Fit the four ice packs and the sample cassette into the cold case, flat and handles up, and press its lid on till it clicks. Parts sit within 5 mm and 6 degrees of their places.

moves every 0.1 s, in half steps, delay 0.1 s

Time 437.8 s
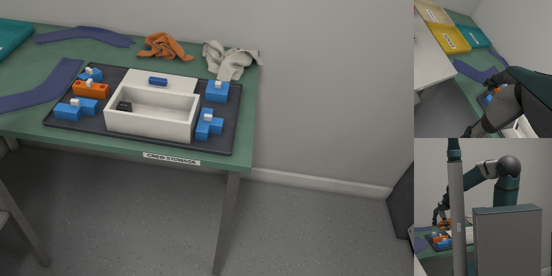C545 R384607377500600500481500598096t515488623i521606624m504606625e409527266

hold
B501500498
B504500492
B507500484
B511500475
R502500500 B515500467
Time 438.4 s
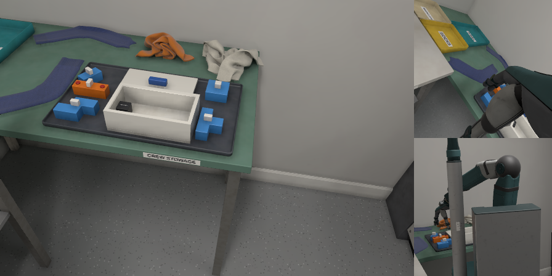C545 R388607379500600500484500599096t515488623i521606624m504606625e410527267

B518499460
B521499453
B524499447
B527499441
R502500500 B530498434
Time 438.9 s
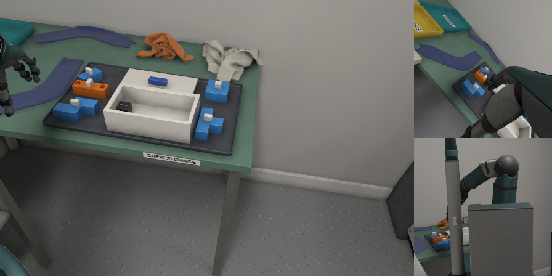C545 R412607389500600500501500600096t515488623i521606624m504606625e414527275

B532498429
B534498426
B535497423
B537497419
B538497419
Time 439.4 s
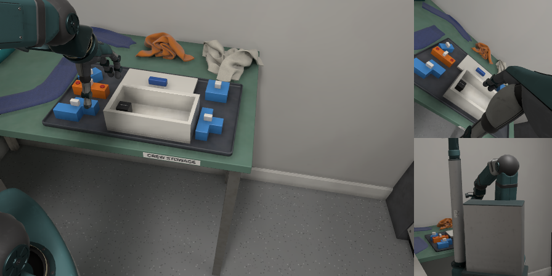C545 R454607396500600500529500596096t515488623i521606624m504606625e424527285

B538497417
B538497416
B538497416
R502500498 B538497418
B537497420
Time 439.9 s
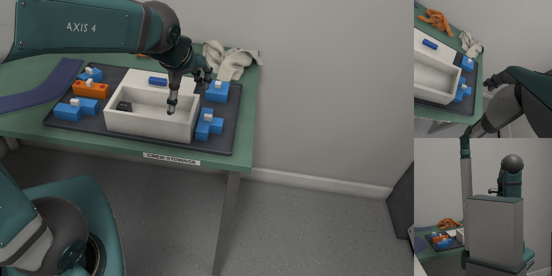C545 R502607390500600500557500582096t515488623i521606624m504606625e439527294

B536497422
B534497426
B532497431
B530498436
R500500500 B527498442
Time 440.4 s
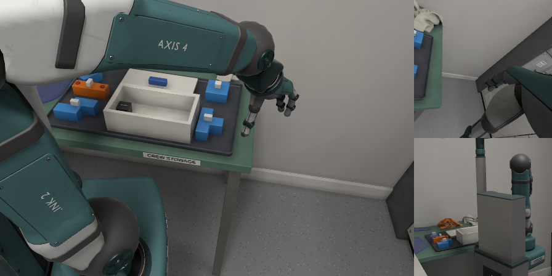C545 R542607372500600500578500563096t515488623i521606624m504606625e455527298

B524498447
B521498453
B519498460
B515499468
R498500500 B511499475
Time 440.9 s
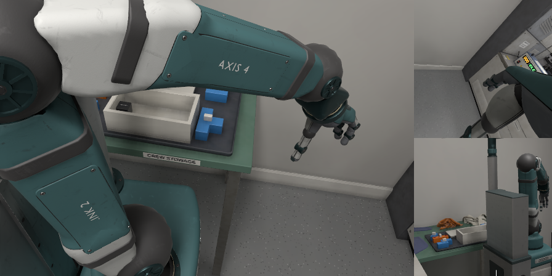C545 R564607356500600500588500548096t515488623i521606624m504606625e466527298

B508499482
R498498502 B504499489
B506499496
B516499498
B527499500
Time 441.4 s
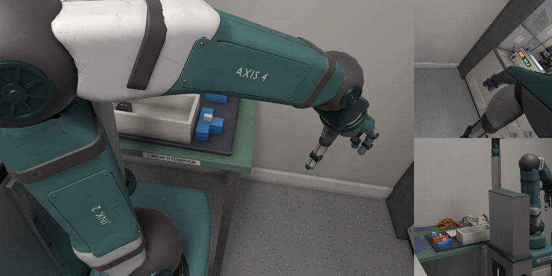C545 R570606351500600500590500544096t515488623i521606624m504606625e469527297

B531499504
B523499505
hold
hold
hold
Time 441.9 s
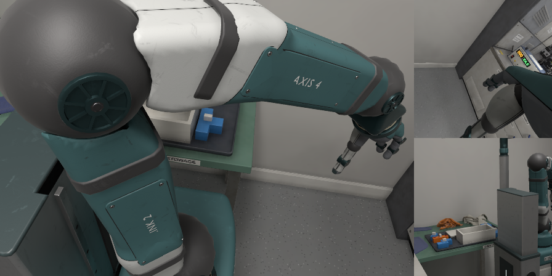C545 R580607350500600500589500545096t515488623i521606624m504606625e481527295

hold
hold
R500500500
hold
hold
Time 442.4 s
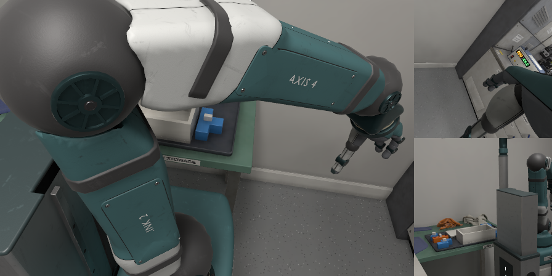C545 R580607349500600500590500544096t515488623i521606624m504606625e481527295

hold
hold
R496502507500498500500t500510501i500490501m500489500 B500500500
R492504517500494500500t500512501i500488501m500488500
R486504526500492500500t500513501i500487501m500488500
R481506537500488500500t500512500i500489500m500488500
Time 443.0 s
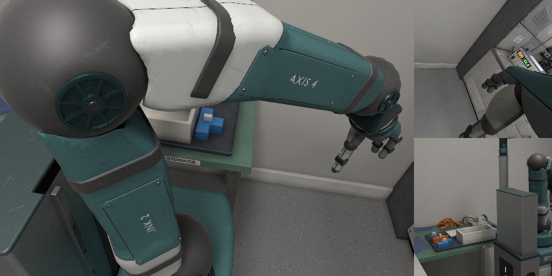C545 R580607351500600500589500546086t515496624i521597626m504598625e481527295

R475506548500484500500t500512500i500489500m500488500
R468508558500480500500t500512500i500490500m500488500
R462510569500478500500t500512500i500489500m500488500
R458512579502476500500t500511500i500489500m500489500
R452514584502476500500t500501500i500498500m500499500
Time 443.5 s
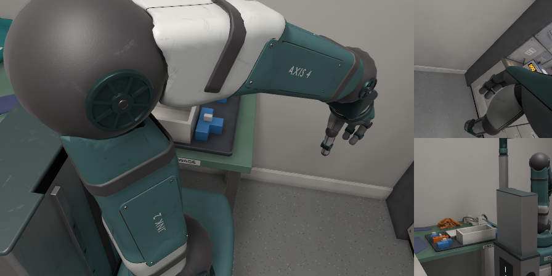C545 R573609363500600499581500559052t515513625i521581626m504580625e484526295

R451514581502476500500t501511498i500493498m500496499
R451514581500476500500t500503500i500497500m500497500
R452514584500476500500t499500500i500499500m500499500
R454512586502476500500t500507499i500494499m500496499
R452510587502478500500t500499500i500499500m500499500
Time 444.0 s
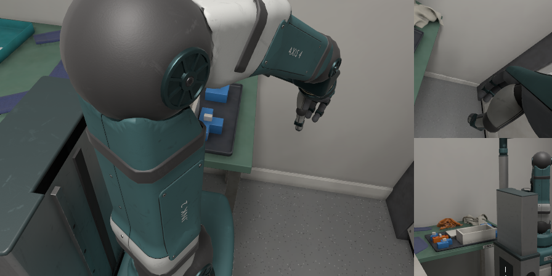C545 R562613384500600499565501576036t515522624i521572625m504573625e492525299

R450508585502478500500i500501500
R452508586502480500500i500503501
R454508586502480500500
R452508586502482500500
R450510583502482500500
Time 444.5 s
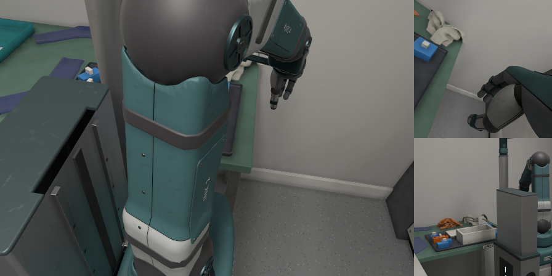C545 R551615406500600499549500587036t515521624i521572625m504572625e499526309

R449510579502482500500
R449512579500484500500
R449514579500484500500
R451514579502486500500
R454512578502486500500
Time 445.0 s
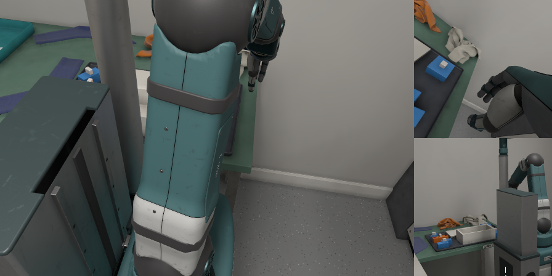C545 R539619427500600499535501594036t515521624i521572626m504572625e504528324

R455510580502486500500
R453510582502488500500
R451510581502488500500
R451514579502488500500
R454524576502490500500
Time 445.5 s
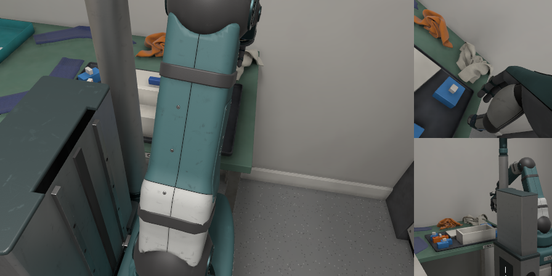C545 R527622448500600499523501597036t515521624i521572626m504572625e505534340

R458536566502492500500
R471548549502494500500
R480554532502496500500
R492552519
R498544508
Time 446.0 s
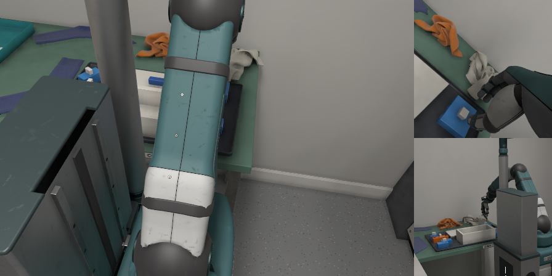C545 R518632463500600499516500599036t515521624i521572626m504572625e504543354

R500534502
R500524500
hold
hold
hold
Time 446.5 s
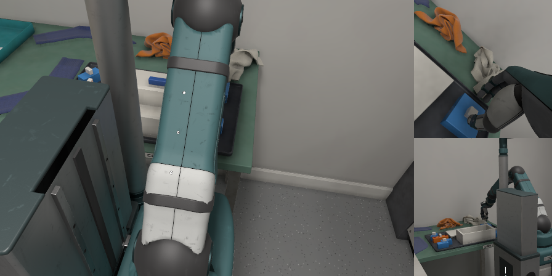C545 R518640465500600500516500599036t515521624i521572626m504572625e505546358

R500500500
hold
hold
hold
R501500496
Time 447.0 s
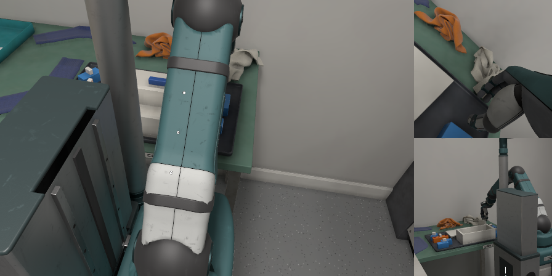C545 R518640465500600500516500599036t515521624i521572626m504572625e505546358

R504500493
R504498484498500500500
R503498476
R501498469496498499500
R500498463494498499500
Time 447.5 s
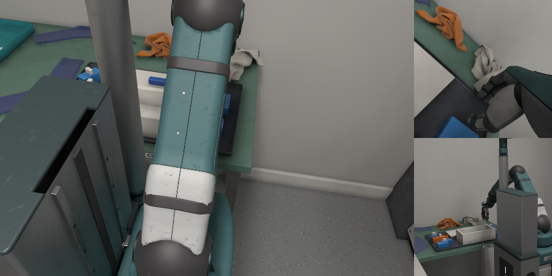C545 R519640462500600499516501599036t515521624i521572626m504572625e505545356

R501496461494498499500
R501498459494498499500
R503504462
R503510468
R505516479498500500500
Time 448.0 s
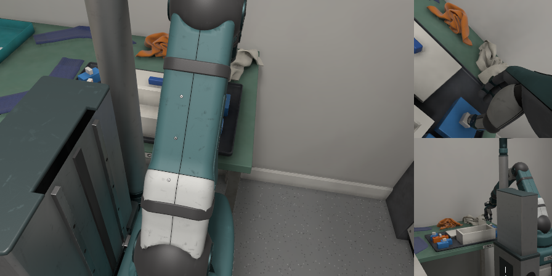C545 R519640451502600495514504599036t515521624i521572626m504572625e504540350

R503522488
R501524494
R500522498
R500518500
R500514500
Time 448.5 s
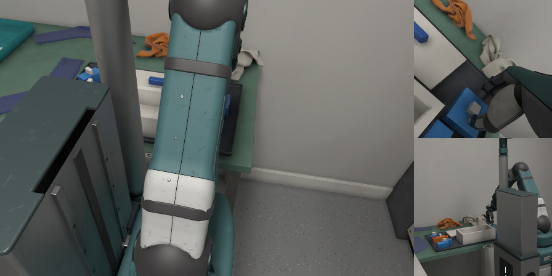C545 R520645448502600494514505599036t515521624i521572626m504572625e505540351

R500510498
R500506498
hold
hold
hold
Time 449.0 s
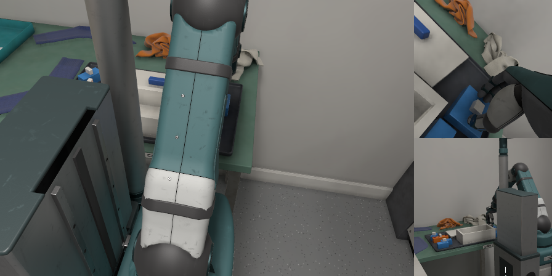C545 R520648448502600494514505599036t515521624i521572626m504572625e505541352

R500500500t500505500i500494500m500495500
R500502498
Ri500494500m500495500
Rt500504500i500494500m500495500
Rt500503500i500494500m500495500
Rt500503500i500494500m500495500
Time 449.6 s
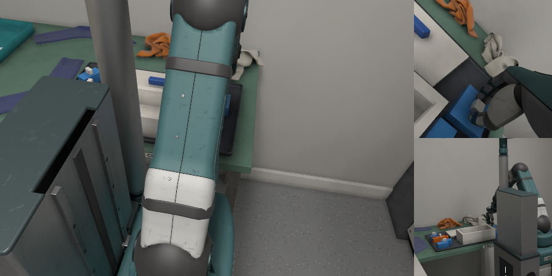C545 R520648448502600494514505599023t515527624i521564626m504566625e505541352

Rt500504500m500495500
Rt500504500i500499499m500495500
Rt500499500i500498499m500499500
Rt501509497i500491497m500497498
Rt502520493i499484494m500494496
Rt503528489i499480492m500491495
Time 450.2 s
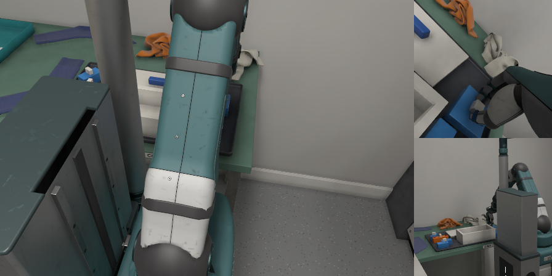C545 R520648448502600494514505599017t515529624i521561625m504561626e505541352

R500498500m500492497
R500494500
R500490500i497482493m501492497
R498482500t503526490
R498474498
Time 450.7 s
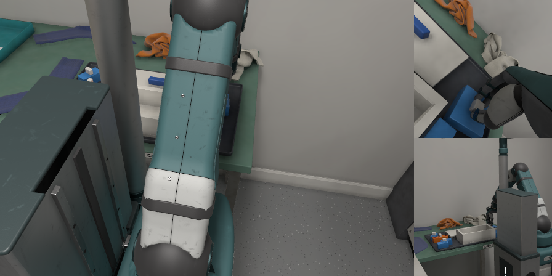C545 R520647448502600494514505599014t515531623i523559625m504561625e505541351

R500466498t503521493i499483494m501492497
R502460498t503523492i500482493
R500452498t503526490i500481492m500491496
R499448496
R499446487
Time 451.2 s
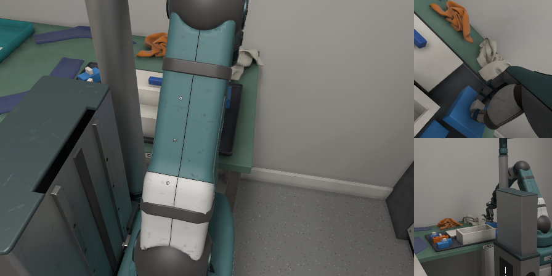C545 R520638448502600495514505599014t515531624i521559626m504561625e504538347

R499450477
R499466459500502500500
R497482442
R498490436
R498492436498502500500
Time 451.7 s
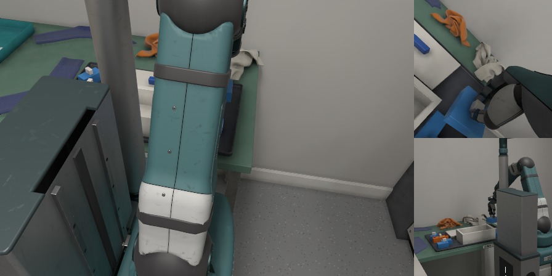C545 R519628439502600495515505599014t515531624i521559626m504560625e502532336

R497494440
R494494443
R495494448500502500500
R498496456
R500498465498502502500
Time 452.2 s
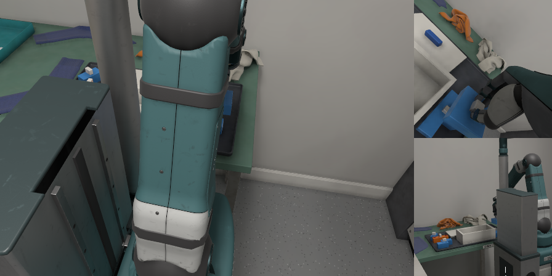C545 R518627424502600495517505599014t515531624i521559626m504560625e500528322

R500498473
R500496482
R501496488500500500500
hold
R500498498
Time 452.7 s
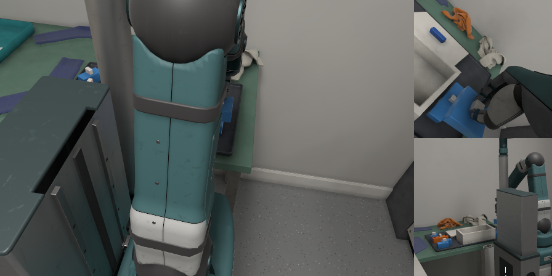C545 R518626417502600494518505598014t515531624i521559626m504560625e499526317

hold
hold
B496500500
B484500500
B468500499
B455500499
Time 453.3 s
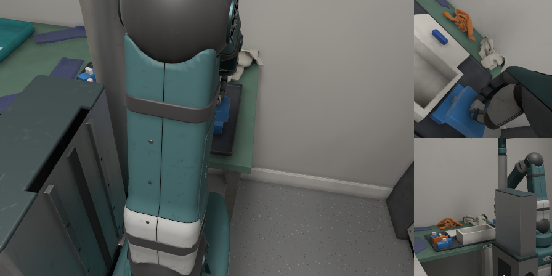C545 R514626417501600494518505598014t515531624i521559626m504560625e496526317

B448500499
B448500498
B454500498
Rt505526490 B466500499
B482500500
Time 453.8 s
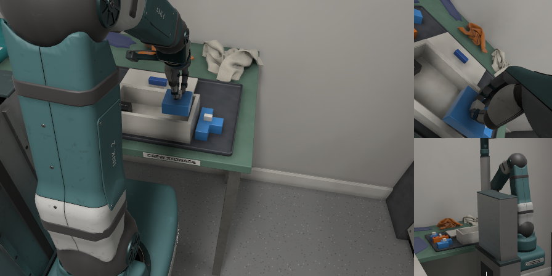C545 R488626421502600494518505598014t515531624i521559626m504560625e471526321

hold
hold
hold
hold
R502500500t503524491i499482493 B500500500
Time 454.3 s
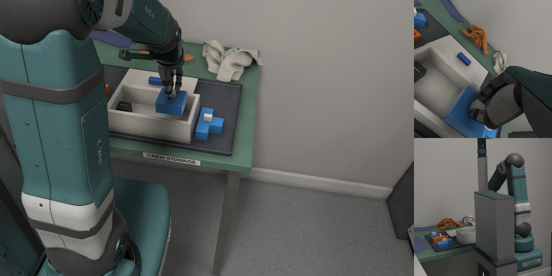C545 R486626422502600494518505598014t516530624i521559626m504560625e467526321

R506502501502502500500t503522493i499484494m501493497
R509508504t503520493i499486494m501494497
R511512505504502499500t502518494
R509520504506502499500t502517495i498487495m500495498
R506528501506502499500t502516495i498488496
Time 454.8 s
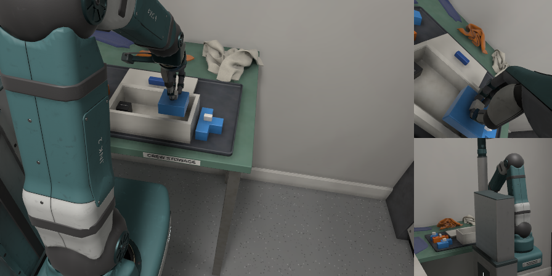C545 R488628423502600497520503598015t516530624i522559625m504560625e467527323

R504532499
R504534499t502516495i499488496
R502532498t502515496
R500528500
R500524500i499489496m501496498
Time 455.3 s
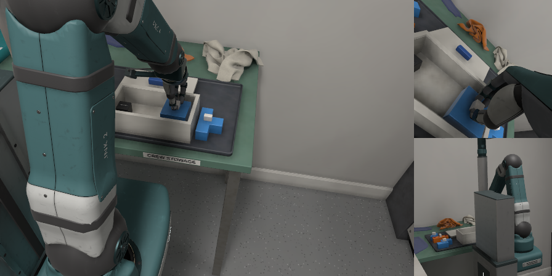C545 R489637423503600498520501598015t516530624i521559626m504560625e468528328

R500522498
R501516496
R500512498
R500508500
R500504500
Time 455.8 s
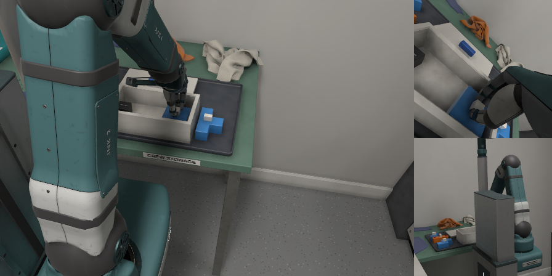C545 R489642422503600498520501598015t516530624i520560626m505560625e469529331

R498502500
hold
R500498500
hold
hold
hold
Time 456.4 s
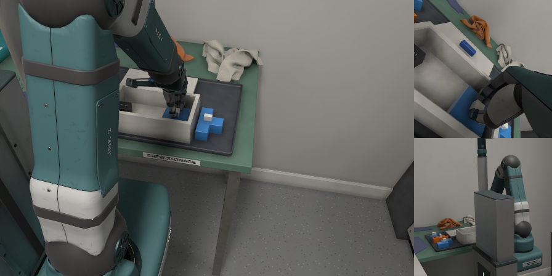C545 R489643422503600498520501598015t516530624i520560626m505560625e469529332

hold
R502500498
R505502497500502500500
R505504495
R506506493
R505508495500502500500
R503506497
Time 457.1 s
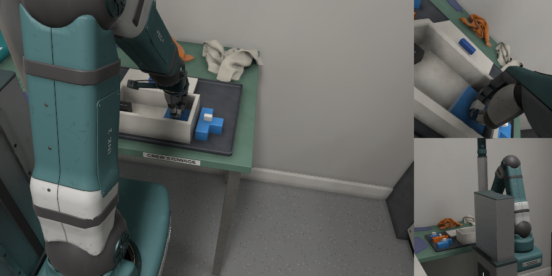C545 R490644422503600498521501598015t516530624i520559626m505560625e470529332

R502504498
hold
R502500498
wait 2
R502500498t501508498i500495498m500498499
Rt499500500i500499500m500499500
Rt500498500i500502500m500502500
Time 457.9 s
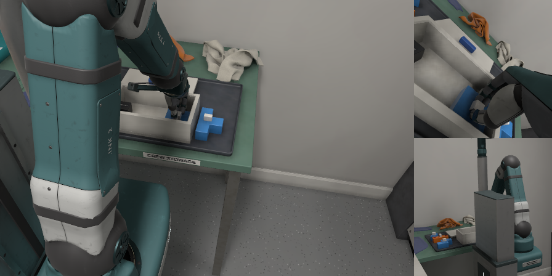C545 R490645421502600499522501598016t515529624i520560626m505561625e470529333

Rt500496500i500504500m500504500
Rt500495500i500509500m500506500
Rt500496500i500508499m500506500
Rt500499500i500505500
hold
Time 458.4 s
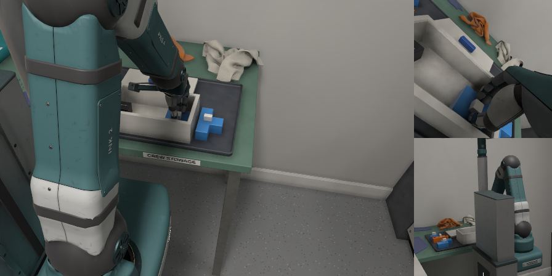C545 R490645421502600498522501598029t515524624i520568625m505568625e470529333

Rt500501500i501500500
Rm499500500
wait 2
R500496500
R500490500
R498482500
R498474500
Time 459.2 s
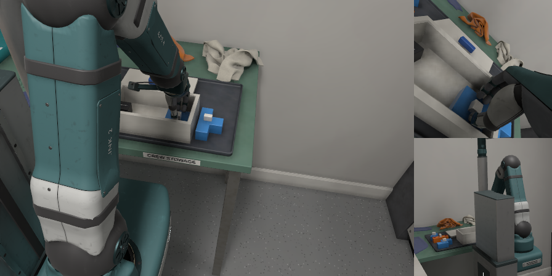C545 R490644421502600498522501598029t515525624i521569625m504569625e470529332

R500468498
R500464498
R500464498
R500470498
R500478500
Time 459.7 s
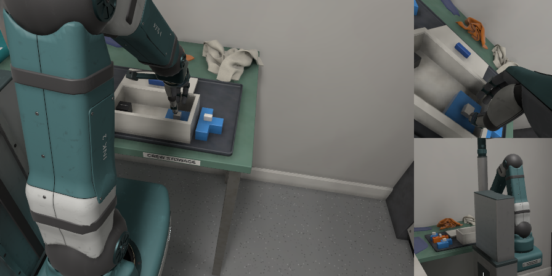C545 R490636421502600499522501598029t515525624i521569625m504569625e468527326

R500486500
hold
hold
hold
B504500500
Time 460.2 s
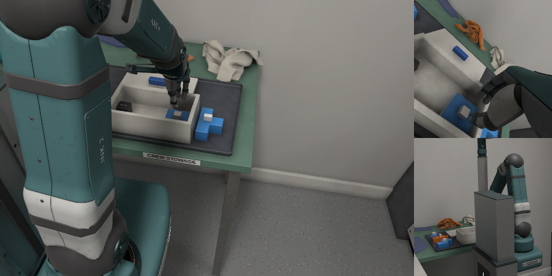C545 R490632421502600498522501598029t515525624i521569625m504569625e468527324

B517500500
B532500500
B540500500
B537500500
B524500501
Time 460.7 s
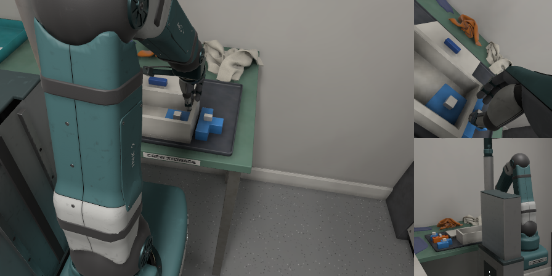C545 R502632419502600498522501598029t515525624i521569625m504569625e479527322

B510500504
B503500513
B504500528
B508500545
R500500500 B510501557
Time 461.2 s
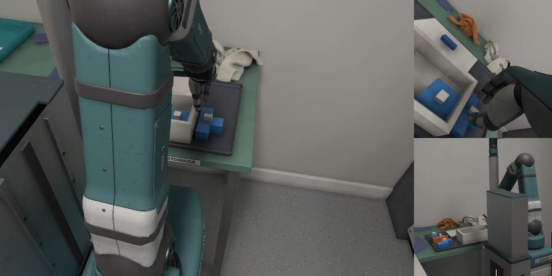C545 R504632420502600499518501598029t515525624i521569625m504569625e485527322

B512501567
B513501571
R500500500 B513501571
B512501566
B510501559
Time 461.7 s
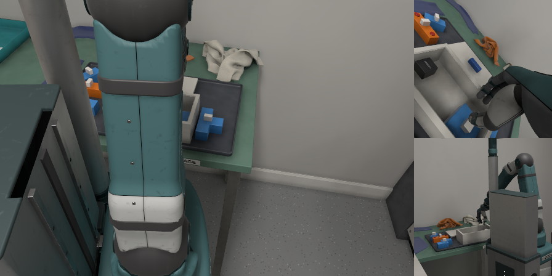C545 R482632425503600499494501600029t515525624i521569625m504569625e488527326

B509501548
B506500534
R502498500 B503500517
hold
hold
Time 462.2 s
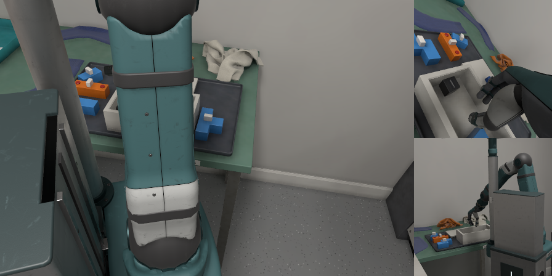C545 R468632426503600499479501598029t515525624i521569625m504569625e488527329

Rt500498500i500501500m500502500 B500500500
R495500505t500495500i500504500m500505500
R490500510500498500500
R480498518500494500500
R470498526500492498500
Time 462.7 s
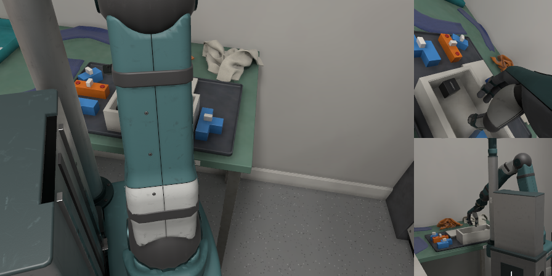C545 R467632427503600499478501598036t515521624i521572625m504573625e488527330

R460500534500488498500
R452500540503486497500
R442500546503480495500
R435502551504476493500
R433502552506474491500
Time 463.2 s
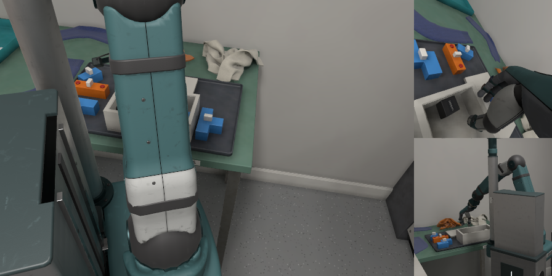C545 R456632437506600501466501594038t515520624i521573625m504574625e484530339

R438500549508474492500
R441500550508476490500
R441500550508476490500
R441500550508476490500
R440500548510476490500
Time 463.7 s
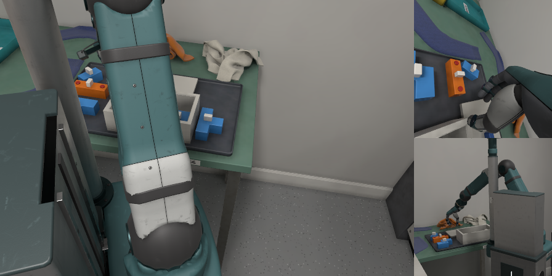C545 R440632451515598509446501584038t515520624i521573625m504574625e477536352

R440500548512476491500
R440498550512478491500
R437500553510480492500
R437504553510482494500
R444514549507486495500
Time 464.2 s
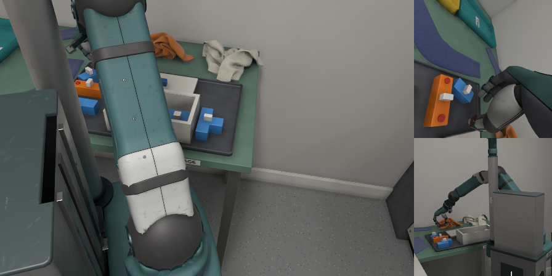C545 R424632466521596521429500570038t515520624i521573625m504574625e469545362

R456526539507490497500
R473536521504494499500
R487538505
R494528499502498500500
R498520500
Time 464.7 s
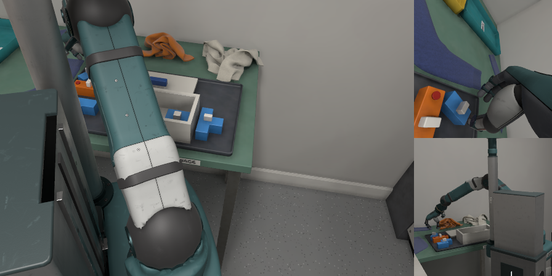C545 R414639474521594527423499564038t515520624i521573625m504574625e463555371

R500510500
hold
hold
hold
R500502500
R500506500
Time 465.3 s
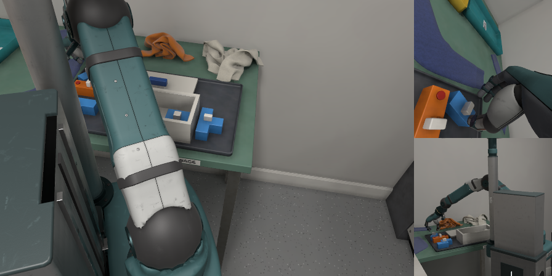C545 R414642474521594527423499564038t515520624i521573625m504574625e463556371

R500510498
R502514498
R502516498
R502518498
R500518498
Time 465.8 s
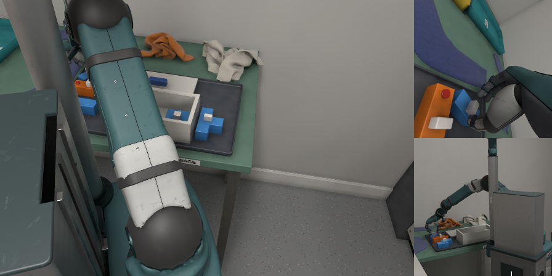C545 R414645474521594527423499564038t515520624i521573625m504574625e463557372

R500514500
R500508500
R500504498
hold
hold
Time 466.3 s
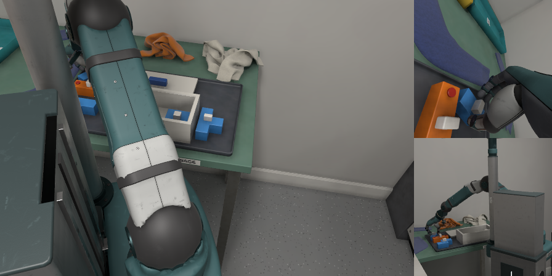C545 R414648474521594527423499564038t515520624i521573625m504574625e462558373

hold
R500500500t500506500i500496500m500496500
hold
Ri500496500m500496500
Rt500505500i500496500m500496500
Rt500504500i500496500m500496500
Rt500504500i500496500m500496500
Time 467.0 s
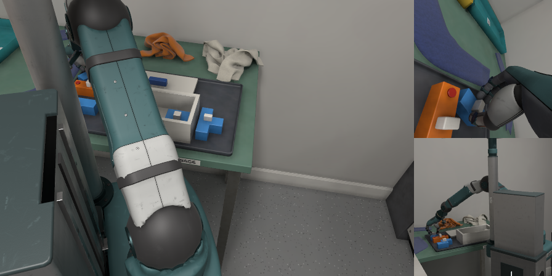C545 R414648474521594527423499564027t515526624i521568625m504569625e462558373

Rt500504500i500495500m500496500
Rt500499500i499500500m500495500
Rt500502499i499499499m501500500
Rt501507498i500497499m500500499
Rt501510498i500495499m500500499
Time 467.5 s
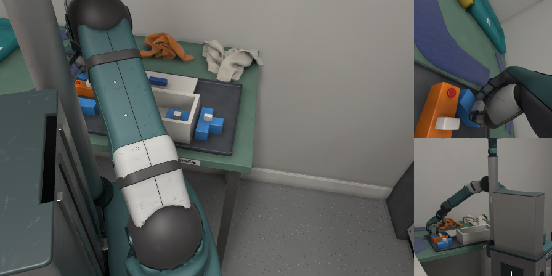C545 R414648474521594527423499564022t515528625i521565625m504565626e462558373

Rt501507498i500496499
Ri500495499m500497500
Rm500497499
Rt500507499
hold
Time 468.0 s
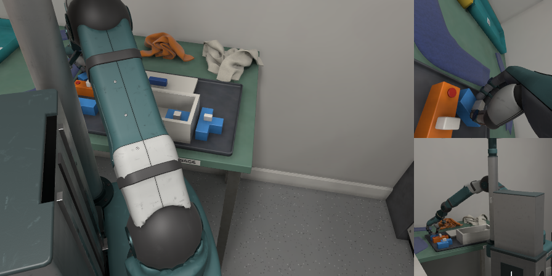C545 R414648474521594527423499564020t515530624i521565625m504565625e462558373

hold
R500494500t501508498
R498488500i499495498
R498478500t501509497i499493498m501496499
R498470500
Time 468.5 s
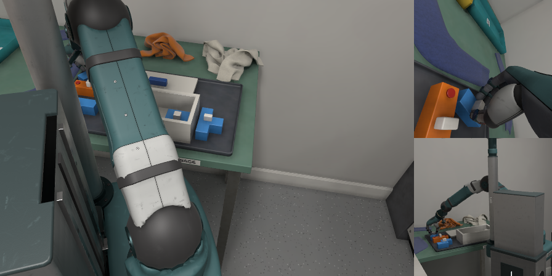C545 R414647474521594527423499564020t515530624i521565625m504565625e462558372

R500460500
R502454498t500510497
R515450497500502500500
R530450494500504500500
R550466489500506500500t500510498
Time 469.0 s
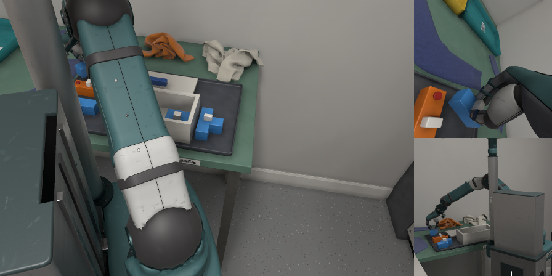C545 R415637474521594527423499564019t515530624i521564625m504565625e464553369

R568484482500508500500
R578496481500510500500
R580498481500512500500
R578500481500512500500
R578502481500512500500
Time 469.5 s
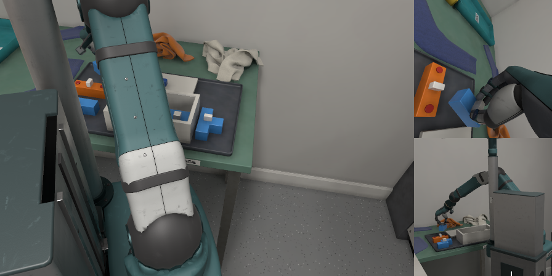C545 R432632469523594526429498570019t515530624i521564625m504565625e472545363

R584500482500512500500
R587500485498514500500
R583502486498514500500
R579504487500512500500
R579502485500512500500
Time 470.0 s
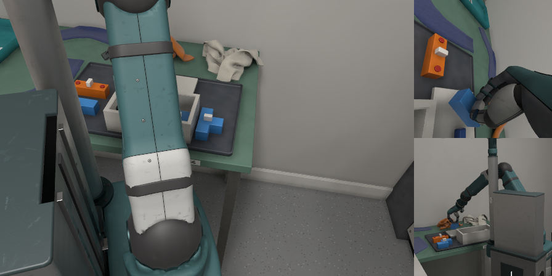C545 R453633465526594523438498578019t515530624i521564625m504565625e480539357

R582502484500514500500
R582500484500514500500
R582500482500514500500
R583496480500514500500
R582496482500516500500
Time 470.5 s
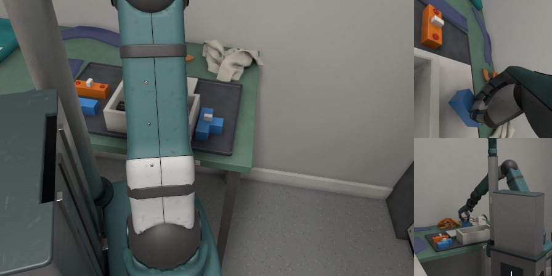C545 R474634460528594520448497586019t515530624i521564625m504565625e486536353

R584496484498516500500
R583498486498516500500
R584498484500516498500
R582496482500516498500
R578498481500516500500
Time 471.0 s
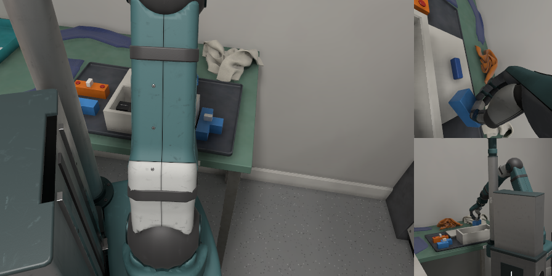C545 R495633455531594516461497592019t515530624i521564625m504565625e492533349

R572500479500514500500
R567502476500514498500
R561506473500512498500
R556514472500512500500
R547520474498510500500
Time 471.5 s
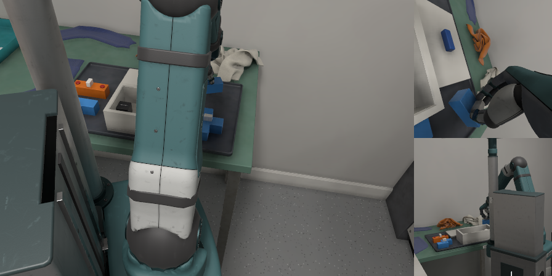C545 R513634449533594512473497596019t515530624i521564625m504565625e496532345

R535526481500506500500
R523532487500504500500
R513532495
R505530497
R502524498500500500500
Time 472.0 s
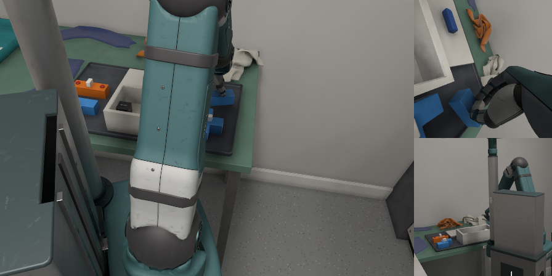C545 R521641445533594509479498598019t515530624i521564625m504565625e499533347

R502520498
R500512500
R498508500
hold
R500502500
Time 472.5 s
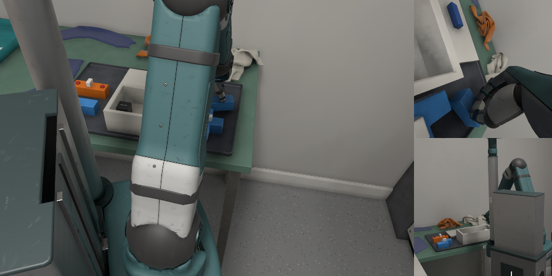C545 R521646445533594509479498598019t515530624i521564625m504565625e500534350

hold
hold
R500500500
R500502500
R500506500498500500500
R500508500
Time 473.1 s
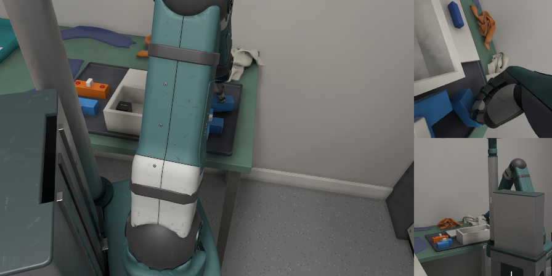C545 R521646445533594509479498598019t515530624i521564625m504565625e500535351

R500508502498500502500
R500506500
R500504500
hold
hold
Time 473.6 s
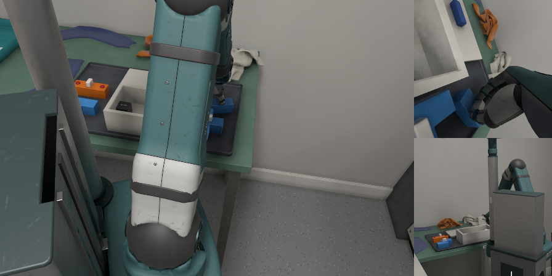C545 R521648445533594508479499598019t515530624i521564625m504565625e500536352

Rt500505498i500497499m500498499
Rt501500500i501500500m500499500
Rt500498500i500502500m500502500
Rt500496500i500504500m500505500
Rt500494500i499506500m500506500
Rm500504500
Rt500497500i500502500
hold
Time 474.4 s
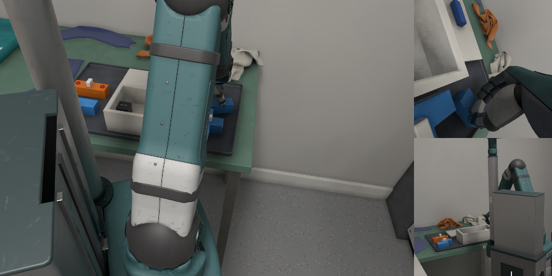C545 R521648445533594508479499598032t515523624i521571625m504571625e500536352

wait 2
R500496498
R500490498
R500482498
R500474498500500500500
R499466494500502502500
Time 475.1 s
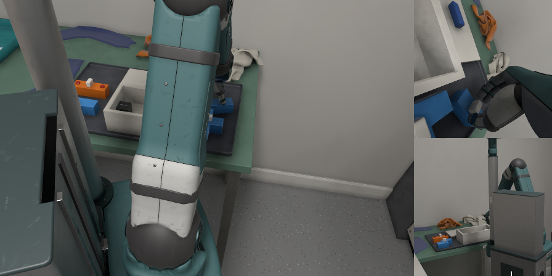C545 R521646445533594508479499598032t515523624i521570625m504571625e500535351

R496462489499506506500
R493470478497512512500
R489484467498518516500
R489496465498522518500
R491498469498522518500
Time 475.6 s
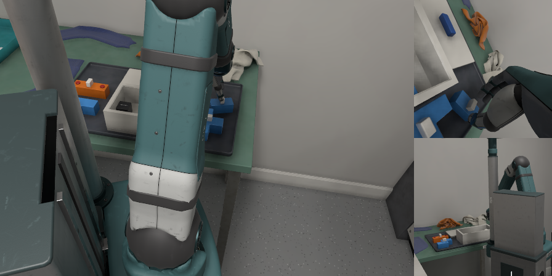C545 R519639439525597504490499599032t515523624i521570625m504571625e498531343

R490498473500522518500
R488498473500522518500
R487498468502522519500
R486500464502522517500
R482500461501516513500
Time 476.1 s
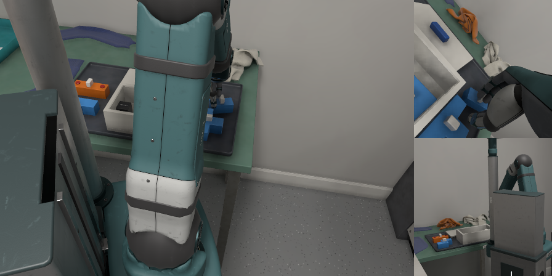C545 R515639431508600501511498599032t515523624i521570625m504571625e497529337

R482500461500508508500
R486508470
R492516482
R497516493
R498512500
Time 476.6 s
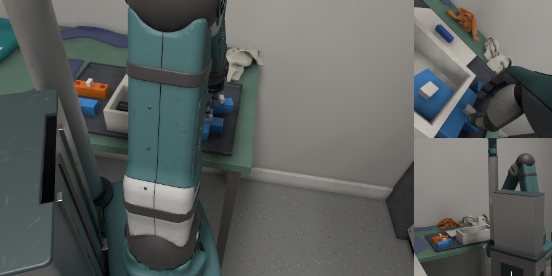C545 R512641423503600501516498599032t515523624i521570625m504571625e495527331

hold
R500502500
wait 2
R500502500t500502500
R500506500t500506499i500497500m500498500
R500510500t500502500i500499500m500499500
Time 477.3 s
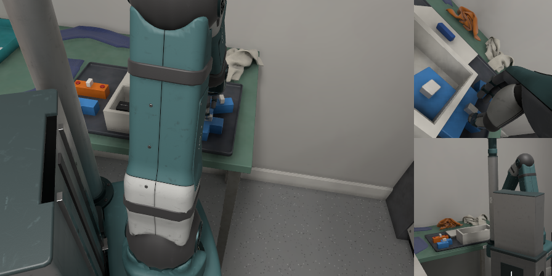C545 R511642424503600501516498599031t515524624i521570625m504571625e496528332

R498514498t500505499i500497499m500498499
R498518500t500499500i500499500m500499500
R500518502t500503500i500497500m500499500
R502514502t500506499i500496500m500498500
R500510500t500500501i500499500m500498500
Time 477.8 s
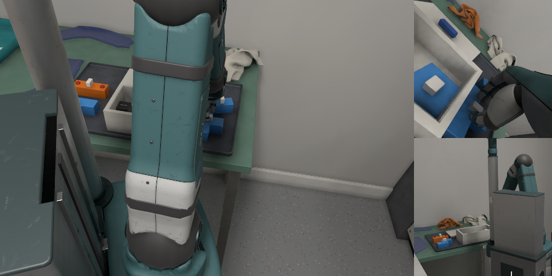C545 R511647424503600501516498599024t515528624i521567625m504569625e496529336

R500506500t500501500i500499500
R502504500t500496501i500501501
R502502500
Ri500501500
hold
hold
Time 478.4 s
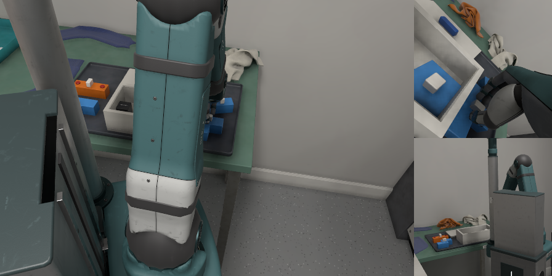C545 R511648424503600501516498599024t515527624i521566625m504567625e497529337

Rt500505500i500495500m500496500
Ri500496500
Rt500505500i500495500m500496500
Rt500505500i500495500m500496500
Rt500504500i500495500m500496500
Rt500505500i500495500m500496500
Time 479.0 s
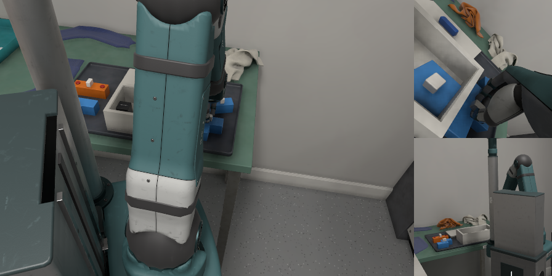C545 R511648424503600501516498599014t516533625i521561625m504562625e497529337

Rt499500500i500499500m500495500
Rt500502499i500498499m499500500
Rt500507498i500495498m500499499
Rt501513496i499492497m500498498
Rt501515495i499490497m500496498
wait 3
R500496502
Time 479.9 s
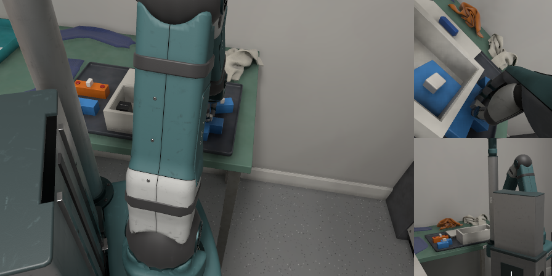C545 R511648424503600501516498599008t515535624i521558626m504559625e497529337

R500490502
R500482500
R501474496
R501464496
R501458496500502500500
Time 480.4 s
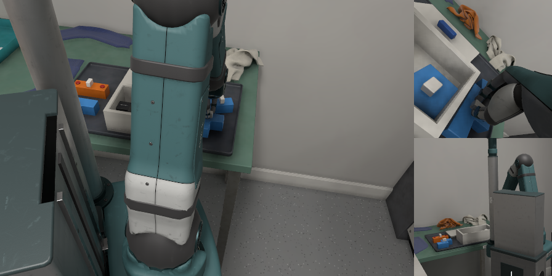C545 R511644424503600501516498599008t515535624i521558626m504559625e496528334

R501452496
R502448498
R504448501
R504454501
R502462500
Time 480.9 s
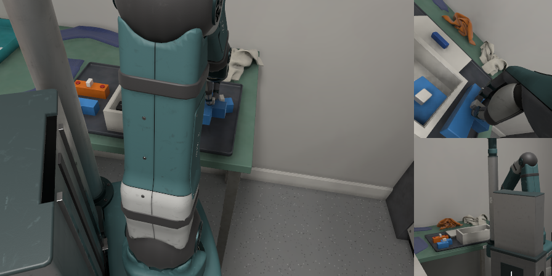C545 R512631423503600501517498599008t515536624i521558626m504559625e494526325

R502470500
R500482500
R500488500
hold
hold
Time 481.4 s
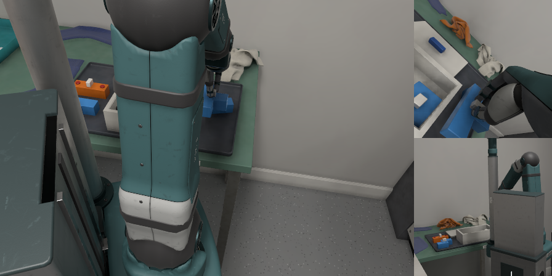C545 R512625423503600501517498599008t515536624i521558626m504559625e493526321

hold
B501500497
B502500487
B504500473
B506500459
B508500447
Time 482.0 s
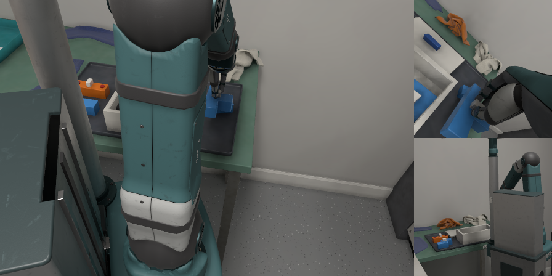C545 R517625422503600501521498598008t515536624i521558626m504559625e495526320

B510499437
R502498498 B511499430
B512499426
B512499425
B511499427
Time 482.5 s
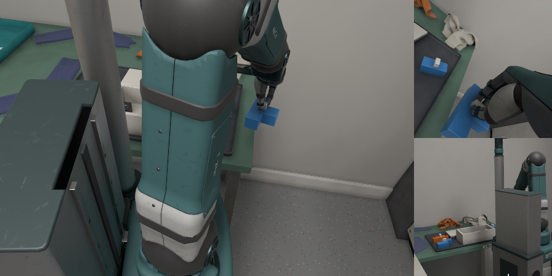C545 R549625410504600500543498590008t515536624i521558626m504559625e502526317

B510499431
B510499438
B509499448
R500500500 B506500460
B504500474
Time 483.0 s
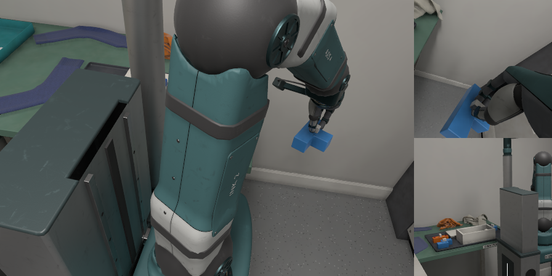C545 R577625391503600499564498577008t515536624i521558626m504559625e509526311

R498498502 B502500488
B508500497
B521500500
R502500498 B534500500
B537500500
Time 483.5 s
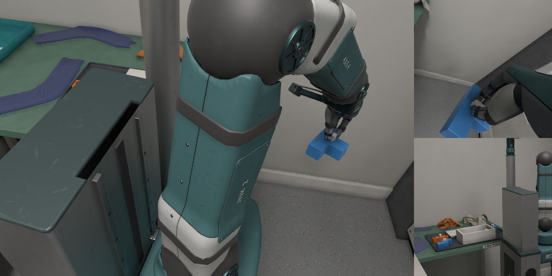C545 R584625386504600499567498574008t515536624i521558626m504559625e514526309

B528500501
B513500502
B505500504
B505500508
Rt501512496i499489496 B510500515
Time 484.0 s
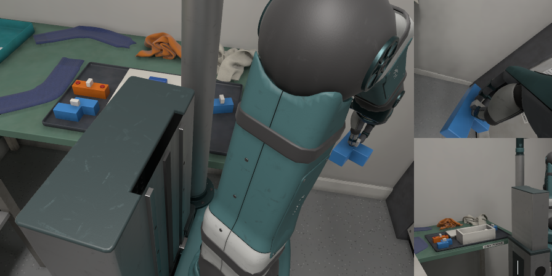C545 R596625383503600499567498574008t515536624i521558626m504559625e525526306

B515500522
B520500529
R500498500 B524501536
B527501542
R500498502 B531501546
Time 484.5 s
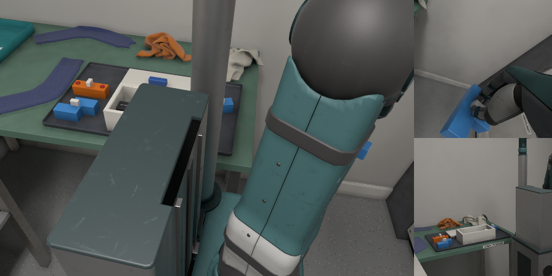C545 R597625388503600499560498580008t515535624i520558626m504559625e533526305

B535502550
R500500500 B538502557
B541502560
B544503564
B548503570
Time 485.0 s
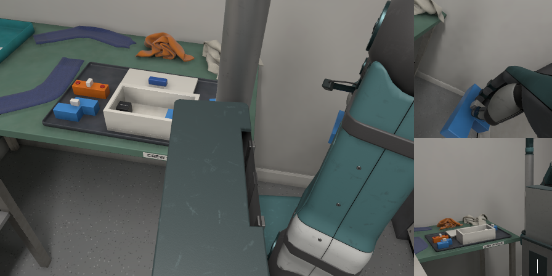C545 R597625401503600500544498590008t515535624i520558626m504559625e551526308

R500500502 B550503572
B552504575
R498498500500500500500 B554504580
B555504581
B556505582
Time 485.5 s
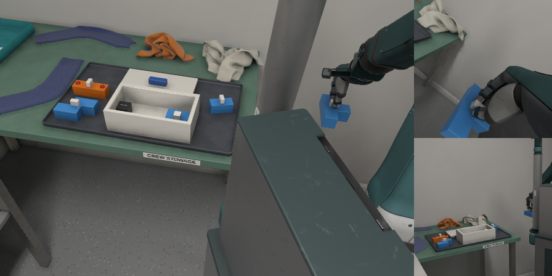C545 R593625419503600501517498599008t515535624i520558626m504559625e575526316

B558505584
R500500502 B559505584
B559505584
B559505585
B558505584
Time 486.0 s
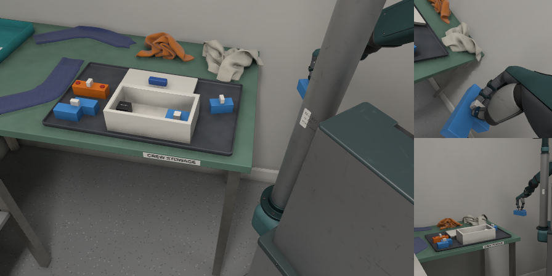C545 R584625438503600502485498599008t515535624i520558626m504559625e598526334

B557505584
B557505583
B556505581
B554505578
B552504574
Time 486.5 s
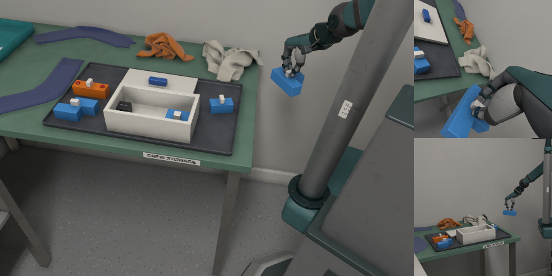C545 R568625452502600503455498589008t515535624i520558626m504559625e615526358

B550504571
B547504569
B545504565
B542503559
B539503554
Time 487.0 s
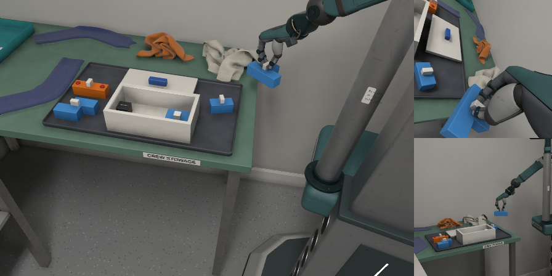C545 R552625459501600503433498574008t515535624i520558626m504559625e622526382

B535503550
B531502544
R500498500 B528502537
R502498500 B524502531
B520501525
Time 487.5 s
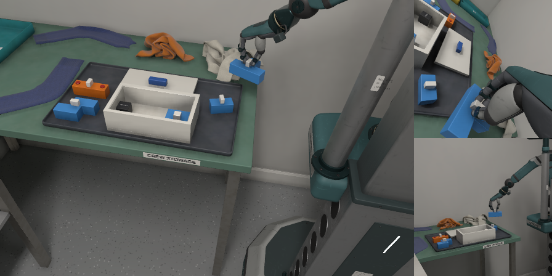C545 R540625462500600503420498560008t515535624i520558626m504559625e623526399

B515501518
B511501515
R502498500 B507501510
B504501505
hold
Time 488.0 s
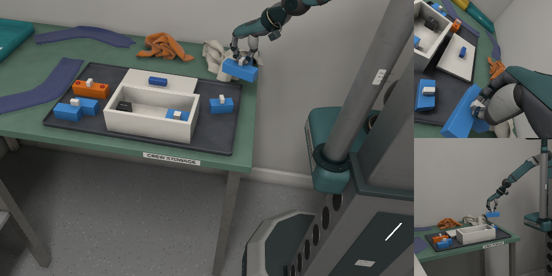C545 R536625464500600503416498554008t515535624i520558626m504559625e623526407

hold
hold
R497498497 B500500500
R491498496500498500500
R481498492500496500500
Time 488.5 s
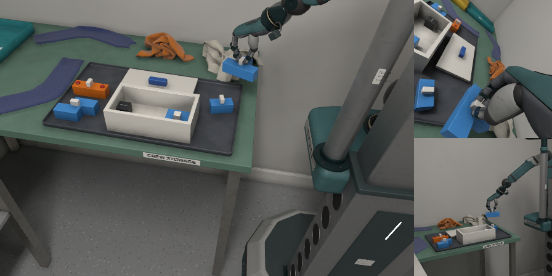C545 R536625464500600503416498554008t515535624i520558626m504559625e623526407

R474498488500494500500
R465500482500492500500
R456500478500490500500
R448498474500490502500
R442498468500488502500
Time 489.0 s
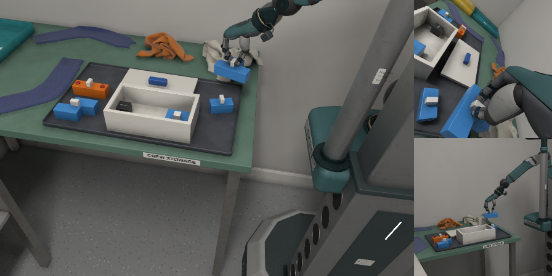C545 R528625461500600503412499548008t515535624i520558626m504559625e619526409

R438500465500488502500
R434502465498490502500
R432502464498490502500
R433500462499490504500
R435498461499490504500
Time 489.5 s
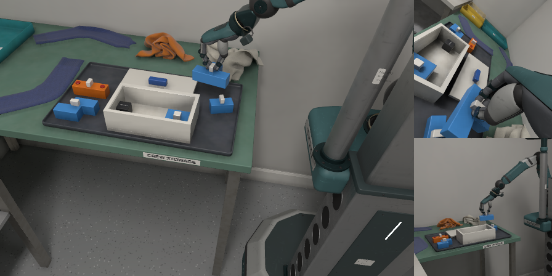C545 R511626453499600502408499539008t515535624i520558626m504559625e609528412

R437498461497490503500
R435500461497492503500
R435500461497492503500
R435496463498492502500
R436492467500492502500
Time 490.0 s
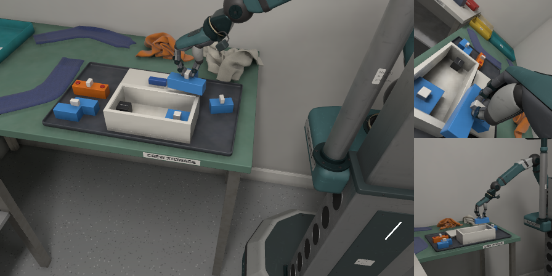C545 R494626443497600500405497532008t515535624i520558626m504559625e598532413

R438494467500492502500
R442496468499494504500
R444496467500494502500
R445496469500494502500
R449498470500494502500
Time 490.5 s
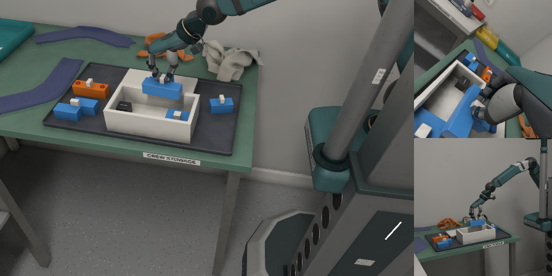C545 R477625435496600499403497525008t515535624i520558626m504559625e587538412

R453500473500494502500
R454498475
R458498478500496500500
R462500479500496500500
R466504478500496502500
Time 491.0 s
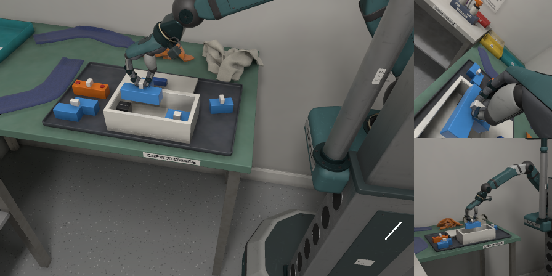C545 R464625428496600499402497520008t515535624i520558626m504559625e578544412

R475510484
R486518491500498502500
R493524494
R499524496
R500522498
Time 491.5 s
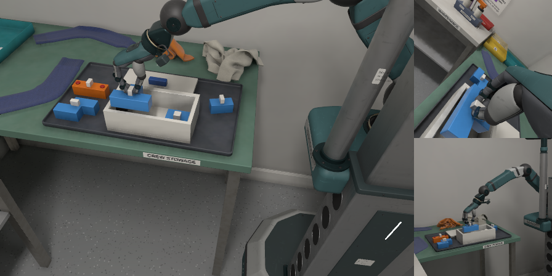C545 R458629424495600498402496518008t515535624i520558626m504559625e573548411

R502518498
R502514500
R500510500
R500508500
R502506500
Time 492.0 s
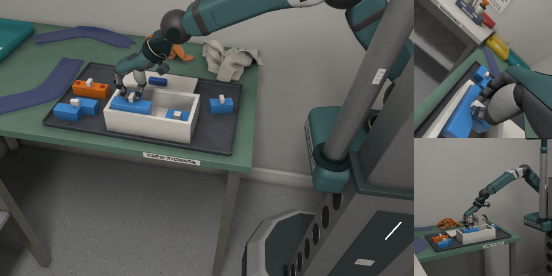C545 R458634424495600498402496518008t515535624i520558626m504559625e571550411

R502502500
hold
hold
R500502500
R500504500
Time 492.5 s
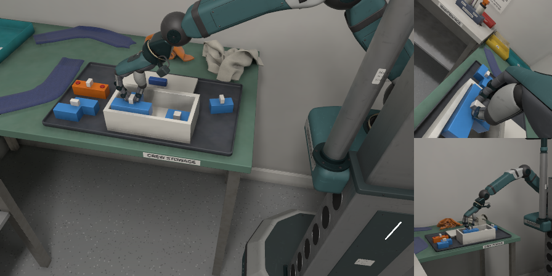C545 R458635424495600498402496518008t515535624i520558626m504559625e571550411

R500508498
R500512498
R498516500
R498518500
R500518500
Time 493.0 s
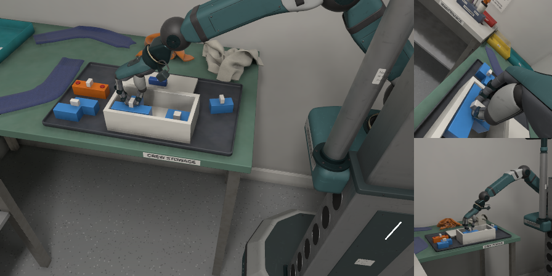C545 R458638424495600498402496518008t515535624i520558626m504559625e570551411

R502518500
R502518500
R502516500
R500512500
R500510500
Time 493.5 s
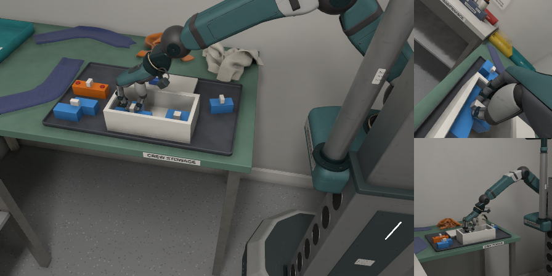C545 R458643424495600498402496518008t515535624i520558626m504559625e568553411

R496508499
R496504499
R496502499
hold
hold
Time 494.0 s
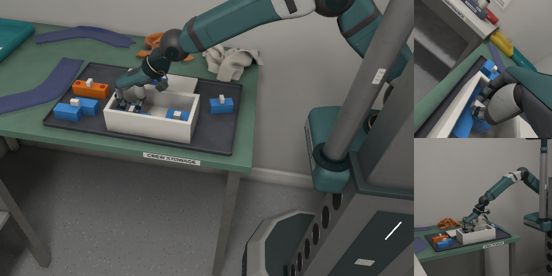C545 R457645424495600498402496518008t515535624i520558625m504559625e567554412

R500502500t501509498i500492497
Rt500503499i500497499m500499499
Rt500499500i500501500m500501500
Rt500497500i500504500m500504500
Rt500495500i500505500m500506500
R500500500t500494500i500508500m500506501
Rt501496500i500505500m500503501
hold
Ri501500500
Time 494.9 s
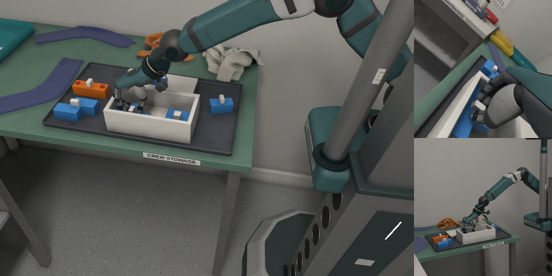C545 R457645424495600498402496518022t515528625i520566626m504565625e567554412

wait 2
R500496500
R498492500
R500484500t500501500
R502476500
R502470500
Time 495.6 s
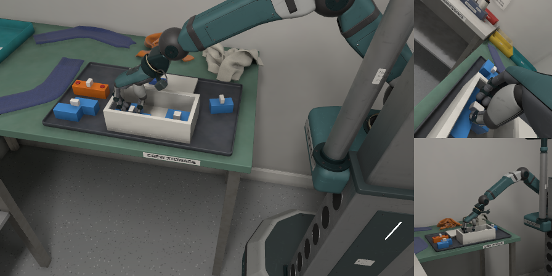C545 R457644424495600498402496518023t515528625i521566626m504565625e567554412

R500466500
R500468500
R500474500
R500480500
R500488500
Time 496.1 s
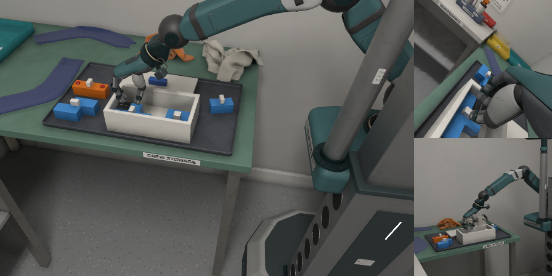C545 R457636424495600498402496518022t515529625i521566626m504565625e570551411

R500494500
hold
hold
hold
B503500499
B514500497
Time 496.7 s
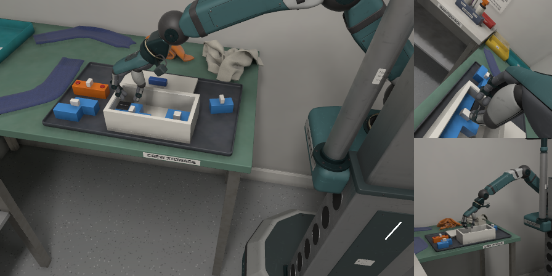C545 R457634424495600498402496518022t515529625i521566626m504565625e570551411

B528500494
B542500491
B552499488
B558499487
B560499487
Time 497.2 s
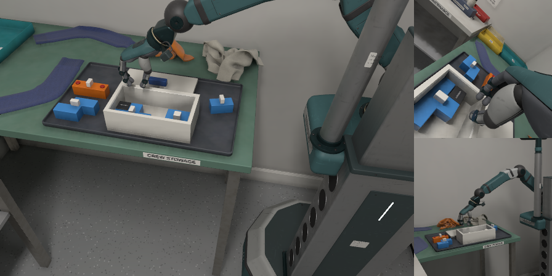C545 R460634444495600498402496520022t515529625i521566626m504565625e573551429

B559499489
B553499490
B543499492
B531500495
B516500498
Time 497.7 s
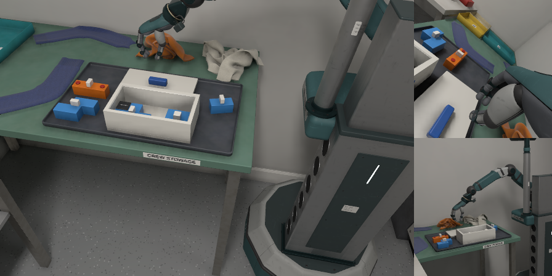C545 R466634481495600498403496524022t515529625i521566626m504565625e578551460

hold
hold
hold
hold
R505500495t500498500i500501500m500502500
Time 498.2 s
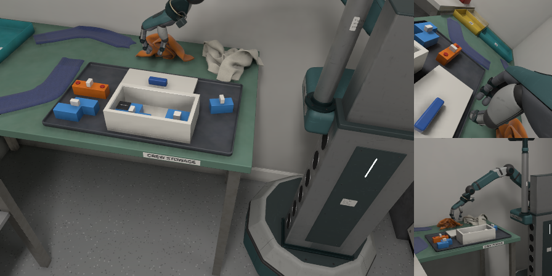C545 R467634485495600499403496525022t515529625i521566626m504565625e579551464

R510498490500498500500
R520498484
R530498476500496500500
R542498468502494500500
R551498464502492500500
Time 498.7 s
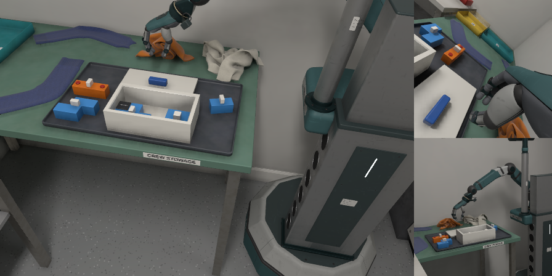C545 R471634481495600499403496523025t515527625i521567626m504567625e582547463

R561498458504490501500
R566498453504490501500
R564498451504488501500
R558500452506486501500
R558500452506486501500
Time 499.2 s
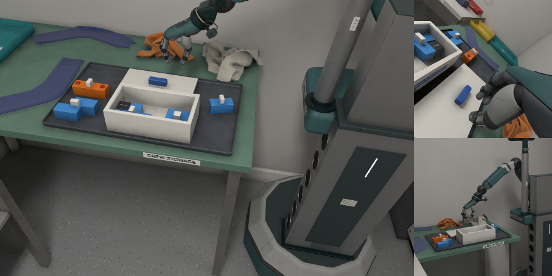C545 R487634471493600502401493514025t515527625i521567626m504567625e594538458

R562498454505486503500
R562496454505486503500
R560496454506486501500
R560498454506486501500
R562498454505484503500
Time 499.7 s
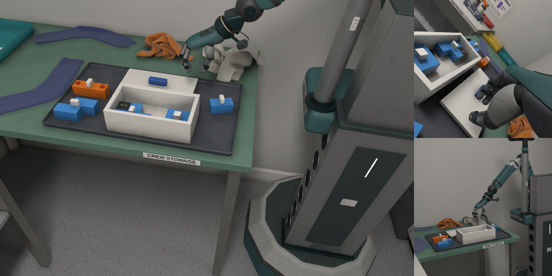C545 R502633459489599506401489500025t515527625i521567626m504567625e608531453

R562498453505484503500
R560502452504486501500
R555512457502488500500
R545522465502490500500
R526532477502492500500
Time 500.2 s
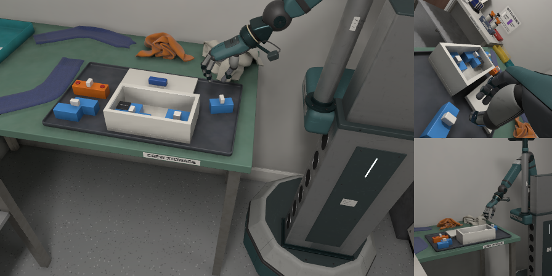C545 R518634448485598509402487487025t515527625i521567626m504567625e621527451

R509536488
R501530494
R503520497
R502510498
hold
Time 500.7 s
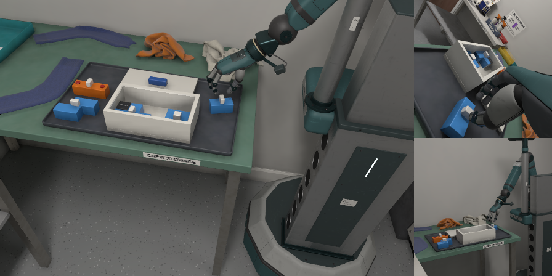C545 R522641444485598509402487483025t515527625i521567626m504567625e617528450

hold
hold
R500502500
R502504500
R502510500
R502512500
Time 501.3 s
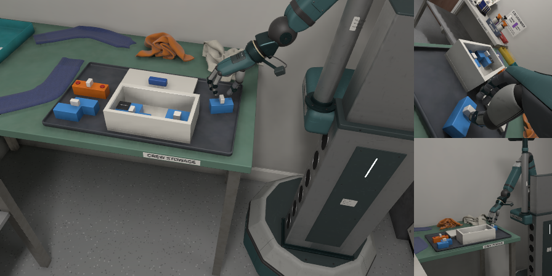C545 R522642444485598509402487483025t515527625i521567626m504567625e617528450

R502516500
R502516500
R502516500
R500512500
R500508500
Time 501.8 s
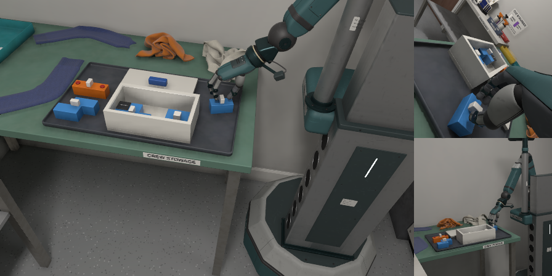C545 R522646445485598509402487483025t515527625i521567626m504567625e613529450

R502506500
hold
hold
hold
Rt500506500i500494500m500495500
hold
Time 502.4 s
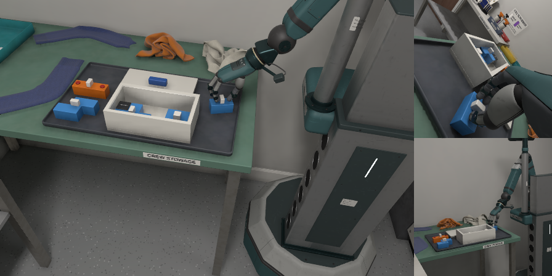C545 R522648445485598509402487483025t515527625i521567626m504567625e612529450

Rt500506500i500494500m500494500
Rt500505500i500494500m500494500
Rt500505500i500499500m500494500
Rt500505500m500494500
Rt500503499i499496499m501499499
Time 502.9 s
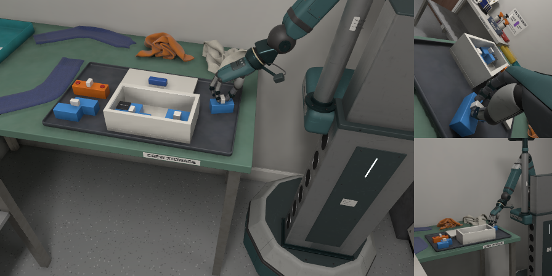C545 R522648445485598509402487483011t515534625i522560626m503560626e612529450

Rt500507497i499493498m501497498
Rt501510496i499491497m501496497
R500500500t501511496
Rm500496498
Ri500493498
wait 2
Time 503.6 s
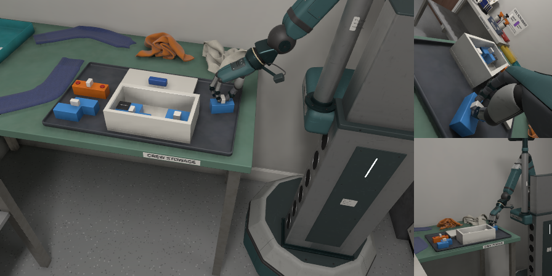C545 R522648445485598509402487483009t515535624i521558625m504559625e612529450

R500496500
R500492500
R500484502
R500476502
R500468500
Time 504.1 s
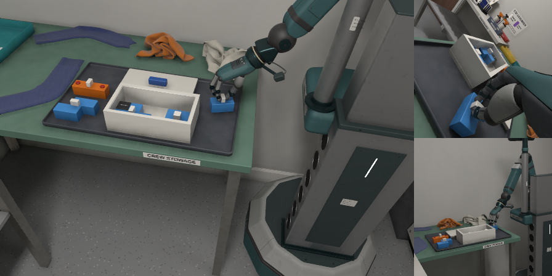C545 R522646445485598510402487483009t515535624i521558626m504559625e613529450

R500460498
R498452498
R498446502
R490444506500502500500
R481444512500504500500
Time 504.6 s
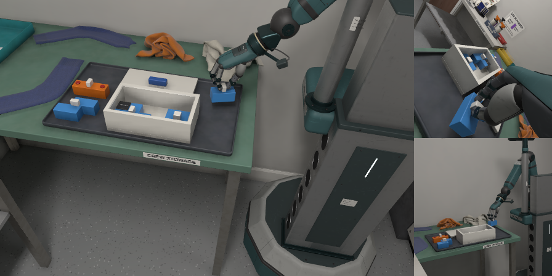C545 R522635445485598510402487483009t515535624i521558626m504559625e623527450

R468456522500506500500
R458472530500508500500
R451488536500508500500
R450498540500508500500
R451502542500508500500
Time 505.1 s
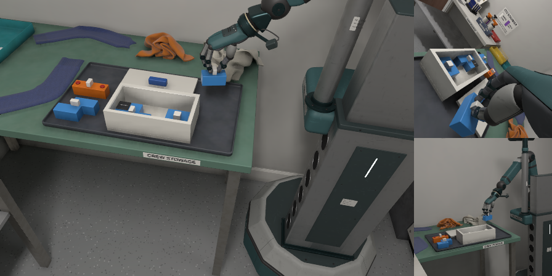C545 R513625451486598510402487488009t515535624i521558626m504559625e622527451

R453500543500508502500
R456500541502508502500
R457500537502506500500
R461500534500506500500
R467498529500506502500
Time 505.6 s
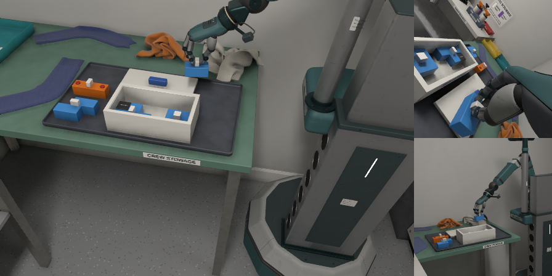C545 R501626461486598511401487495009t515535624i521558626m504559625e611530453

R474498523
R479498520502502500500
R486500515500502500500
R490498510
hold
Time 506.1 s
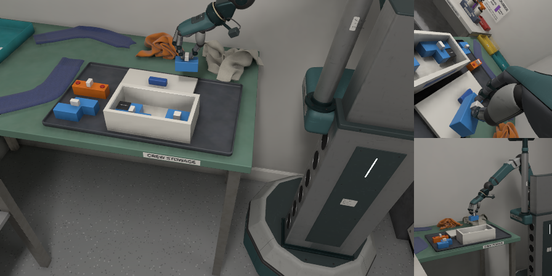C545 R494626467487598512401487499009t515535624i521558626m504559625e605532455

hold
hold
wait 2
R502498502500500500500
hold
hold
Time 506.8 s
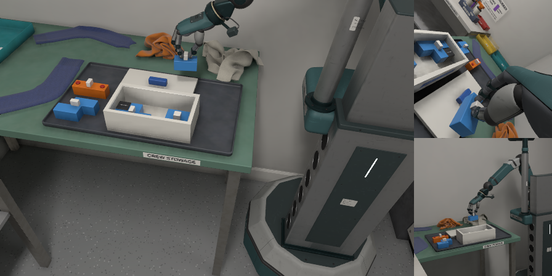C545 R493625468487598512401486499009t515535624i521558626m504559625e605532455

hold
B497500500
B488500500
B475500500
B462500500
B451500500
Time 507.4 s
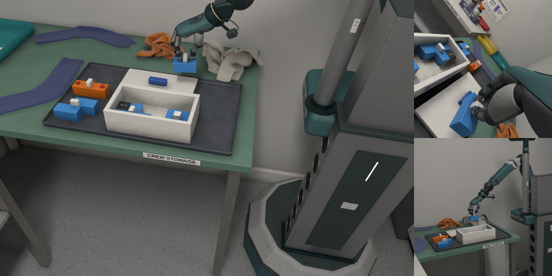C545 R492626463487598512401486500009t515535624i521558626m504559625e604532450

B443500500
B438500500
B436500500
B438500500
B441500500
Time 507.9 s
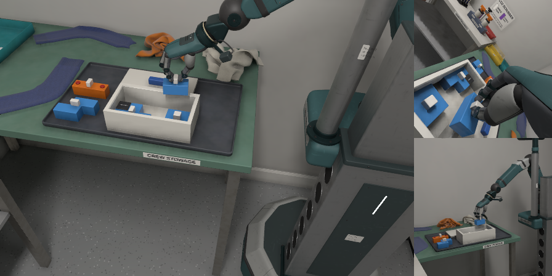C545 R487626433487598512401487499009t515535624i521558626m504559625e598532421

B449500500
B459500499
B471500499
B484500500
hold
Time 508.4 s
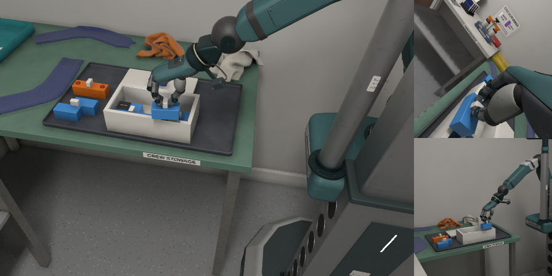C545 R482625409487598512401487500009t515535624i521558626m504559625e594532396

hold
hold
hold
hold
hold
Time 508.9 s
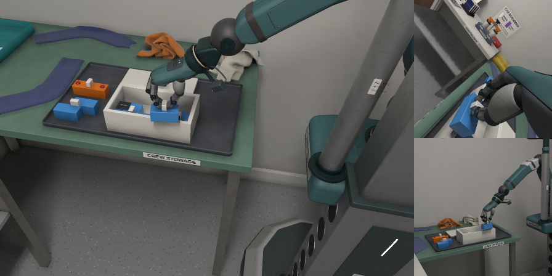C545 R482625407487598512401487500009t515535624i521558626m504559625e594532395

R497500503
R492500508500502500500
R486500515
R481498522500504500500
R476498532500506500500
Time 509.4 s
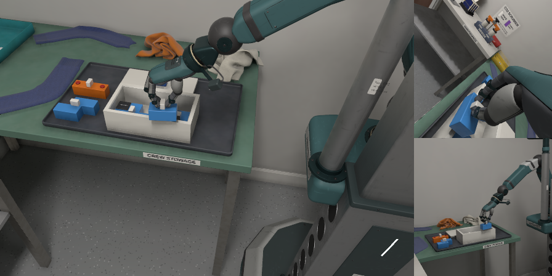C545 R480626409487598512401487501009t515535624i521558626m504559625e592533396

R470498540500506500500
R465500545500508500500
R464502549500508500500
R464502549500508502500
R465500547500508502500
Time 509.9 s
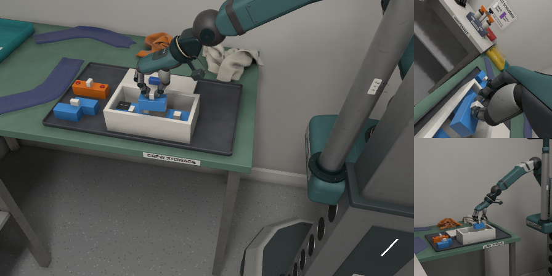C545 R472626420488599512401487507009t515535624i521558626m504559625e585537399

R465500545500508500500
R466500543500506500500
R468498542500506500500
R471498539500506502500
R472498535500506502500
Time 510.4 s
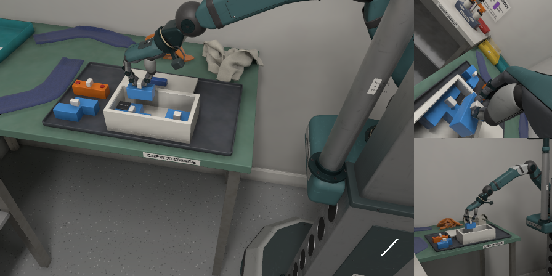C545 R463626431489599512402487513009t515535624i521558626m504559625e577543404

R474498533
R480508524500502500500
R488518518500502500500
R496522509
R501524504
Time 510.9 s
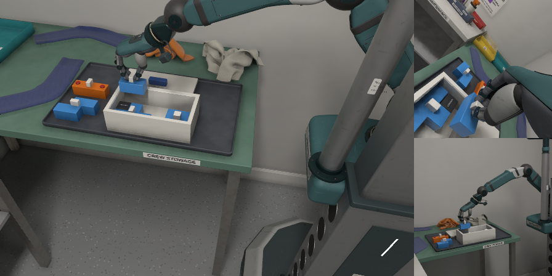C545 R457628439489599512402487517009t515535624i521558626m504559625e571549407

R502520500
R500518498
R500514498
R500512498
R502508498
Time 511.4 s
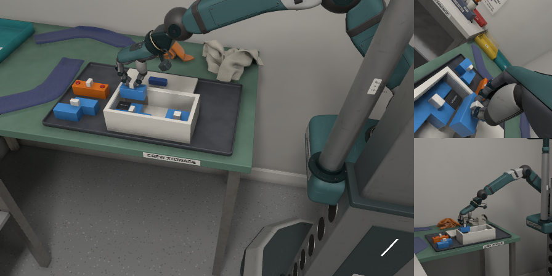C545 R457633439489599512402487517009t515535624i521558626m504559625e570550408

R502506498
hold
R500500500
hold
hold
hold
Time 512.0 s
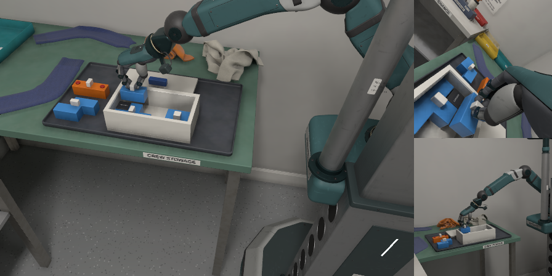C545 R457635439489599512402487517009t515535624i521558626m504559625e569551408

Rt502511497m500497499
hold
R500498498
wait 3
R500500502
R501500504
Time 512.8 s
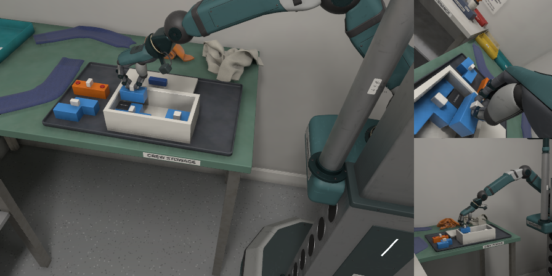C545 R457635439489599512402487517009t516535624i521558626m504559625e569551408

R501502504
R503504505
R501508504500502500500
R501512504
R502514502
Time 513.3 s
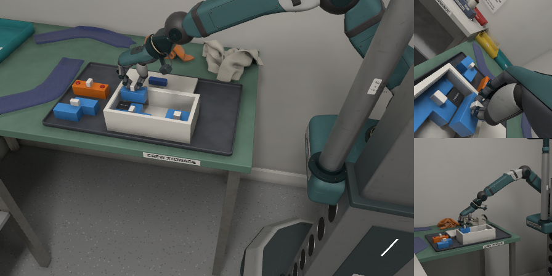C545 R457636440489599512402487517009t516535624i521558626m504559625e569551408

R502516500
R502518500
R500520502
R500518502
R500514500
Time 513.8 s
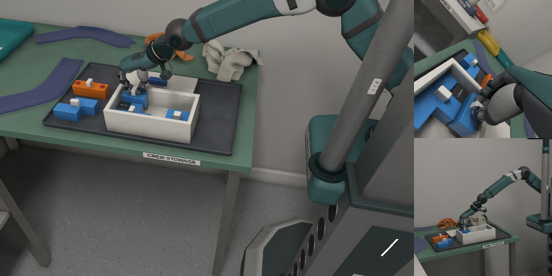C545 R457641440489599512402487518009t516535624i521558626m504559625e567553409

R500510500
R498508500
R496506501
R496506501
R498504500
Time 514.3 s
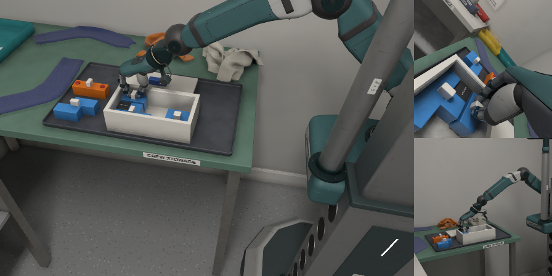C545 R456644440489599512402487518009t516535624i521558626m504559626e566554409

R498500500
hold
hold
hold
R500500500
R500502500
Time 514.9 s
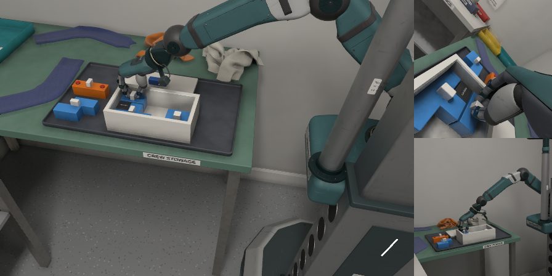C545 R456644440489599512402487518009t516535624i521558626m504559626e565555409

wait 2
Rt500508498i500494498m500497499
Rt500503499i500498499m500499499
Rt500499500i500501500m500501500
Rt500497500i500503500m500504500
Rt500496500i500504500m500505500
hold
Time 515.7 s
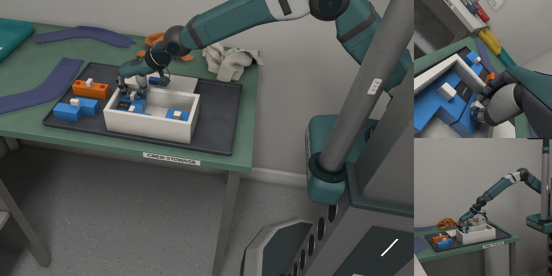C545 R456645440489599512402487518013t516532625i522560626m504561625e565555409

Ri500504500
Ri500502500
Rm500503501
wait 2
R498498500m500504501
R498494500
R498488498
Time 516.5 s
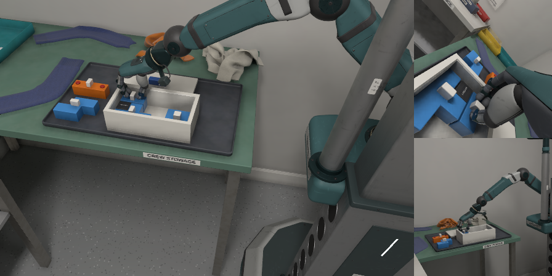C545 R456644440489599512402487518018t515530624i522564626m504563625e565555409

R500484498m500504501
R500478498500500500500m500501501
R500474498m500498500
R498472498m500497499
R498472498
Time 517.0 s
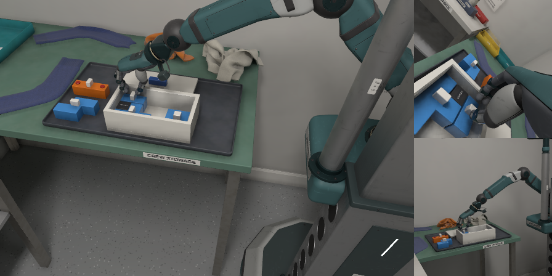C545 R456640440489599512402487518020t515530624i522564626m504566626e567553409

R500476498
R500480498
R500488498
R500492498
R500496500
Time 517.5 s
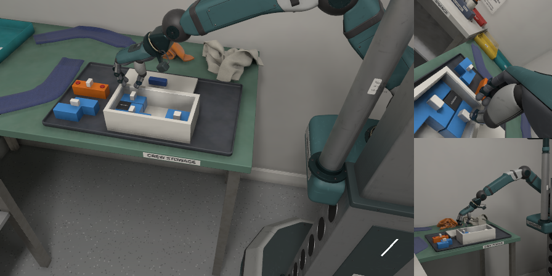C545 R455634439489599512402487517019t515530624i522564626m504564625e568551408

hold
hold
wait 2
R502500502 B500500501
B500500502
R502498502 B500500503
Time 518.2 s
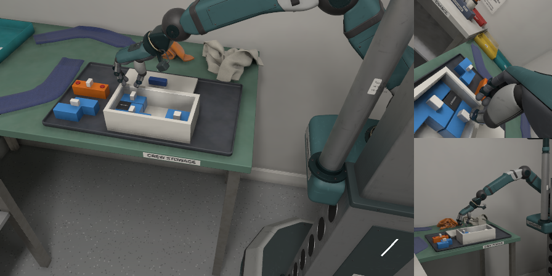C545 R455634439489599512402487517019t515530624i522564626m504564625e568551408

R502498502 B500500504
R503500505 B500500505
R505500507 B500500506
R504500511500502500500 B501500507
R505500513 B501500508
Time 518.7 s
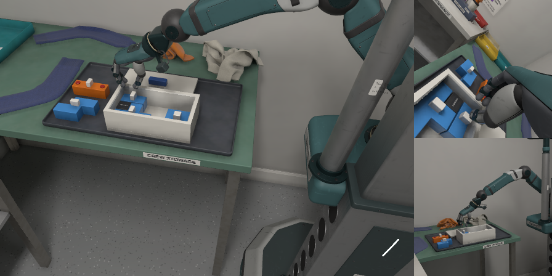C545 R455633438489599512402487516019t515530624i522564626m504564625e568551408

R507500516500502500500 B501500509
R507498516500504500500 B500500509
R508498518 B500500510
R510500521500504500500 B501500511
R509500523500504500500 B501500512
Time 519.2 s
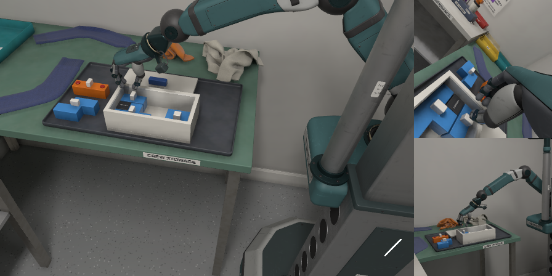C545 R454633437489599512402487515019t515530624i522564626m504564625e568551408

R510500527500504500500 B501500513
R510500527500504500500 B501500513
R510500527500504500500 B501500514
R511500531500506500500 B501500515
R513500532500506500500 B501500516
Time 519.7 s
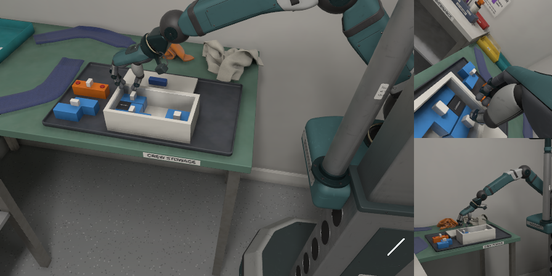C545 R454634436489599512402487515019t515530624i522564626m504564625e568550408

R513500534500506500500 B501500517
R514498536500506500500 B501500518
R514500538500506500500 B501500518
R515500540500506500500 B501500518
R517500543500508500500 B501500519
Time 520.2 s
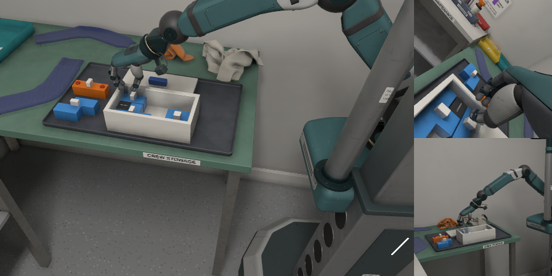C545 R454634435489599512402487514019t515530624i522564626m504564625e567550407

R517498545500508500500 B501500520
R515498544500508500500 B501500521
R517500545500508500500 B501500521
R518500547500508500500 B501500522
R520498550500508500500 B502500522
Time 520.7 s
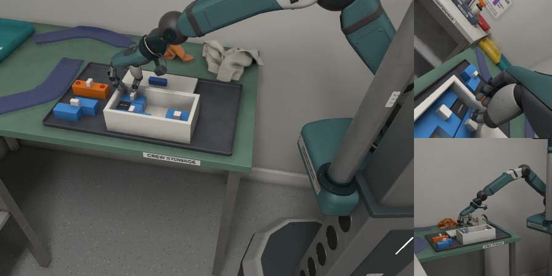C545 R453634434489599511402487514019t515530624i522564626m504564625e567549407

R520500550500508500500 B502500523
R519500553500508500500 B501500523
R519500551500508500500 B501500524
R521500554500510500500 B502500524
R520500556500510500500 B502500524
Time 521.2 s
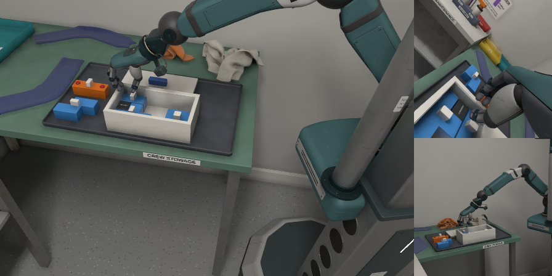C545 R453633433488599511402487513019t515530624i522564626m504564625e566548407

R520500558500510500500 B501500524
R520498556500510500500 B501500525
R522498556500510500500 B502500525
R522500558500510500500 B502500525
R522500558500510500500 B501500525
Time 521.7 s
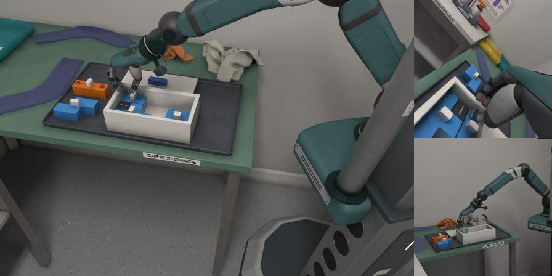C545 R453633433488599511402487513019t515530624i522564626m504564625e566547408

R522500558500510500500 B501500526
R522500558502510500500 B502500526
R521500560500510500500 B502500526
R523500561500510498500 B502500525
R523498561500510498500 B501500526
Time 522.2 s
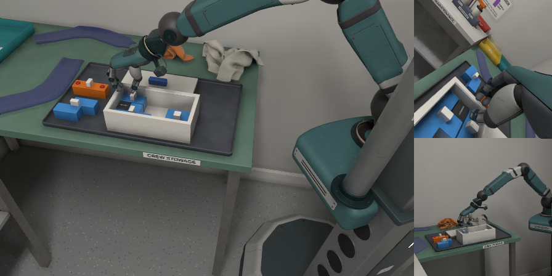C545 R453634433488599511402487513019t515530624i522564626m504564625e565546408

R523500563500510500500 B501500526
R521500560500510500500 B502500525
R521500560500510500500 B502500525
R521500560500510500500 B502500526
R524498559500510500500 B501500526
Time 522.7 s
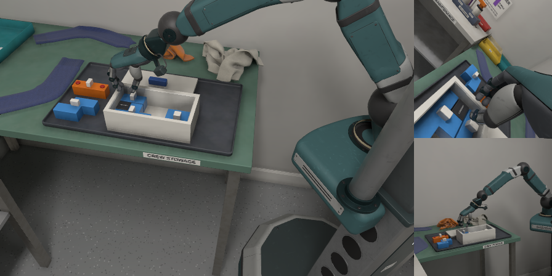C545 R453634433489599511402487513019t515530624i522564626m504564625e565545408

R523498561500510500500 B501500525
R521500560500510500500 B502500524
R521500560500510500500 B502500524
R521500560500510500500 B501500524
R522498556502510500500 B501500524
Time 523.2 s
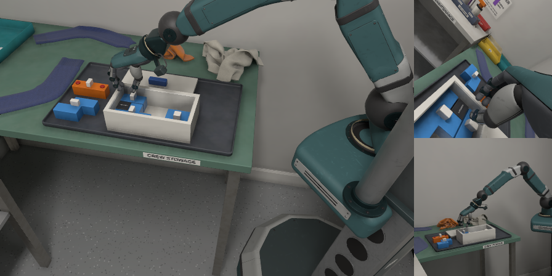C545 R453634434489599511402487514019t515530624i522564626m504564625e564544408

R520498556500510500500 B502500524
R520502556500510500500 B502500523
R520502556500510500500 B501500522
R521500554500508500500 B501500522
R519498553500508500500 B501500522
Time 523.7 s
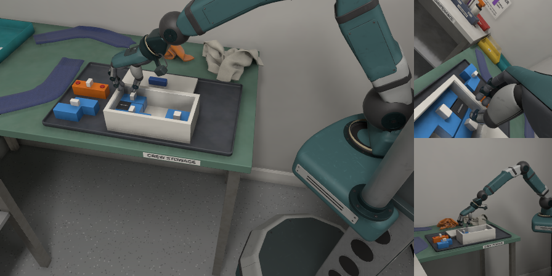C545 R454634434488599511402487514019t515530624i522564626m504564625e564543408

R519500553500508500500 B502500521
R519500551500508500500 B501500520
R519500551500508500500 B501500520
R518500547500508500500 B501500519
R516498547500508500500 B502500519
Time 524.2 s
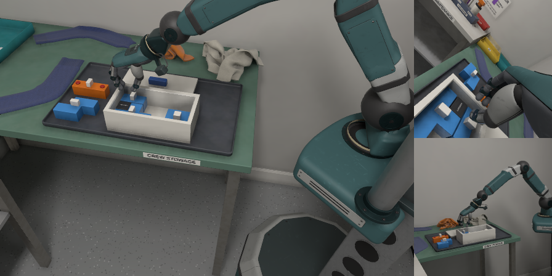C545 R454634434488599512402487514019t515530624i522564626m504564625e564542408

R516498547500508500500 B501500518
R517500545500508500500 B501500517
R517500543500508500500 B501500516
R515500542500506500500 B501500516
R514500538500506500500 B501500515
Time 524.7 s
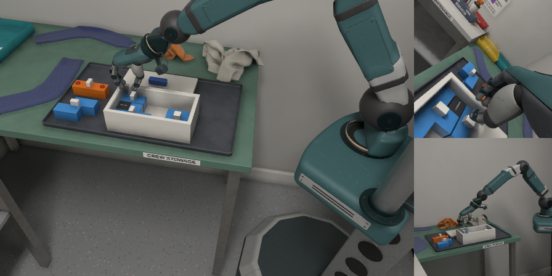C545 R454633436489599512402487516019t515530624i522564626m504564625e564542408

R514500536500506500500 B501500514
R514500536500506500500 B501500513
R512500536500506498500 B501500513
R511500533500506500500 B501500512
R510500529500504500500 B500500511
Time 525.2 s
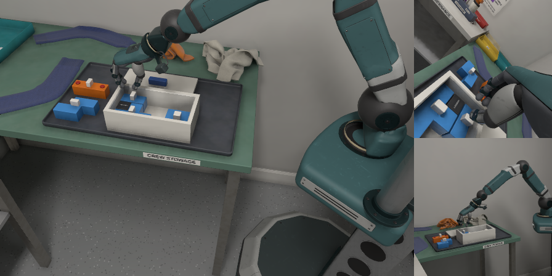C545 R454633437489599512402487516019t515530624i522564626m504564625e563541408

R512500529500504500500 B500500510
R510498527500504500500 B500500509
R509500525500504500500 B501500508
R507500522500504500500 B501500507
R508500520 B501500506
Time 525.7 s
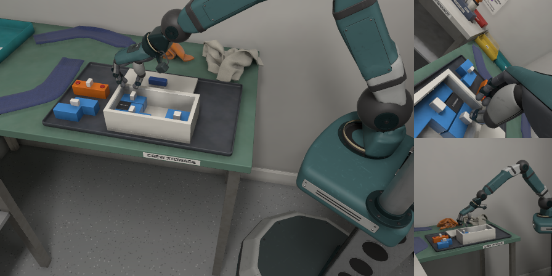C545 R455634438489599512402487517019t515530624i522564626m504564625e563541408

R506500518500502500500 B500500505
R507500516500502500500 B500500504
R505500513500502500500 B500500504
R504498511500502500500
R504500509 B500500502
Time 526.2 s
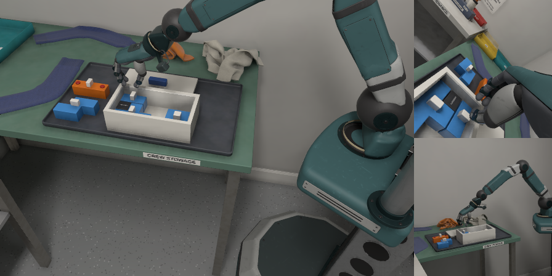C545 R455634439489599513402487517019t515530624i522564626m504564625e563541408

R505500507500502500500
R503500507
R501500506
hold
hold
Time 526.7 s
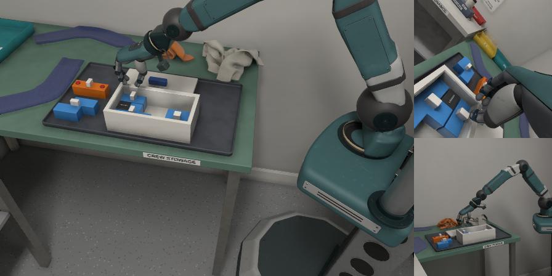C545 R456634441489599513403487518019t515530624i522564626m504564625e563541409

hold
R498500502t500497500i499503500m500503500
R491500504
R484500509
R475500511i500501500
R466500515500500500500
R459500519
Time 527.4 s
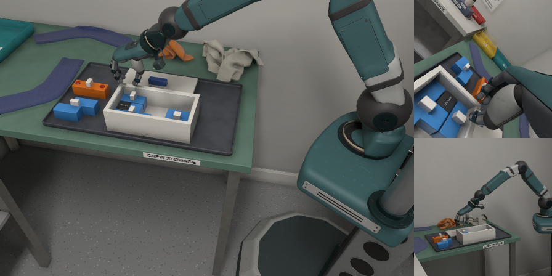C545 R452634442490599513403487518025t515527625i521567626m504567625e561543410

R452500524500500498500
R447500527
R444502530502500498500
R441502534502500498500
R437502533502500498500
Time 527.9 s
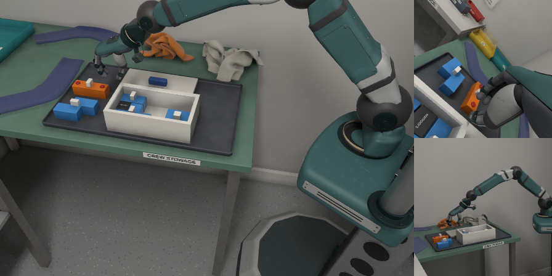C545 R439634449492599513402489518025t515527624i521567626m504567625e551553414

R438502531502498498500
R442502530
R448502529502500500500
R458512521500500500500
R469524511
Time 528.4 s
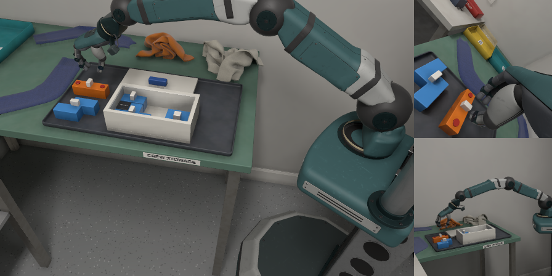C545 R424634457494599515402491517025t515527624i521567626m504567625e539571419

R483530504
R494528501502498500500
R498520500
R498512500
R498506500
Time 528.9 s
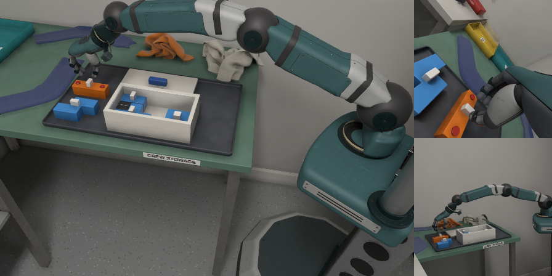C545 R419641458494599515402492517025t515527624i521567626m504567625e535581420

hold
hold
R502502500
R502504500
R500510500
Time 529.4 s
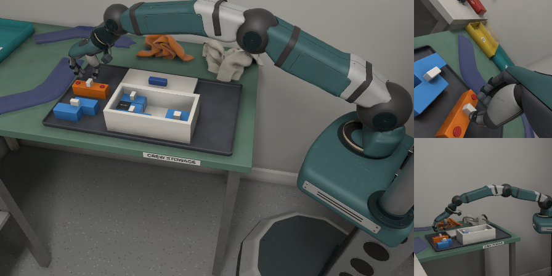C545 R419642458494599515402491517025t515527624i521567626m504567625e535582420

R500516500
R500518500
R500518500
R500516500
R500512498
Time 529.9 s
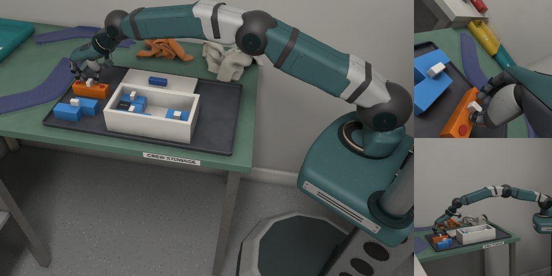C545 R419646458494599515402492517025t515527624i521567626m504567625e534583420

R500508498
R500506498
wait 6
Rt500499500
hold
hold
Rt500505500i500494500m500495500
hold
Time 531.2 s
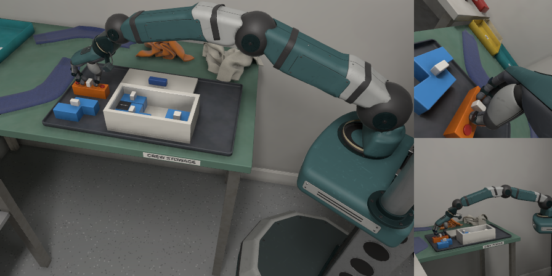C545 R419648458494599515402492516025t515527624i521567626m504567625e534583420

Rt500505500i500494500m500495500
Rt500505500i500494500m500495500
Rt500504500i500494500m500495500
Rt500504500i500498500m500495500
Rt500501500i500497499m500499500
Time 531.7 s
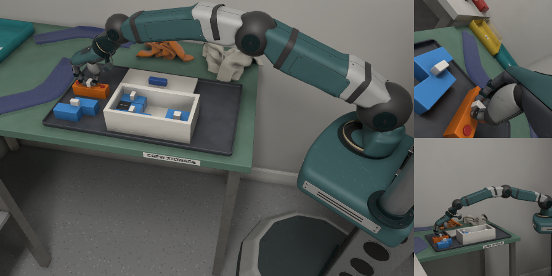C545 R419648458494599515402491516011t515533625i521559626m504560626e534583420

R500502500t500506498i500495498m500499499
Rt501510497i500492497m500497498
Rt501512496i499491497m500496498
hold
R500500500t501512496i499491497
Rm501496498
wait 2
R500494500
R502488500
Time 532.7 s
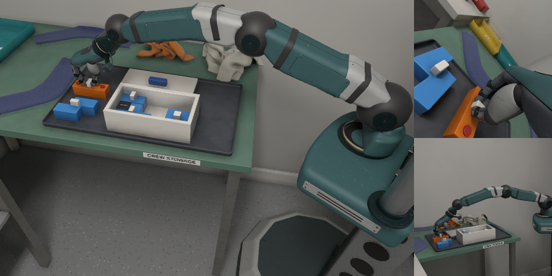C545 R419648458494599515402492516008t515535624i521557626m505558625e534583420

R502480500
R504474499
R505468497
R505462497
R507452497
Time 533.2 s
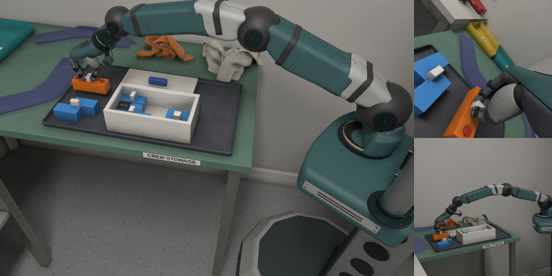C545 R420642458494599515402491516008t515534624i521557626m505558625e535580420

R508446500
R510440500
R515438499
R533454489
R553474481
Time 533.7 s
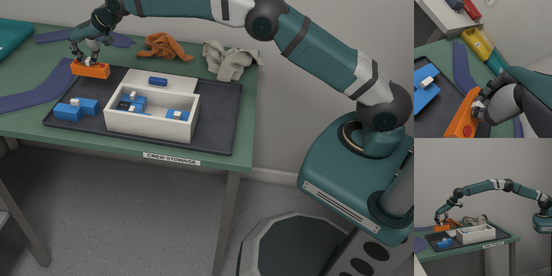C545 R423627457494599515402491517008t515534624i521557626m505558625e538573419

R565488476
R569496475
R569502475
R569500475
R567498474
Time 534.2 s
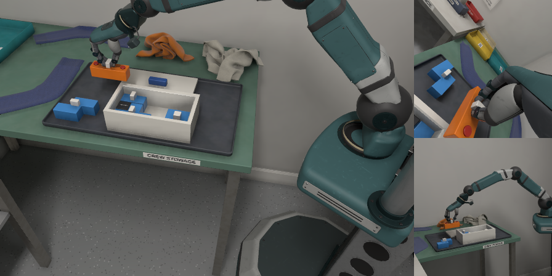C545 R440626451493599515402491516008t515534624i521557626m505558625e552552414

R567498474498500498500
R565500474
R565500476
R561498477
R558498478
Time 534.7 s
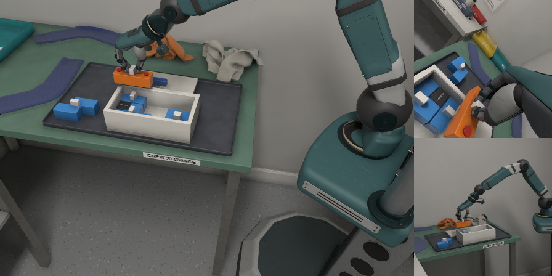C545 R458626444494599515402491516008t515534624i521557626m505558625e565540409

R556500480
R555500482
R553498481
R551496483
R547496484
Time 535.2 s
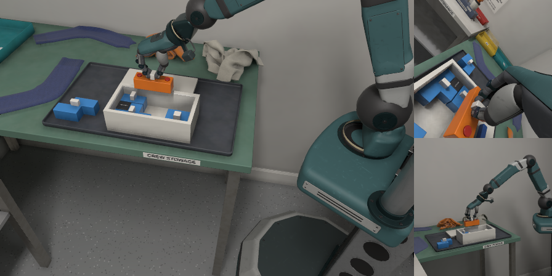C545 R473625438494599515402491516008t515534624i521557626m505558625e577533405

R542498485
R540502485
R538506486
R529512490
R520520492
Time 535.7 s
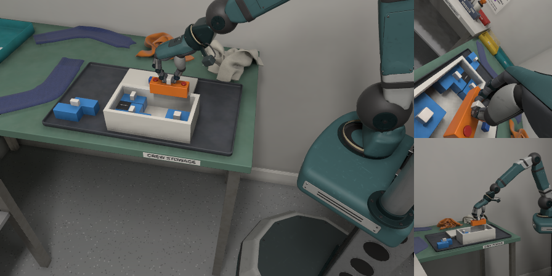C545 R484626434494599515402491516008t515534624i521557626m505558625e587529402

R509524496t502512496
R502526498
R500522500500500500500
R500520500
R500516500
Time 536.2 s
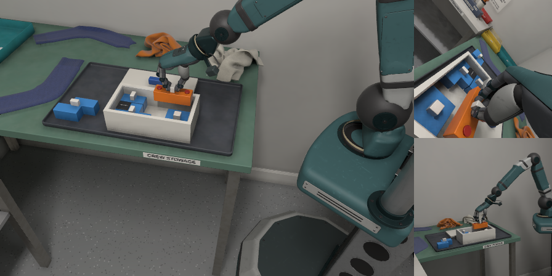C545 R485632434494599515402492516008t516534624i521557626m505558625e586529402

R500512500
R500508500
R500506500
hold
hold
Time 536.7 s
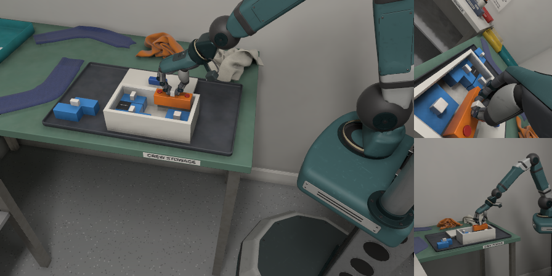C545 R485635434494599514402492516008t516534624i521557626m505558625e584530403

hold
R502500502
hold
R503502505
R503506505500502500500
R503510505
R503514503
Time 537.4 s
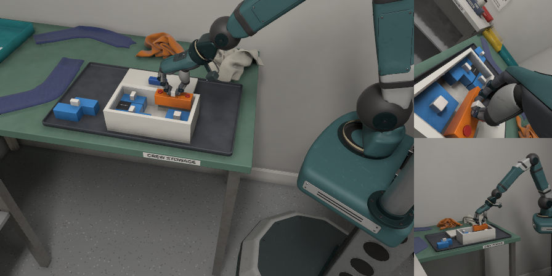C545 R486636434494599515402492517008t516534624i521557626m505558625e583530403

R504518501
R502520500
R502518500
R502518500
R500518500
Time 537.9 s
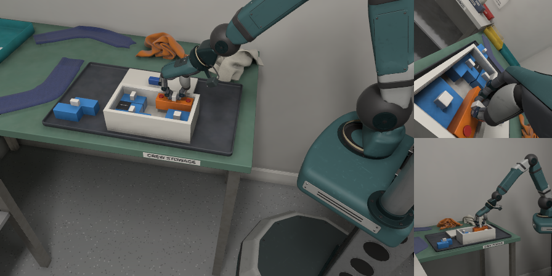C545 R486641435494599515402492517008t516534624i521557626m505558625e581531404

R500516500
R500512500m499497499
R502510500
R504506501
R504504501
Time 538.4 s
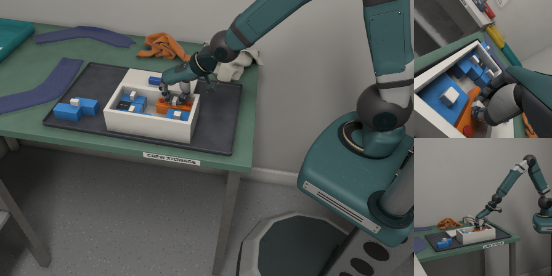C545 R487645435494599515402492517008t516534624i521557626m504558625e578532405

R504502501
R504502501
hold
R502500500
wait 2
Rt501506499i500495499m500498500
Rt500499500i500499500m500499500
Rt500498500i500502500m500502500
Rt500496500i500504500m500504500
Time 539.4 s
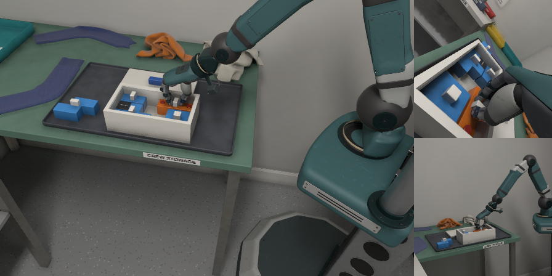C545 R487645435494599515402491517010t516534624i521558626m503559626e578532405

Rt500494500i500508499m500507499
hold
Rt500497500i500504500m501503500
Ri500501500
Rt500499500i500499500
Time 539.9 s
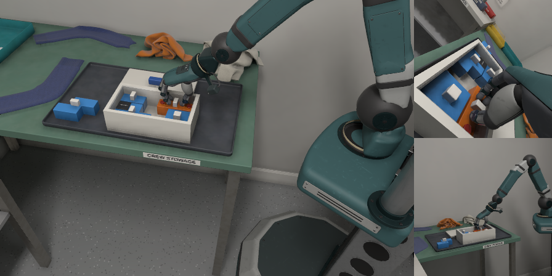C545 R487645435494599515402492517023t515528624i521566626m504566625e578532405

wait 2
R500496500t500492500i500507500m500507500
R500488500t500490500
R500478500t500493500
R500472500t500498500
R498462500
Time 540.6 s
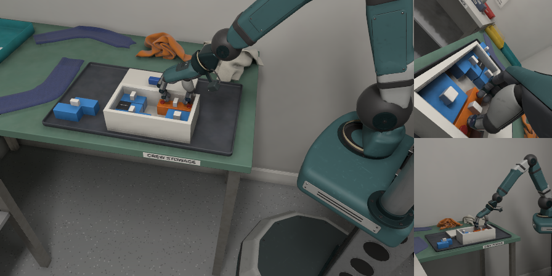C545 R487642435494599515402492517038t515520624i521572625m504573626e580532405

R492456498t500501500
R472460498500498500500
R451474497500496500500
R437488498
R433496499498498500500
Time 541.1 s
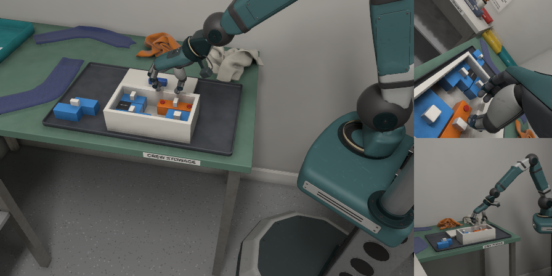C545 R480633434494599514402492515037t515521624i521572625m504573626e582531403

R431500499498498500500
R428504500496500499500
R427502498
R427500496496500501500
R425498495496502501500
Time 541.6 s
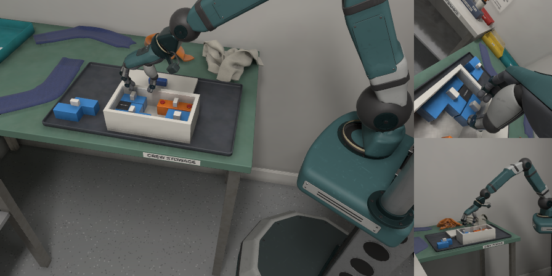C545 R461633434495599511401493515037t515521624i521572625m504573626e568538406

R424498499494502501500
R424500501494502499500
R426502500496502501500
R426502500496502501500
R426500500496502501500
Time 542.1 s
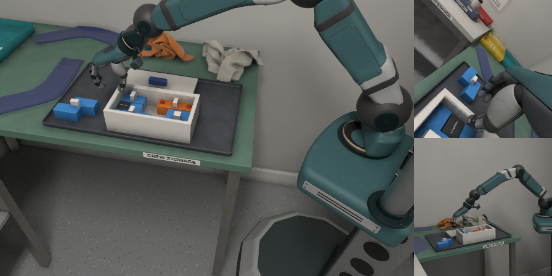C545 R441634434496600507402495517037t515521624i521572625m504573626e554549408

R426500500
R426500502498500502500
R426502502
R431506499500498502500
R449514499
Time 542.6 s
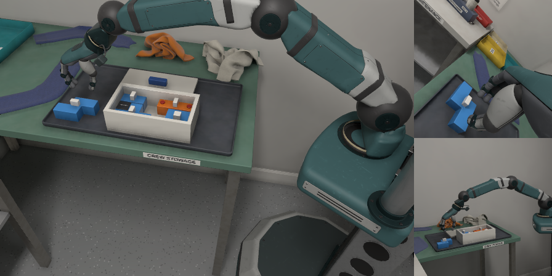C545 R421634434497600504402497518037t515521624i521572625m504573626e539567410

R467524499
R484530500
R492530500
R498522500
R500514500
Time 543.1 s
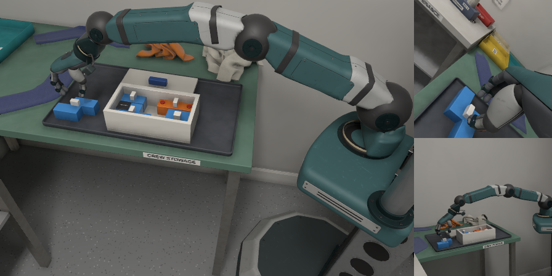C545 R415641434496600504402496517037t515521624i521572625m504573626e532581411

hold
hold
hold
R498502500
R498506498
R498512500
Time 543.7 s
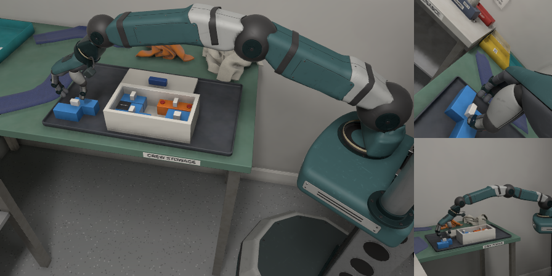C545 R415642434496600504402495517037t515521624i521572625m504573626e532582411

R498514502
R498516502
R500516500
R502514500
R500510500
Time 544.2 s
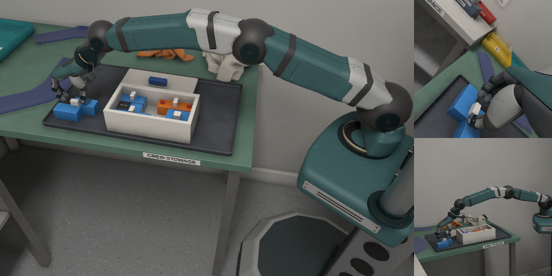C545 R414646434496600504402496517037t515521624i521572625m504573626e531583411

R500506500
R500504500
R500502500
hold
hold
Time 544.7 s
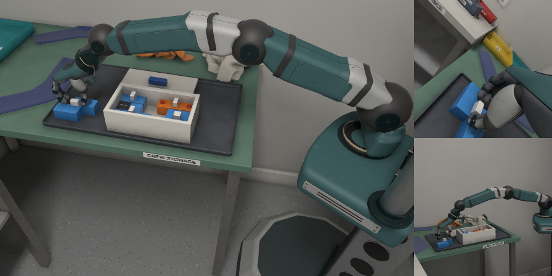C545 R414648434496600504402495517037t515521624i521572625m504573626e531584411

hold
Rt500505500i500495500m500494500
hold
Ri500495500
Rt500504500i500495500m500494500
Ri500495500m500494500
Rt500504500i500495500m500494500
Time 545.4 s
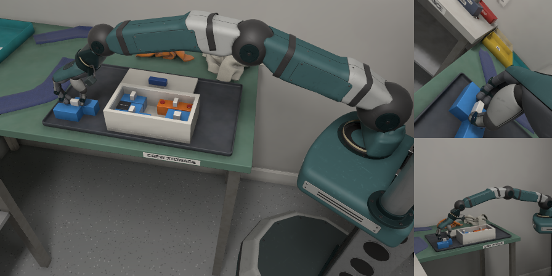C545 R414648434496600504402495517026t515526624i521567625m504566626e531584411

Rt500499500i500494500m500494500
Ri500494500m500499499
Rt500505499i500497499m500497498
Rt501512497i500496498m500497498
hold
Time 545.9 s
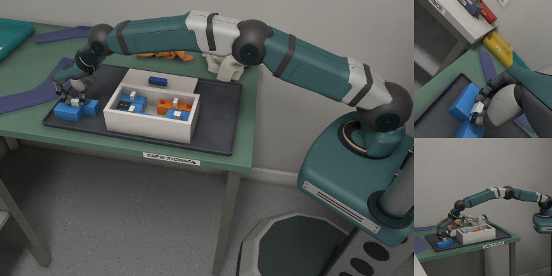C545 R414648434496600504402495517021t515526624i521561626m504562625e531584411

hold
hold
Rt500509498
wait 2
R502496500
R502490498
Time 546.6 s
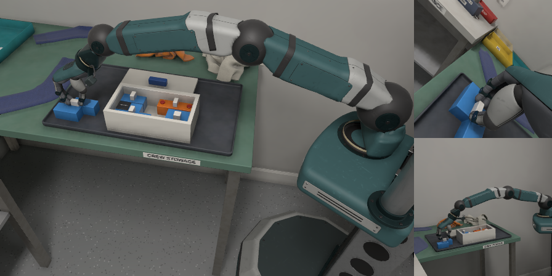C545 R414648434496600504402495517019t516527624i522561625m504562625e531584411

R502482498
R502476498
R504470499
R506466499t500511498i499494498
R508462500t501512497m500496498
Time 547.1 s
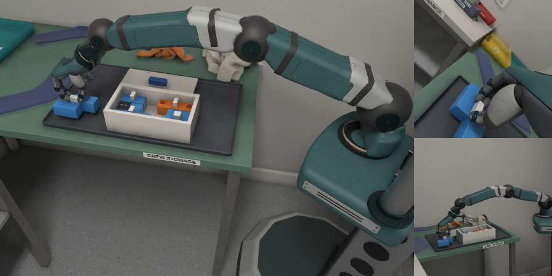C545 R415643433496600504402495517019t516527624i522561625m504562626e532581411

R508456500t501513497i499493497m500495498
R508448500
R510442500
R519444498
R532450495
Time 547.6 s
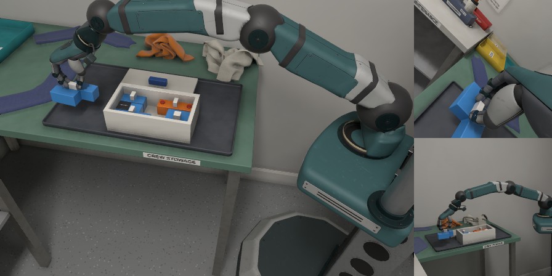C545 R417631433496600504402495517018t516528624i521561625m504562625e535575411

R547468490
R560486487
R567498484t499511497i500495499m501493498
R569498487
R568498489
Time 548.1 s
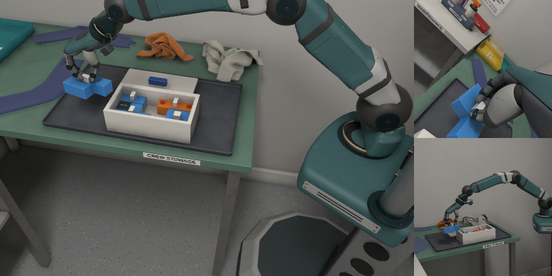C545 R430625431496600504402495517015t517531624i521558624m504563626e546556408

R568498491t498511497m501491497
R566498490
R568498489
R567498486
R565496486498500498500
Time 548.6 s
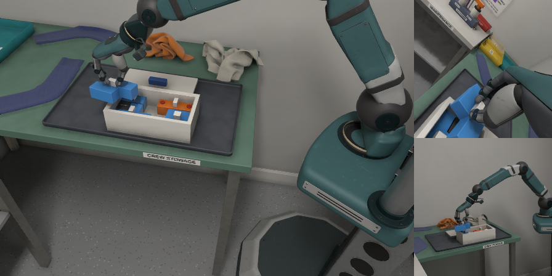C545 R448625428495600505402495517014t517530624i521557624m504562627e560542405

R563496485
R563498485
R566500488
R568500491t497512497i500498500m500491496
R568498489500502498500
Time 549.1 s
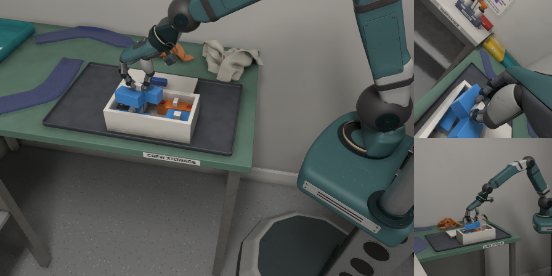C545 R465624424496600504402495518014t517530624i521557624m504562627e574534402

R566496488
R566498488
R568502489
R564502490
R560500489m501489495
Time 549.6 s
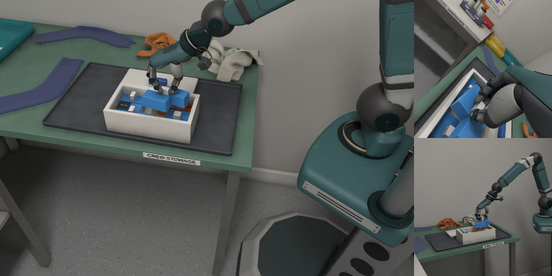C545 R483624421496600504402495518014t516531624i521557624m504563627e589528399

R553498492500502500500
R547500492
R539500492
R532500493
R528498494
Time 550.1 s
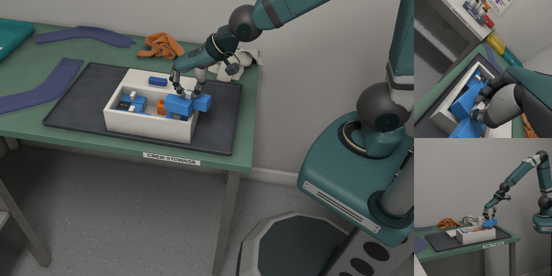C545 R497625418496600504402495519014t516530624i521557624m504563626e601526396

R524498495
R517500498
R511498498
R506498499
hold
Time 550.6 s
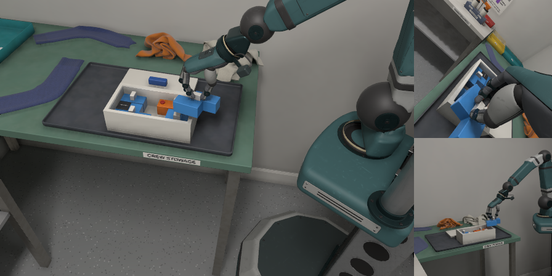C545 R502625417496600505402495519014t516530624i521557624m504563626e606525395

hold
hold
hold
Rt497512496i499500500
hold
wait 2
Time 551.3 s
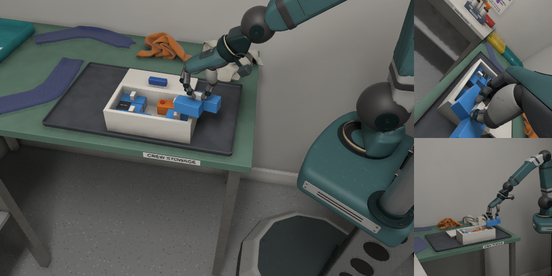C545 R503625417496600504402495519014t515530624i521557625m504563626e606525395

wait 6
R500498498
R498498498 B500500498
B500500497
R498500498500500500500 B500500496
R499500496 B499500495
R499498494500498500500 B499500494
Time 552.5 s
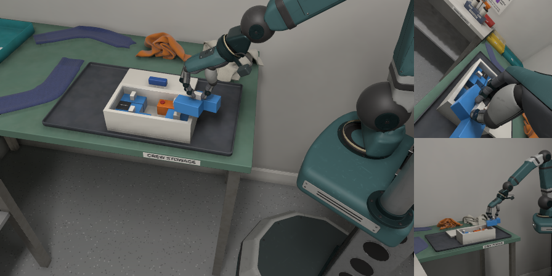C545 R503625417496600504402495520014t515530624i521557625m504563626e606525395

R497498493 B500500493
R495498493500498500500 B500500492
R496500491500498500500 B499500491
R497500487500496500500 B499500490
R497500485500496500500 B499500489
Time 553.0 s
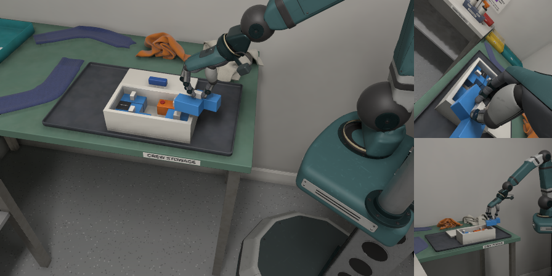C545 R503625419496600504402495520014t515530624i521557625m504563626e606525395

R493500486500496500500 B499500489
R493498484500496500500 B499500488
R494498480500496500500 B499500487
R494498480500496500500 B499500486
R492498480500494500500 B499500485
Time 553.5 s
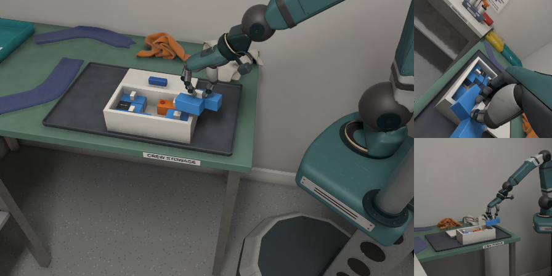C545 R503625419496600504402495521014t515530624i521557625m504563626e606525396

R491498477500494500500 B499500484
R491500475498494500500 B499500484
R491498475498494500500 B499500483
R492498474500494500500 B499500482
R490498473500492502500 B499500481
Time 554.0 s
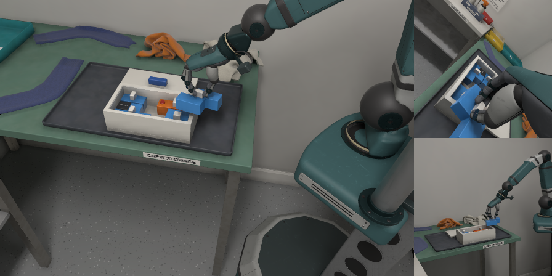C545 R504625420497600504402496522014t515530624i521557625m504563626e607526396

R488500471500492502500 B498500481
R488498471500492500500 B498500480
R489498469498492500500 B499500480
R489500469498492500500 B499500479
R487500466498492500500 B498500478
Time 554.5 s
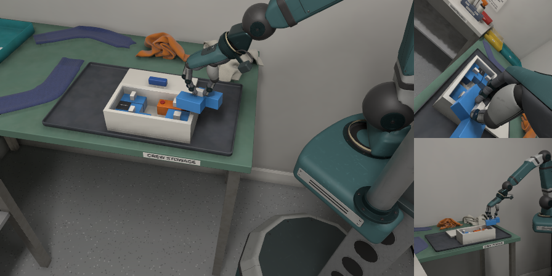C545 R504624421496600504403495522014t515530624i521557625m504563626e607526397

R489498465500492500500 B498500478
R488498464500490502500 B498500478
R486500464500490502500 B499500477
R486498462500490500500 B499500476
R486498462498490500500 B498500476
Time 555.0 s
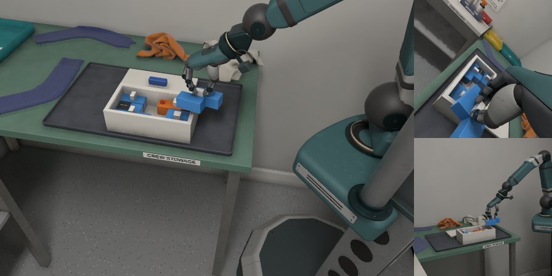C545 R504625421496600504403495522014t515530624i521557625m504563626e607526397

R486498462498490500500 B498500476
R486498460500490500500 B498500475
R486500462500490500500 B498500475
R486500460498490502500 B498500475
R485498458498490502500 B498500475
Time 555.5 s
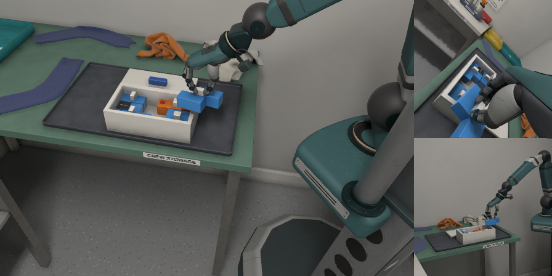C545 R504625422497600504403496522014t515530624i521557625m504563626e607526397

R485498458500490500500 B498500475
R485498458500490500500 B498500474
R485498458500490500500 B499500474
R485498458500490500500 B499500474
R483500457500490500500 B498500475
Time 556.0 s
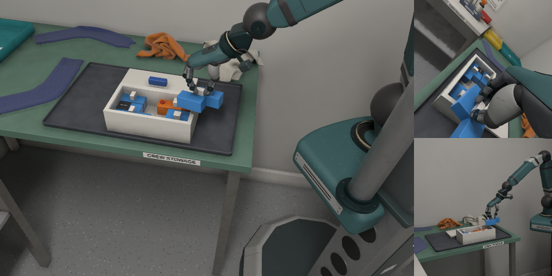C545 R504624422496600504403496522014t515530624i521557625m504563626e608526397

R483500455500490500500 B498500474
R485498456500490500500 B498500474
R485498460500490500500 B498500474
R485498458500490500500 B498500475
R485500456500490500500 B498500475
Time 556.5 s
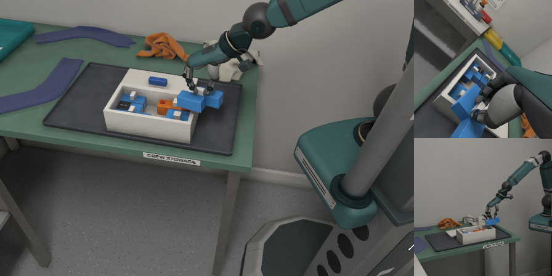C545 R504624422496600504403496522014t515530624i521557625m504563626e608526397

R485500456500490500500 B498500475
R485498458500490502500 B498500475
R485498458500490500500 B498500476
R485498458500490500500 B498500476
R485498460500490500500 B499500476
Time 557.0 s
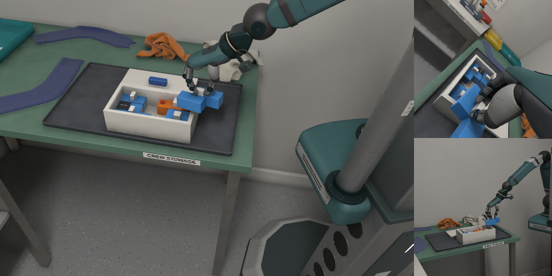C545 R504625421496600504403496522014t515530624i521557625m504563626e608527397

R486498460500490500500 B499500476
R486500460498490500500 B498500477
R485500460498492500500 B498500478
R485498460500490502500 B498500478
R488498462500490502500 B499500478
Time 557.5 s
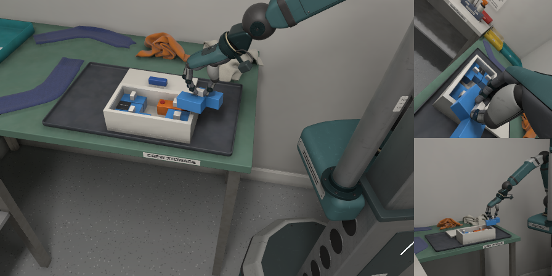C545 R504625421497600504403496522014t515530624i521557625m504563626e608527397

R488498462500492500500 B499500479
R488500464498492500500 B498500480
R488500464500492500500 B498500480
R488498464500492500500 B499500481
R489498467500492500500 B499500482
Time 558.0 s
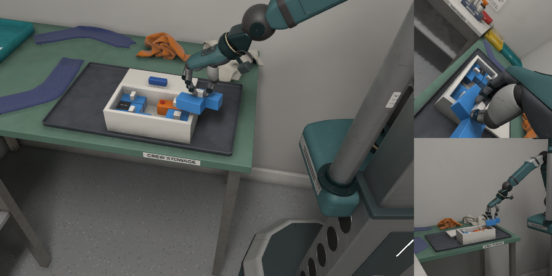C545 R504625420496600504403496522014t515530624i521557625m504563626e608527396

R489498469500492500500 B499500482
R489498467500492500500 B498500483
R489498469500492500500 B499500484
R490500471500492500500 B499500485
R492500474500494502500 B499500485
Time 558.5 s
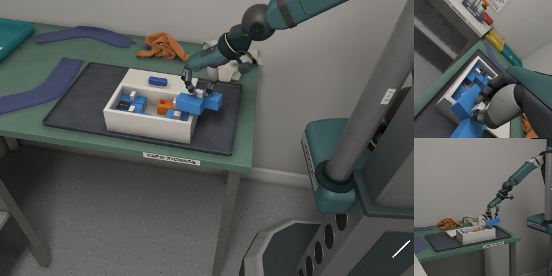C545 R503624419497600504402496521014t515530624i521557625m504563626e608527396

R492498474500494502500 B499500486
R492498474500494500500 B499500487
R491498475498494500500 B499500488
R493498478498494500500 B499500488
R495498478500494500500 B499500489
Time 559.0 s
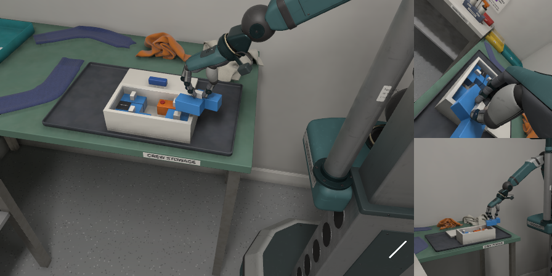C545 R503625419496600504402496521014t515530624i521557625m504563626e608528395

R494498480 B499500491
R494498482500496500500 B499500492
R494498482500496500500 B500500493
R495500485500496500500 B500500493
R495500487 B500500494
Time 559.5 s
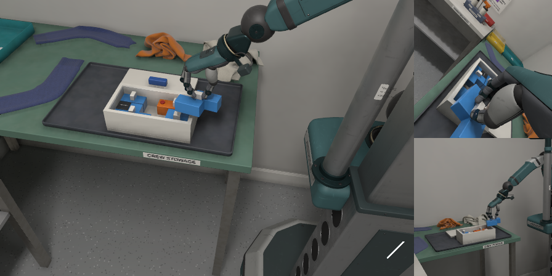C545 R503625418497600504402496520014t515530624i521557625m504563626e608528395

R496498489500498500500 B499500495
R496498489500498500500 B500500497
R498498491500498500500 B500500498
R497498493500498500500 B500500498
R499498494
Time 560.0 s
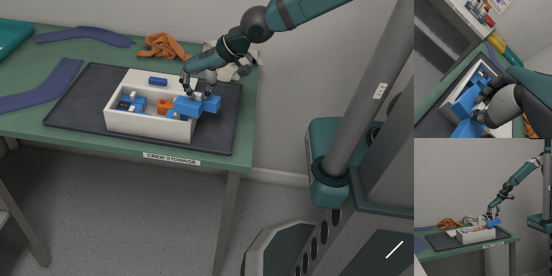C545 R503625417497600504402496519014t515530624i521557625m504563626e607528395

R499500494
R499500496
hold
hold
hold
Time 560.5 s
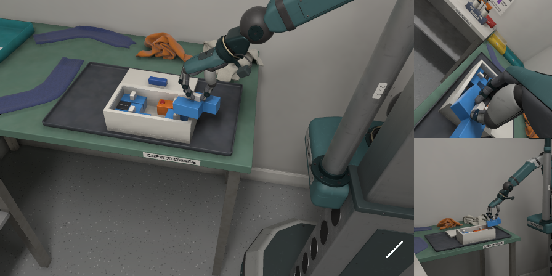C545 R502625416496600504402496519014t515530624i521557625m504563626e607528394

R500498500500500500500 B499500499
B495500494
B490500487
B484500480
R502500500 B478501473
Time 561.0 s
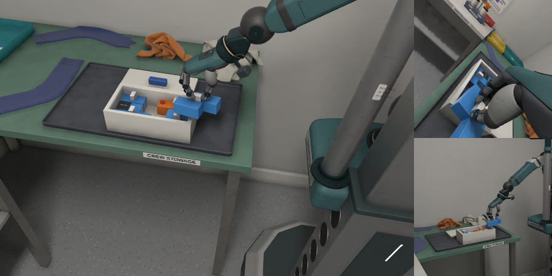C545 R503625416497600504402496521014t515530624i521557625m504563626e607528393

B473501466
B468501460
B463502454
R500498500 B457502447
B453502443
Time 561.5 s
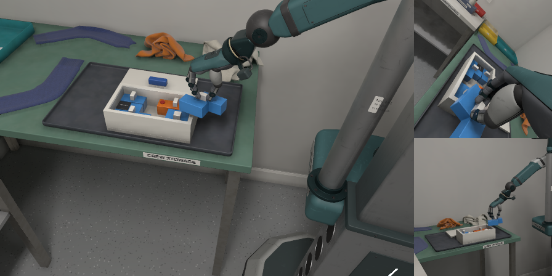C545 R507625417497600505406496535014t515530624i521557625m504563626e607528380

R500498500 B449503438
B445503432
B442504429
R500498500 B439504425
B436505423
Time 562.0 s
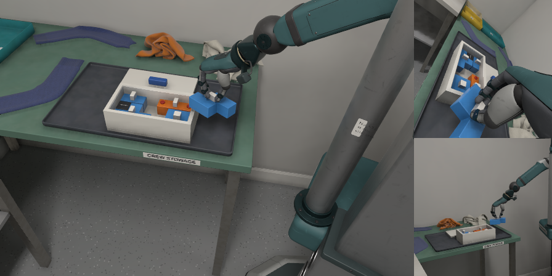C545 R513625417498600505418496557014t515530624i521557625m504563626e601528357

B434505420
B433505418
B432505417
R502500500 B430506415
B430506414
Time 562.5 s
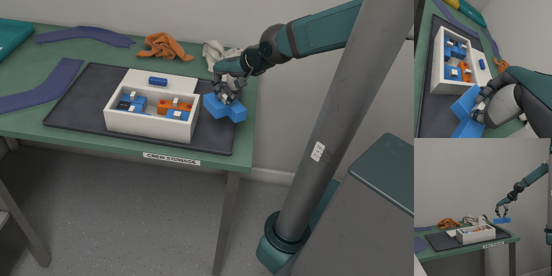C545 R521624415500600505439496579014t515530624i521557625m504563626e587528332

B430506416
B432506418
B433506419
B435505421
Rt499511497i500499500 B437505425
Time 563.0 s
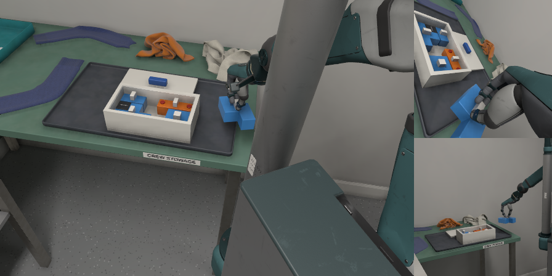C545 R528625410502600505467496594014t515530624i521557625m504563626e564528310

B439505427
B442505430
Rm500488494 B446504435
B451504441
B455503446
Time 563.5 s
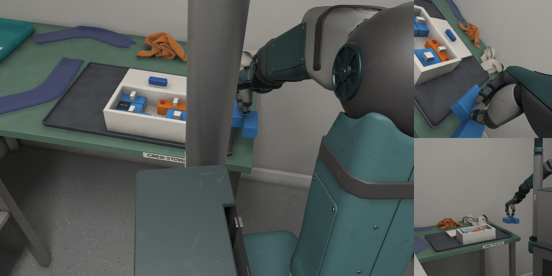C545 R532625405503600504493496600014t515530624i521557625m504562626e540528299

R500498500 B459503452
B463502458
B468502465
B474502471
R502500500 B480501478
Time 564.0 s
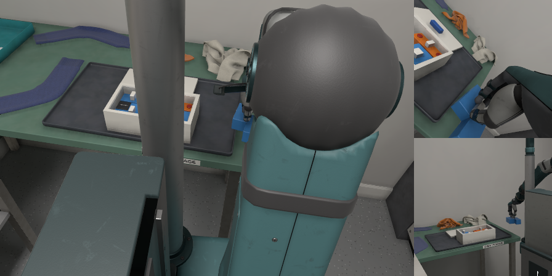C545 R534624401504600504511496599014t516530624i521557625m503562626e522528295

B485501486
R498498500 B491501491
R498498500
Rt497512496
hold
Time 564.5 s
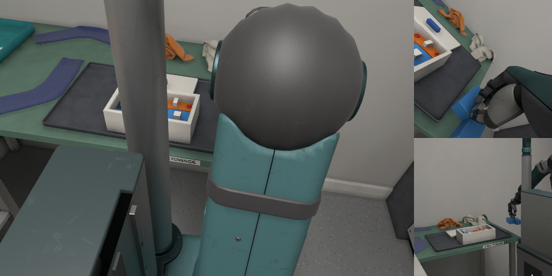C545 R533625400504600504514496599014t516530624i521557625m503562626e516528294

hold
hold
hold
hold
hold
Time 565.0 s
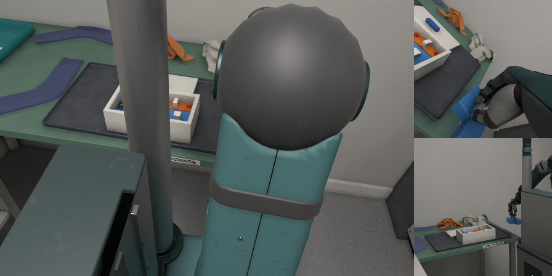C545 R534625400504600504515496599014t515530624i521557625m503562626e517528294

B499500500
B491500502
B477500506
B462499514
B451498521
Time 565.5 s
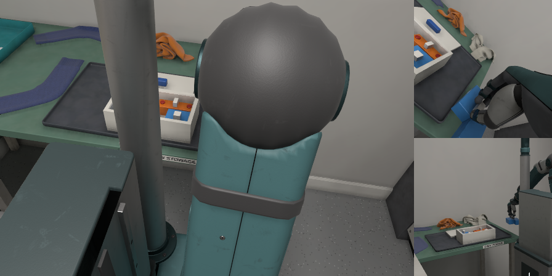C545 R529625401503600504516496599014t515530624i521557625m503562626e513528295

B445498520
B446498518
B452498516
B464498512
B480498507
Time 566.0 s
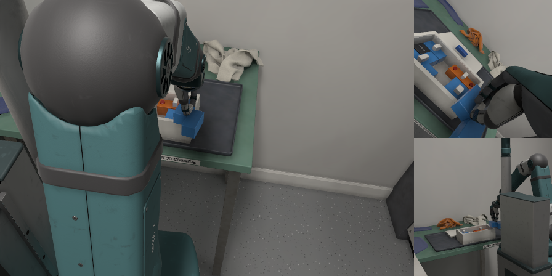C545 R495625405504600504510496599014t515530624i521557625m503562626e485528298

hold
hold
hold
hold
hold
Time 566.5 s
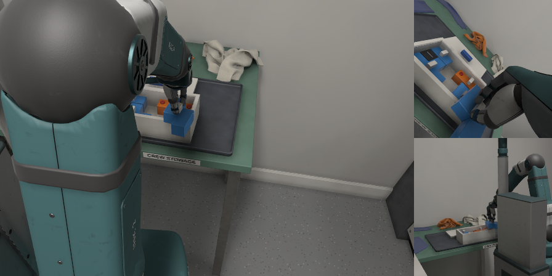C545 R490625405504600504509496600014t515530624i521557625m503562626e480528299

hold
hold
hold
R498498502 B500500500
R495498505
R492498510500498500500
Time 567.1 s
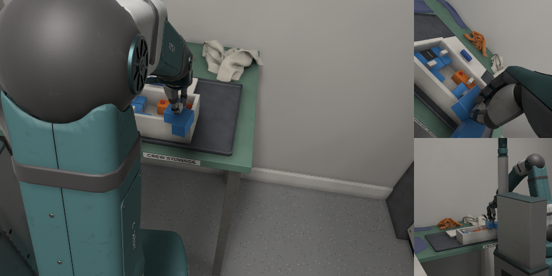C545 R491625405504600504509496599014t515530624i521557625m503562626e480528299

R489500514500496500500
R484500517500496500500
R479500522502496500500
R475500527502494500500
R474498533502494500500
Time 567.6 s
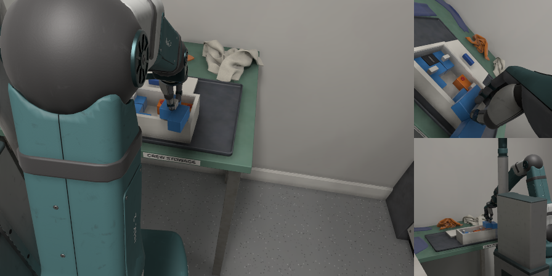C545 R487625409503600504506496600014t515530624i521557625m503562626e479529302

R469498536504494501500t496512496m502489495
R467500536504494501500
R467500536504494501500
R470500534504494501500m500490496
R473498531504494501500
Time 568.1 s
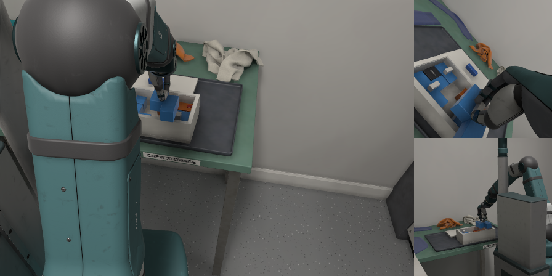C545 R479625419503600507501493600015t513530624i521556625m504563626e478531309

R475498527502494500500t499512497i500501500m500489495
R476500525
R478502524502496500500
R483502519
R489504514500498500500
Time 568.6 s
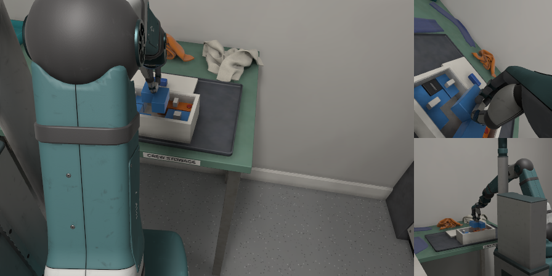C545 R473625427502600508496492600015t513530624i521557625m503563626e477534315

R492506508500498500500
R495510503
R498510500
R500506498
Rt500512497i500499500m501488495
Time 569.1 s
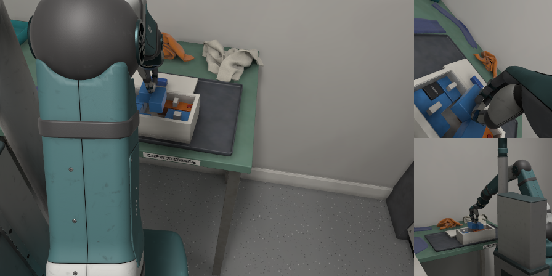C545 R471628429502600508495492600015t513530624i521557625m503563626e476535318

hold
hold
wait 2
R500498498
hold
hold
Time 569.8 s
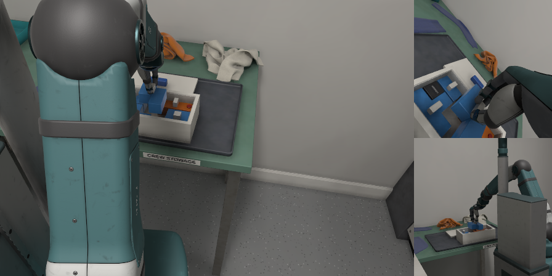C545 R471628429502600508495492600014t514530624i521557625m503563626e476535318

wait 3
R502502498500502502500
R502504498
R502506498500504502500
R502508498500504502500
R500510498
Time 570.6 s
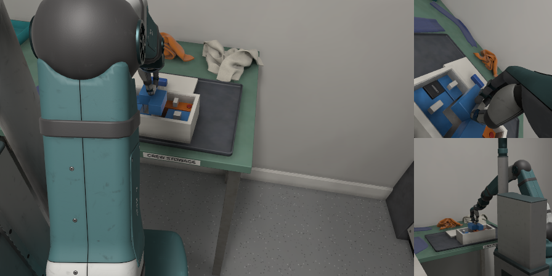C545 R472629428501600508497492600014t514530624i521557625m503563626e476535318

R500512500
R500514500
R500514498
R501512496
R499510496
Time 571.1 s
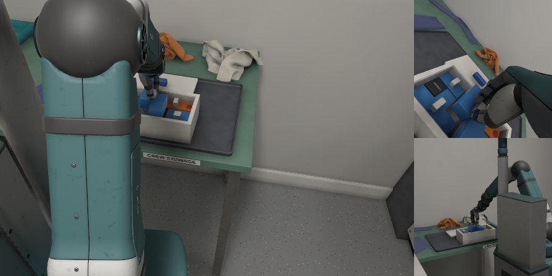C545 R472633428501600508498492600014t514530624i521557625m503563626e476536320

R500506498
R500504500
R500502500
R498502500
hold
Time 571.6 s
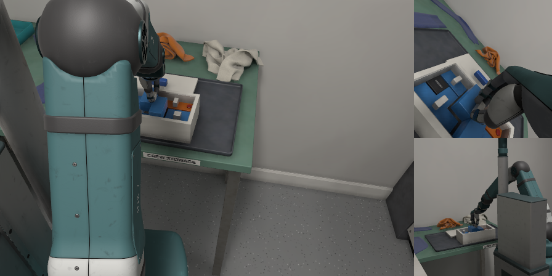C545 R472635428501600508498492600014t514530624i521557625m503563626e476537321

Rt500512496
R500498500
hold
hold
hold
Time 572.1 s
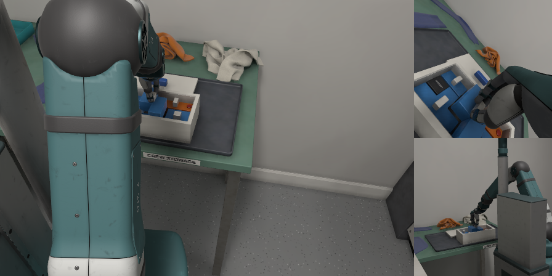C545 R472635428501600508498492600014t515531624i521557625m503563626e476537321

R500500500
R502502502
R502504502
R500504500
R500506498
R500508500
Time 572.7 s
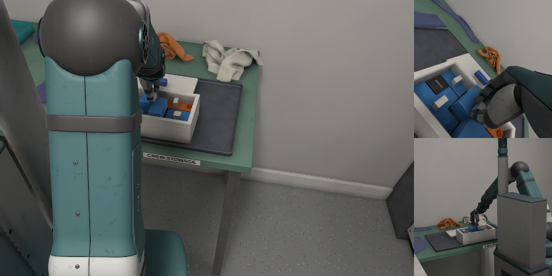C545 R472636429501600508498492600014t516531624i521557625m503563626e476537322

R500510502
R498512500
R498512498
R500514500
R500514500
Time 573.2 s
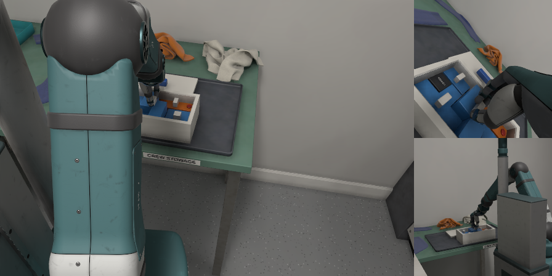C545 R472639429501600508498492600014t516531624i521557625m503563626e476538323

R500514498
R500514498
R500512498
R500508500
R500506500
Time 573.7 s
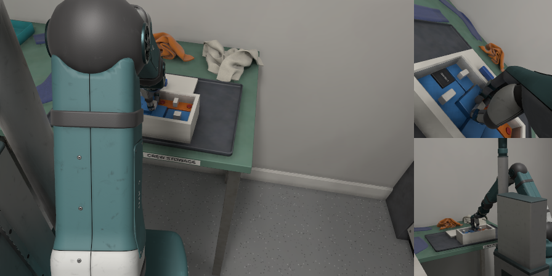C545 R472643429501600508498492600014t516531624i521557625m503563626e476539325

R500504500t498512496
R500504500
hold
hold
hold
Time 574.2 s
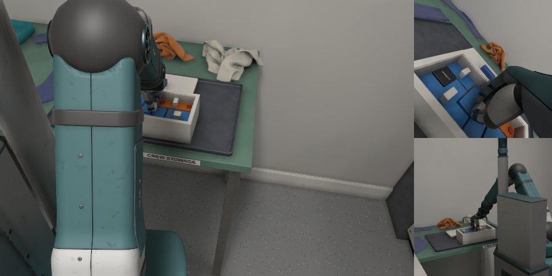C545 R472644429501600508498492600014t515531624i521557625m503563626e476540326

R500500500t499506499m501494498
R502502500t500499500i500499500m500499500
Rt500498500i500502500m500502500
Rt500496500i500505500m500504500
Rt500491500i500514500m500509499
Rt500491500i500517500m500509499
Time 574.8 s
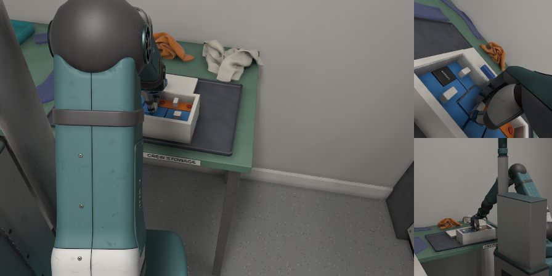C545 R472645429501600508498492600019t516528624i521558625m503565626e476540326

Rt500496500i500513500m500506499
Ri500504501m501501500
hold
Ri500498500
hold
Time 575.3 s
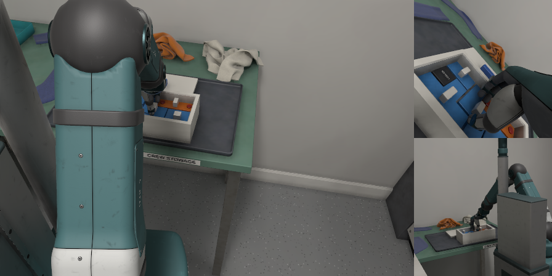C545 R472645429501600508498492600036t516521624i521573626m504572625e476540326

Ri500499500
hold
R498494500
R498490500
R500482498
R500476498
R500466500
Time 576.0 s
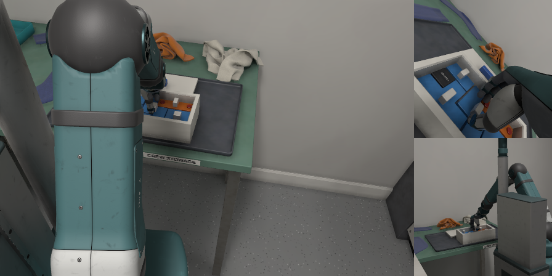C545 R472643429501600508498492600035t516521624i521572626m504572625e476539325

R499460506
R499464520
R500472537500502502500
R499482551499504504500
R501492560499506506500
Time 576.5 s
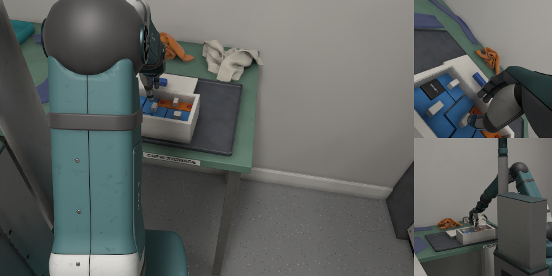C545 R472634433500600508499492600035t516521624i521572626m504572625e476539324

R502498564498510508500
R501500566498512510500
R500500566498512510500
R500504566498512510500
R502504564498512510500
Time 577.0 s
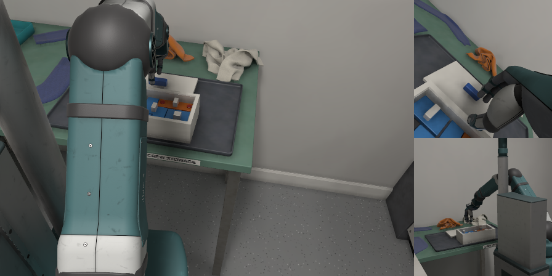C545 R471633450494600505508495600035t516521624i521572626m504572625e476548336

R502502562500510508500
R503504560501508506500
R502510556501506504500
R501524539
R501532521
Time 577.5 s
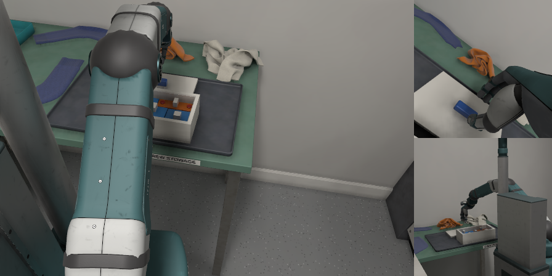C545 R471635466487599504517498599035t516521624i521572626m504572625e477563349

R503532507
R502528502
R500522500
R500514498
hold
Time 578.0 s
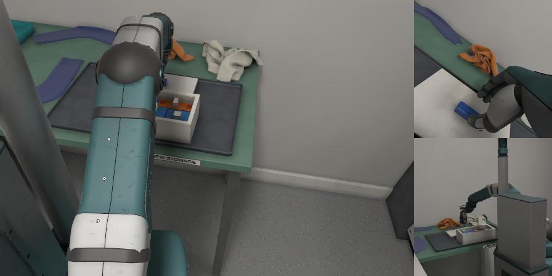C545 R472642469487599505517498599035t516521624i521572626m504572625e477568352

hold
hold
hold
R498502500t500502500i500498500m500499500
R498506500t500506499i500495499m500497499
R498514500t500502500i500498500m500499500
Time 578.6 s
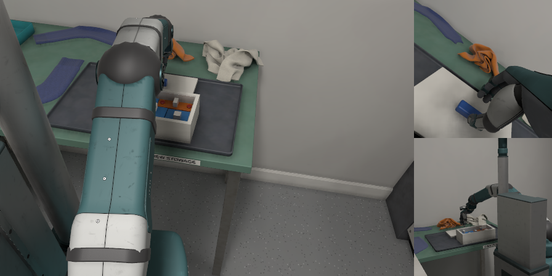C545 R472644469487599505517497599034t516522624i521571626m504571625e477568352

R498518500t500506499i500496499m500497499
R498522502t499500500i500499500m500499500
R498522502t500505499i500496499m500498499
R498522500t500498501i500502501m500500501
R498516498
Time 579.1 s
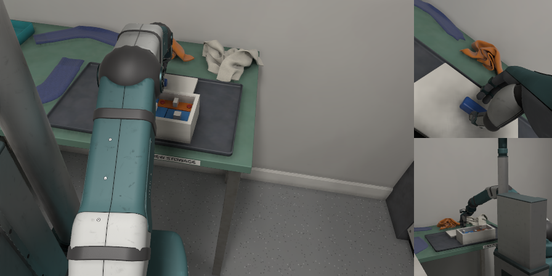C545 R471649469487599505517497599025t515528623i521566625m504569625e477570353

R498510498
R498506500
R500504500t500499500
hold
hold
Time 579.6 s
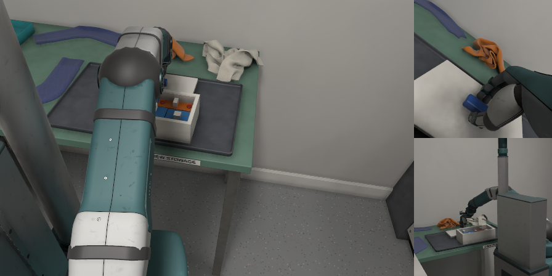C545 R471651469487599505517497599029t515525624i521569626m504569626e477571354

hold
Rt500505500i500493500m500494500
hold
Rt500505500i500493500m500494500
Rt500505500i500493499m500494499
Ri500497499m500494499
Rt500501499i500497499m500499499
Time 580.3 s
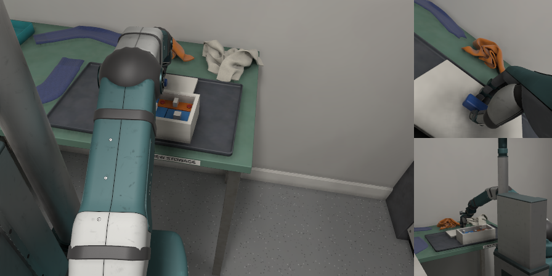C545 R471651469487599505517497599018t515529625i521562626m504562626e477571354

Rt500506498i500495498m500499499
Rt501512496i500491497m500497498
Rt501515496i499489497m500495498
Ri499490497
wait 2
R500496500
R500490500
R500482498
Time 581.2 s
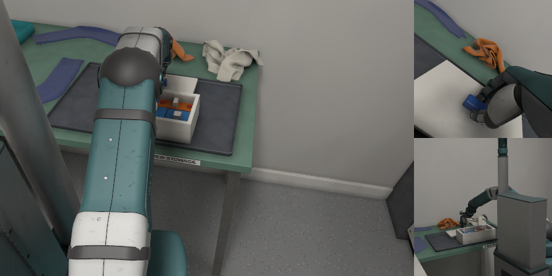C545 R471651469487599505517497599015t515530624i521560626m504561625e477571354

R498474498
R498468500
R500462500
R500454500
R500446502
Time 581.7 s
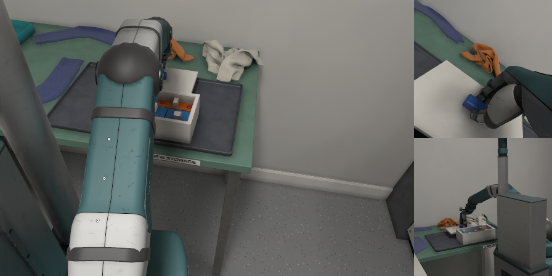C545 R471643469487599505517497599015t515530624i521560626m504561625e477568352

R498444500
R497444495
R500450484
R501462469
R503478458
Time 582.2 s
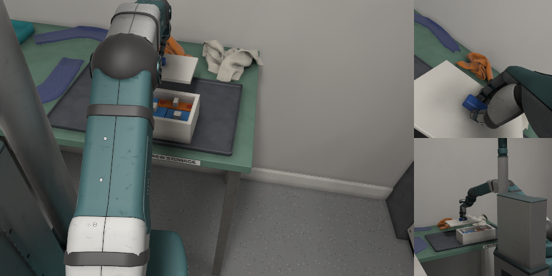C545 R471630467487599505517497599015t515530624i521560626m504561625e476563349

R503492449
R504498446
R503498443
R502498445
R500498445
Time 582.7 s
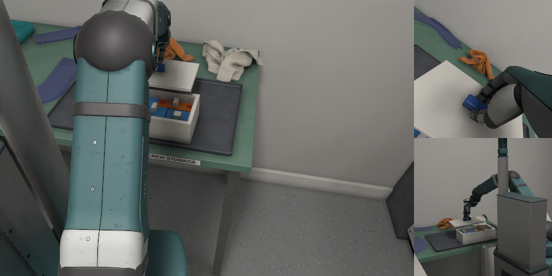C545 R471628453487599505517497599015t515530624i521560626m504561625e477550338

R502500447
R501500451
R502500455
R501500459
R502498464
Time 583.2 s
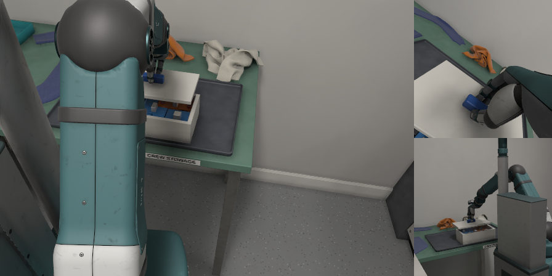C545 R472628440487599505517497599015t515530624i521560626m504561625e477542328

R503498468
R502500472
R502502474
R501502476
R501500480
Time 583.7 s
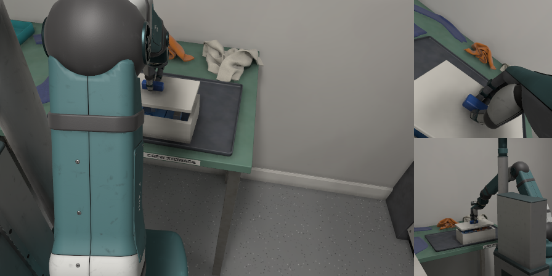C545 R472629432487599505517497598015t515530624i521560626m504561625e477538322

R500500484
R499502487
hold
R500502498
R500502500
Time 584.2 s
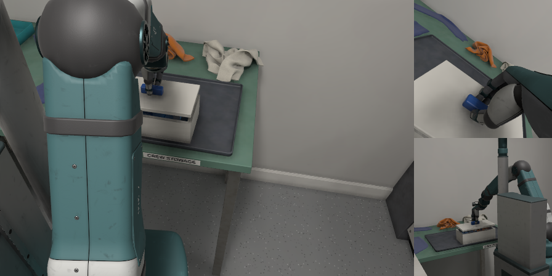C545 R472629429487599505517497599015t515530624i521560626m504561625e477536320

hold
hold
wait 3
R500502500
R500504500500502500500
R502506498
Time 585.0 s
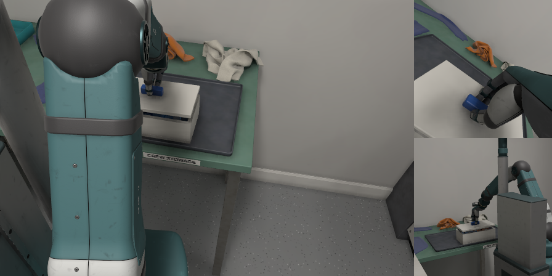C545 R472630429487599505517497598015t515530624i521560626m504561625e477536320

R502508498
R500510500500502500500
R500510500
R500508498
R502508498
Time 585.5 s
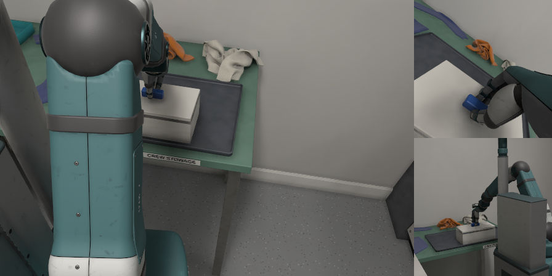C545 R472633429487599505518498598015t515530624i521560626m504561625e477537321

R502508500
R500506500
hold
R500500498
hold
hold
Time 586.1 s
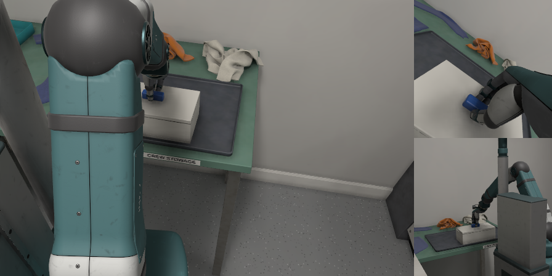C545 R472634429487599505518497598015t515530624i521560626m504561625e477537322

R500502500500500500500t502514496m500497499
hold
R500504500
R500508500
R500510500
R500512500
R500514500
R500516500
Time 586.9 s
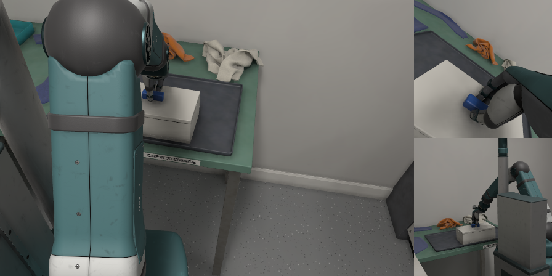C545 R472635429487599506518497598015t515530624i521560625m504561625e477538322

hold
R500516500
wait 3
R500516498
R500518498
R500520498
R500522498
R500524500t501513496m500496498
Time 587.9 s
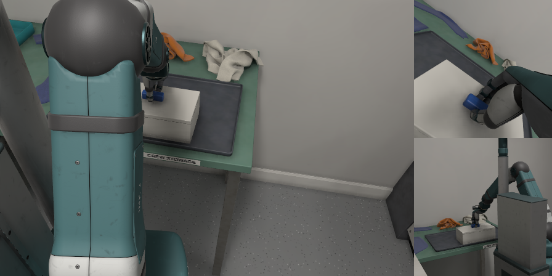C545 R472635429487599506518497598015t515531624i521560625m504561625e477538322

R500524500
R500524498
R500526498
R500528500
R500530500
hold
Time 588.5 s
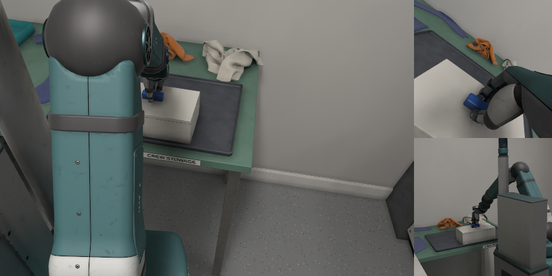C545 R472636429487599506518496598015t516530623i521560625m504561624e477538323

hold
R500528498
R500524498
R500520498
R500514498
R500508498
R500502498
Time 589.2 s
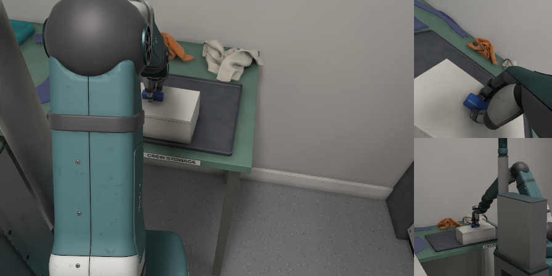C545 R472636429487599506518497598015t516530623i521560625m504561624e477538323

R500498500
R500494500
R500492498
R500490498
hold
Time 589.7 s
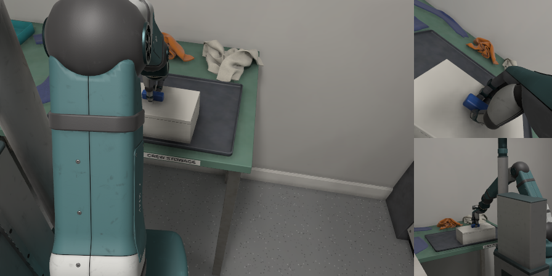C545 R472635429487599505518498598015t515531624i521560626m504561625e477538322

hold
R500498500
hold
hold
hold
R500498500
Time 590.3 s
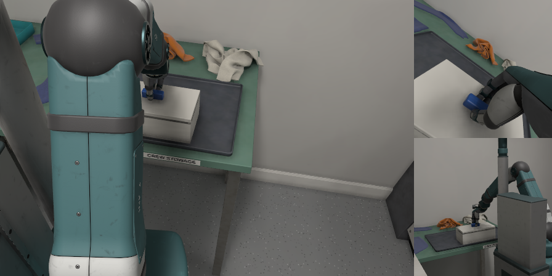C545 R472634429487599505518497598015t515531624i521560626m504561625e477537322

R500496500
R500492500
R500490500
R500488500
R500490500
R500492500
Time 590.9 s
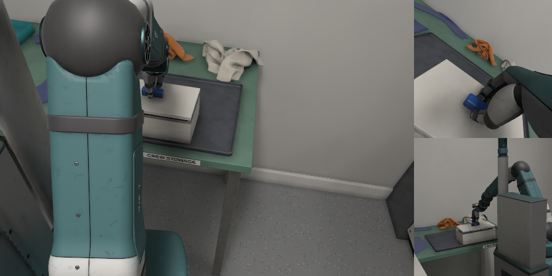C545 R472632429487599505518497598015t515531624i521560626m504561625e477537321

R498494498
hold
hold
hold
hold
R500500500
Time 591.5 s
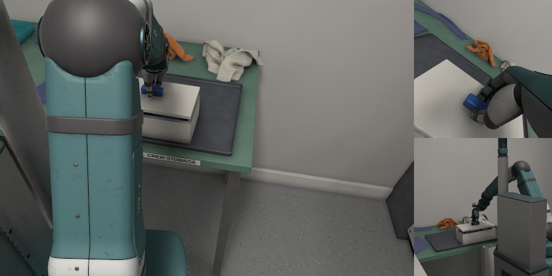C545 R472631429487599505518498598015t515531624i521560626m504561625e477536320

R502504500
R502508500
R500510498
R500510498i500489496m500494498
R500510498
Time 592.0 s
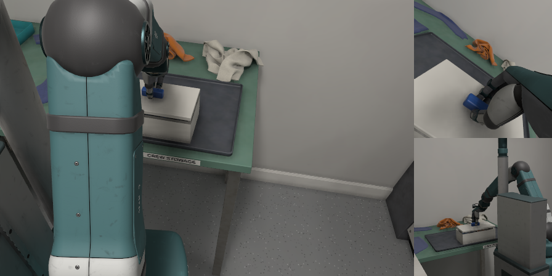C545 R472633429487599505518497598015t515531624i521560626m504561625e477537321

R500510500
R500508500
R500506500
hold
R500502498
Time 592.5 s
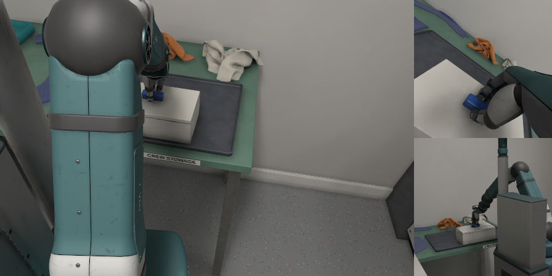C545 R472635429487599505518497598015t515530624i522560625m504560625e477538322

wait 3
R498504498
R498506498
R498508498
R500512498
R500516498
R500518498
R498522498t502513496i499491497
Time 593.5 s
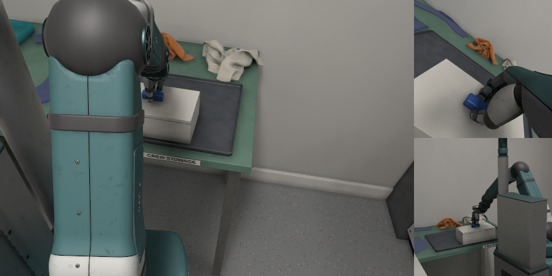C545 R472636429487599506518497598015t516530624i522560625m504560624e477538322

R499524496
R499528496t501513496m500496499
R498530498
R498534498
hold
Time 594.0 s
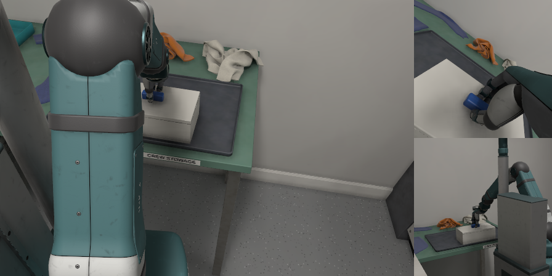C545 R472636429487599506518496598015t516530623i521560625m504560624e477538323

R498536498
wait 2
R498534498
R498532498
R498530498
R498526500
R500520498
R500516498
R500512498
R500510498
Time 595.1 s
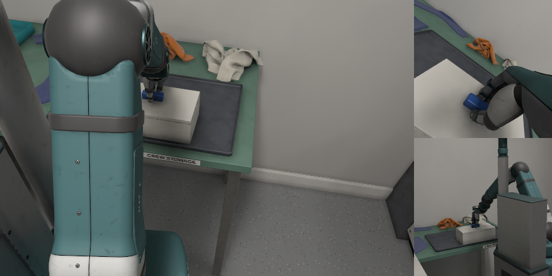C545 R472636429487599506518497598015t516530623i521560625m504560624e477538323

R500506500
R500502500
R500500500
R500498498
R502496498
R502496498
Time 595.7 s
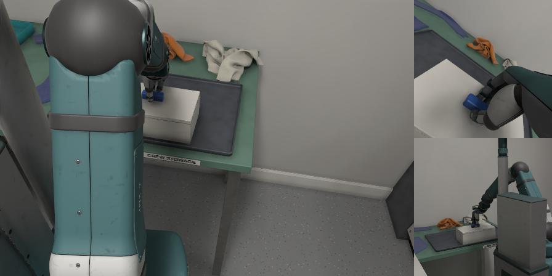C545 R472636429487599505518497598015t516530623i521560625m504561625e477538322

R500496498
hold
hold
R500494498
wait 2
Rt500510498i499492498
Rt500503499i500497499m500499499
Rt500499500i500501500m500501500
R500496498t500497500i500503500m500503500
Rt500495500i500505500m500505500
Rt500489500i500513499m500511499
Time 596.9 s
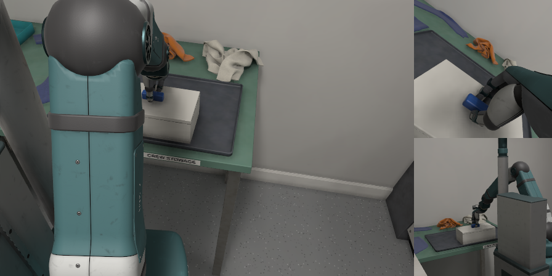C545 R473635429487599505518497598020t515528624i521563626m504563625e477537322

Rt500493500i500511499m500509500
Ri500507499
Ri500501500
hold
hold
Rm501500500
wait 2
R500494500t500487500i500513500m500513500
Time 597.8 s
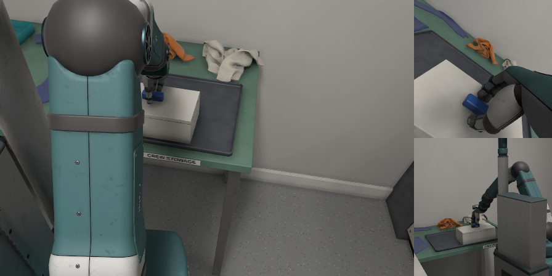C545 R473635429487599505518497598038t515520624i521573625m504573625e477537322

R500488500t500479501i500521501m500519501
R500482500i500519500m500519500
R500476502t500489500
R500468500
R501462496
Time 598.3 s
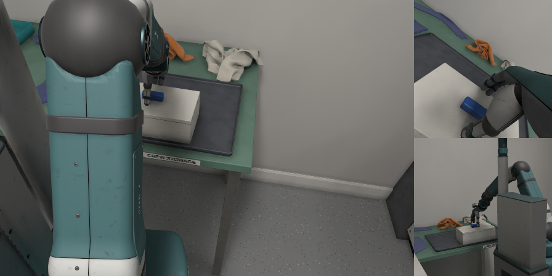C545 R472631429487599505518497598078t515500625i522594626m504593625e477537320

R500456490
R498454481
R500458465498496498500
R501466451497492493500
R502472445496488491500
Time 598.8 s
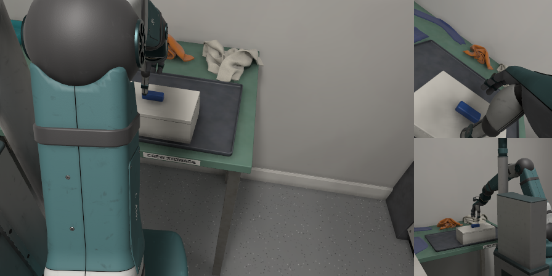C545 R472620425487599505517497598080t515500624i522594625m504594625e477533312

R500472445496486489500
R499474442496484489500
R499478442496484489500
R499480451496488491500
R499482461497492493500
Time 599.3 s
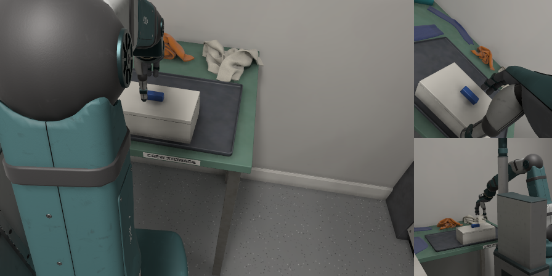C545 R473613410497600502504499600080t515500624i522594625m504594625e477528298

R499486469499494496500
R500488473
R502490482
R501494488498500500500
R501498494
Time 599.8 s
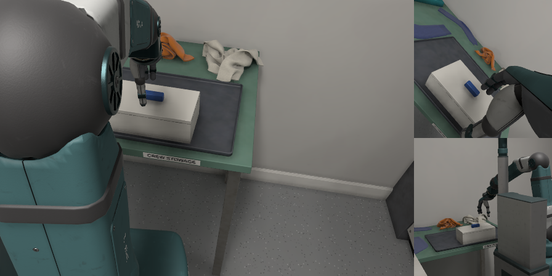C545 R473610401500600501500499600080t515500624i522594625m504594625e477526289

hold
R500500500
hold
hold
hold
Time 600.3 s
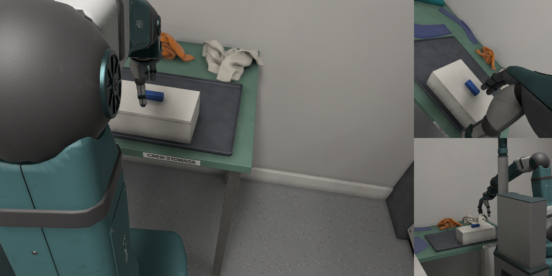C545 R473609401500600500500500600080t515500624i522594625m504594625e477526289

hold
hold
hold
hold
hold
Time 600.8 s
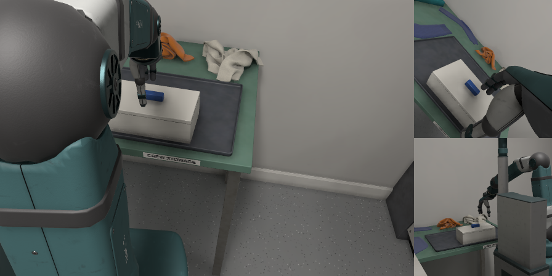C545 R473609401500600500500500600080t515500624i522594625m504594625e477526289

done
